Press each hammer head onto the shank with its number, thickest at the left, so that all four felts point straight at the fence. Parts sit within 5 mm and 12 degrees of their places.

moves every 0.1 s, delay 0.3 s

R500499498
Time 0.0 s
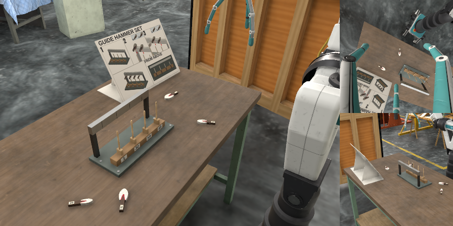C536 R559590491500600501437501422175t500404700i583548700m417548700e647513485

hold
R500498499499500501500
R499498499498500503500
R499497500496500505500e511507505
R498496501495500507500
R497494501493500510500e519510505
R495493502492500513500e523514508
R494491504490500515500e527517509
R493489506489500518500e530522511
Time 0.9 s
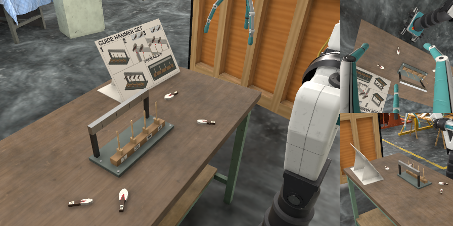C536 R558589491496600498437495422175t500404700i583548700m417548700e649515486

R491486508488500521500e532526513
R490484510487501523500e535531514
R489481513486502526500e536535515
R488478517486502528500e536540516
R488476521486503530500e536544517
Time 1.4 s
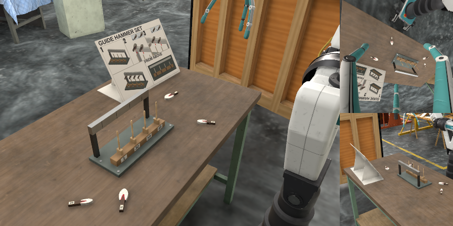C536 R553586493474595483441470425175t500404700i583548700m417548700e660521490

R488474525486504532500e534550518
R488473531485506534500e532555520
R488473537485507534500e528560521
R488475543485509534500e523564522
R487480547484510534500e517568523
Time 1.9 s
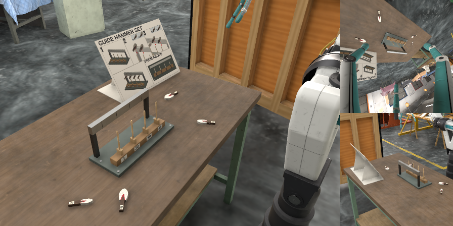C536 R545575499438571467459435436175t500404700i583548700m417548700e674537496

R486486551483512532500e511571524
R483494554482513530500e503573525
R478504556482515527500
R470516554481515523500
R460528548480514518500
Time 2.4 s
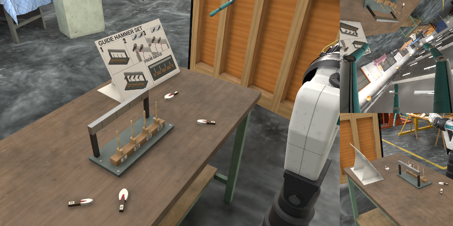C536 R538562518409525466491410457175t500404700i583548700m417548700e682562505

R448540541479514512500e466564525
R439550533476515505500e462553522
R443552526474517496500e468533516
R459552519473518486500
R481552515472518478500
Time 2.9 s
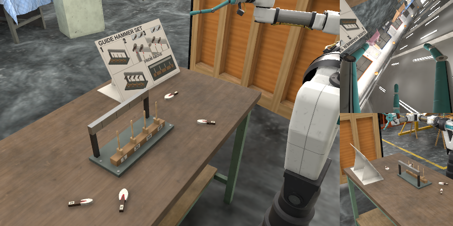C536 R524566541402487483516403484175t500404700i583548700m417548700e675593516

R501556508472518473500e510484496
R516564499473517469500
R526575487474514466500
R532580481475511464500
R530576484478507465500
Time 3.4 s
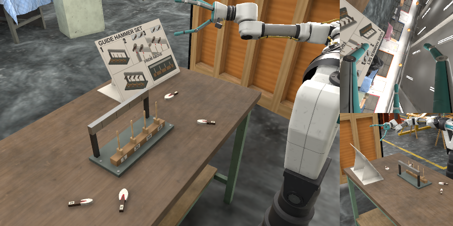C536 R507589553401503510499402520175t500404700i583548700m417548700e668599520

R518560496483502469500e487499508
R502540507488497476500
R489522512491493482500e463500518
R480511508491492486500e457497519
R473504500489494487500e452491519
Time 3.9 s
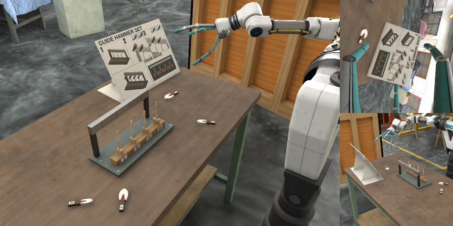C536 R519624550416553515462425554175t500404700i583548700m417548700e671595519

R467499492487498487500e446487519
R462497486485503485500e441482517
R461493483486507484500e439477514
R463488482487510483500e439472510
R467485482490512482500e442468505
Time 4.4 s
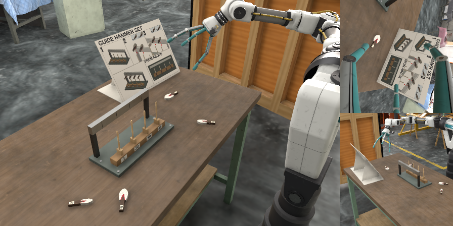C536 R512633552430571498442444560175t500404700i583548700m417548700e652593527

R472481484493513482500e445465500
R478479485495513483500e450463496
R485480486498512483500e454463493
R491485486499510482500e459466491
R497486487501507482500e462468489
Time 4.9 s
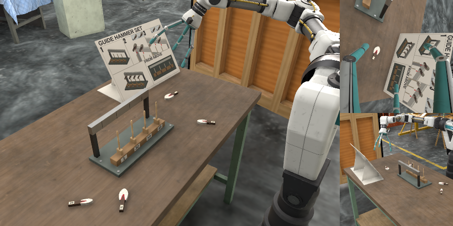C536 R498630545448585491441471576175t500404700i583548700m417548700e627582530

R503486486502505482500
R510490485502503482500e470473487
R512492486502501482500
R513493488502500483500e475477487
R513492488502499485500
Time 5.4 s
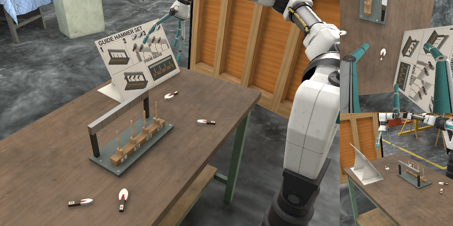C536 R495625540470595496447487584175t500404700i583548700m417548700e610567527

R512492490502499487500e482484490
R510493492501499489500
R508494494501500492500
R506496495501500494500
hold
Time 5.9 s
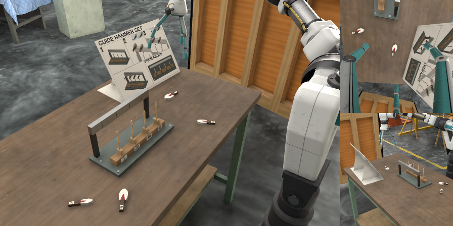C536 R502623536493600498445498584175t500404700i583548700m417548700e601558522

hold
hold
hold
hold
hold
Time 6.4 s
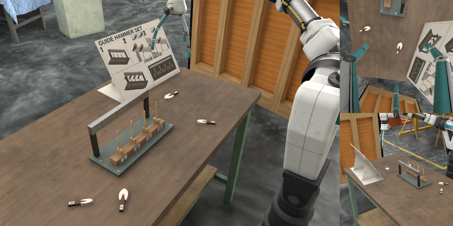C536 R505622535501600499445501583175t500404700i583548700m417548700e598555520

R501497497
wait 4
R498509499t500505500i496498500m504498500e498503501
R497520500t500511500i491495500m509495500
R496529500t500512500i490494500m510494500
R496532501500499500500t500511500i490494500m509494500
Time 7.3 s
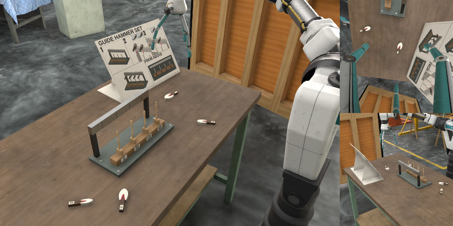C536 R505621534501600499445501583175t500404700i583548700m417548700e598555520

R496531501t500511500i490494500m510494500
R496531501t500511500i491495500m510495500e496514503
R495530500t500511500i490495500m510495500
R495531500t500511500i490494500m510495500
R496530500500499500500t500511500i490494500m510494500
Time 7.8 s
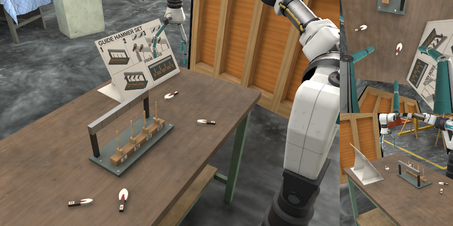C536 R504632535502600499444502583143t500422700i568539700m432539700e596559522

R497530501t500511500i490494500m510494500
R497530501t500511500i490494500m510494500
R496531501t500511500i490494500m510494500e494514502
R495531501t500512500i490494500m510494500
R495531501500499501500t500512500i490494500m510494500
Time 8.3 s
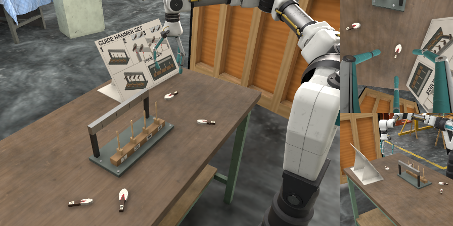C536 R502646536502600499444502583105t500441700i551530700m449530700e594565523

R496531501t500504499i495497499m505497499
R497530501t500516497i480488496m520488496
R498520500t500502500i498499500m502498500
R499509499t500511499i487493498m513493498
Rt500494502i508505502m492505502
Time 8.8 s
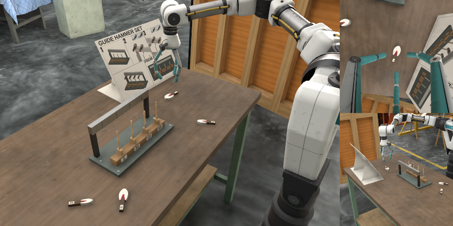C536 R500659537501600499443502582070t500459699i536521699m464521699e592571523

R501499499t500495501
hold
Rm498501500
hold
hold
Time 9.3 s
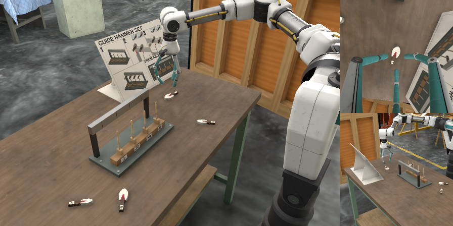C536 R499665537501600499443502582060t500463700i531518699m469518699e591574524

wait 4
R500509498
R501519498
R501528498500501500500e495512500
R500530499
R500529499501502500500
R500528498
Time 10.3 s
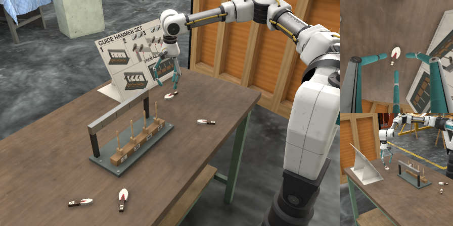C536 R499669537501600499443502582065t500462700i534520700m467519699e591575524

R500519499
R500508499
R501501498
hold
hold
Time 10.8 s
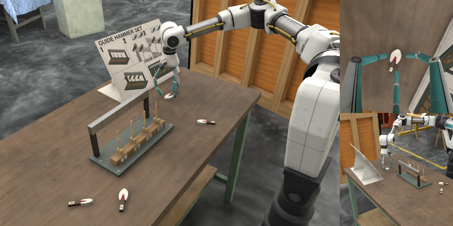C536 R499680538502600499444501583065t500462700i534520700m467519699e589580524

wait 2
R500500498
hold
R500501498
hold
R500500498
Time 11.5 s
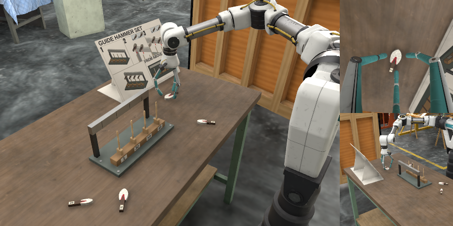C536 R499681538501600499444501583065t500462700i534520700m467519699e589580524

R500501499
hold
R500501499
hold
R500501498
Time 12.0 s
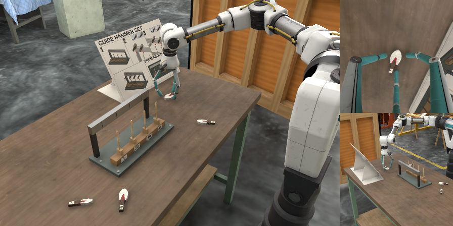C536 R499681537501600499444501583065t500462700i534520700m467519699e589581524

hold
R501501498
hold
R501500498
R501500499
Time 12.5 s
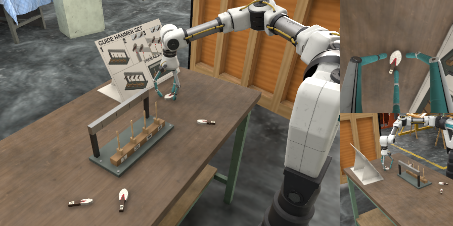C536 R499682537501600499444501583065t500462700i534520700m467519699e589582524

R500501499
R500499499
Ri499500500
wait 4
Rt500501500i499499500
Rt500505500i496497500m504498500
Rt500505500
Rt500505500i495498500m504498500
Rt500505500i495498500m504498500
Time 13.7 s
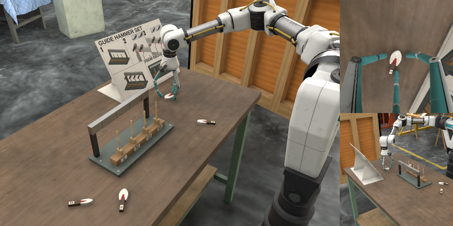C536 R499683537501600499444501583064t500462700i534519700m467519699e589582524

Rt500505500i495498500m504498500
Rt500505500i496497500m504497500
Rt500505500i496497500m504497500
Rt500505500i496497500m504498500
Rt500506500i496498500m504498500
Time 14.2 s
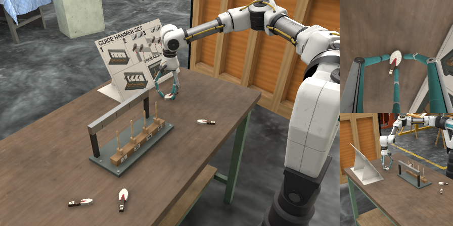C536 R499683537501600499444501583048t500471700i527516700m473516699e589582524

Rt500501500i499500500m504498500
Rm504497500
Rm504497500
Rm504497500
Rm505497500
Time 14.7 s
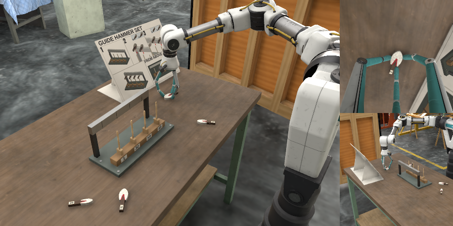C536 R499682537501600499444501583038t500475700i524514700m479512700e589582524

Rm505497500
Rm505497500
Rm506496500
Rm502499500
Rt500510497i490493497m511493495
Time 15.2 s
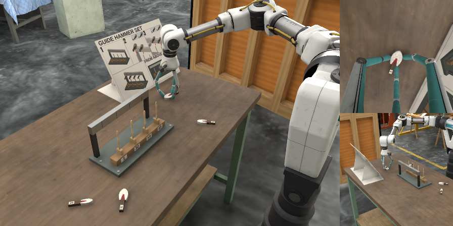C536 R499682538501600499444501583036t500475700i524514700m483511700e589582524

Rt500518494i480488493m520488491
Rt500525491i471483488m529482486
Rt500530489i465479485m533478483
Ri465477484m533477482
Rt500525491i471479487m528479485
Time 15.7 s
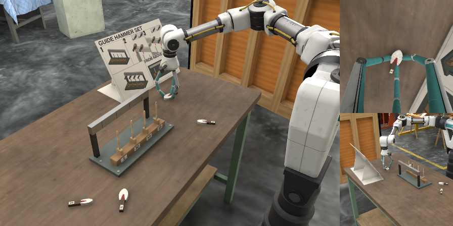C536 R499683537501600499444501583030t500477699i521513699m487510699e588582524

Rt500520494i477482491m522482489
R500496498
R500494498
R501490498
R501488498
R501485499
R500483499m521482490
R500482499
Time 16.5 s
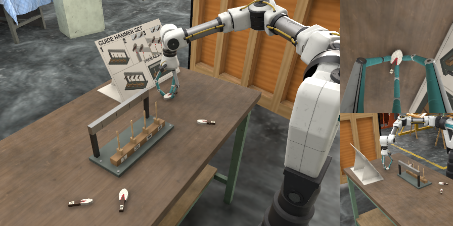C536 R499682537501600499444501583029t500477699i520513699m488509699e589581524

R500483498
R500488498t500522493i478482490m521481489
hold
hold
hold
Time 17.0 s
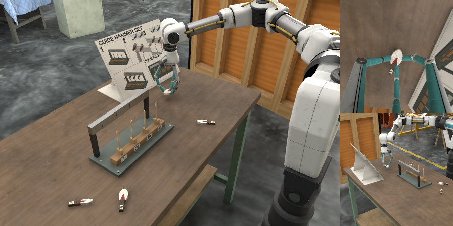C536 R499675537501600499444501583029t500477699i520513699m488509699e590579524

Ri479481491
hold
hold
R501488498e501501501
R501478497
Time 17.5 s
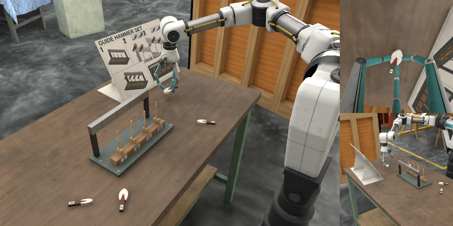C536 R499674537501600499444501583029t500476699i520513698m488508699e590578524

R501469495501500502500m520481490
R501468493503500504500
R501468492507499508500
R501471491510498511500
R501472490511498513500
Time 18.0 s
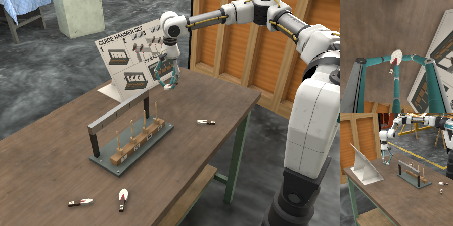C536 R499667537500600500444500583029t500476699i520512698m488508699e591577524

R502474489512498514500e533490506
R501474488512498514500
R500476486512498514500i479481491m519481490
R499477485511498515500
R499478484511498515500
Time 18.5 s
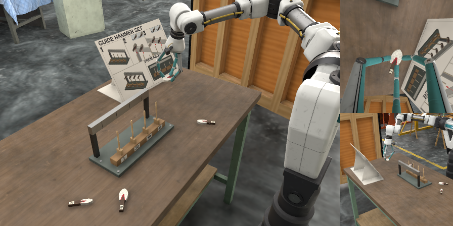C536 R498655535484598514444479580029t500476699i520512698m488508699e603571527

R499479484512497515500
R499480483512497514500
R498481483512498514500t500524492i480481491m518481490e518505502
R498482482512498514500
R497483482512498515500
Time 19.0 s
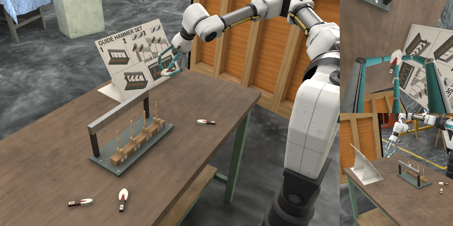C536 R496645530463588530449454573029t500476699i520512698m488508698e614571528

R496483482512498515500
R496484481512498515500t500525492m517481491
R495486480512498514500
R495487479512497514500
R494487478513497514500e495514502
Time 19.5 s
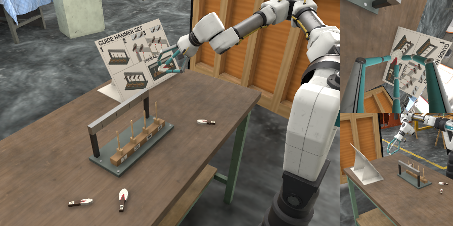C536 R494637524445572543459432561029t500476699i520512698m488507698e619573529

R494487476513498515500
R493488475512498515500
R493490475512498515500i480480491m515481491
R492490477512497515500t500527491i479479490m517480490
R492491476513497515500m517480491e480518499
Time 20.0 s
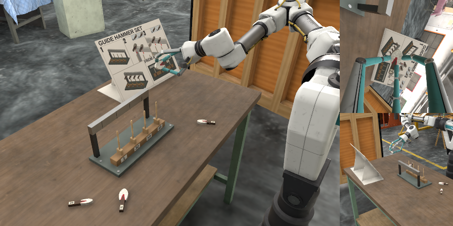C536 R490629516431550552473416546028t500476699i520512698m488507698e617579530

R491492475512498515500t500526492
R490494474512498515500i478479490
R490494473512498515500t500527491m518479490
R490496472513498515500i477478489
R490498473512498514500
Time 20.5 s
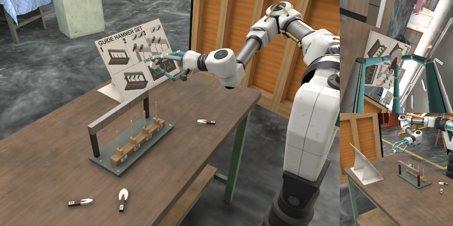C536 R486624507421525556491405530028t500476699i520511698m488507698e608586530

R492499480509498510500
hold
hold
R501499498t500526491i478478489m516479490
hold
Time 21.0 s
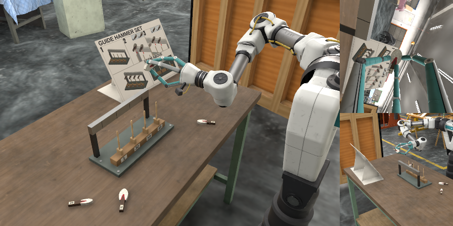C536 R482621497417501555508401515028t500475699i520511698m489507698e595596527

hold
hold
Rt500528491i480478490m516481491
B498506500
B495516500
B491528500
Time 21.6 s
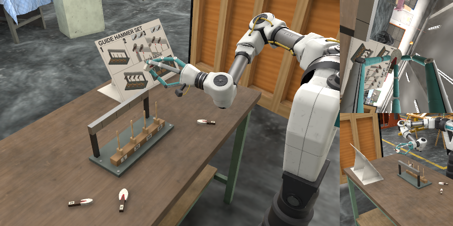C536 R482621497417500555509401514028t500474699i520511698m488506698e594596527

Ri479477489m517480490 B488539500
Rt500529491i478477489 B484548499
Ri477477489m518479490 B482556499
Rt500530490i477476488 B480561500
B478565500
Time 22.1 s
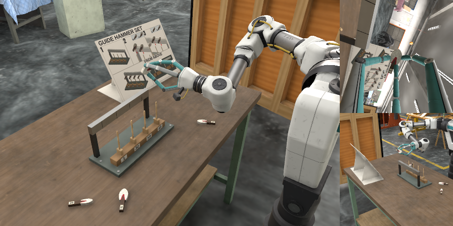C536 R479621488417500555509401514028t500474699i520510698m488506698e589596517

Rt500531490i475475488m519478489 B478566499
Rt500532489i475475487m519478488 B478566499
Ri474474487m520477488 B479563500
Rt500533488i474474486 B481558500
B483551500
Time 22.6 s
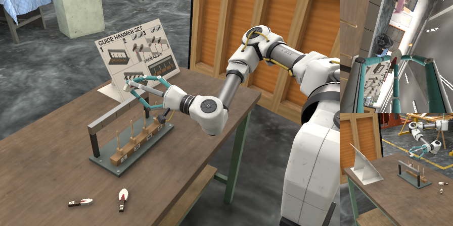C536 R467621456417500555509401514028t500474699i520510698m488505698e578596486

B486542500
B489532500
B493521500
B497510500
hold
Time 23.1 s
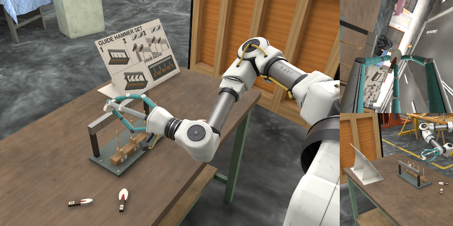C536 R457621427417500555509401514028t500474699i520510698m488505698e570596458

hold
hold
hold
Ri475473486m519477488
hold
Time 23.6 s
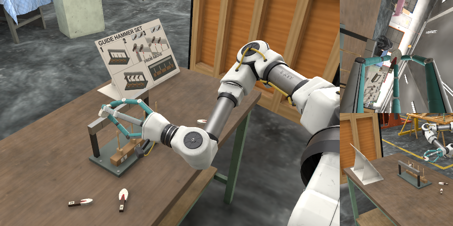C536 R455621423417500556509401514028t500474699i520510698m488505698e569596453

hold
hold
hold
R499513498499501499500e503519500
R497527497t501534488m518477489
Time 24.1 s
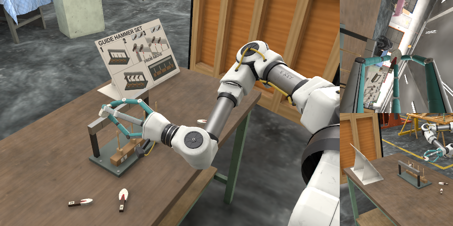C536 R455621423417500555509401514028t500474699i520510698m488505698e568596453

R496540498498502498500
R496539499
R498527498499501499500
R499514498
hold
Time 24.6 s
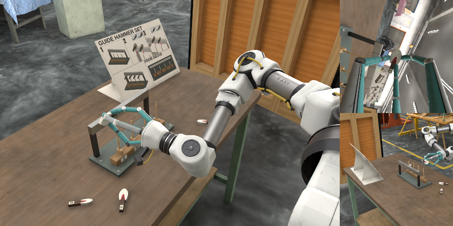C536 R454630423418502557508401515028t500474699i520510698m488505698e567604452

Ri476473487m517476489
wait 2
R500502499
R500506498
R500510498e500504499
R500512498
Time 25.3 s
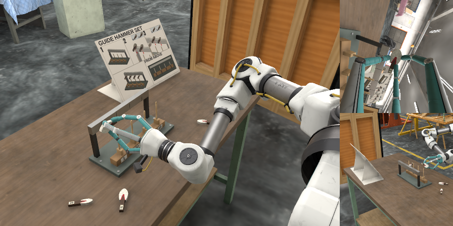C536 R454636423418503557507402516028t500474699i520510698m488505698e566608451

R500512499
R500511499
hold
hold
hold
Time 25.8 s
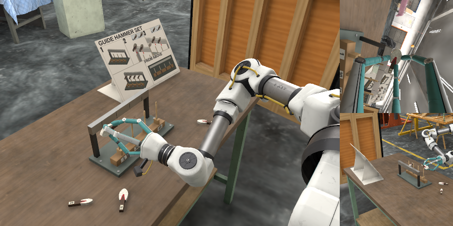C536 R454640423418503557507402516028t500474699i520510698m488505698e565610450

hold
hold
Rt501534488m516476490
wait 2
R501501499
R502503500e507507501
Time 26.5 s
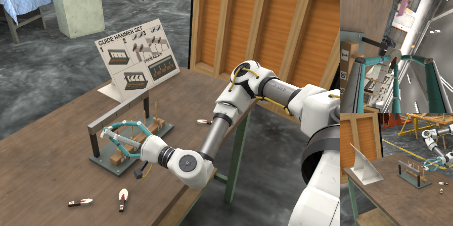C536 R454642423418503557507402516028t500474699i520510698m488505698e566612450

R503505500
R503505500e510513501
hold
hold
hold
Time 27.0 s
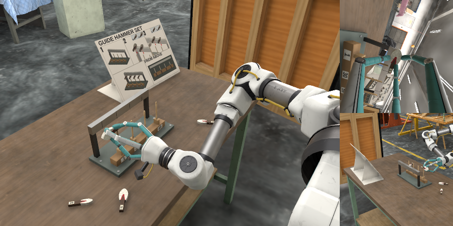C536 R454644423418504557507402516028t500474699i520510698m488505699e567613450

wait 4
R500499498
R500500497
hold
R500501497
hold
hold
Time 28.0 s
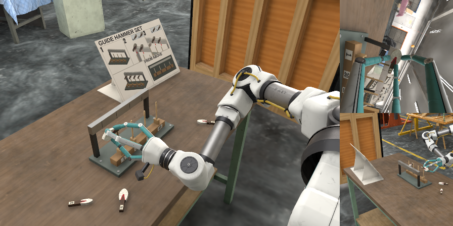C536 R455644423418503557507402516028t500474699i520510698m488505699e568616450

R500500499
hold
R500501499
hold
R500501498
hold
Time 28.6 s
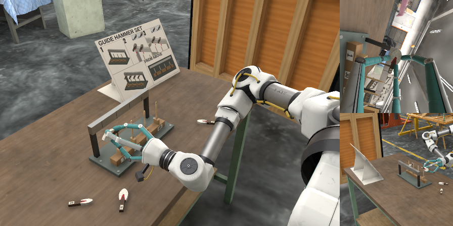C536 R455645423418503557507402516028t500474699i520510698m488505699e568616450

R500501498
R500501498
R500501498
R500502498
hold
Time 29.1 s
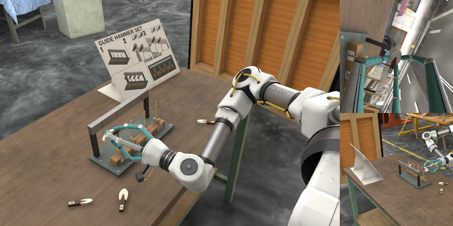C536 R455646423418503557507402516028t500474699i520510698m488505699e567616450

R500502498
hold
hold
Rt501534487i475474487
Rt501534487
Rt501534488m515474489
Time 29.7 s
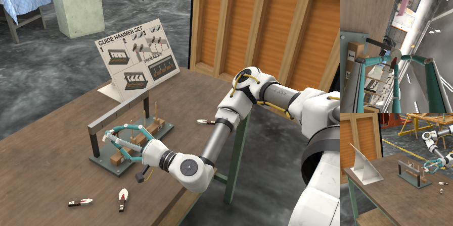C536 R455646423418503557507401516028t500475699i520510698m489506699e567617450

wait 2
R500501498499500500500
R500502499499500501500
hold
R500503498499500502500
R500502498498500502500
R500503498498500502500
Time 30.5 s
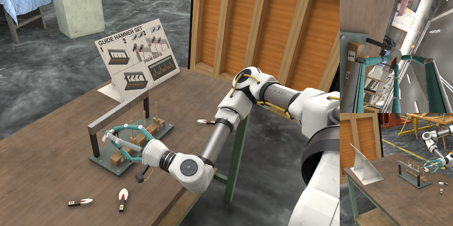C536 R455646423418503557508402516028t500475698i520510698m489506699e567617450

R500502498498500502500
R500502498498500502500
R500502498t501533488i473473486
hold
hold
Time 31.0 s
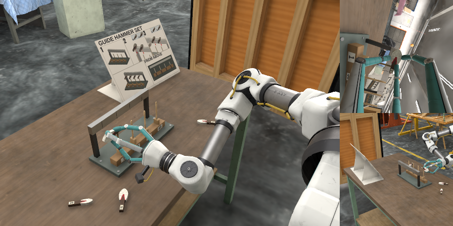C536 R455646423418501557510402517028t500475698i521510698m489507699e568618450

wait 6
R500503498499500501500
R501504498
R501504499498500502500
R501504499
R501504499497500501500t501533488i472473486m513472489
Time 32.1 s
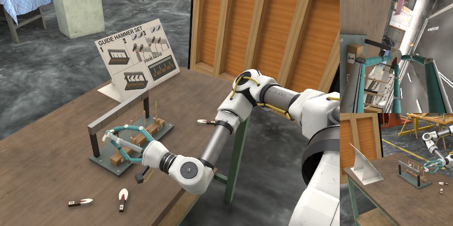C536 R455646423418500557513402518028t500475698i521510698m489507699e568619449

Rt501533489
R501505499497500501500t501533488
Rt501533488i471473485
R501505499498500501500t501532488
R501505499498500501500t501532489
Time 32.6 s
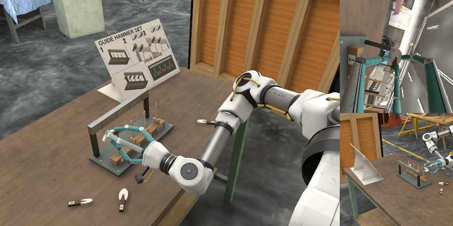C536 R455646423418499557515403520028t500476698i521511699m490508699e568620449

Rt501532489m512471489
Rt501532489
Rt501532489i470473485
Rt502532489
Rt502532489m511471489
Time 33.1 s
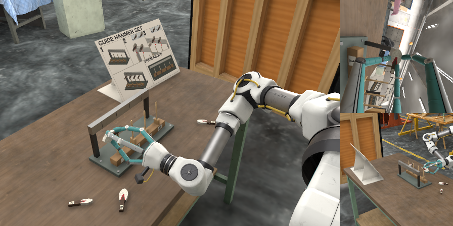C536 R455647423418498557517404522028t500476698i521511699m490509699e569621449

Rt502532489
Rt502532489i469473484
Rt502532489
Rt502532489
Rt502531489
Rt502531489
Rt502531489
R501504499501500498500t502531489
R501504498503500496500t502531489e500495501
R500503498504500495500t502531489
R500503498504500495500t502531489
R501503498503500496500t502531489
Rt502531489
Rt502531489
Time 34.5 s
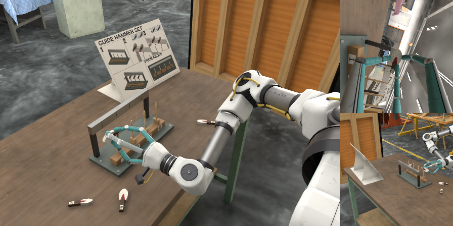C536 R455647423418499557514403518028t500476698i521511699m490508699e568619449

Rt502531489
Rt502531489
Rt502531489
R500499499500500500500t502531490
Rt502531490
Rt502531489
Rt502532489
Rt502532489m512473489
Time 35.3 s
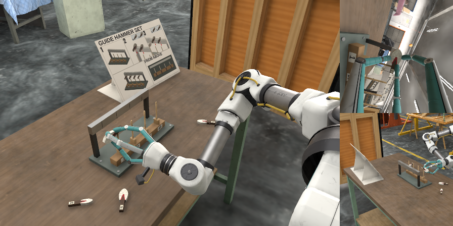C536 R455647423418499557511402515028t500476698i521511699m490508699e568619449

R500499499500500500500t502532489i470473484
Rt502532489
Rt502532489
Rt502532489
Rt501528491i473479487m512479491
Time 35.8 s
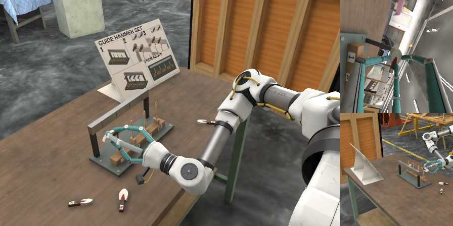C536 R455647423418499557511402515028t500475698i520510698m489506699e568619449

Rt501512497i489490496m505491497
Rt500499500i501500500m500500501
Rm499500500
Rt500498500i502500500m499500500
Rt500498500m498500500
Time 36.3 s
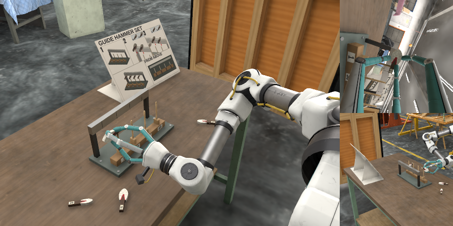C536 R455646423418499557511402515029t500475698i520512699m488507699e568619449

Rt500496500i503501500m495501500
Rt500490500i510505500m482508500
Rt500490501m476512500
Rt500495501i505503501
Rt500501501m496503500
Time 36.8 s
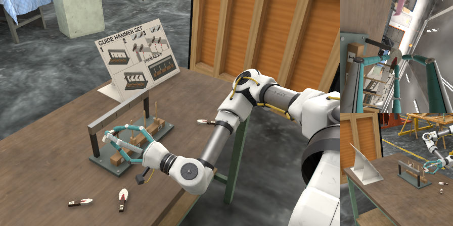C536 R455647423418499557511402515038t500469699i524513699m485510699e568619449

Rt500502500i500501500m503499500
hold
hold
hold
hold
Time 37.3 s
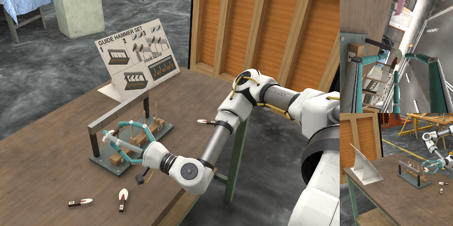C536 R455647423418499557511402515061t500464700i531518700m467519699e568619449

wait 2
R505501495
R509503493499500499500
R511501492496500494500
R509496494493499488500e511486507
R506490495491499484500
R504488496490498482500
R503487498489498481500
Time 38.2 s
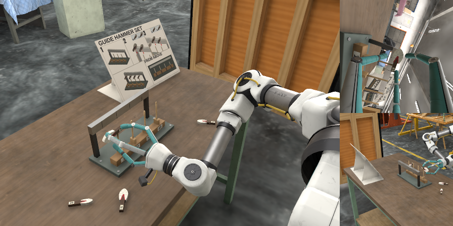C536 R457648422418503557508402517061t500464699i532518699m468519699e569619449

R502486499489498481500e511467509
R501486500489498481500
R500486500490498481500
R499486502490499481500
R499486503490499481500e507463503
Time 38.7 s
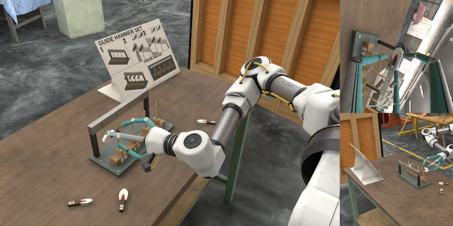C536 R459646421421533552482407532061t500464699i532518699m468519699e573609453

R498487504489498481500
R497487505489498482500
R497489506489498482500
R496489507489499481500
R495489507489498481500e496468497
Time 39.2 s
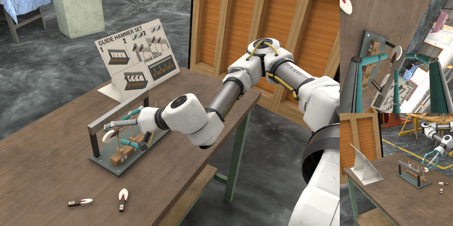C536 R459643422432560543458421544061t500464699i532518699m468519699e575594455

R495490506489498481500
R494492506489498481500
R494492507489499481500
R494494506490499481500
R493496506490498482500
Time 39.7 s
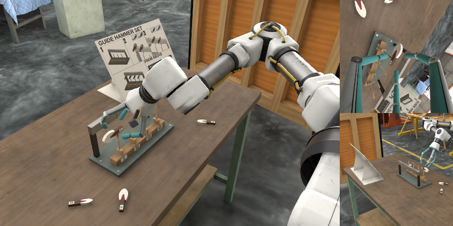C536 R459641425451581530438442553061t500464699i532518699m468519699e574581454

R493498506490498482500
R493499507489498482500e473491488
R493499506489498481500
R493500505490498482500
R493502504490498482500
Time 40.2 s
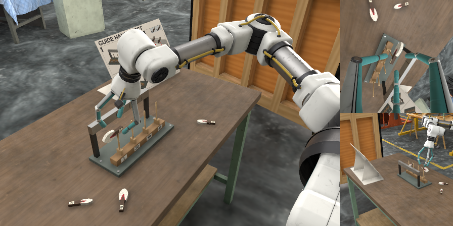C536 R458641427474595516425470559061t500464699i532518699m468519699e566574450

R495503503491499484500
R496504502494499489500
R498503501
R500502500
hold
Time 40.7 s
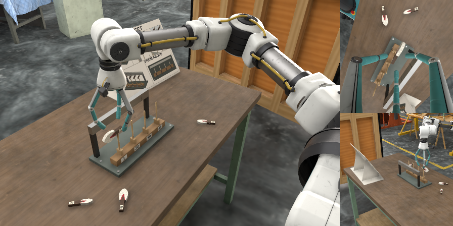C536 R457643428499600500419499559061t500464699i532518699m468519699e552573444

hold
hold
R500499498
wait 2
R500503498t500506500i496497500m504497500e499499499
R500508498t500511500i491494500m509494500
R501511498t500510500i490494500m510494500
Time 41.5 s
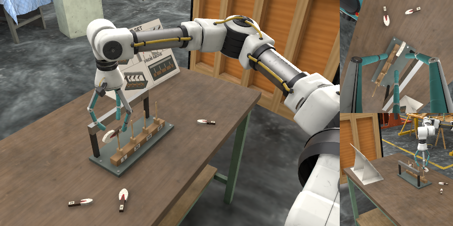C536 R457644429502600499419502559061t500464699i532518699m468519699e549574442

R501510498t500507498i491495498m509495498
R501510497t500501500i499500500m501500500
R501511497t500503500i496498500m504498500
R500508498t500512497i485492496m515492496
R500504498t500502500i497498500m503498500
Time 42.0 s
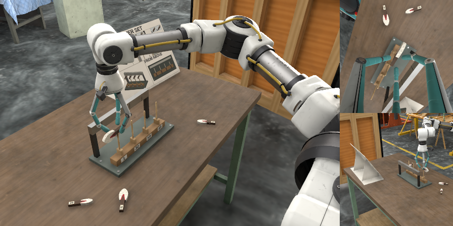C536 R457647429502600499419502559036t500476699i521512699m479512699e549574443

Rt500495502i506504502m494503502
hold
hold
Rt500499500
Rt500506500i496497500m505498500
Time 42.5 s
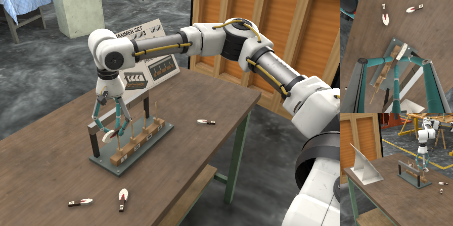C536 R457650428502600499419502559027t500479699i516510699m483510699e549576443

Rm505498500
Rt500506500i495497500m505497500
Rt500506500i495497500m504497500
Rt500506500i495497500m504497500
Rt500506500i495497500m505497500
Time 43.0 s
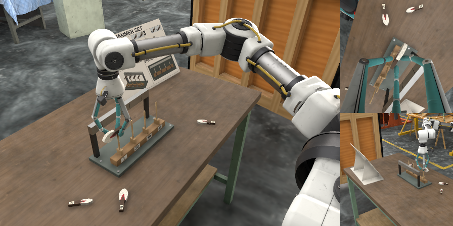C536 R457650428502600499419502559025t500482700i517510700m483510700e549576443

Rt500501499i495497500m505498500
Rt500500499i499499500m505497500
Rm505496499
Rm505496499
Rm505496499
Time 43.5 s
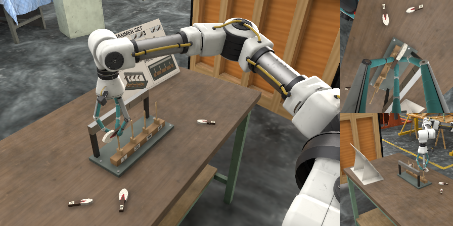C536 R457650428502600499419502559014t500486700i511507700m490507700e549576443

Rm505496499
Rm506496499
Rt500506498i493496497m507495497
Rt500513495i484490493m516490492
Rt500520492i476486489m524484487
Rt500522491i479486489m524483486
Rt500521492i481486490m522483487
hold
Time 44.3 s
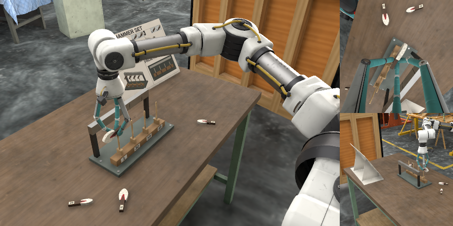C536 R457650428502600499419502559006t500487699i506505698m496505699e549576443

Ri483486491m518483489
Ri482486491m517483489
hold
hold
Ri483486491m516482489
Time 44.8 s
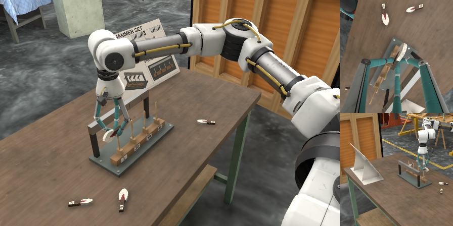C536 R457651428502600499419502559002t500488698i505504697m500504698e549576443

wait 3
Rt500521492i483485491m515481489
R501495499
hold
hold
Ri484485491m515480489
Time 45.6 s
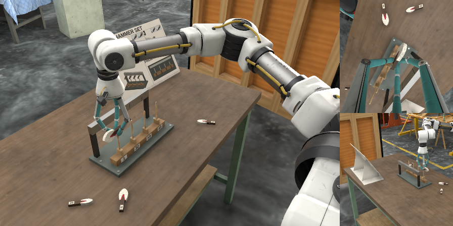C536 R457651428502600499419502559002t500488698i505504697m499504698e549576443

hold
hold
hold
Rm514480490
hold
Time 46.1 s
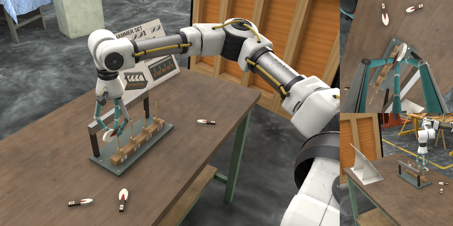C536 R456651428501600499419502559001t500488698i505503698m499503698e549576443

hold
hold
R501498498i485486492m512480490
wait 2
Rt500522491
R501498498
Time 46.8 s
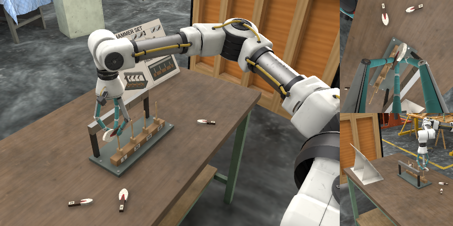C536 R456651428501600499419502559001t500488698i505503698m500502698e549576443

hold
Rt500520492
hold
Rt500515494i490490494m510488493
Rt500505498i497497498m503495498
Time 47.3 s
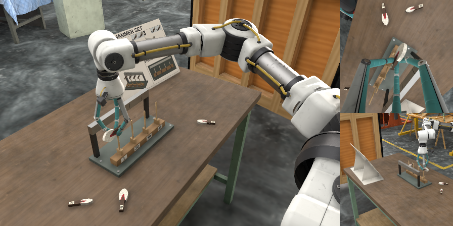C536 R456651428501600499419502559000t500489698i505502697m499501698e549576443

Rt500499500i501500500m500501500
Rt500499500i501500500m499500500
Rt500499500i501500500m498500500
Rt500499500i502500500m498500500
Rt500494500i507503500m493503500
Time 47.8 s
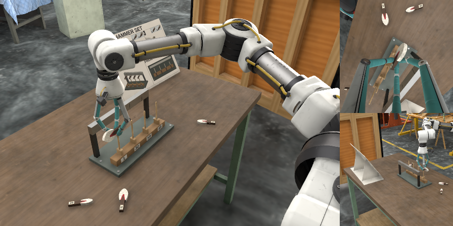C536 R456651428501600499419502559002t500487698i506504698m499502698e549576443

Rt500486501i515507501m480509500
Rt500489501i514507501m478510500
R500499499t500496501i507504501m486507500
Rt500502500m498501500
Rm503499501
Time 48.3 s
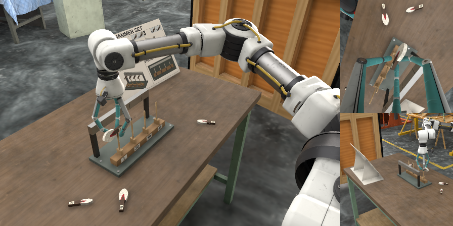C536 R457650428502600499419502559030t500475699i517510699m484509699e549576443

hold
hold
hold
hold
hold
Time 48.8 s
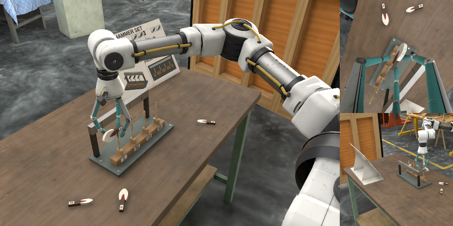C536 R456651428502600499419502559037t500475699i521512699m478513700e549576443

hold
R500500499
hold
hold
hold
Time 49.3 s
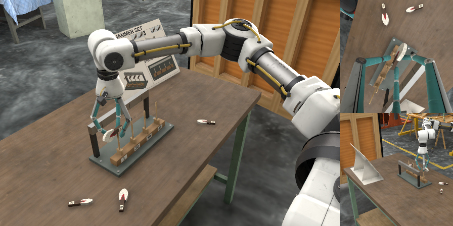C536 R456651428502600499419502559037t500475699i521512699m479513700e549576443

R500499498
hold
hold
R500496499498499495500
R500493500496499491500
R498492501495498487500
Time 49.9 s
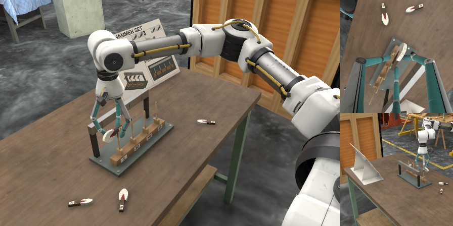C536 R456651428502600499419502559037t500475699i521512699m479513700e549576443

R497494500495497487500
R497496500495497487500
R498496500494497487500
hold
R500497499498499495500
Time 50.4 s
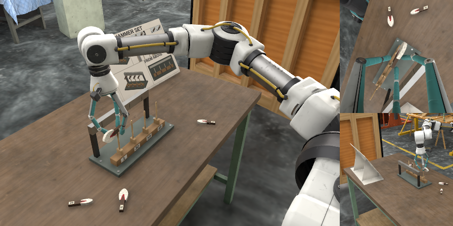C536 R457649429515599493419516556037t500475699i521512699m479513700e541576438

R501498498
hold
hold
hold
hold
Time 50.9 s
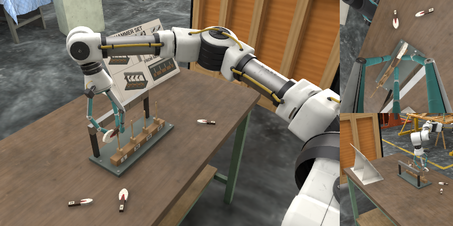C536 R457648428525596489420527553037t500475699i521512699m479513700e533578432

R499499499
hold
R498499499
hold
R500498498
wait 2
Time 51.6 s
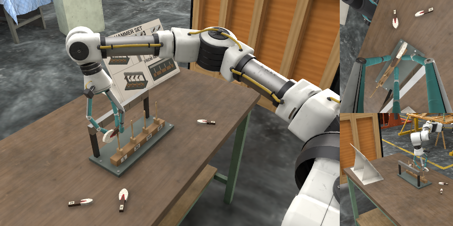C536 R457648429525596489420527553037t500475699i521512699m479513700e533578432

hold
Rt500502500i498499500m503498500
Rt500504500i496498500m505497500
Rt500504500
Rt500504500i496498500m505497500
Rt500504500i496498500m505497500
Rt500504500i496498500m505497500
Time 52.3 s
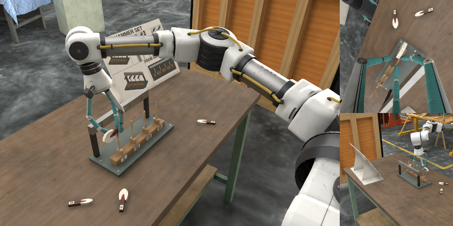C536 R457648429525596489420527553030t500478699i519510699m482510700e533578432

Rt500504501i496498501m505497500
Rt500504501i496498501m505497500
Rt500501500i496498500m505497500
Rt500500499i495497499m505497499
Ri495497499m506496499
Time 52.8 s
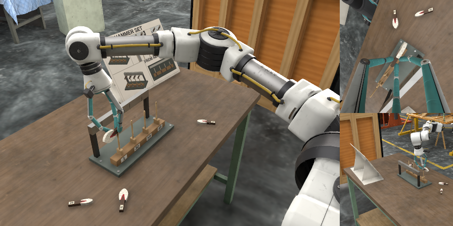C536 R457648429525596489420527553016t500484700i513507700m490506700e533578432

Ri495497500
Rt500503499i498499499m502497499
Rt500508498i494496497m506495497
Rt500511496i490493495m511492494
hold
Rt500510497i492492496m511491495
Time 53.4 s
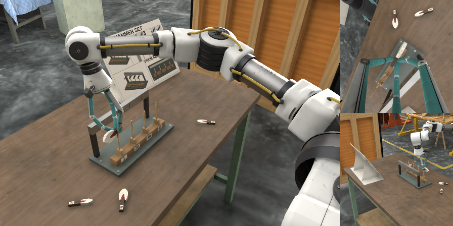C536 R457648429525596489420527553009t500484699i507505699m494505700e533578432

Rm510491495
hold
hold
hold
hold
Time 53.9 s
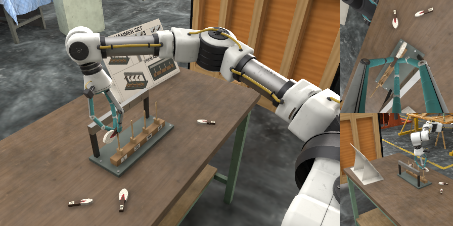C536 R457648429525596489420527553006t500485699i505504699m496504699e533578432

R501499498500500501500t500515495i487489493m514487492
R501498498500500503500t500517494i484487492m517485491
R502498498501500505500
R502498498501500506500t500518494i486487492
R502498498501500506500t500517494
R502499498500500505500
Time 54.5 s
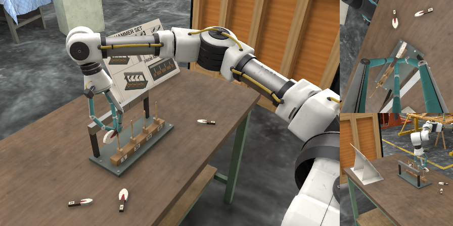C536 R457648429524596489420526553004t500485699i505504698m496504699e533578432

R502499498500500505500
R502500498500500506500m515485491
R502500498500500506500
R503500498500500506500e514498509
R503500498500500506500
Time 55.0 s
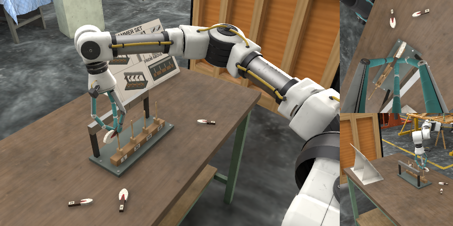C536 R457648429517598490418519554004t500485699i505503698m497503699e539577437

R503500498501500506500
R502501498501500505500
Ri487487493m514484492
hold
R501500498
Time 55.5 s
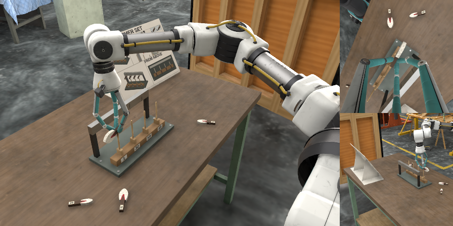C536 R457648429507599491416511554004t500485699i505503698m497503698e546576441

hold
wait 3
R501500498500504500500
R501500499500511500500i488487493m513484492
R502500499500518500500
R502500499500522499500
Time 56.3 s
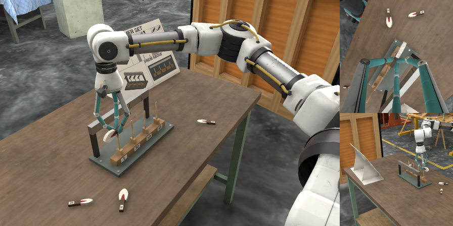C536 R457648429505599491416509554004t500485699i505503698m497503698e547576442

R502500499500523499500
R502500498500523500500
R503500498500524500500
R503500498500524500500e507496503
R503500498500524500500t500518494i489487494m512483493
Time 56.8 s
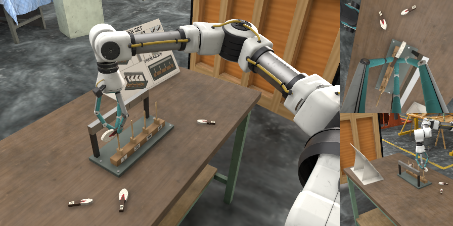C536 R457648429503599490431509571004t500485699i505503698m497503698e549576443

R503500498500523500500
R503501498500523500500
R502501498500523500500
R502501497500523499500
R502500497500523500500
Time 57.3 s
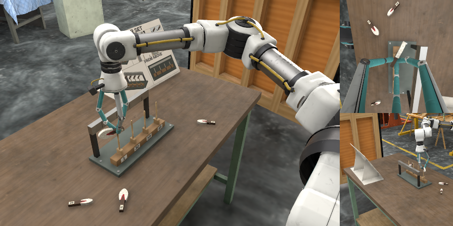C536 R457648430499599490459509591004t500485699i505503698m497503699e552574444

R502501497500523500500e505496501
R502501497500523500500t500518493i489487494m510483492
R502501496500524499500
R502500496500524499500
R502500495500524500500
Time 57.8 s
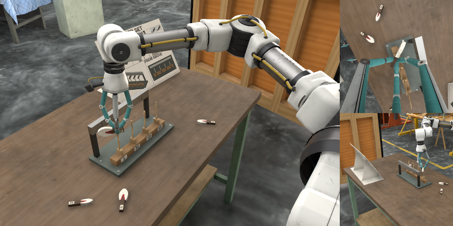C536 R457648431496599490491509599004t500485699i505502698m497503699e554573445

R502500495501523500500
R501500496500523500500
R501500496500523500500
R501500496500523500500e502495500
R501500496500523500500
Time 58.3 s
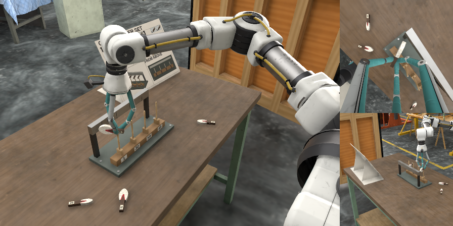C536 R458649431493599492525509596004t500485699i505502698m497503698e556571446

R501500496500519500500
R500501496500512500500
hold
hold
hold
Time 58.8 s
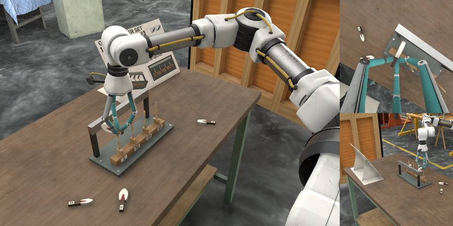C536 R459649432491599495555509583004t500485699i506502698m497503698e557569445

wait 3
Rt500530488i481481489m518478488
R500501497t500532486i477479486m521476485
R500501497500501500500t500531487m522476485
R500501497t500529488m520475486
R500502497
R500503498m519475486
R500503498500501499500
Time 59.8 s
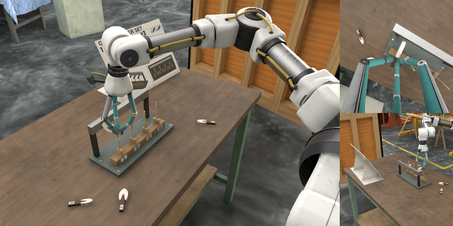C536 R459649432491599495559509580002t500486698i504502698m499503698e557569445

R500503498
R500504498
R500504498500501500500i480479487m518475487
hold
R500505498
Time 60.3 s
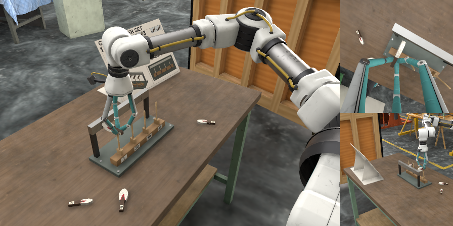C536 R459649432491599496561509579002t500485698i504502698m499502698e557569445

R500505498501501499500
R500506499
R500505499500501499500m517475487
R500505499
hold
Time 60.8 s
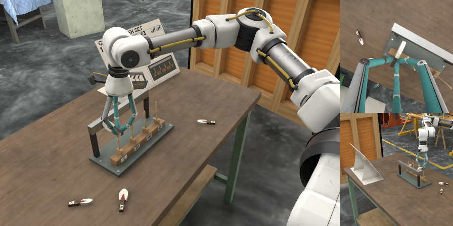C536 R459649432491599496562509578002t500485698i504502698m499502698e558569446

Ri481480488m516474487
hold
hold
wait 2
R500504498t500516495i491489495m509489495
R500503498t500501500i500500501m500500501
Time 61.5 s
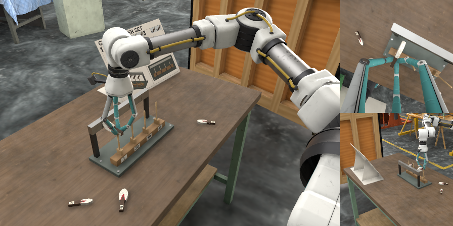C536 R459649432491599496562509578002t500485698i504502697m498502698e557569446

R500502498t500499500i501500500m499500500
R500501498t500499500i501500500m498500500
Rt500499499i501500499m498500499
Rt500498500i502501500m497500500
Rt500491501i513507501m486506501
Rt500488501i519510501m478510501
Rt500493500i513507501m483509501
Rt500499500i504503501m494503501
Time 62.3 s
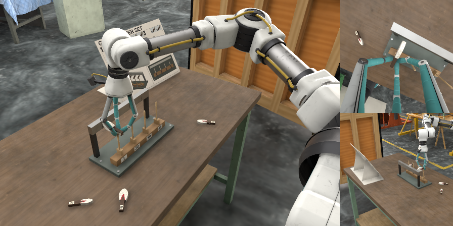C536 R459650432491600496562509578008t500481698i506504698m496504698e557570446

Rt500503500m501500500
Rt500503500m502499500
hold
Rt500501500
R500496499e499495499
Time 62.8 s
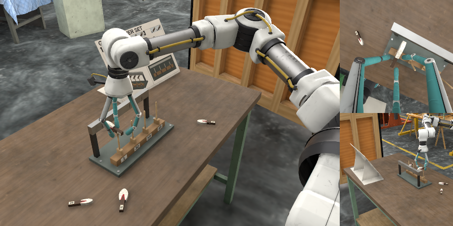C536 R459650432491600496562509578040t500472699i522513700m477513699e557570446

R500489499501499499500
R500484499501498498500
R500485498501498497500
R500487500501498497500
R500489502502498497500
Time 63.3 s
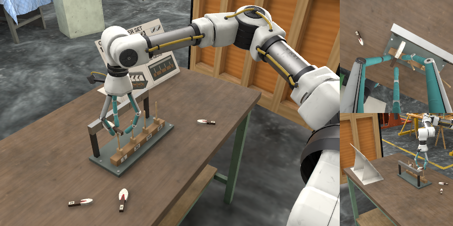C536 R459648432492600496562508578038t500474699i522513700m478513699e557568445

R502492503502498497500
R503495504501498497500
R504498507501498497500
R506500509501498497500
R505500509501498498500
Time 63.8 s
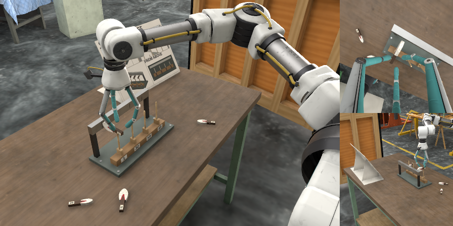C536 R459644433496600498560504580038t500474699i522513700m478513699e555565443

R504500506
hold
hold
hold
R500499498
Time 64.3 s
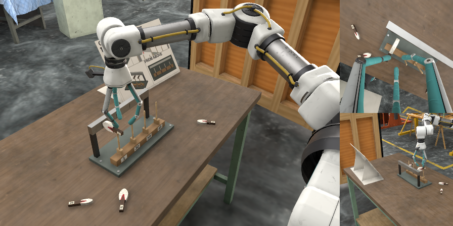C536 R461644437499600498558502582038t500474699i522513700m478513699e555566443

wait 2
R500499498
R500500498
R500501498
hold
R500501499
R500501498
R500501498
R500501498
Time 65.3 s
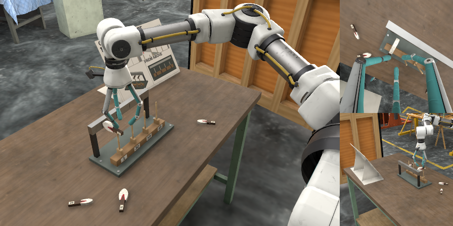C536 R461645436500600498558502582038t500474699i522513700m478513699e555566443

R500501499
R500501499
R501502499
hold
R501503499
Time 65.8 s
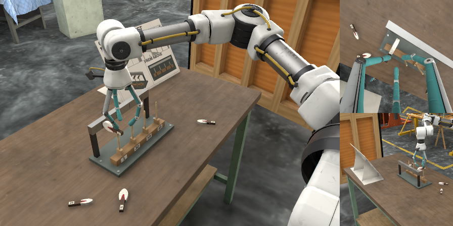C536 R461645436499600498558502582038t500475699i522513700m478513699e555566443

Rt500500501
R501504499
R501505499
hold
R501506499
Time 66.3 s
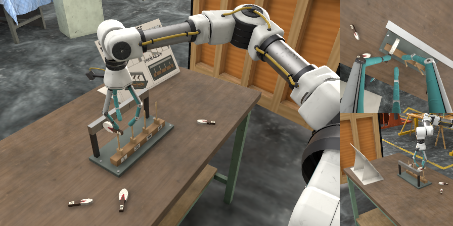C536 R461646436499600498558502582038t500475699i522513700m478513699e555567444

Rt500498501
R501507499
hold
Rt500497502
hold
Rt500496502
hold
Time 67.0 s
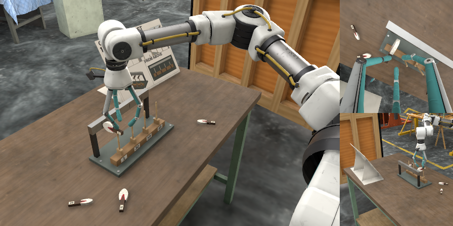C536 R461646436498600498558503582037t500476699i522513700m478513699e555567444

Rt500495502
Rt500496501
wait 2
R501496498t500491501i505503500m496503500
R501487498t500486501i508505500m492505500
R501474495t500485501i507504500
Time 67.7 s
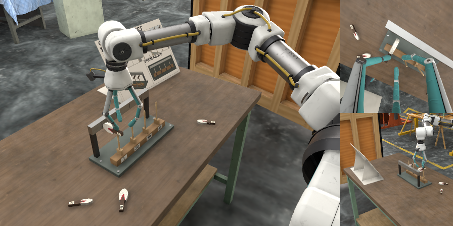C536 R461646437499600498558503582038t500474700i522513700m478513699e555567444

R501463493t500496499e500482494
R503460487t500504499
R504462485
R503474487t500503500
R502486492
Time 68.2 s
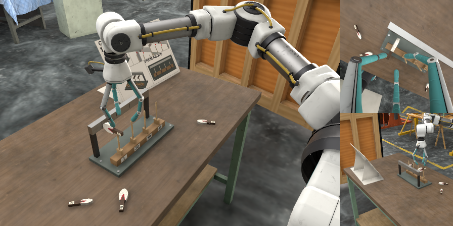C536 R461639436499600498558502582059t500461700i530517700m470517699e555564443

Rt500501500
hold
hold
hold
R500498499500499500500
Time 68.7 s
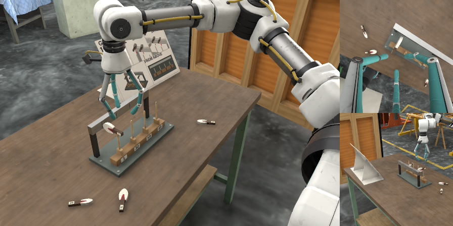C536 R462631432499600498558502582056t500465700i530517700m470518699e556559441

R500499498500498500500
R500499498500495500500
R500500496501493500500
R500501496501490500500e499501499
R500501495501487500500
R500502494500484500500
R500501493500481500500e498502500
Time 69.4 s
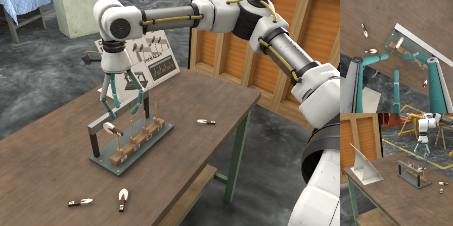C536 R462631432500600498554502584056t500466700i530517700m470518699e555559441

R500502492500478500500
R500503492500476500500e497501500
R499504491500473499500
R500504491500471499500e497503500
R500504490500468499500
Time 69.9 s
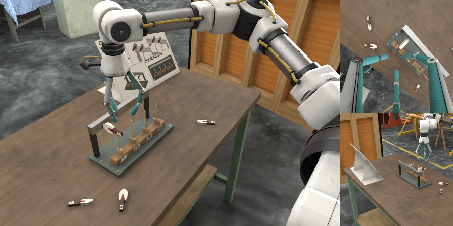C536 R462632430500600499533501594056t500466700i530517700m470518699e555559441

R500504489500466500500e498503500
R500505488500463500500
R499505488501462500500e497502499
R499505487501460500500
R499505487500458499500e496503499
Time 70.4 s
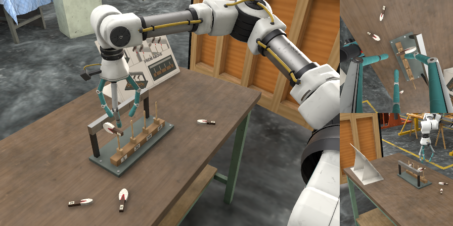C536 R462634426501600499490501599056t500466700i530517700m470518699e554561441

R500505486500456499500
R500506486500454499500e497503499
R501506485500453500500
R501506485500452499500e497503500
R500505485500451499500e497504500
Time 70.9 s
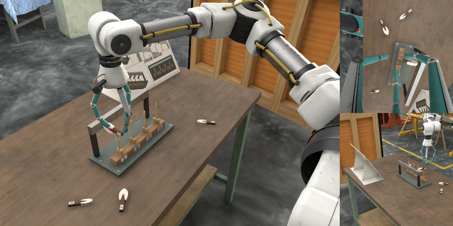C536 R462636420502600500436501577056t500466700i530517700m470518699e552562441

R501506485500450499500e496503499
R501508484500449499500e496506500
R501507485499449499500e497505500
R501505484499449499500
R502506483500449499500e496505499
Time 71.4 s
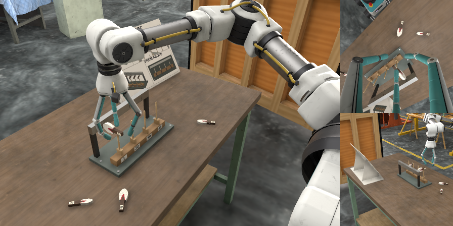C536 R463639413502600502401502517056t500466700i530517700m470518699e551563440

R501506484500448499500e496505499
R501506484500448500500e497503499
R502505484499449500500
R502506484499450500500e497505500
R502506485499450499500
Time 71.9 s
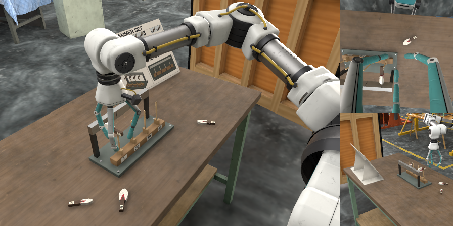C536 R465643408502600503416503445056t500466700i530517700m470518699e549564440

R502506485500451499500e496503499
R502505484500452499500
R502504485500454500500e497502499
R503505485500455500500
R503505486499456500500e498503500
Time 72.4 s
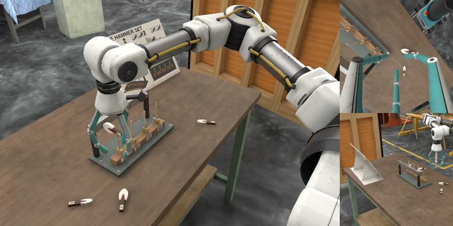C536 R466645403501600502475502403056t500466700i530517700m470518699e548566440

R503504487499458500500
R502504487500460500500e498502499
R503504488500462500500
R502504489500464500500e498503499
R502502489500466500500
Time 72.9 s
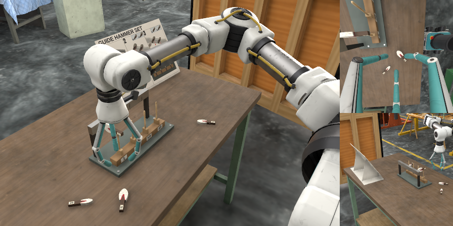C536 R467648398499600502539502408056t500466700i530517700m470518699e546567439

R503502489500469500500e498502500
R502502489500471500500
R502502491499474500500e499502500
R502503492499476500500
R502502494500479500500
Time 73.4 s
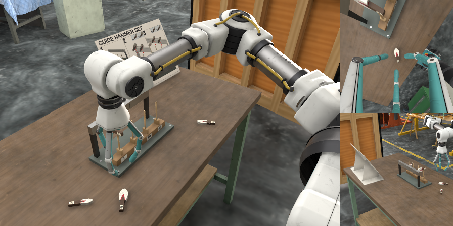C536 R467650395499600501580502440056t500466700i530517700m470518699e545569439

R501499494500482500500
R502499494500485500500e499500500
R501501494500488500500
R500501496500491500500
R501502496500494500500
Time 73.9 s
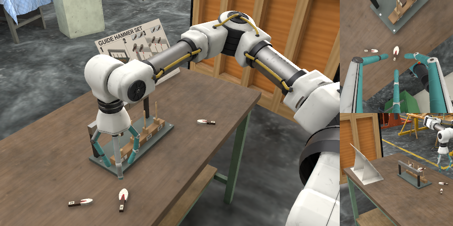C536 R467651393499600500596501471056t500466700i530517700m470518699e545570439

hold
hold
hold
R501513499
R502528499
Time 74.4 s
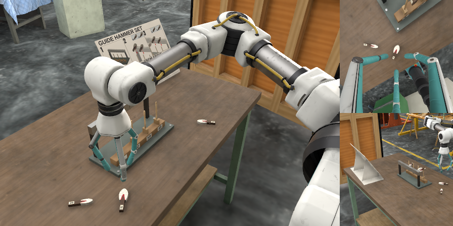C536 R467651391499600499599501484056t500466700i530517700m470518699e544570438

R502542500
R500545500e497524503
R499545499500499501500
R499542498
R500530498
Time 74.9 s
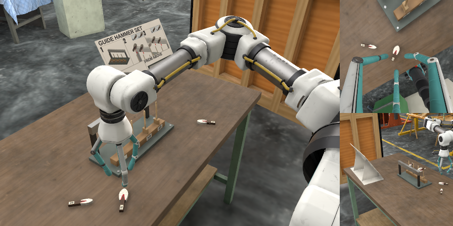C536 R468659391499600500599501484056t500466700i530517700m470518699e544574439

hold
R500503499
hold
hold
hold
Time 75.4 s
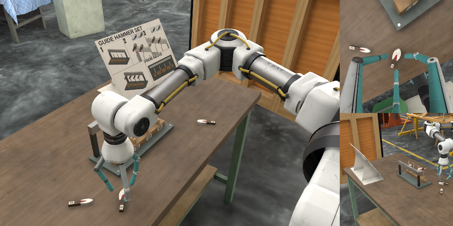C536 R467674392498600499599502485056t500466700i530517700m470518699e542582440

R500506498
R501512498500501499500
R501517497
R501517498
R501511498
R501506498
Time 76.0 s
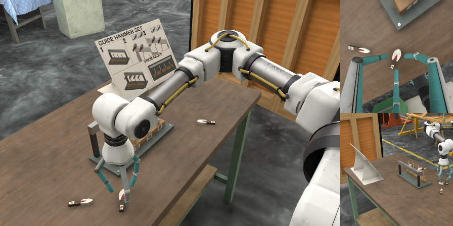C536 R467676391498600499599502485056t500466700i530517700m470518699e542583440

hold
hold
hold
hold
hold
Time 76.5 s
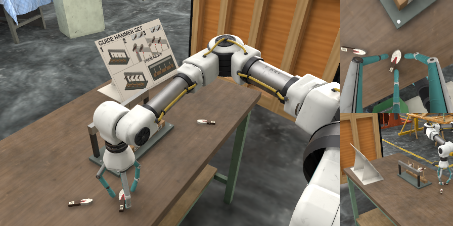C536 R468681391499600499599501484056t500466700i530517700m470518699e542586439

R500500498
R500501498
hold
R500501499
R500501499
R501501499
R501501499
R501501499
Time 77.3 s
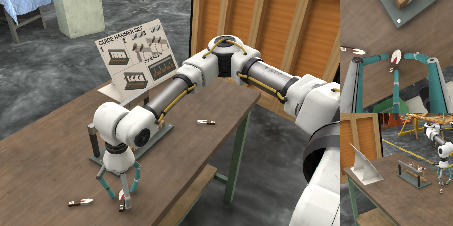C536 R468682391499600499599501484056t500466700i530517700m470518699e541587439

hold
R500501499
R500501499
R500502499e500499500
R500499499
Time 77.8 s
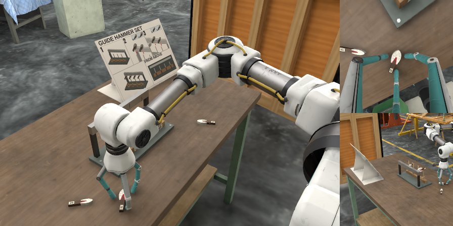C536 R468682391499600499599501484056t500466700i530517700m470518699e541587439

hold
hold
hold
hold
hold
Rt500501500i499499500
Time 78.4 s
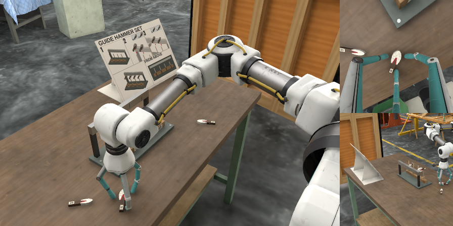C536 R468682391499600499599501484056t500466700i530517700m470518699e541586439

R501499498t500505500i496497500m504498500
Rt500505500
Rt500505500i495497500m504497500
Rt500505500i495497500m504497500
Rt500505500i495498500m504497500
Rt500505500i495498500m504498500
Rt500505500i495497500m504498500
Rt500505500i496497500m504498500
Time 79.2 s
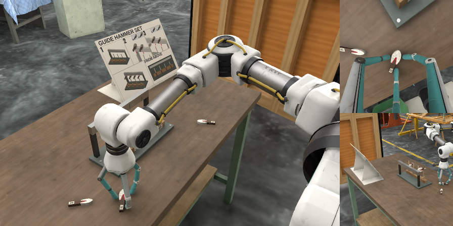C536 R468682391499600499599501484043t500473700i524513700m475514699e541586439

Rt500500499i500499500m504498500
Rt500500499m504497500
Rm504497500
Rt500499500m504497500
Rm504497500
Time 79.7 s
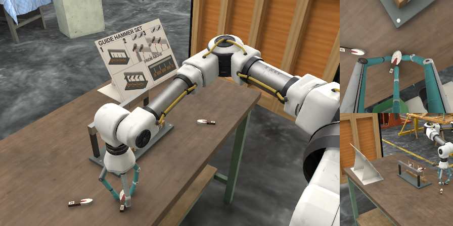C536 R468682391499600499599501484032t500477699i520512700m482511699e541586439

Rm505497500
Rm505497500
Rm505497500
Rm505497499
Rm505497499
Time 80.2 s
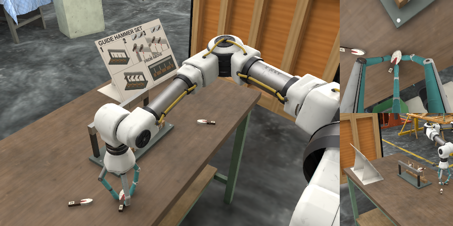C536 R468682391499600499599501484029t500476699i520512700m487508700e541586439

Rm505497500
Rm504497500
Rm504497500
Rt500506499i492495498m507495497
Rt500515496i480489493m518489491
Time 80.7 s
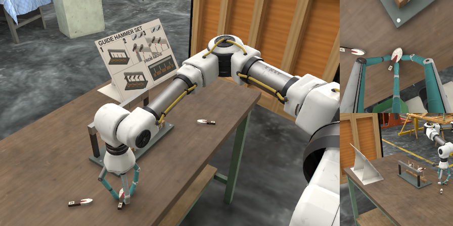C536 R468682391499600499599501484024t500475699i520511700m494504700e541586439

Rt500522493i473485489m524485486
Rt500516495i483491493m516488491
Rt500507498i495497499m505494497
Ri496498498m504494497
R500498498t500500499i503501500m494500500
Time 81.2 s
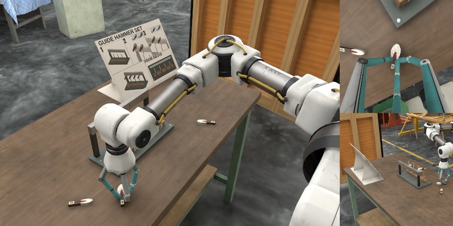C536 R468683391499600499599501484008t500482698i508505696m504501696e541586439

R500497498t500491501i514508502m477510503
Rt500485501i520511503m468515503
Rt500486502i517510503m473514503
Rt500493501m487507500
R500499499m496502500
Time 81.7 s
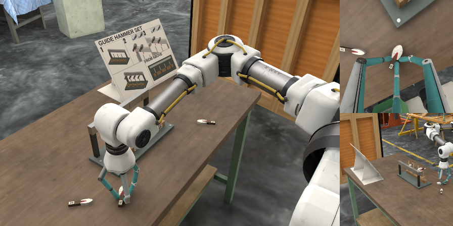C536 R468682391499600499599501484025t500476698i517510698m489507698e541586439

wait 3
R499499504500501500500
R498499509500502500500
R497498514
R498498514500502501500
R498498510
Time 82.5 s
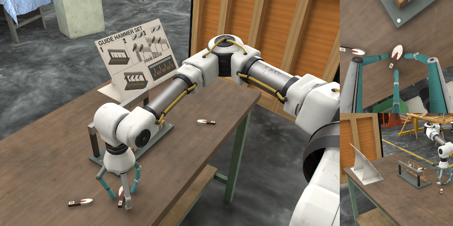C536 R468682391499600499599501484056t500465700i530517700m470517699e541586439

hold
R500498501501501500500
hold
hold
R500499498500500500500
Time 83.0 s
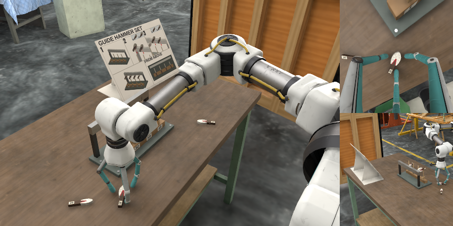C536 R467682396498600499598502481056t500465700i530517700m470517699e544586441

R500500498
R500501498
hold
R500501499
R500501499
R500502498
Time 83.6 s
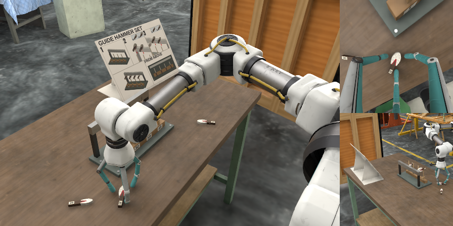C536 R467682396498600499598502481056t500465700i530517700m470517699e543586441

R501502498
R501502499
R501499499
hold
hold
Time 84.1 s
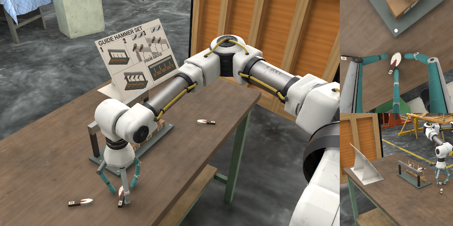C536 R467682396498600500598502481057t500465700i530517700m470517699e543587441

hold
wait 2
Rt500506500i495497500m505497500
Rt500511500i490494500m510495500
Rt500512500i489494500m510494500
Rt500501500i499499500m501499500
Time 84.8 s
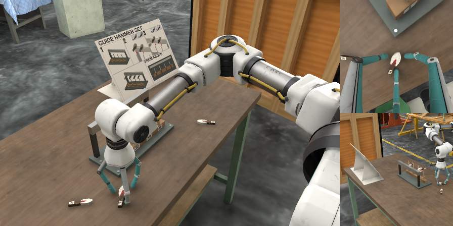C536 R467682396498600499598502481056t500466700i530517700m470517699e543587441

Rt500509498i489494497m511494497
Rt500521494i476486491m524486491
Rt500530488i464479483m536479483
R500498499t500530488i468478484m532478484
Rt500530488i476477487m525478486
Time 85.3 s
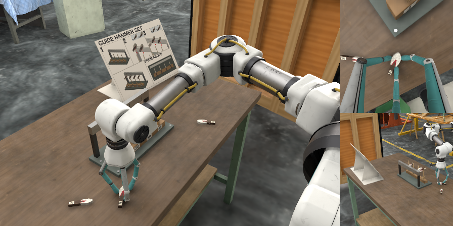C536 R467683396498600499598502481030t500478699i518511699m482511699e543587441

Rt500531488i483476489m519479489
Rt500520494i497481496m511490495
Rt500515496i504484499m505493498
Rt500514496i505484499m503493498
Rt500514496i503485499m499494499
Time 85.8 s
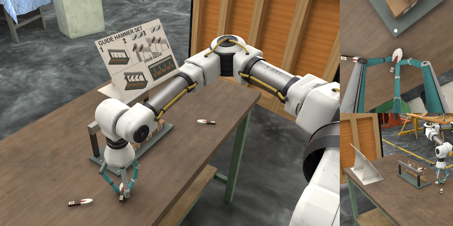C536 R467682396498600499598502481012t500481698i504510695m496507694e543587441

Rt500513497i502486499m495495500
Rt500514496i502487499
Ri502488499m494495500
Rt500513496i503489499
Rt500514496m494494500
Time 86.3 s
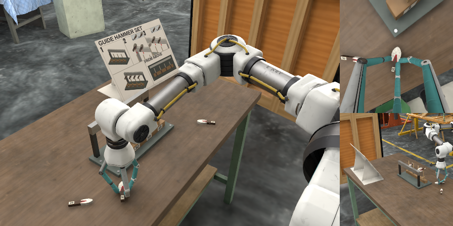C536 R467682396498600499598502481014t500479699i509508697m498506695e543587441

Rt500516495
Rt500517495m496493500
hold
Ri503487499m497492500
hold
Rt500512496i500494499m498495499
Rt500504499i500497500m499498500
Rt500499500i501500500m499500500
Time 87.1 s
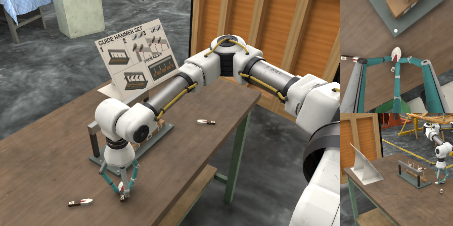C536 R467682396498600499598502481014t500479699i509508697m497506695e543587441

Rt500499500i502500500m499501500
Rt500499500i503501500m498501500
Rt500499500i503501500m497501500
Rt500495500i508503501m491503501
Rt500489500i515506502m482508503
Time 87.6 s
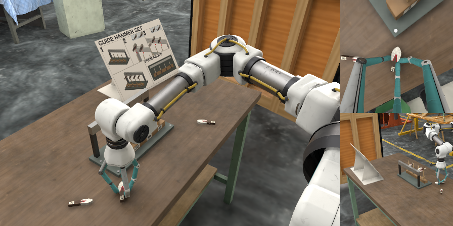C536 R467682396498600499598502481017t500476699i509509697m497507695e543587441

Rt500490500i515506502m481508504
Rt500495500i510504501m486506503
Rt500500501m492502501
Rt500501500i502501500
hold
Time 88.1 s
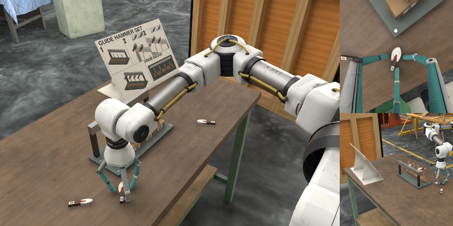C536 R467682396498600499598502481050t500465699i526516699m476516698e543587441

Ri501500501m499500501
hold
hold
R500498499
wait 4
R500499498
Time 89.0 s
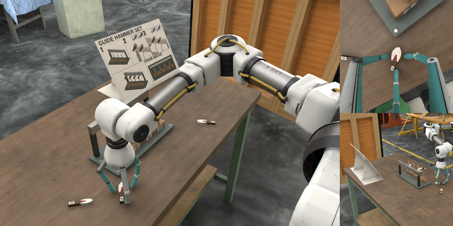C536 R467682396498600499598502481055t500466699i529517700m470517700e543587441

hold
hold
R499499504500494500500
R498499509500490499500
R498499509500490499500
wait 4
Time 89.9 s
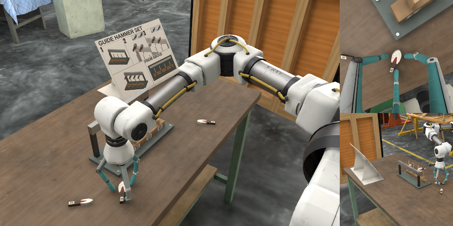C536 R466682399499600499599501489055t500466699i529517700m470517700e544587441

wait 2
R501500499
R501501499
R501502499
hold
R500499499
hold
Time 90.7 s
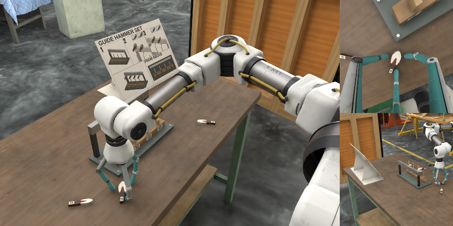C536 R466682399499600499600501491055t500466699i529517700m470517700e544587441

Ri501501500m500501500
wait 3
Rt500505500i493496500m507496500
Rt500510501i489493500m510494500
Rt500510501i489493500
R500499498t500511500i489493500
Rt500512499i495497500
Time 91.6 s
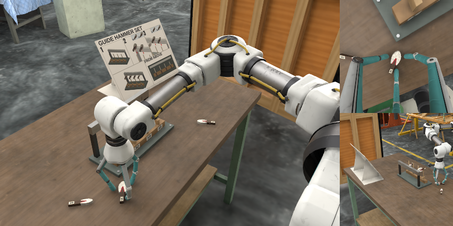C536 R466682399499600499600501491048t500469699i526515700m474515700e544587441

Rt500513498i498498499
Rt500515497i499498498m501499500
Rt500516496i501496497m501496499
Rt500515495i502492497m502493498
Rt500512495i502488497m502490498
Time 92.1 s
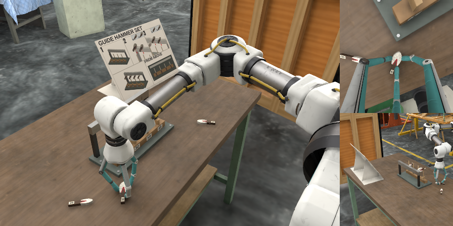C536 R466682399499600499600501491031t500481700i518514700m480513700e544587441

Rt500510495i501485498m501487498
hold
hold
hold
Rt500509500i492498502m502498501
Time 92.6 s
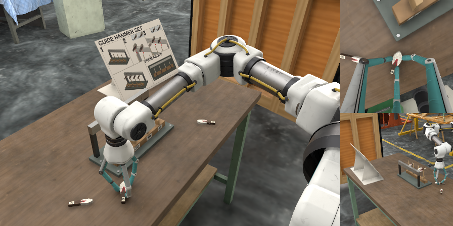C536 R466682399499600499600501491030t500481699i521511698m482512699e544587441

Rt500507501i492499502m503497501
Rt500507502i492498502m504496501
Rt500510500i491492500m506494500
Rt500515497i491487497m507493498
R501502499500500500500t500518494i492484495m507492496
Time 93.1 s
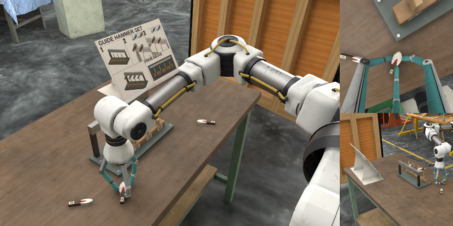C536 R466682399499600499600501491030t500481701i517514701m481512701e544587441

hold
hold
Rt500507496i500492497m500498498
Rt500508496i501489497
Rt500511495i502486496m500496497
Rt500517495i498483496m500494498
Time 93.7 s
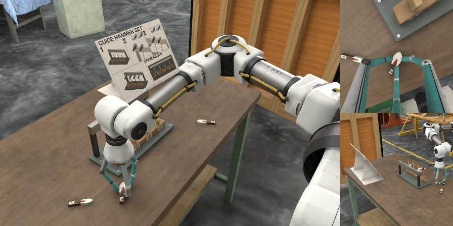C536 R466682399498600499600502491027t500482702i516514702m483511700e544587441

Rt500519494i493482495m499492499
Rt500518494i491482495m498490501
R500498499
R500496499
R500492499
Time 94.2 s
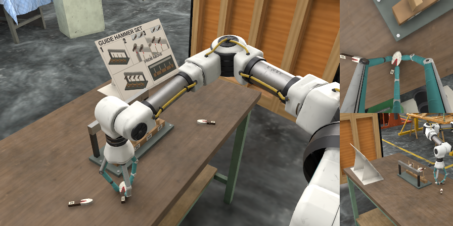C536 R466682399499600499600501491029t500481700i520511699m484512698e544587441

R500488498
R501484498
R501480498
R500482498
R500487498
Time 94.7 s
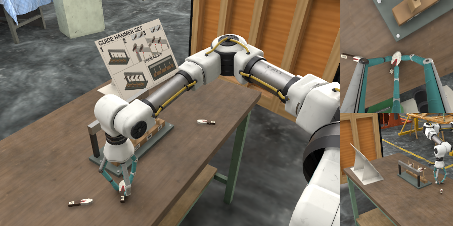C536 R466681399499600499600501491028t500480700i519510699m483510700e544586441

hold
hold
hold
hold
R501490499500510500500
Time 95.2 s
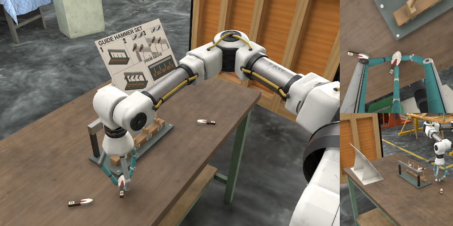C536 R466675399499600499600501491028t500480700i519510699m483510700e545584441

R502482498500521500500
R503474499500530500500e505485501
R504474499500532500500
R504474500500532499500
R504476500500532499500
R503476501500532499500
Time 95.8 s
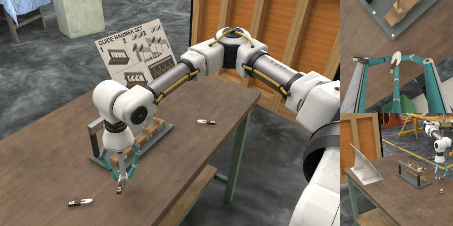C536 R467669399498600499595501468028t500480700i519510699m483510700e546581442

R503476502500532500500e506484501
R504477503500532500500
R504478505500532500500
R504479505500533499500
R503480506500533499500
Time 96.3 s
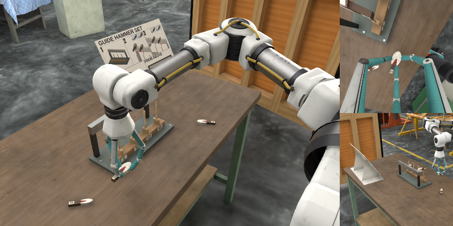C536 R470659399499600500570501428028t500480700i519510699m483510700e548575442

R504481505500532499500e508487501
R504482506500532500500
R504482507500532500500
R503483507500532500500
R502484509500532500500e509489501
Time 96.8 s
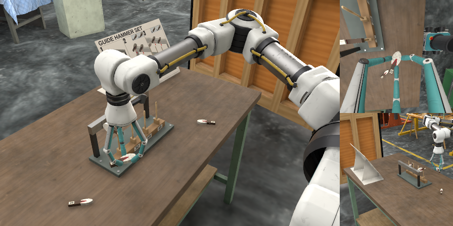C536 R471651401499600500529500404028t500480700i519510699m483510700e551569442

R502485509500532500500
R503486509500532500500
R502486509500532500500
R502488510500532500500
R501489511500532500500e507490500
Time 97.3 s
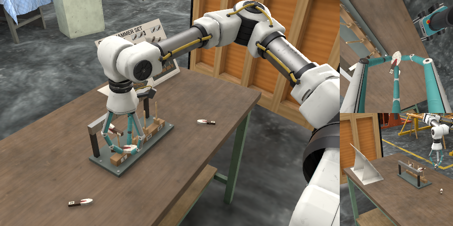C536 R473645404499600500482500402028t500480700i519510699m483510700e555564443

R501490511500532500500
R501490511500532500500
R501492510500533500500
R501492511499533501500
R502493512496532506500e521498508
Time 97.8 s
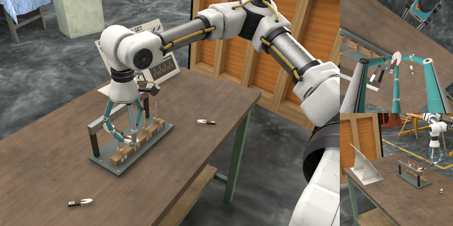C536 R473640409499600501440500420028t500480700i519510699m483510700e558560443

R503493513493532511500
R505495514491532516500
R506496513491532518500
R505498512492532519500
R504498511494532520500e549512514
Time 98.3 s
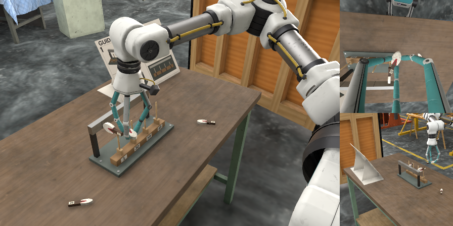C536 R472638413491600497410491457028t500480700i519510699m483510700e564558445

R503499510496532520500
R503500509497532521500
R503501508499532521500
R502502507501532521500
R501502506503532521500
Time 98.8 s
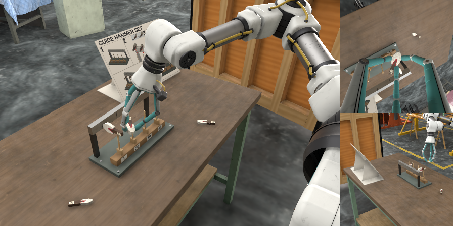C536 R471636419462593499407462504028t500480700i519510699m483510700e584562452

R499503505505532520500
R498504504507531520500
R497504504508530520500e473522502
R497504505509521520500
R498504506510512520500
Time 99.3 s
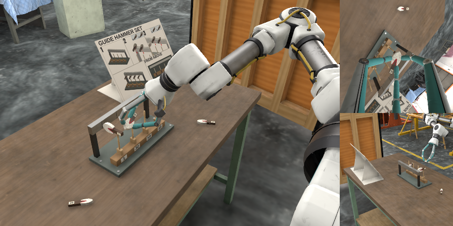C536 R469637425442578525433437540028t500480700i519510699m483510700e592571455

R500507507511504519500
R500507508511502518500
R499506508511501518500e507531503
R498506506511500518500
R498508505511500518500
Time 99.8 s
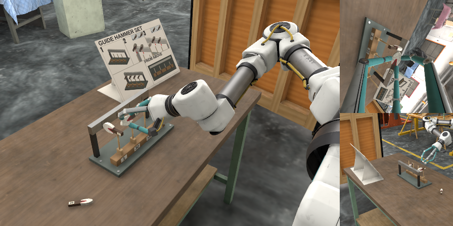C536 R467637431432555548464417543028t500480700i519510699m483510700e585582456

R498508505511500518500
R499508504511500518500
R498509503511500518500e503539497
R498510503511500518500
R498510503511500517500
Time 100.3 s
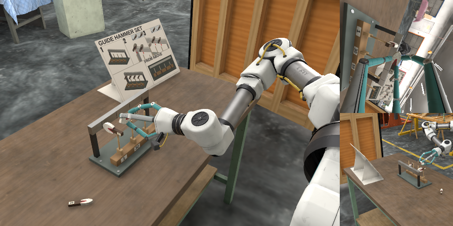C536 R465639435422528555487405530028t500480700i519510699m483510700e586595456

R499507502509500514500
R499505500505500509500
R499503499502500505500
R500501499501500502500
hold
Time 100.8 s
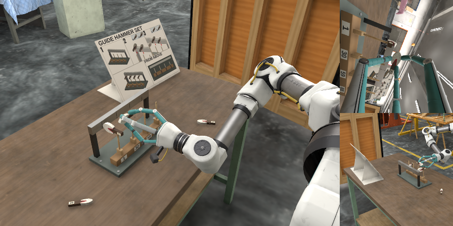C536 R464641436418502558509402516028t500480700i519510699m483510700e585609455

hold
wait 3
R500502498
R500505498
R500509499
R500509499
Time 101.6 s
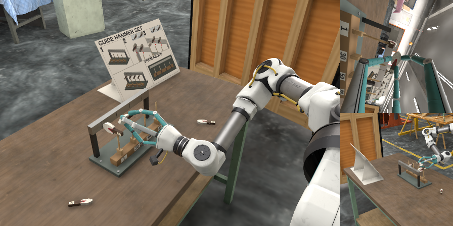C536 R464641437418499558512402514028t500480700i519510699m483510700e585611454

hold
R500503499
Re501496500
hold
hold
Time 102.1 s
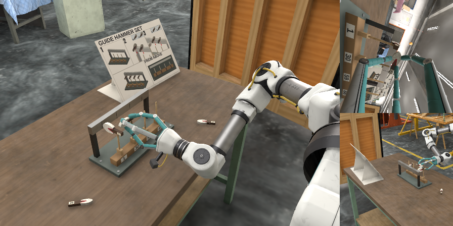C536 R464645437418498558512402514028t500480700i519510699m483510700e584613454

hold
hold
R501499498
R501499497
R500500497
R500500497
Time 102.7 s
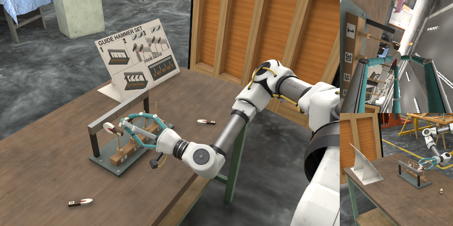C536 R464645437418498558512402514028t500480700i519510699m483510700e584612454

hold
R500500498
R500501498
hold
hold
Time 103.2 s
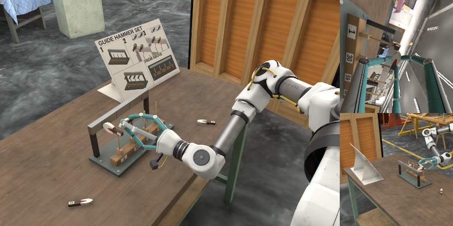C536 R464645436418499558512402514028t500480700i519510699m483510700e584613453

R500500498
hold
R500501498
R499501498
R499502498
hold
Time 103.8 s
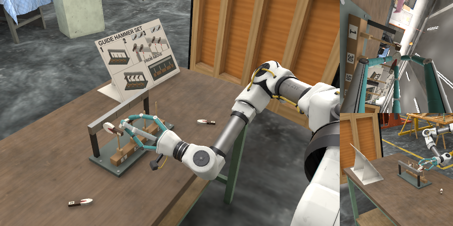C536 R464646436419498558512402514028t500480700i519510699m483510700e583613453

R500501498
R500501498
R500502498
hold
R499501498t500508499i495498500m500498499
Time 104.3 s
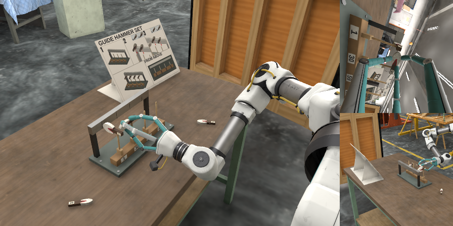C536 R464647436419498558512402514028t500480700i519510699m483511700e583614453

Rt500512499i492497500m499497499
Ri489495499m499494499
Rt500514497i489489498m499490499
Rt500517495i489483496m500486499
Rt500518494i490479495m502483498
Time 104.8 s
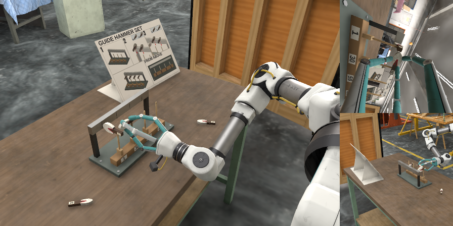C536 R464647436418498558512402514029t500483701i518515701m482514700e583614453

hold
hold
hold
R500501499t500505498i497494497m501497499
R500501499499500500500t500508496i498491497m501494499
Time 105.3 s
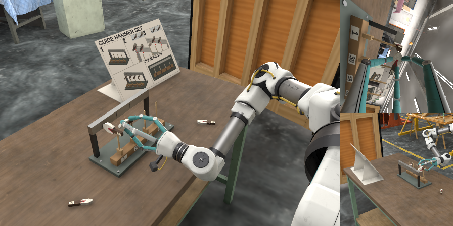C536 R464647436418498558512402514028t500483701i517514702m482513700e583614453

R500502499t500510496i498488497m502492498
Rt500513495i496483495m502488497
R501501498t500517494i493481495m501484497
R501501498499500501500t500519494i490480494m501484497
R501502498
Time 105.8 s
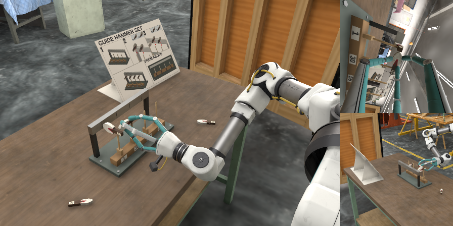C536 R464648437419499558512402515029t500482700i520513701m484514700e583614453

R500503498e507507500
R500504498
R500504499499500500500e509510499
hold
hold
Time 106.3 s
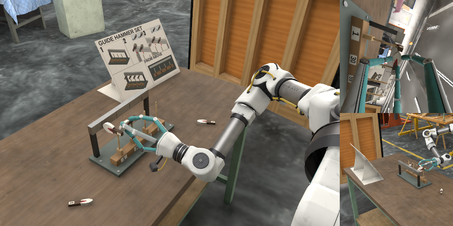C536 R464648437419498558513402515029t500482700i521510700m485514699e583615453

hold
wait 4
R501502498498500500500
R500501498497500501500
R500501498496500502500
R501501498495500502500
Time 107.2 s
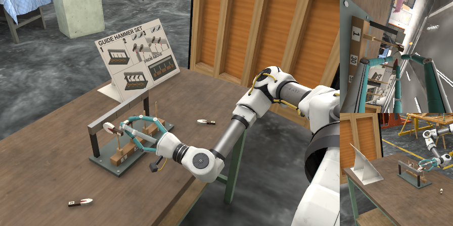C536 R464648437419498558514402515029t500482700i521510700m486515699e585617453

R501501498494500502500
R501501498494500503500
R501502498494500503500
R501502498495500503500
R501502498495500502500
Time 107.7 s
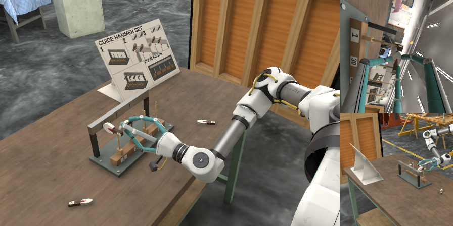C536 R464648437419498558516403520029t500482700i522510700m486515699e586618452

R501501498495500502500
R501501498495500502500
hold
hold
hold
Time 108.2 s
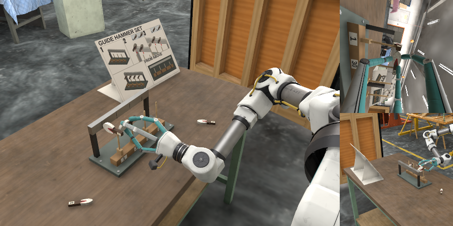C536 R464648437419499558520406526029t500482700i522509700m487515699e586619452

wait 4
R501502498501500498500
R501502498503500496500
R501501498505500495500e501494502
R501501498506500494500
R501500498507500494500
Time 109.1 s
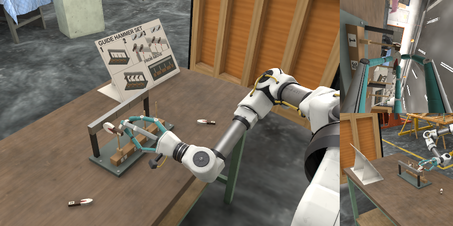C536 R465647437419499558521406528029t500482700i522509700m487515699e587619452

R501500498506500495500
R501500498504500496500
R501499498502500498500
hold
hold
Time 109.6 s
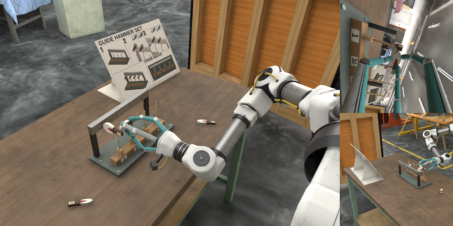C536 R465648437418500558514403520029t500481700i522509700m486514699e586617453

Rt500505499i490489496m500489498
Rt500502500i497496499m500496500
Rt500500499i501500500m500501500
R501500499t500500499i502501500m499501500
Rt500499499i502501500m497501500
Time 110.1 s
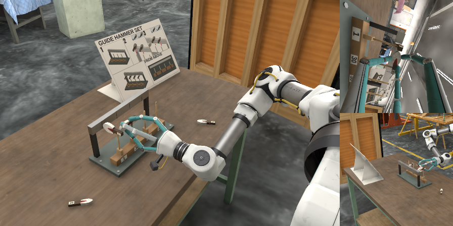C536 R465648437418500558512402518029t500479701i521509700m486513699e586617453

Rt500498500i502501500m496500500
Rt500494500i505503500m493501500
Rt500490499i507506499m485503500
Rt500487499i510507499m479505500
Ri505505499m480504500
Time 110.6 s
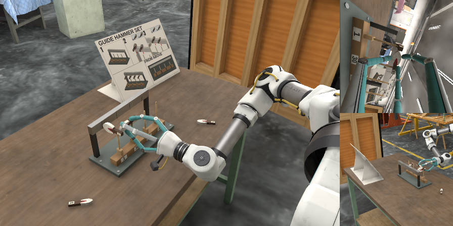C536 R465648437418501558512402518035t500477700i524511700m484516699e586617453

Rt500496500i501502500m486502500
hold
Rm497499501
Rm500499501
Rm502498501
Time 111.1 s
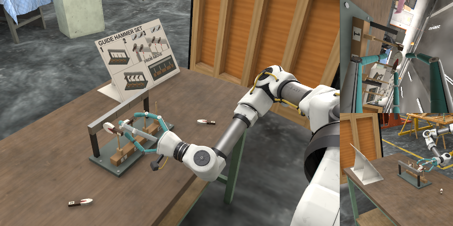C536 R465648437418501558512402518068t500463700i533519699m459522699e586617453

Rm504498500
Rm505498500
Rm506497500
Rm505497500
Rm505497500
hold
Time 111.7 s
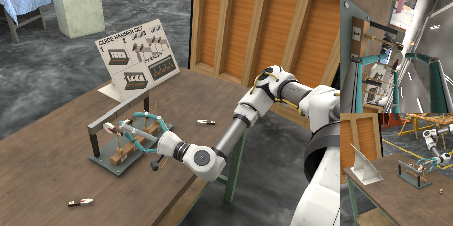C536 R465648437419501558512402518066t500463700i532518699m462521700e586617453

Rm504498499
Rm503498499
hold
R500499498
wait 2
R500497498
R500494498m501498500
R503494496
R507496494500500499500m500499500
R509496493497500494500e510491504
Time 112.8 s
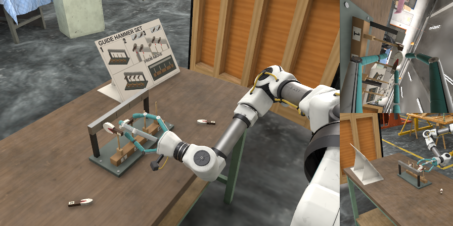C536 R465648437418501558512402518062t500463700i532518699m467519699e586617453

R509493494494499488500m501500500
R507489495491498484500
R506487497490498482500
R504486498490497482500e516468507
R503486499490497482500
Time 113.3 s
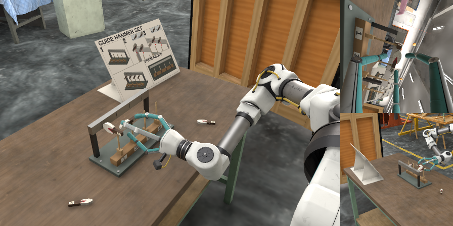C536 R467647435419507558507402521061t500463700i532518699m468518699e589615454

R502485500490497482500
R501485501490498481500
R500485502490498481500
R498486503490498481500e504462501
R498487504490498481500
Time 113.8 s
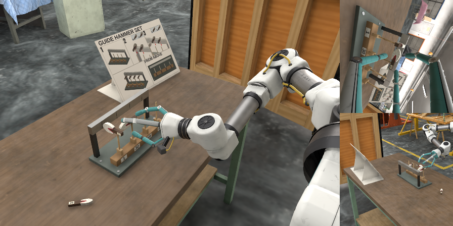C536 R469644435422535551481408534061t500463700i532519699m469518699e594602456

R498486505490498481500
R497488505489498481500
R496489506489498481500
R495490507489498481500
R494490507490498481500
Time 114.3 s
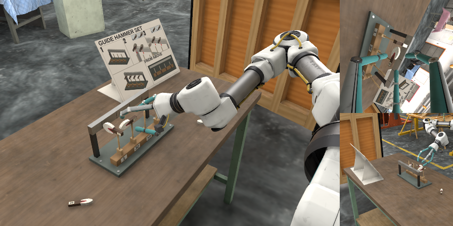C536 R469641436434562542457422546061t500463700i532519699m469518699e595587457

R494491507490498481500e483471494
R494493507490498481500
R493494508490498481500
R493495507490498481500
R492496507490497481500
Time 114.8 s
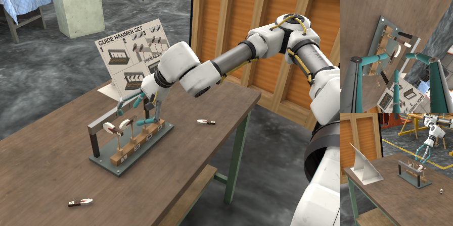C536 R469639439452583529437445554061t500463700i532519699m469518699e589575455

R493499506490498481500
R493500506490498482500
R494501505490498482500e462494488
R494501504490498482500
R495502503491498484500
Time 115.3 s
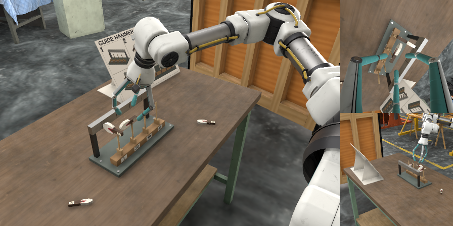C536 R467639441476596515423472558061t500463700i532519699m469518699e577567452

R496503501494498489500
R498504501
hold
hold
hold
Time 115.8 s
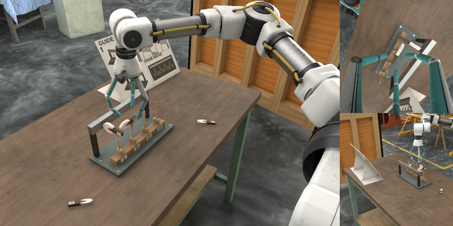C536 R467641442500600500418500557061t500463700i532519699m469518699e562566446

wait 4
R500503498t500506500i495497500m505498500
R500507498t500511500i491495500m510495500
R500511498t500512500i490494500m510494500
R499512499t500505499i494497499m505497499
R499511499t500514496i483490495m517490495
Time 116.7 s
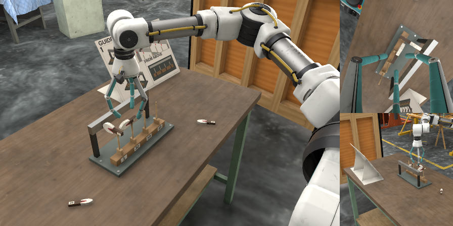C536 R467642443501600500418501557058t500465700i531518699m470517699e560566446

R499510498t500501500i499500500m501500500
R500507498t500508499i491495498m509495498
R500503498501500499500t500494502i507504503m492504503
Rm494503502
hold
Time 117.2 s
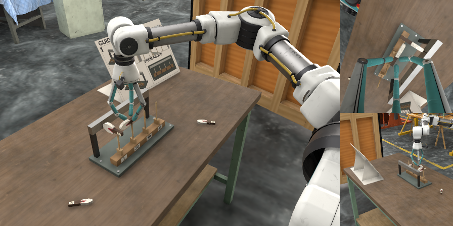C536 R466647443501600500418501557019t500482697i513508697m487507697e560569447

hold
hold
Rt500502500i497498500m503499500
Rt500505500i495497500m504498500
Rm504497500
Rt500505500i495497500m504497500
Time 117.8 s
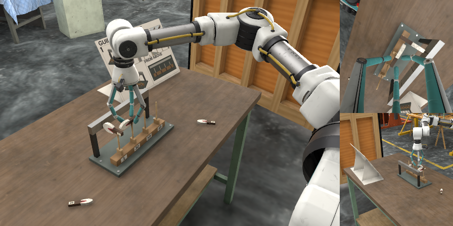C536 R466648443502600500418502557034t500477699i520512700m480512700e559569447

Rt500505500i495497500m504497500
Rt500505500i495497500m505498500
Rt500499500i495497500m505498500
Rt500499500i495497500m504498500
Ri495497500m504497500
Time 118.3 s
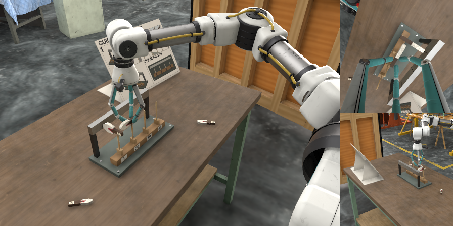C536 R466648443502600500418502557019t500483700i513507700m486508700e559569447

Ri495497500m504497500
Ri495496499m504497500
Rt500503499i496497498m503498499
Rt500508497i492494495m508495496
Rt500511496i488492494m512493494
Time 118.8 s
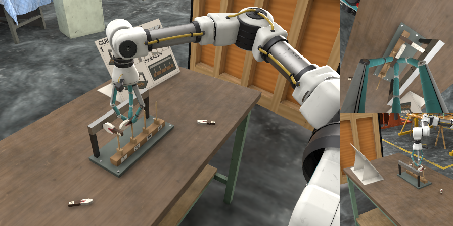C536 R466648443502600500418501557010t500483700i507505700m492505700e559569447

R501499498t500510497m511493495
Rm510493495
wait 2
R501498499500504500500t500513496i483488492m515489493
R501499499500511500500t500515495i481487490m517488491e500498500
R501499499500518500500t500516495i480487490m518488491
R501499499500522500500
R502500499500523500500
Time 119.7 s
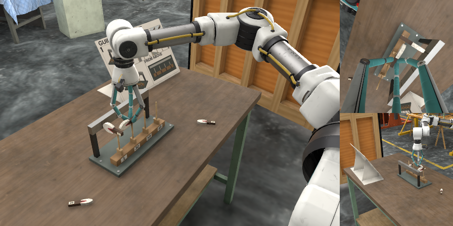C536 R466648443502600500418501558005t500485699i504504699m495504699e559569447

R502500499500523500500
R502500499500523500500e501498499
R501500499500523500500
R501500499500523500500
R501499499500523500500
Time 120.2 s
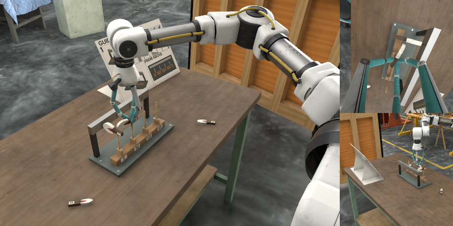C536 R466648444502600499438502579004t500486699i504504699m496504699e560568447

R501499499500522500500
R502500499500522500500
R501500499500522500500
R502500499500523500500e501497500
R502500499500523500500
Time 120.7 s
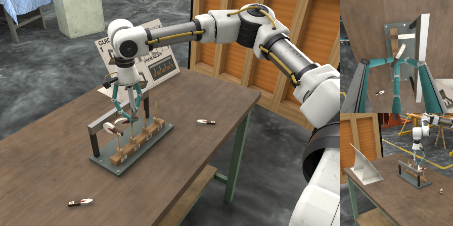C536 R466648444502600499468502595004t500486699i504504699m496504699e560567446

R502500499500523500500
R502500498500523500500
R502500499500523500500
R502500498500523500500
R502500498500523500500e501497499
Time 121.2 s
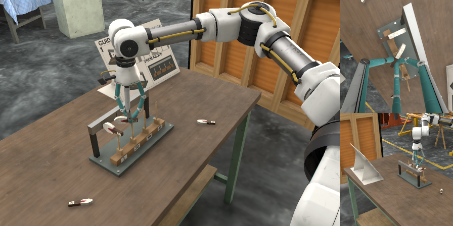C536 R467648445501600498501502600004t500486699i504504699m496504699e560565446

R502500498500522500500
R502500498500522500500
R502500498500522500500
R502500498500523500500
R502500498500519500500
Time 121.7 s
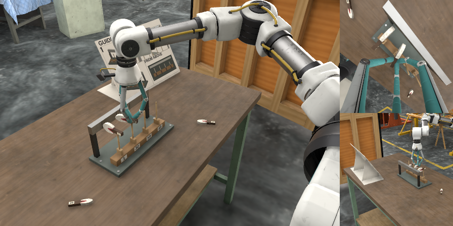C536 R467648446500600498534502594004t500486699i504504699m496504699e561564446

hold
R501500498500505499500
hold
hold
Ri480488490m516487491
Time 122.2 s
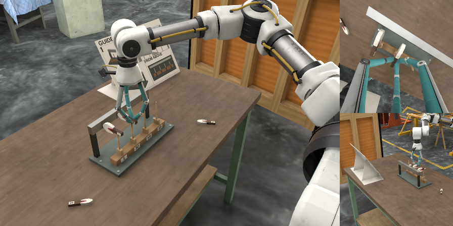C536 R468648446499600498559502581004t500486699i504504699m496504699e562563446

hold
hold
Rt500523491i471483484m525482486
R501501498t500526489i468481481m528480483
R501502498m529480483
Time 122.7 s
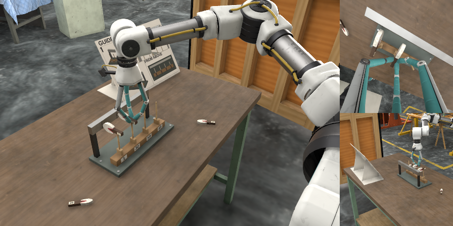C536 R468648446500600497560502580004t500486699i504504699m496504698e561563446

Ri468480481m530481482
R501503499
hold
R500504499499499499500
R500504499
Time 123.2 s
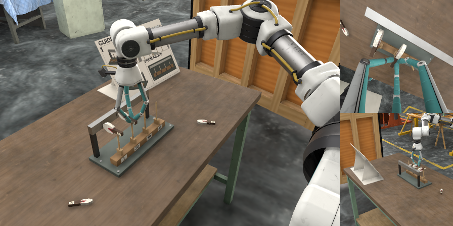C536 R468649446500600498560502580003t500487698i503504699m496504698e561563446

R500505499
R501505499500500499500
R501506499
R501507499500500498500
hold
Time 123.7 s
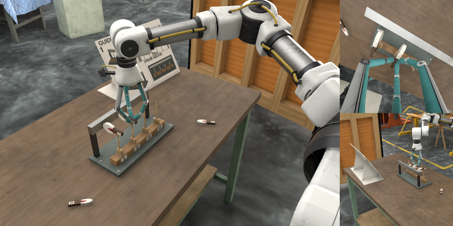C536 R468649446500600497560502580003t500487698i503504699m496504698e560564445

R501507499
R501506499499499499500
R501505499
hold
R501506499500500499500
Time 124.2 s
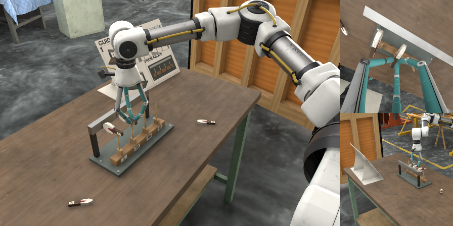C536 R468650446502600496560502580003t500487698i503504699m496504698e559564445

R501506499
hold
R501506499500499499500
hold
hold
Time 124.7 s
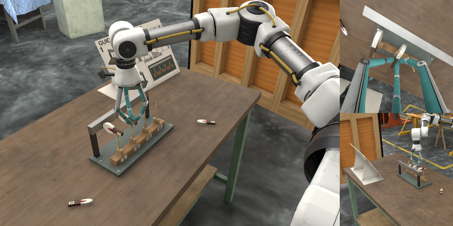C536 R468650446502600496561502580003t500487698i503504699m496504698e559565445

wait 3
R501504499t500513496i483489492m516490493
R501502499t500499500i500500501m500500501
R502500499i502500500m498500500
R502497499t500499500i502500500m498500500e500497499
R501492499t500499500i502500500m498500500
R501487499t500499500i502501500m497501500
R502483498t500491500i512506500m488506500
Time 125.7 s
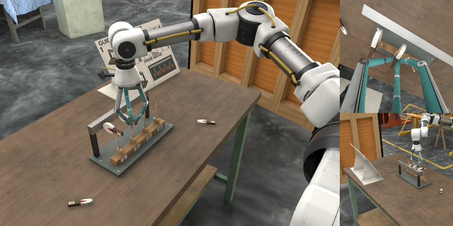C536 R468651446503600495560502580007t500484698i504505699m496505698e559565445

R505479499t500482501i518509500m483509501
R509479499t500480501i520510500m481510501
R513481500500499500500t500489501i513507500m487507501
R517484501500497500500t500498500m493503500
R520487503500496500500t500503500
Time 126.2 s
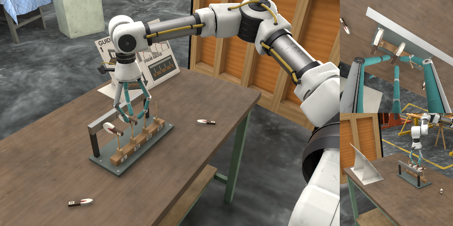C536 R469645446503600496560502580039t500468699i520512699m480512699e560562445

R516491502500496500500t500504500i501500500
hold
hold
hold
R510496501500498500500
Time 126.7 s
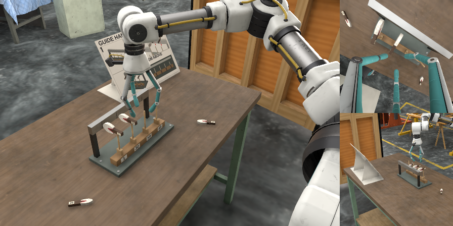C536 R476640448503600496557502582056t500465699i529517699m471517699e567560447

R521495505500496500500e521498506
R532494510501495501500
R537496513501494501500
R538499516500494500500
R539501519500494500500
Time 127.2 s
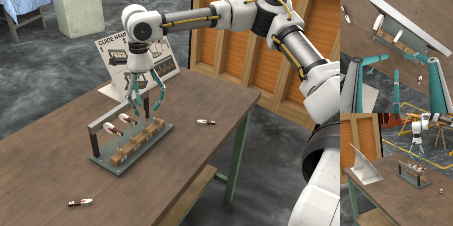C536 R480639449503600496554502584056t500466699i529517699m471517699e570560447

R540503521500495500500
R542505522501495500500e541510507
R543508524501494500500
R542511526500494500500
R542513527500494500500
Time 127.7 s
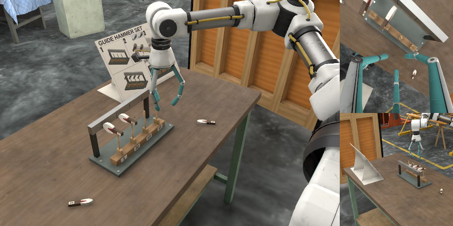C536 R496639457502600496547502588056t500466699i529517699m471517699e586561452

R542516529500494500500
R542519528501494500500e537517501
R541521529501494500500
R538524528501494500500
R536526528501494500500
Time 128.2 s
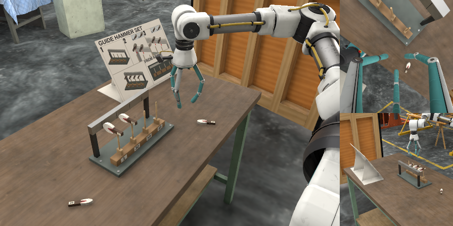C536 R514645468501600497539502592056t500466699i529517699m471517699e604568454

R533530526501494500500
R530532525501494500500
R525535522500495500500e516515499
R520537518500496500500
R516540513
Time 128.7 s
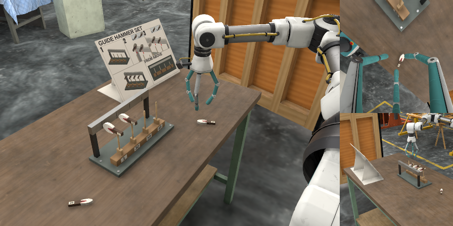C536 R529656481501600498530502595056t500466699i529517699m471517699e617575453

R513541509
R508529505
R503514502501500501500
hold
R500499498
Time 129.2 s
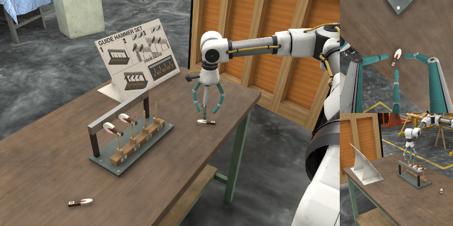C536 R537673488502600497526502597056t500466699i529517699m471517699e622581453

hold
hold
R500504499e499507501
R499510500
R499515500
R498515500
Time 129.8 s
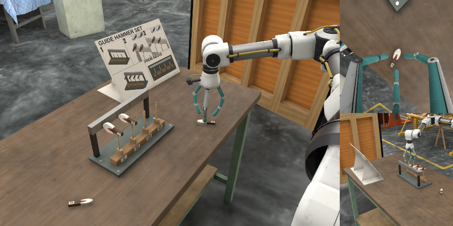C536 R537675488501600498526502597056t500466699i529517699m471517699e623583453

R499510499501501500500
hold
hold
hold
hold
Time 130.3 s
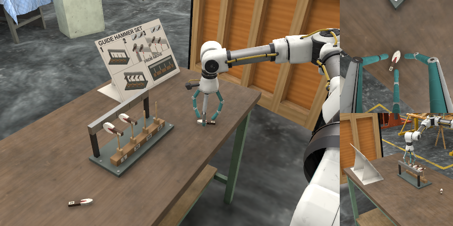C536 R537681489501600498527501596056t500466699i529517699m471517699e621585454

R500499498
R500500499
R500501499
hold
R500500499
R500500499
R500501499
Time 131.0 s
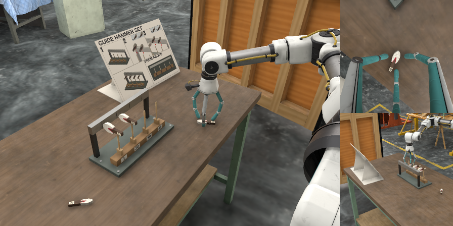C536 R537682489501600499527501596056t500466699i529517699m471517699e621586454

hold
R500501498
R500501498
hold
R500498499
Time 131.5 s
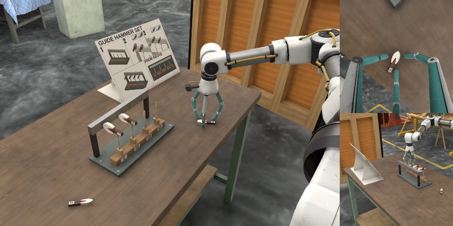C536 R537683489501600499527501596056t500466699i529517699m471517699e621586454

hold
hold
Ri501500501
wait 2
R501499498t500512501i502501500m512493501
Rt500511501i488493500
Rt500512501m511494500
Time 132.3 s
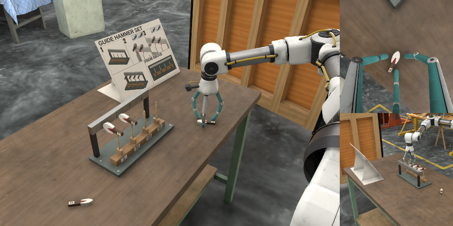C536 R537682489501600499527501596055t500466699i529517700m471517699e621586454

Rt500512500m505497499
Rt500511500
R500500499500500500500t500513499i498499500
Rt500515497m502498499
Rt500518495i498497500m503496499
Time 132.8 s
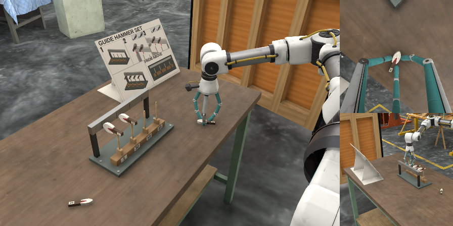C536 R537682489501600499527501596027t500481701i518511700m484510700e621586454

Rt500520493m503492499
Rm503488498
Rt500516493m504484497
Rt500514493m504481496
hold
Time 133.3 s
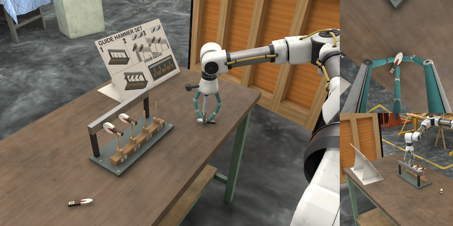C536 R536682489500600498527501596025t500488701i518515701m484513700e621586454

hold
R501495498
R501490498
R501486498
R500484498t500504500m504501499
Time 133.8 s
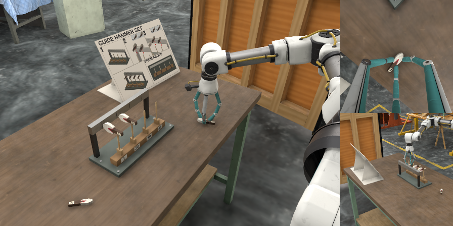C536 R536682489500600499527501596024t500487699i516516701m483509700e621586454

R500484498t500505501m507502499
R500484499t500508500m508502498
Rt500512498m507497497
R500493499t500513495m504492497
Rt500512494m501487498
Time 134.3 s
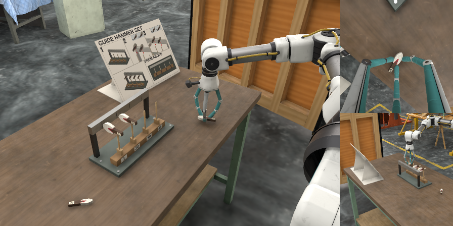C536 R537678489500600499527501596025t500486701i518514701m485512700e622585453

hold
hold
Rt500502499m497495501
Rt500504499m496493501
Rt500506498m496491501
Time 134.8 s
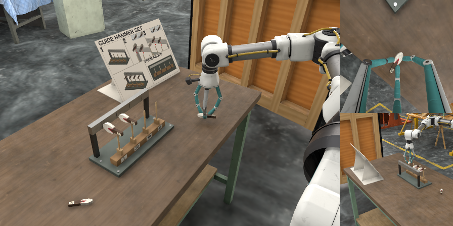C536 R537675489501600498527501596023t500488700i518516701m486512699e622585453

Rt500510497m497491500
Rt500514496m499492499
Rt500518495m501494498
hold
hold
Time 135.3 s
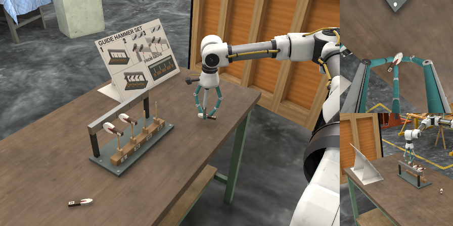C536 R537675489501600498527501596025t500485701i516515701m483508701e622585453

hold
Rt500502499m503498499
Rt500503498m504497498
Rt500505497m505495498
Rt500509496m504494498
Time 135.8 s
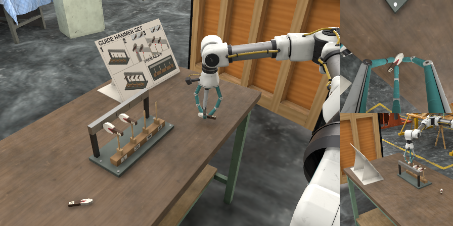C536 R537675489501600498527501596024t500488700i516517701m483510700e622585453

Rt500512495m503493498
Rt500515495m502492498
hold
hold
hold
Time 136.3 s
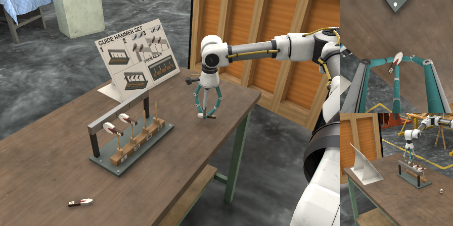C536 R537675489501600498527501596024t500486699i518515701m486510699e622585453

Rt500503501m499497500
Rt500504502m499495501
Rt500503501i503493497m498494501
Rt500506499i505491497m499493501
Rt500508495i507489496m499493499
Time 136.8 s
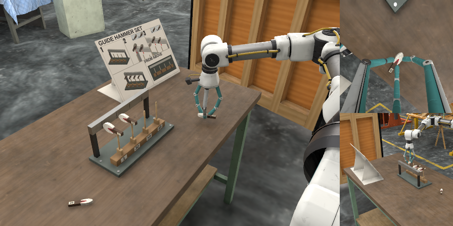C536 R537675489501600498527501596024t500487700i517516701m485510699e622585453

Rt500506496i506489498
Rt500506496i502491499m498495498
Rt500510495i495495501m498496497
hold
hold
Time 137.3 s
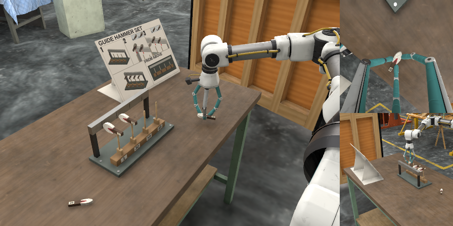C536 R537675489501600498527501596027t500483701i525508698m485508700e622585453

hold
hold
hold
hold
hold
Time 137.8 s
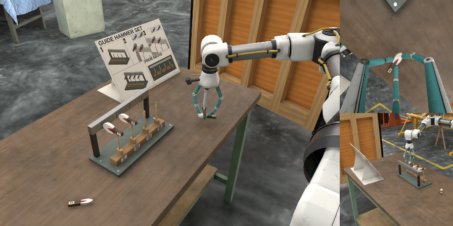C536 R537675489501600498527501596027t500485698i525509700m483508698e622585453

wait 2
R498484495501494500500
R496470492501488500500
R493458488501483501500
R492456485501482501500
R489458482501481501500e499488499
R488460479501482500500
R484462478501481500500
R482465477501482500500
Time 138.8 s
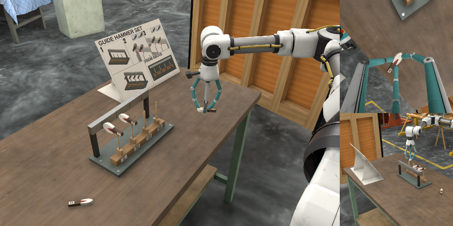C536 R535664486500600500511500599027t500485698i525509700m483508698e623582453

R480469476501482500500
R478472474501482501500
R477474473501482501500e486487501
R475476473501481501500
R474479474501482501500
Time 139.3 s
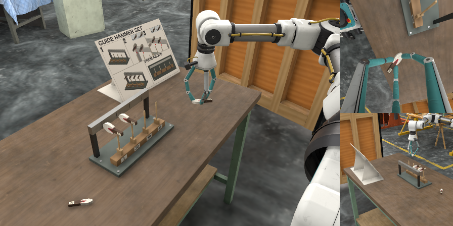C536 R528649477499600502484498599027t500485698i525509700m483508698e620577453

R473481474502482502500
R473484474507482505500
R473486473513481508500
R474489474518481512500
R475492475521482515500e513505498
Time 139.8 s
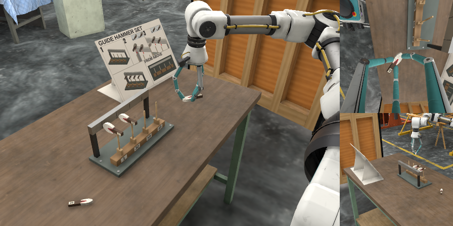C536 R518641467497600503461496592027t500485698i525509700m483508698e613572454

R476495477521482518500
R476497478521482519500
R477498481520481520500
R478501483520482521500
R479504486518482522500
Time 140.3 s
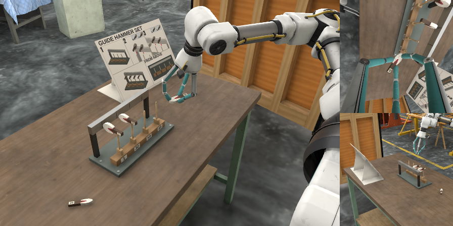C536 R505636458478594524440467573027t500485698i524509700m483508698e614572453

R479505488518483523500
R480507490517488524500e523531496
R480508491517493524500
R480510491517497524500
R480511493517498524500
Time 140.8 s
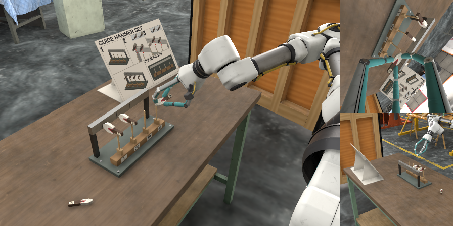C536 R493635452444574538440432542027t500485698i524509700m483508698e623583453

R481512496517498524500
R482512498517498525500
R485514499517498524500
R486514500517498524500e481528502
R488514500517498524500
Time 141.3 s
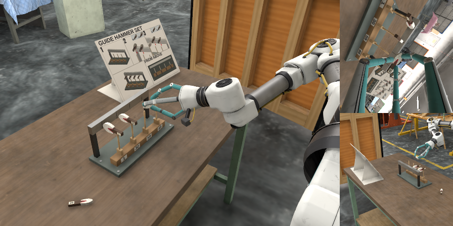C536 R482637451422540548465408519027t500485698i524509700m483508698e623595453

R489513500516498523500
R491512499513498518500
R493509499508499511500
R496505499504499505500
hold
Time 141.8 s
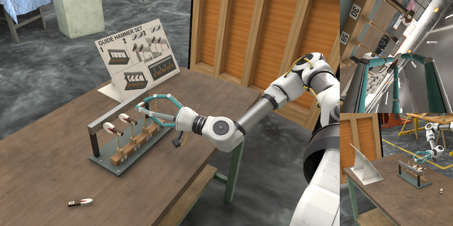C536 R476640452414500552498400495027t500485698i524509700m483508698e613607454

hold
hold
hold
hold
hold
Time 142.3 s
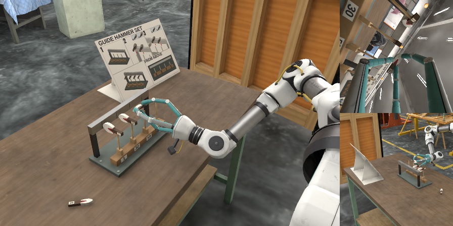C536 R474642452414488550507401488027t500485698i524509700m483508698e609612454

R500502498
R500506497
R500509497
R500510497
hold
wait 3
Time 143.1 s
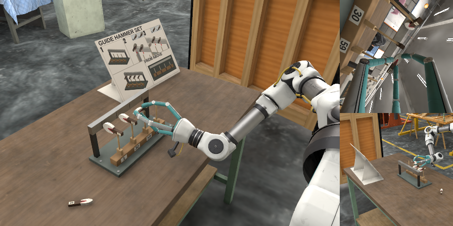C536 R474645452414488550507401488027t500485698i524509700m483508698e608613454

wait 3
R501499499500500499500
R501500499
R501500498499500498500e501495500
hold
R500499497
R500500498499500499500
hold
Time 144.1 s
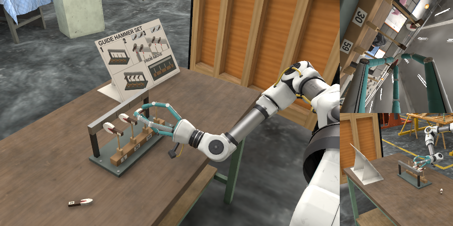C536 R475646452414489550506401489027t500485698i524509700m483508698e608613454

hold
R500498498
hold
hold
R500500499
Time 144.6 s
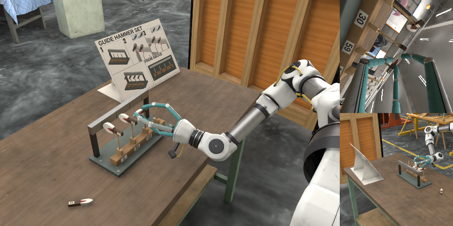C536 R474647452414491550505401490027t500485698i524509700m483508698e608612454

hold
R500501499
R500500498
R500501498
hold
R500501498
hold
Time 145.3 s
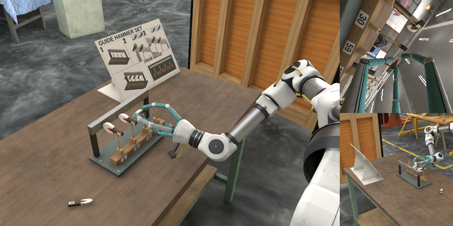C536 R474647452414491550505401490027t500485698i524509700m483508698e608612454

R501501498
R501501499
R501501499
R501501499
R501501499
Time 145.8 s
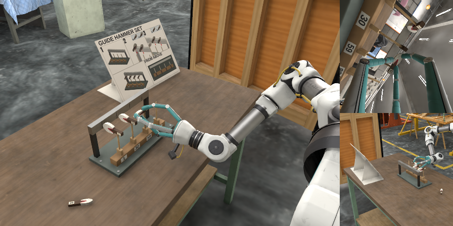C536 R474648451414491550505401490027t500486698i524509700m482509698e608613454

R500502499
hold
hold
Rt500501503i491505499m503497502
Rt500503503i486508498m505494503
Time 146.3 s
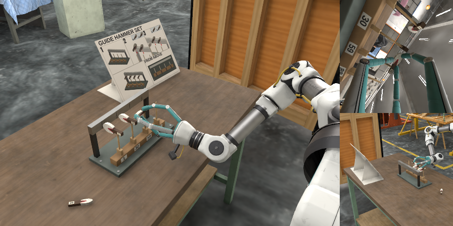C536 R475648452414491550505401490027t500486698i525508700m483510698e608613454

Rt500504503i482508497m506492503
Ri493501498m507488500
Rt500504499i505496501m507486496
Rt500502496i509495502m501486496
hold
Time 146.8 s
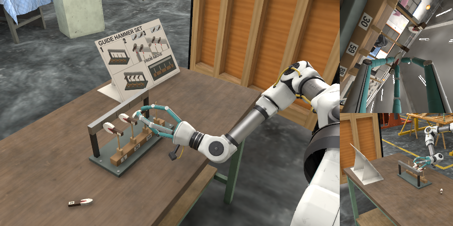C536 R475649452414491550505401490023t500487702i511517698m484512703e608613454

hold
R500499499
hold
hold
hold
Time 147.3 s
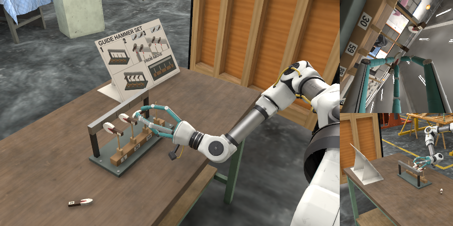C536 R475648452414491550505401490023t500486699i517512699m484510702e608613454

hold
hold
Rt500501500i508503500m501499497
Rt500502501i512505500m500500497
Rt500503501m499500497
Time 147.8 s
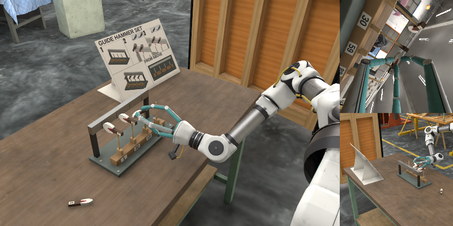C536 R475648452414491550505401490023t500486699i517512700m484510702e608613454

Rt500504500m501496496
Rt500503499m502492497
Rt500501498m504489499
Rt500500497m505486501
Rt500499497m503486502
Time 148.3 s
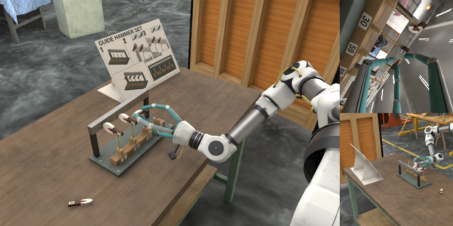C536 R475648452414491550505401490031t500488700i529517700m483512698e608613454

Rm503486502
Rt500503500m502486500
Rt500505502m502487497
hold
hold
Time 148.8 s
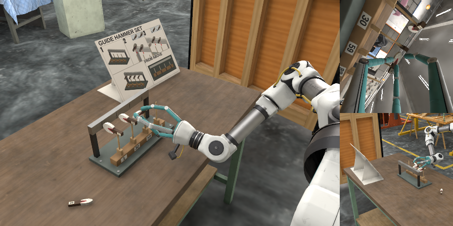C536 R475648452414491550505401490032t500484698i529517700m485509703e608613454

hold
R500500498500500501500
R501501497500500502500
R501501497499500503500
R502502497499500504500
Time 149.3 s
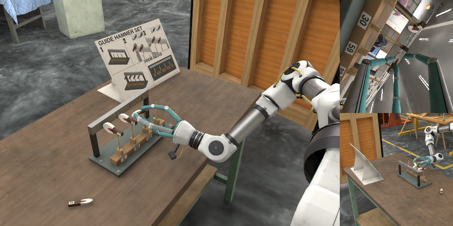C536 R475648452414490550505401490031t500486701i529517700m484509702e608613454

R502501497498500504500
R502502497499500504500
R501502497499500504500
hold
hold
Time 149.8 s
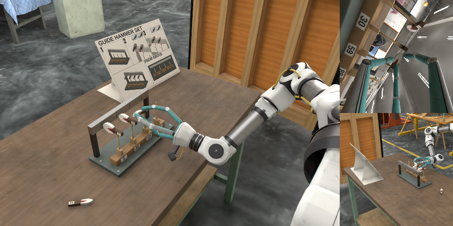C536 R475648451415487550510401491032t500486701i529517700m483509702e607614454

hold
R500500498
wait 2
R500500498499500500500
R500501498
R500501498498500500500
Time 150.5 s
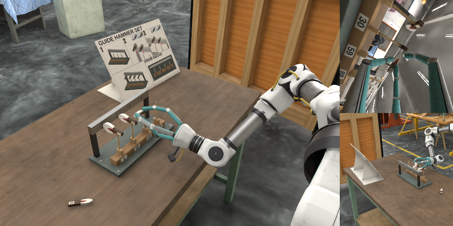C536 R475648451415484551513401491032t500486701i529517700m483509702e606616454

R499501498498500501500
hold
R499502498
hold
R500501498
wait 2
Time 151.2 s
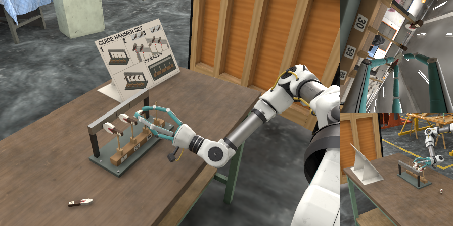C536 R475648451415484551514401492032t500486701i529517700m484509702e606616453

R500501499501499498500
R500501499504499496500
R500500499506500494500
R500500499507500494500
R500499500507500494500
R500499500507500494500
hold
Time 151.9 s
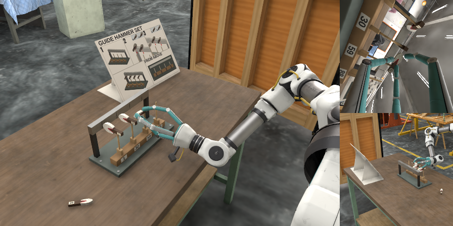C536 R476648451415485550512401489031t500486701i529517700m484509702e607615454

R500500500503500497500
R500500499501500499500
hold
hold
Rt500501499m501501498
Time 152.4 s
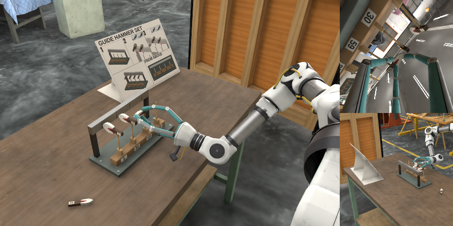C536 R475648451414487549504402480031t500486701i529517700m483507702e608614454

Rt500500499m500500499
Rt500499500m500499500
R500499499t500498501i501501500m499498501
Rt500497501i502501500m498499501
Rt500497500i503502500m497499500
Rt500493499i505503500m494502499
Rt500486499i509505500m488506498
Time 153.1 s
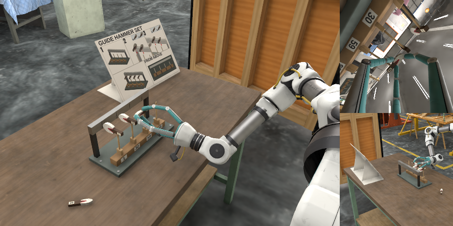C536 R475649451414487549503402480033t500485700i529517700m483510702e608614454

Rt500485499i511506500m485508497
Ri506503500m493505499
Rt500497500i501500500m500501500e500496501
R500496499i498499500
R500494499i497498500m502499500
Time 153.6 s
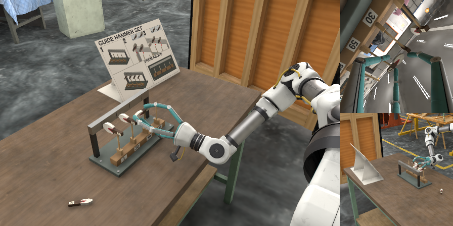C536 R475649452414487549503402480060t500469700i539523700m470516700e608614454

Ri496498500m501500500
Ri496498500
Ri496498500
Ri496498500
Ri496498500
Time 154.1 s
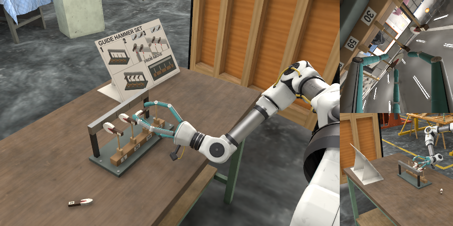C536 R475648452414487549503402480062t500466700i538522700m470517700e608613454

Ri496497500
Ri496497500
Ri497498500
hold
hold
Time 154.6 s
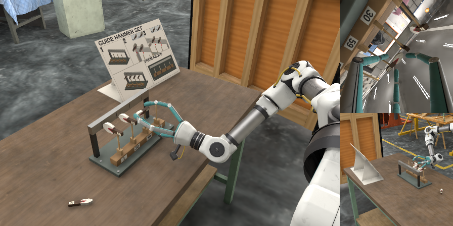C536 R475648452414487549503402480057t500466700i532519700m470517700e608613454

R504498496
R508498493499500499500
R510495492496501494500
R509492493492502488500
R507489495489503484500
R505488496487502482500e521477500
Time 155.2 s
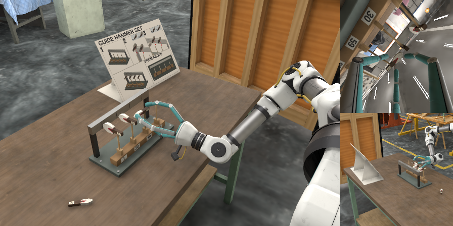C536 R477648451414488549503402481055t500466700i530517700m470517700e609613454

R504487497486502482500
R502486498486502482500
R501486499486503482500
R500486500487503482500
R499486501487503481500
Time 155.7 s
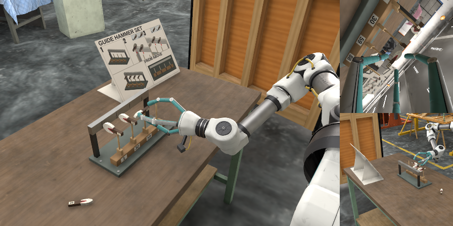C536 R479646450416516552480402498055t500466700i530517700m470517700e616606454

R498485502486503481500e496470502
R498486503486503481500
R497486504486503481500
R496489505486503481500
R494488507486503481500e481466502
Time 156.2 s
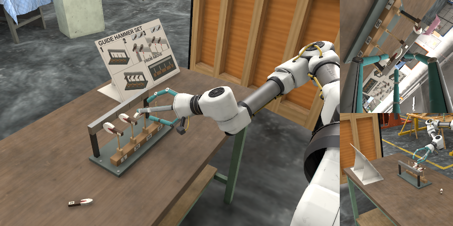C536 R480643451426547548455412517055t500466700i530517700m471517700e617596455

R494489506486503481500
R494489506486503481500
R494491505486503481500
R493492506486503481500e470470497
R493493506486503481500
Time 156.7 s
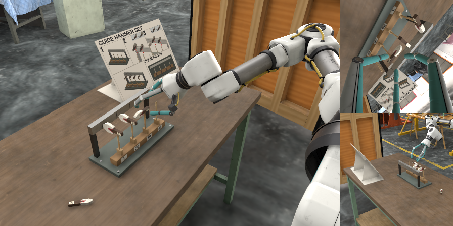C536 R479640453444573539435432535055t500466700i530517700m471517700e609582456

R492494506486503481500
R492495506486503481500
R492497505487503481500
R493498505487503482500
R493499504487503482500
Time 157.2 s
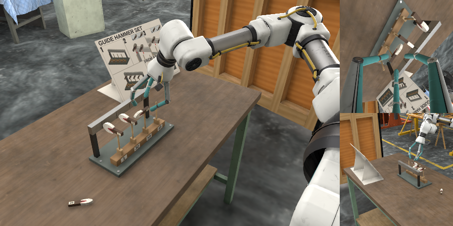C536 R478639456468592523423460549055t500466700i530517700m471517700e596570455

R494501504487503483500
R494502503488502484500e456497489
R496504502492501489500
R498503501496501494500
hold
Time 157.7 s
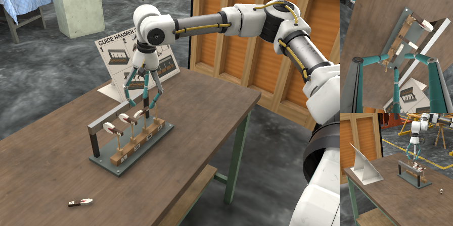C536 R477640457494600505418492557055t500466700i530517700m471517700e578565451

R501501499
hold
hold
hold
hold
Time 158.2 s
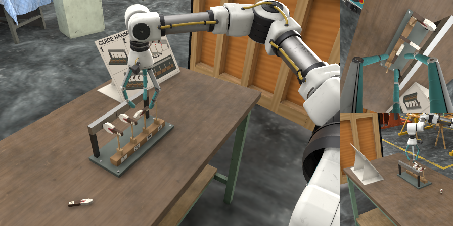C536 R477642457501600499419502558055t500466700i530517700m471517700e570565449

hold
R500502499t500505500i495497500m505497500
R500506499i491495500
R499510499t500505500i495497500m505497500
R499511499t500505500i496498500m505497500
R499511499t500504499i495497499m506497499
R500509499t500514496i481489494m518490494
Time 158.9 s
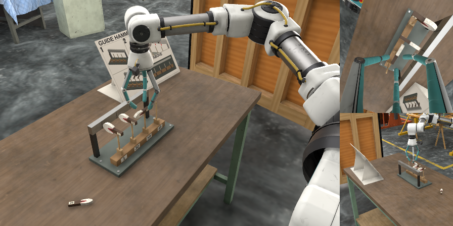C536 R477643457501600500419501558043t500471700i523513700m475514700e570566449

R500506499t500504499i496498499m505497499
Rt500497502i506504502m495503502
hold
Rt500497501i505503501
hold
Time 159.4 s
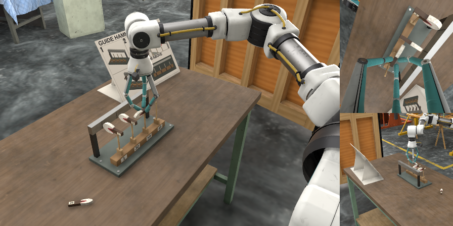C536 R476648458501600500419501558020t500481698i513507697m487507697e569568450

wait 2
Rt500505500i496497500m505497500
hold
Rt500505500i496498500m505497500
Rt500505500i496498500m505497500
Rt500505500i496498500m505497500
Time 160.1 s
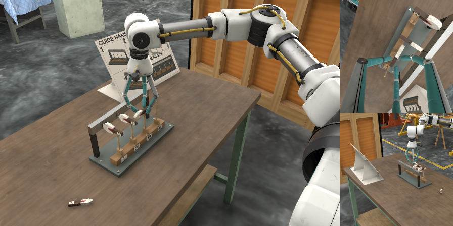C536 R476648458501600500419501558028t500479700i518510699m483510700e569568450

Rt500500499i496498500m505497500
Rt500499499i496498500m505497500
Ri496498500m505497500
Ri496498500m505497500
Ri496498500m505497500
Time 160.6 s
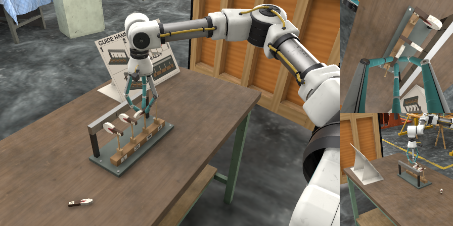C536 R476648457501600500419501558016t500483699i512507699m490506700e569568450

Ri496497500
Ri496497500
Ri496497500
Rt500503499i496498498m506496497
R501499498t500507498i491495496m512493495
Rt500510497i488493494m515491493
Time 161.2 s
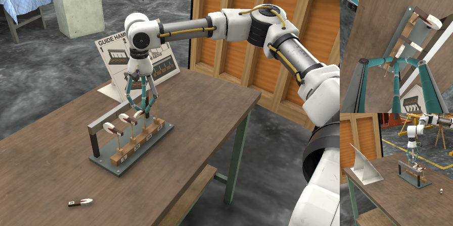C536 R476648458501600500419501558008t500482699i506503700m495503701e569568450

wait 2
R501499498500503500500t500513496i483490492m520488490
R501499498500510500500t500515495i480489490m522487489
R501498498500517500500
R501498498501521500500
R501498498501522500500e499496499
R501498498500522500500
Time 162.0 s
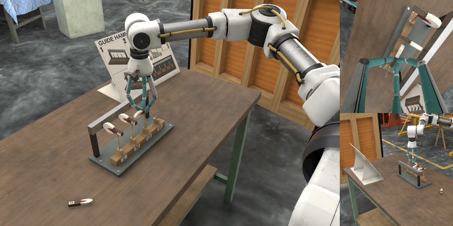C536 R476648458501600499422501563004t500484698i505503699m497503700e569568450

R501499498500522500500
R501499499500523500500i480488490
R502499499500523500500
R502499498500522500500
R502499498500522500500e500497499
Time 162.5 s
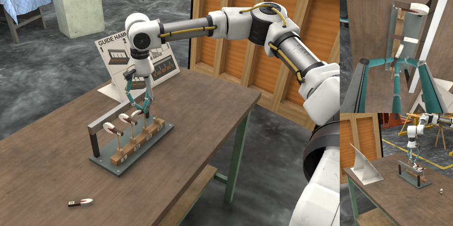C536 R476648458501600499446501584004t500485698i505503699m497503700e569567450

R502499498500522500500m521486489
R502499497500522500500
R502500497500522500500
R501500497500522500500
R501500497500522500500
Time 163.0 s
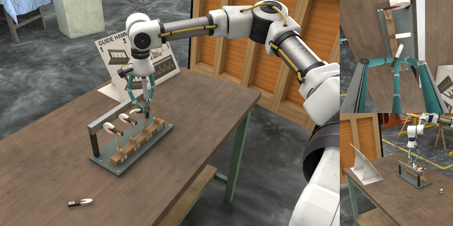C536 R476648459501600499477501597004t500485698i505503699m498503700e570565449

R501500497500522500500
R501499497500522500500
R501499497500522500500e499497499
R501500497500522500500
R501500497500522500500
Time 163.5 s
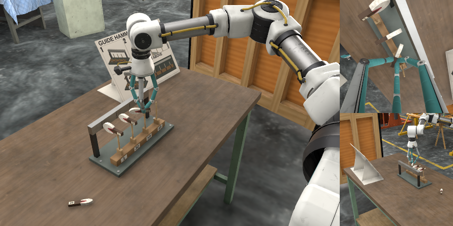C536 R477648460501600499509501600004t500485698i505503699m498503700e570565449

R501500497500522500500
R501500496500522500500
R501500496500522500500
R501500496500518500500e500497499
R500500497500512500500
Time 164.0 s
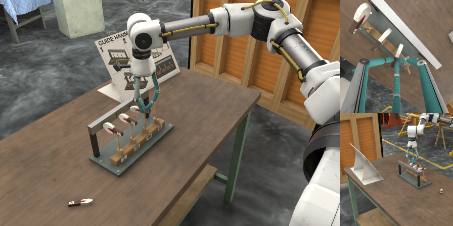C536 R478648460500600499540501592004t500485698i505503699m498503700e570563449

R500500497
hold
hold
hold
hold
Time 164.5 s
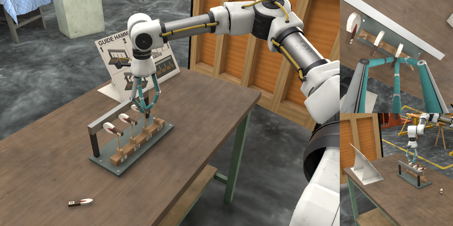C536 R478648461500600499558501582004t500485698i506503699m498503700e570562448

hold
R500500497500502500500t500516494i477487488m523484487
R500500497500505500500i476487488m524484487
R500500497500508500500
R500499498500508500500t500516495
R500499498500506500500
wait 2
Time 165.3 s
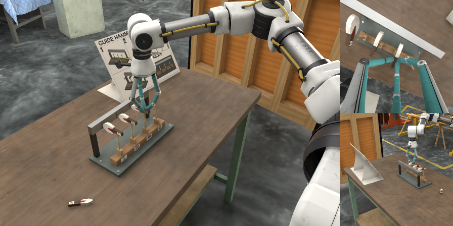C536 R478648461500600499562501578004t500485698i506503699m498504700e570561448

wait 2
R500500498t500522492i469483483m531480481
R500501498t500524491i467482481m532479480
Ri467481481
R501502498m533478479
R501503498
hold
R500504498
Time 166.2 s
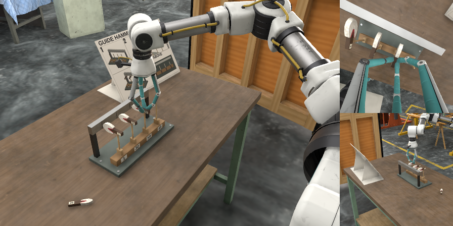C536 R478648461500600499566501575003t500486698i506503699m499503700e570561448

R500505498
hold
R500505498
R500506498
hold
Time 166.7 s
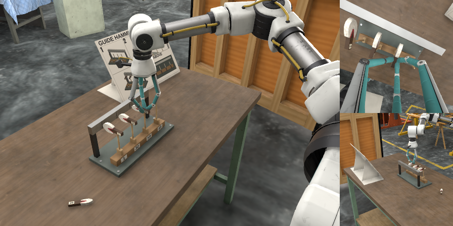C536 R478649461499600499566501575003t500486698i506502699m499503699e570562448

R500507498
R500507498
R500508498
hold
R500506498
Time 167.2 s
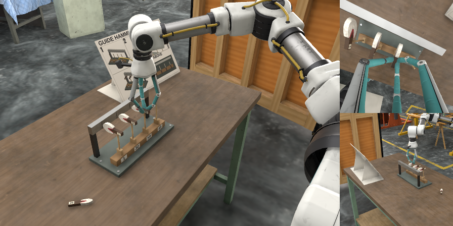C536 R478649461499600499566501575003t500486698i506502699m499503699e570562448

R500507499
hold
hold
hold
hold
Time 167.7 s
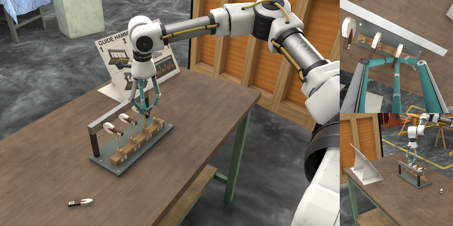C536 R478650461499600499566501575003t500486698i505502699m501503699e570562449

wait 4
R501504498t500512496i483490492m516489492
R501502498t500501500i500500501m500500501
R501500498t500499500i501500500m499500500
R501498499t500498500i501500500m499500500
R501492499t500498500i501500499m499500499
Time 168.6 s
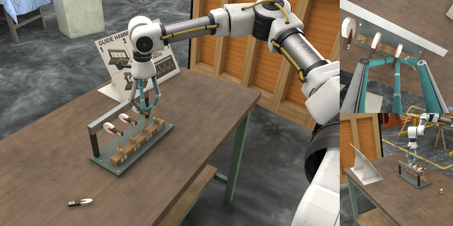C536 R478650461499600499566501575003t500486698i505503699m501504699e570563449

R500486498t500498500m498500500
R500480497t500490501i510506500m488504500
R500478496t500485501i515509500m478509500
R500483496t500483501i517510500m478510500
Rt500491501m486506500
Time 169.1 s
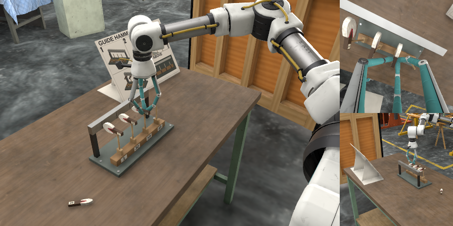C536 R478649461500600499566501575009t500482698i508504699m498506699e570562449

Rt500498500
Rt500502500
Rt500504500
Rt500504500
R500495496500496500500
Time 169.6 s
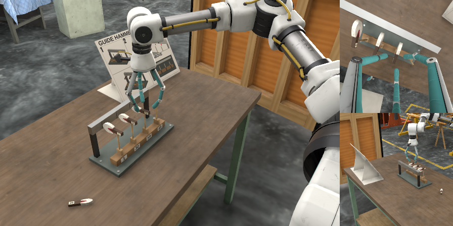C536 R478643460500600499566501575053t500464699i527515699m473516700e571560448

R498488493500489500500e498495497
R496482488500478500500
R494480484500467500500
R493482480500459500500
R492484478500454500500e493500498
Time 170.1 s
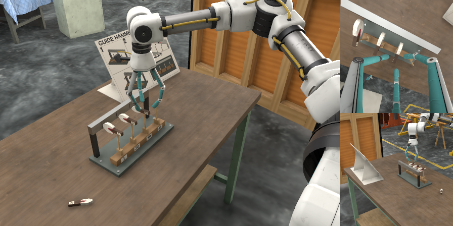C536 R478642459500600499563501578050t500468699i528515699m473516700e571559448

R492487475500453500500
R490488472500452500500
R489490469500452500500
R487492468500453499500e485502495
R486494466500453499500
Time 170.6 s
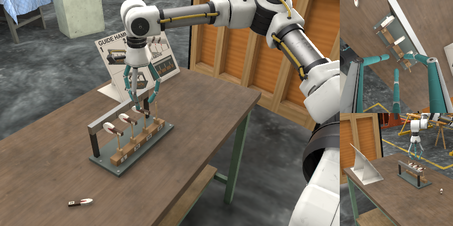C536 R475635451500600499511501599050t500468699i528515699m473516700e569558446

R484495464499453500500
R483497462499452500500e480504493
R482500461499452500500
R480502459500453500500
R478503458500453500500
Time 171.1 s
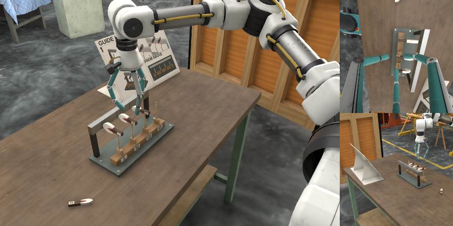C536 R469632437502600500445501583050t500468699i528515699m473516700e562558444

R478505458500453500500e472508488
R477508459500452500500
R477510459500452500500
R477513460499453500500
R477515461499453500500e471515485
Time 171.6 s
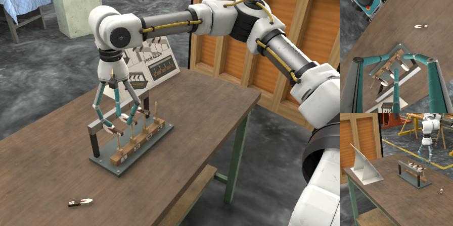C536 R462633419502600500404502529050t500468699i528515699m473516700e552561440

R477517463499453500500
R477519464500452500500
R477522465500453501500e472518482
R477525467500453501500
R478527469500453501500
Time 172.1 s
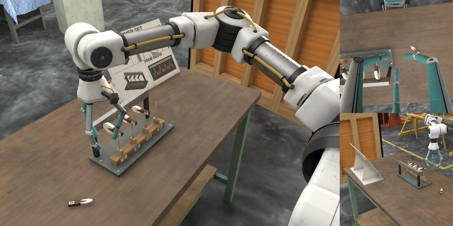C536 R454638405502600501406502467050t500468699i528515699m473516700e539566434

R480530472500452500500
R481534474500452500500e478524483
R484538478500454500500
R486541482500457501500
R489544486500466501500e489528489
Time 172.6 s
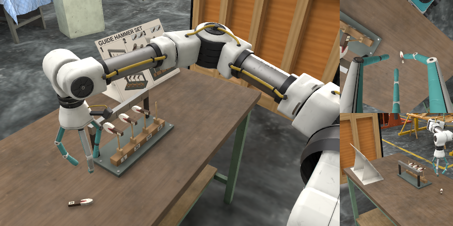C536 R444650391501600501455502411050t500468699i528515699m473516700e528574426

R493549490500480501500
R496542493
R498528496
R499511499
hold
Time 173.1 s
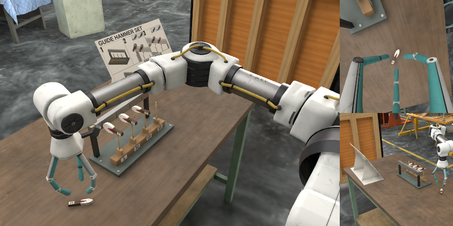C536 R439668385500600502509502400050t500468699i528515699m473516700e521585420

hold
hold
hold
hold
R501505498
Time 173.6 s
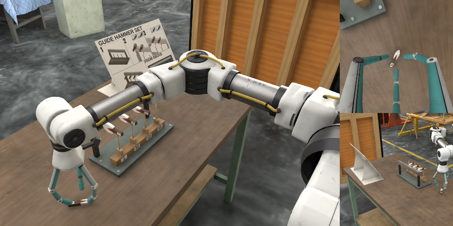C536 R438675385500600502511502401050t500468699i528515699m473516700e520589420

R501511498500499500500
R501516498
R500515498500499501500
R500510498
hold
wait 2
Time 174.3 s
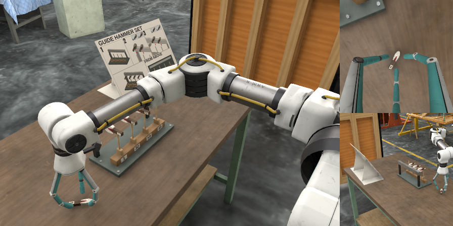C536 R438680384500600501512501401050t500468699i528515699m473516700e520592420

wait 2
R500500499
hold
R500501499
R501501499
R501502499
R501502499
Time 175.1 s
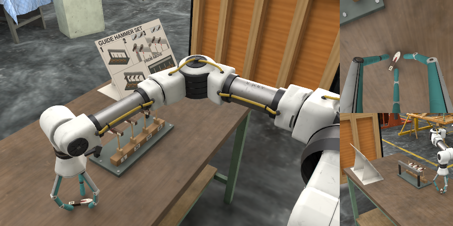C536 R438681384499600501512501401050t500468699i528515699m473516700e520593420

R501502499
hold
R501501499
R500501499
R500501499
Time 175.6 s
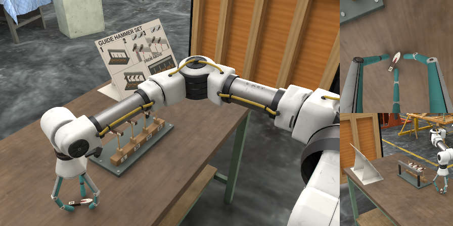C536 R438682384499600501512501401050t500468699i528515699m473516700e520594420

R500499499
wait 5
Rt500507500i493497500m498501500
Rt500510501i489494501m508495500
Rt500511501i489494501m510494501
R501499498t500511500i489493500m509494502
Rt500512500i488493500m510494500
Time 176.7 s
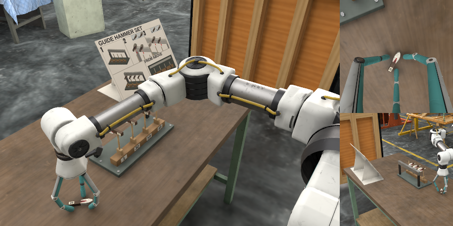C536 R438683384499600501512501401045t500473699i524514699m473516699e520594420

Rt500511499i489494499m511494499
Rt500514498i491494498m514492497
Rt500516495i493492496m511492495
Rt500518494i495491495m507492495
Rt500517493i499490496m502492496
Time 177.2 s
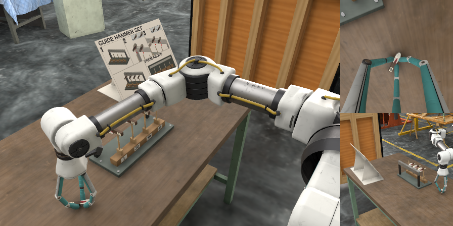C536 R438682384499600501512501401015t500486701i510508701m488509701e520594420

Ri500488495m499490496
Ri501485495m496488497
hold
hold
R500495499
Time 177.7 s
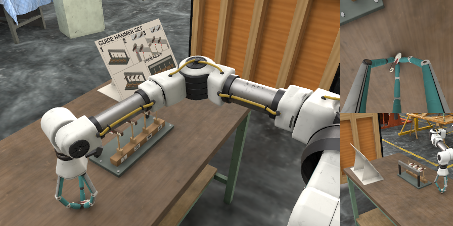C536 R438682384499600501512502401014t500488700i511509698m490510698e520594420

R500490499
R500485499
R501484498
R501484498
R500485498
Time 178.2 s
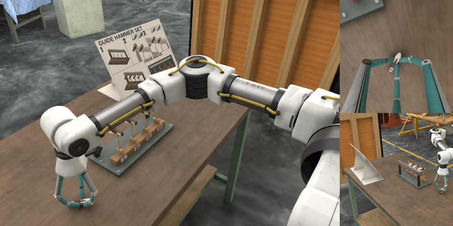C536 R438681384499600501512502401015t500487700i511509697m489508697e520593420

R500488498
hold
hold
hold
hold
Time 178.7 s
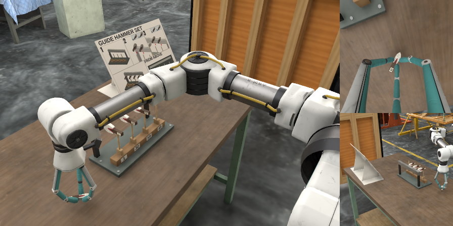C536 R438675384499600501512501401015t500487700i511509697m489508697e521591420

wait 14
R503481499500509500500
R506464500500517500500
R510449502500523500500e509471507
R514449505501525500500
R517452509501525500500
R519456511500525500500
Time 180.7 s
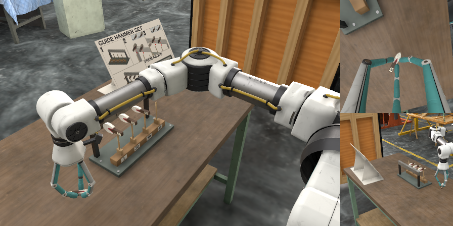C536 R439668384499600501500501400015t500487700i511509697m489508697e522588421

R522461515500525499500
R524464517500525499500e522478517
R527468520501525499500
R528471522501525499500
R530475524500525499500
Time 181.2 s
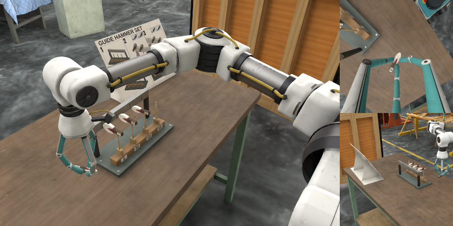C536 R447650388499600502464502407015t500487700i511509697m489508697e528577427

R530478525500525499500e531486520
R530480527500525500500
R530482528501525500500
R530484530501525499500
R531486531500525499500
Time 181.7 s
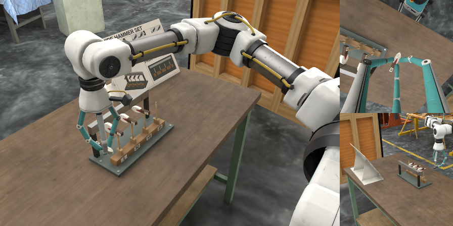C536 R458639398501600503433502426015t500487700i511509697m489508697e540569435

R531489531500525499500e534493516
R530491532500525499500
R530493532501525499500
R529494533501525499500
R528496533501525499500
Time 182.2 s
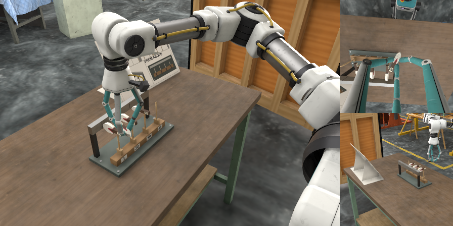C536 R471633411502600503411503455015t500487700i511509697m489508697e554565443

R527498532500525500500e533500511
R525498532500525503500
R525498531500525507500
R524498530501525513500
R523501529502525518500
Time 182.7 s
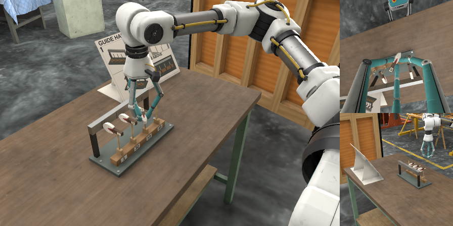C536 R482632425503600502401503490015t500487700i511509697m489508697e568564448

R521502528503525521500
R519503526505525522500
R516504524507525522500
R514505521508525522500
R511506519509523521500e545521500
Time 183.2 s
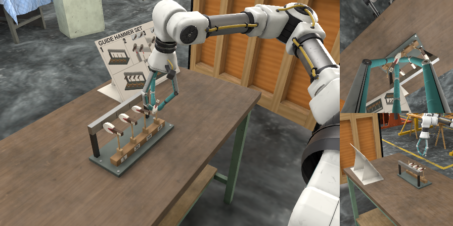C536 R489632439482598506405481526015t500487700i511509697m489508697e591568454

R509506518510521521500
R506506517512514520500
R505507516512508520500
R503508515513503519500
R502508515513501520500
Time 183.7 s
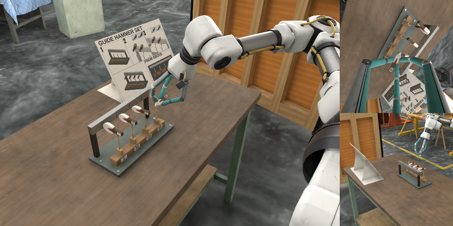C536 R492633451459587528430450551015t500487700i512508697m489508697e611577455

R500509513513500519500
R499509513513500520500
R497510511514500519500
R496510510514500520500
R494511508514500520500
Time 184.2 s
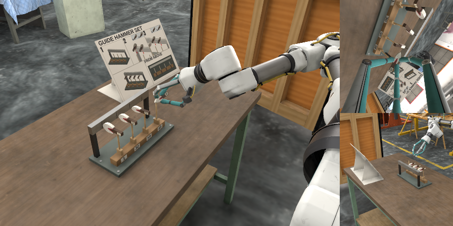C536 R491636459439566545450425543015t500487700i512508697m489508697e625588453

R494511507513500520500
R494511505513500519500
R494511504513499519500
R494511503514499519500e492516502
R494512502513499519500
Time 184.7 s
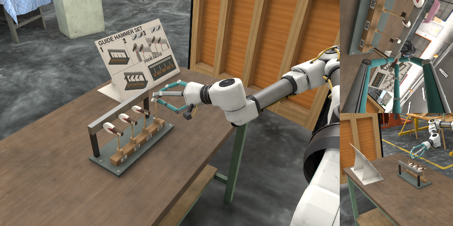C536 R489638465425537555474407527015t500487700i512508698m489508697e630598451

R494509501509499514500
R494507501505499508500
hold
R498501499
hold
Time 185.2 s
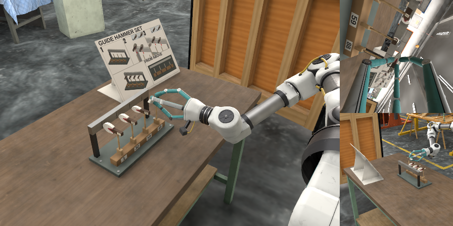C536 R486641467419509559497401511015t500487700i512508698m489508697e626605452

hold
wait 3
R500501499e499496499
R500504499
R499507498
R499509498
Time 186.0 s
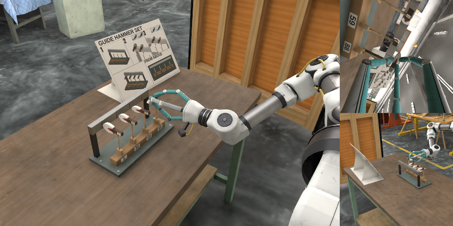C536 R485642467419507558498400510015t500487700i512508698m489508697e625606452

R499506498
R500502499
hold
hold
hold
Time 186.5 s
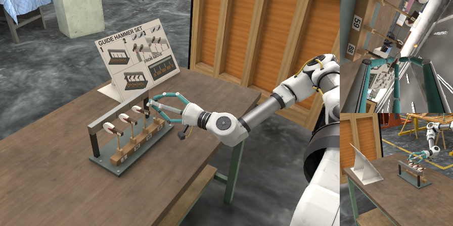C536 R484645467419507558498400510015t500487700i512508698m489508697e623606452

hold
hold
R500499498
R501500498
hold
R501500499
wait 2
R500499498
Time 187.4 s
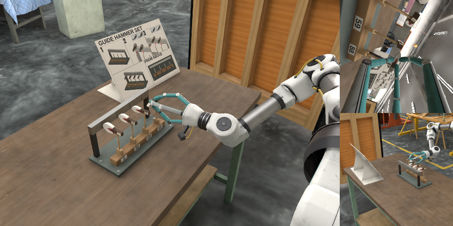C536 R485646467419507558498400510015t500487700i512508698m489508697e623606452

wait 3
R500499498
R500500498
hold
R500501499
hold
R500501498
R500501498
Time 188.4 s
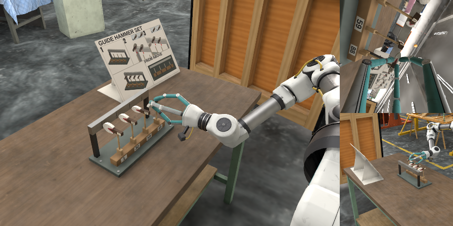C536 R485646467419507558498400510015t500487700i512508698m489508697e623606452

R500501498
R500501498
R500501498
R500501498
hold
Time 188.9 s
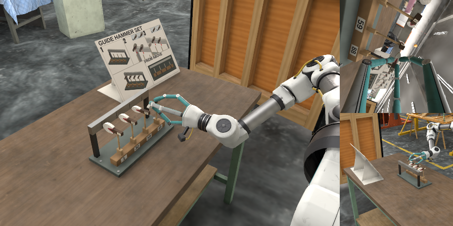C536 R485647467419507558499400509015t500487700i513508698m489509697e623607452

hold
hold
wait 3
R500500498499500501500
R500500498497500502500
R500500499495500504500
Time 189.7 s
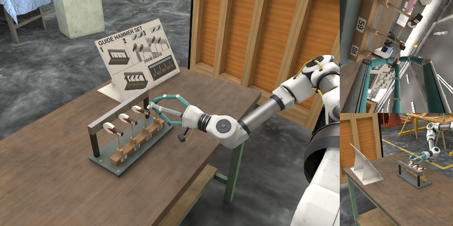C536 R485647467419507558499400509015t500488700i513507698m489510697e623607452

R500500499494500504500t500502499i497499502m496497503
R501500499493500505500t500503499i493497502m495493503
R501500499494500505500t500505498i491497502m494489503
R501501500494500505500t500507498i491495501m491487503
R501502500494500504500t500508497i492492498m491487501
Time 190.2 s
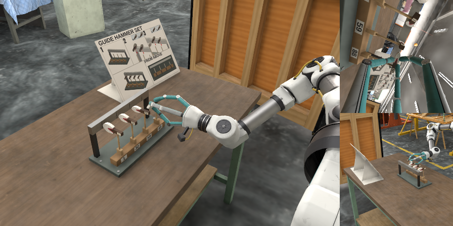C536 R485647467419506558503401515016t500487700i513508699m490511699e623607452

R501502500494500503500t500509497i494490495m492486498
R500499499500500500500
hold
Rt500501500i503496498m500496498
Rt500502500i505494497m501495498
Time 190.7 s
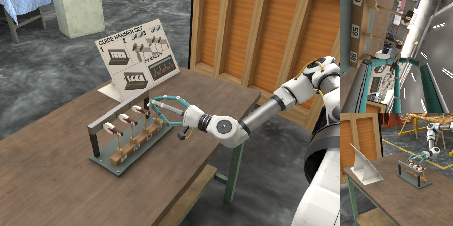C536 R485647467418506558509403522015t500489699i510509701m487511701e624608452

Rt500504500i506492497m500493498
Rt500507499i505491498m498491499
Rt500508498i501495499m496491499
Rt500504499i499498500m498497500
Rt500500499i498502500m499501500
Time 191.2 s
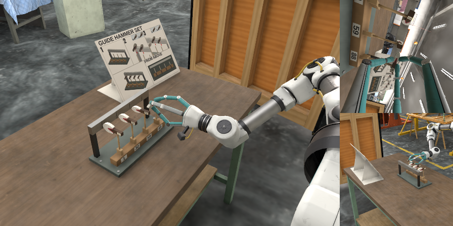C536 R485647467419505558508402520017t500486701i514506698m489509698e624608452

Rt500499499i500502500m499501500
Rt500498499i501501500m497501500
Rt500498500i503501500
Rt500495500i504502500m494502501
Rt500489500i509505501m487504501
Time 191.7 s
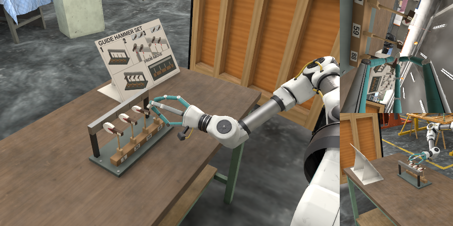C536 R485647467418506558508402520019t500484700i514508698m489511698e624608452

Rt500486499i513508501m481506501
Rt500489499i512507501m486505501
Ri506504500m495502500
Ri501501500m501499500
Rm502499500
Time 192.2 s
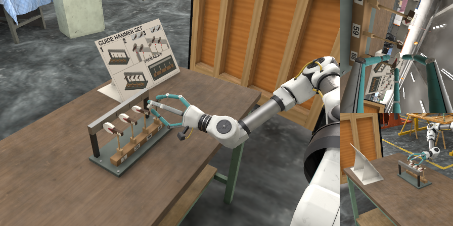C536 R485647467418505558508402520049t500470700i526515699m472517699e624608452

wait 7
R500495499
R501492498
R504492496
R508494493500500499500
R509494492497500494500
R508492493494499488500
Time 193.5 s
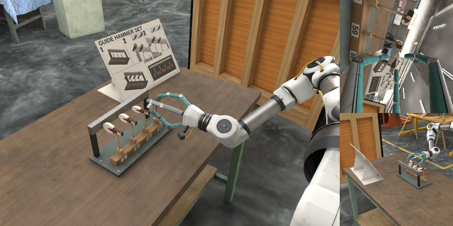C536 R485646467418505558508402520055t500467699i529517699m471517699e624608452

R506489495492498484500
R505488496491498483500
R503487497490498483500
R502486498490498483500
R501485500490498482500
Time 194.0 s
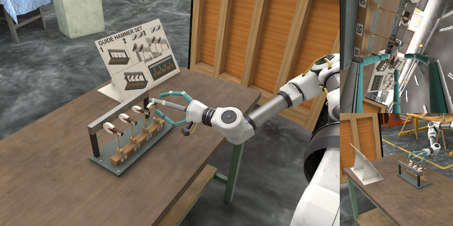C536 R488644465419517557497403525055t500467699i529517699m471517699e629604450

R501486501490498482500
R499486502489498482500
R498487503489499482500e490478504
R497488503490499482500
R496489503490499481500
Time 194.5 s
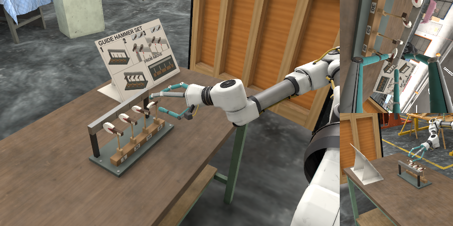C536 R489641465425544550473412538055t500467699i529517699m471517699e633597450

R496491504490498481500
R495490505489498481500
R495491505489498482500e472475506
R494491505490499482500
R493493505490499482500
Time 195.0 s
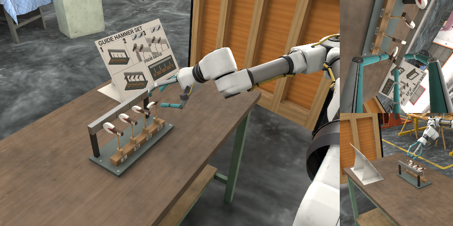C536 R489639467439569540451428549055t500467699i529517699m471517699e626588452

R493496505490499482500
R493496506490498482500e462479502
R493495506490498482500
R493497506490498482500
R492497506490499482500
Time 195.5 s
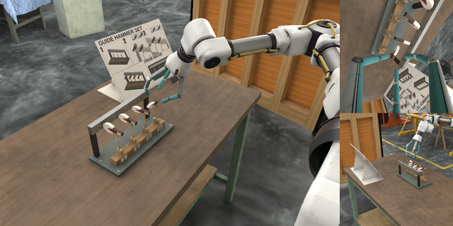C536 R488638469459587526434451557055t500467699i529517699m471517699e612579455

R493499506490499482500
R494501505490498482500
R494502504491498483500
R495504503492498484500
R497504502495499489500e468497493
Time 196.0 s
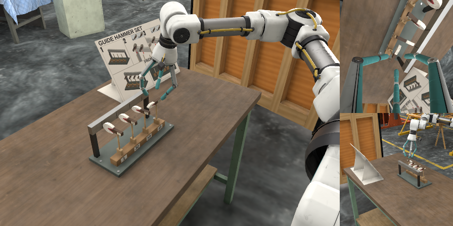C536 R487639471482598511423479561055t500467699i529517699m471517699e594571455

R499504500
R500502500
R501499499500500500500
hold
hold
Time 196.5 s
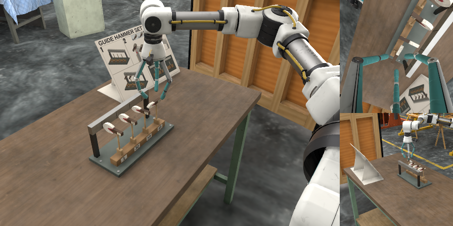C536 R486641472502600500420501560055t500467699i529517699m471517699e578569452

hold
hold
hold
R500502498t500505500i496497500m505497500
R500506498t500510500i491495500m509495500
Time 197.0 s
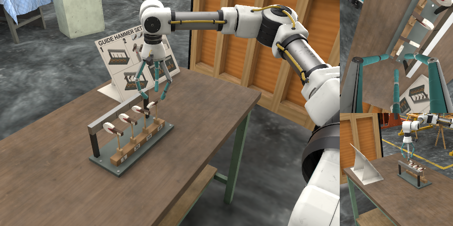C536 R487641472502600500420502560055t500467699i529517699m471517699e578569452

R500510498t500508498i490494498m510494498
R500511499t500501500i500500501m501499500
R500511499t500501501i499500501m500500501
R499511499t500511498i487492496m513492496
Rt500501500i498499500m501499500
R500503499t500497501
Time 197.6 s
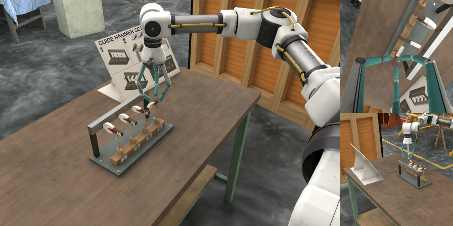C536 R486645472502600500420502560037t500474699i522513699m479512699e578570453

R500499499500500501500
hold
hold
hold
Rt500505500i496497500m504498500
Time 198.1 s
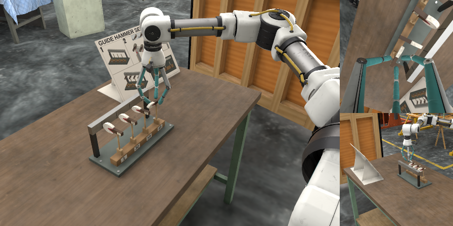C536 R486648472502600500420501560034t500476700i520512700m480511699e577572453

hold
Rt500505500i495497500m504498500
Rt500505500i495498500m504498500
Rt500505500i495498500m504498500
Rt500501500i495497500m504498500
Ri496497500m504498500
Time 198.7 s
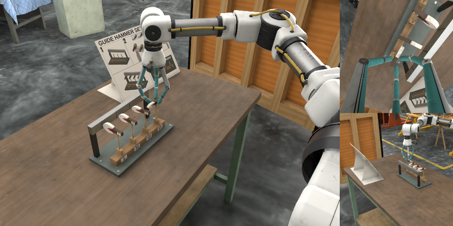C536 R486648472501600500420501560024t500481700i516509700m484509699e578572453

Ri496497500m504498500
Ri495497500m504498500
Ri495497500m504498501
Ri500500499m504498500
Rm505497500
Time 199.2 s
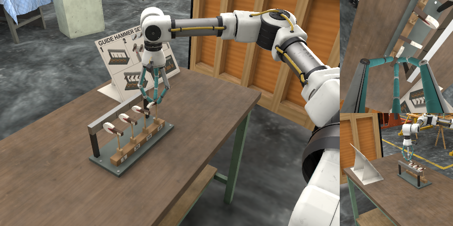C536 R486648472501600500420501560013t500483700i509505700m490506699e578572453

R501499498t500504499i496497499m503498499
Rt500508497i490494497m507495496
Rt500511496i485491494m512492493
Ri487491495m512492494
Ri488492494
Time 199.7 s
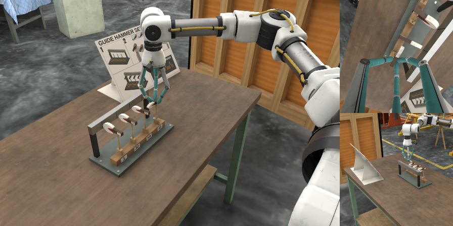C536 R486648472501600500420501560009t500483700i507505699m495504700e578572453

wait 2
R500498499500504500500t500514495i482489491m516489492
R500499499500511500500t500516494i480487490m519488490
R501499499500518500500
R501499499500522500500i480487490
R501498499500523500500e499497499
R501498499501523500500
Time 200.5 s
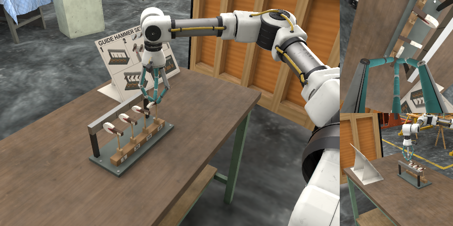C536 R486648472501600500422501563004t500485699i504504699m496504699e578572453

R501498499501522500500
R501499499501522500500
R501499499500522500500
R501499499500522500500
R501499498500523500500
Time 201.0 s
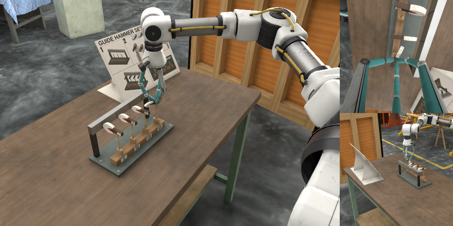C536 R486648473501600500447501584004t500486698i504504699m496504699e578571453

R502500498500523500500
R502500498500523500500e500497500
R502500498500522500500
R501499498500522500500t500515495
R501500498500522500500
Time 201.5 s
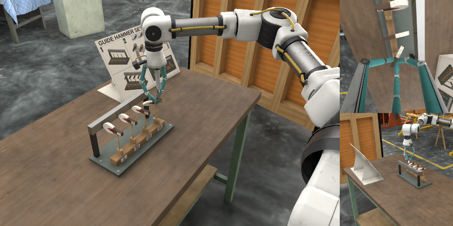C536 R486648474501600499477501597004t500486698i504504699m496504699e578571453

R500500498500522500500
R501500497500522500500
R501500497501523500500
R501501497500523500500
R501501498500523500500e500498499
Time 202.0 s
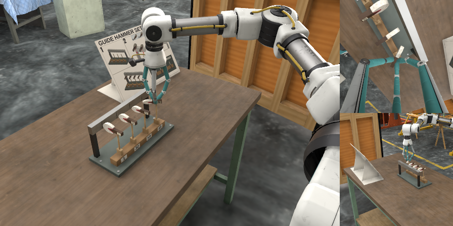C536 R486648474501600499509501600004t500486698i504504699m496504699e578569453

R501501498500522500500
R501501497500522500500
R501500497500522500500
R501501497500518500500
R500500497500511500500
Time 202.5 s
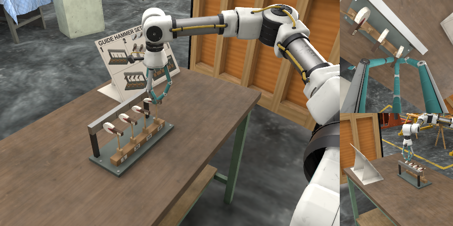C536 R487648475500600499541501591004t500486698i504504699m496504698e578568452

R500500497500505500500
hold
hold
hold
hold
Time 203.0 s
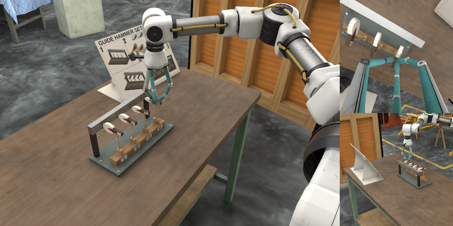C536 R488648475500600499561501579004t500486698i504504699m496504698e579568452

hold
R500501498t500522492i471482484m527482485
R500502498t500525490i468480481m530480482
R500503498501499501500
R501503497t500525490i468480481m531480482
R501503497
R501504498
R500504498501500501500
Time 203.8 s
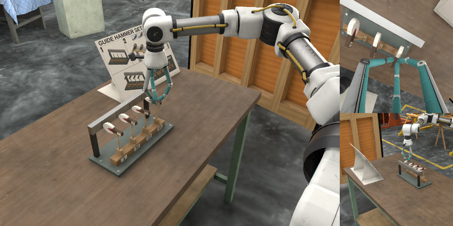C536 R488648475500600499561501579003t500487698i504504699m497504698e579568452

R501505498
R501506498
R501506497
R501507497500499500500
hold
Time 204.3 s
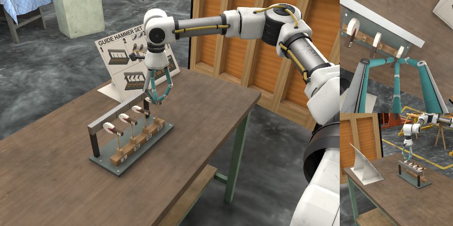C536 R488648475498600501562501579003t500487698i504504699m497504698e580568453

R501507497501499501500
R501507498
R501506498
R501506498
R501507498501500500500
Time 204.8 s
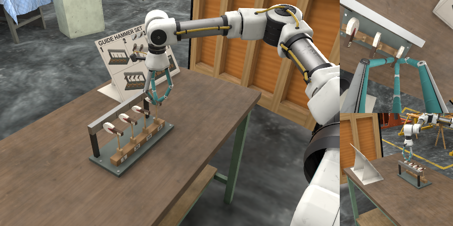C536 R488649475497600501561501579003t500487698i504504699m497504698e581569453

R501507498
R501507498
R501507498500499500500
hold
hold
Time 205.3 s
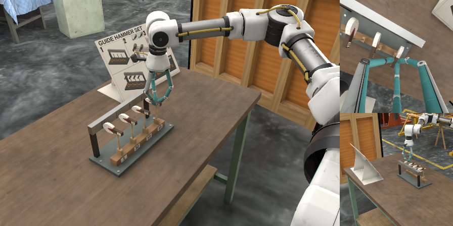C536 R488650475495600503562500579003t500487698i504504699m497504698e582569453

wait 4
R501505498t500513496i483489492m516489492
R501502498t500501500i500500501m500500501
R501501498t500499500i501500500m499500500
R500499498t500499500i501500500m499500500
R500493498t500498500i501500499m499500499
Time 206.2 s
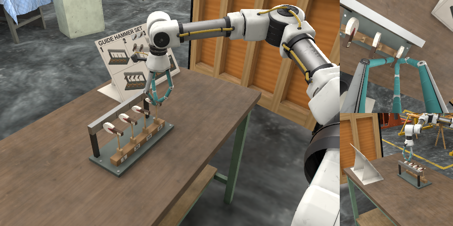C536 R488650475495600503561501579004t500487698i504504699m497505698e583569453

R500486498t500498499i502501499m498501499e500493498
R500477497t500490500i511505499m487506500
R501469496500500500500t500485501i520510500m479509500
R502466494499500499500t500482502i520510501m480509501
R503468493
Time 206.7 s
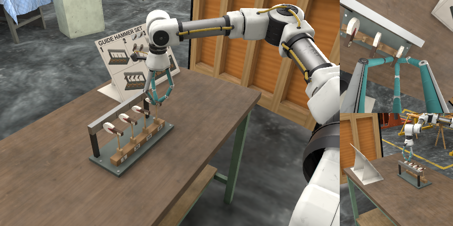C536 R488648475495600503561501579012t500483698i508507699m493507698e583568453

R502478494t500496500
Rt500501500
Rt500503500
hold
hold
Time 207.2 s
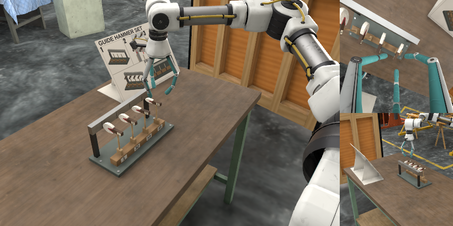C536 R488636473496600502561501579057t500463699i529517700m471517699e583564452

hold
R503489495499500499500t500494500i505503500m495503500
R506480492t500489500i510505500m490506500
R508471487499500499500t500485500i514507500m486508500e504488497
R510471484499500498500t500484500i515508500m485508500
R511471481498500498500t500484500i515509500m485508500
R511473479498500498500t500484500i514509500m485508500
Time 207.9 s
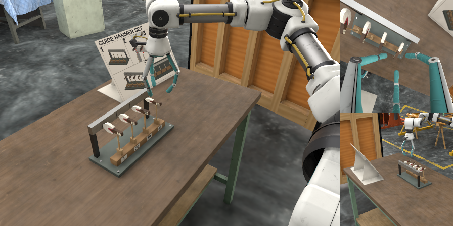C536 R489634472497600501561501579068t500459699i535520700m466520699e583562451

R513474477498500498500t500484500i514508500m485509500
R515476476t500484500i514508500m486509500
R511483482t500484500i515508500m486508500
R507490489t500484500i515508500m486508500
Rt500484500i514508500m486508500
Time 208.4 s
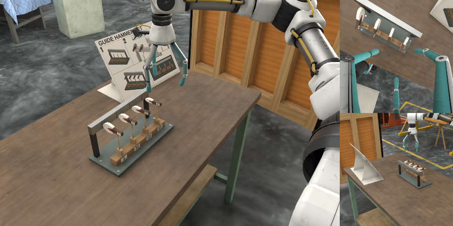C536 R494622465499600499561502579124t500432700i559534700m441534700e586557450

Rt500489500m491505500
Ri504503500
R500499498
hold
hold
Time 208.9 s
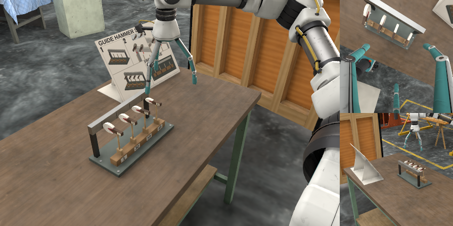C536 R497618461500600498561502579175t500405700i583547700m418548700e589556450

hold
hold
hold
hold
hold
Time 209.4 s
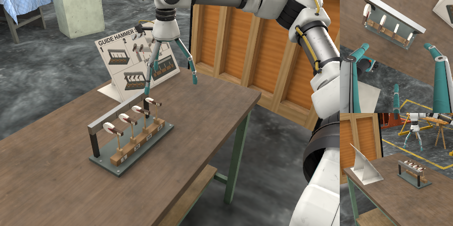C536 R497618460500600498561502579175t500403700i584548700m417548700e589556450

hold
hold
hold
hold
hold
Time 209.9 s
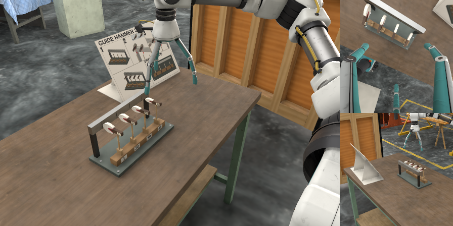C536 R497618460500600498561502579175t500403700i584548700m417548700e589556450

done
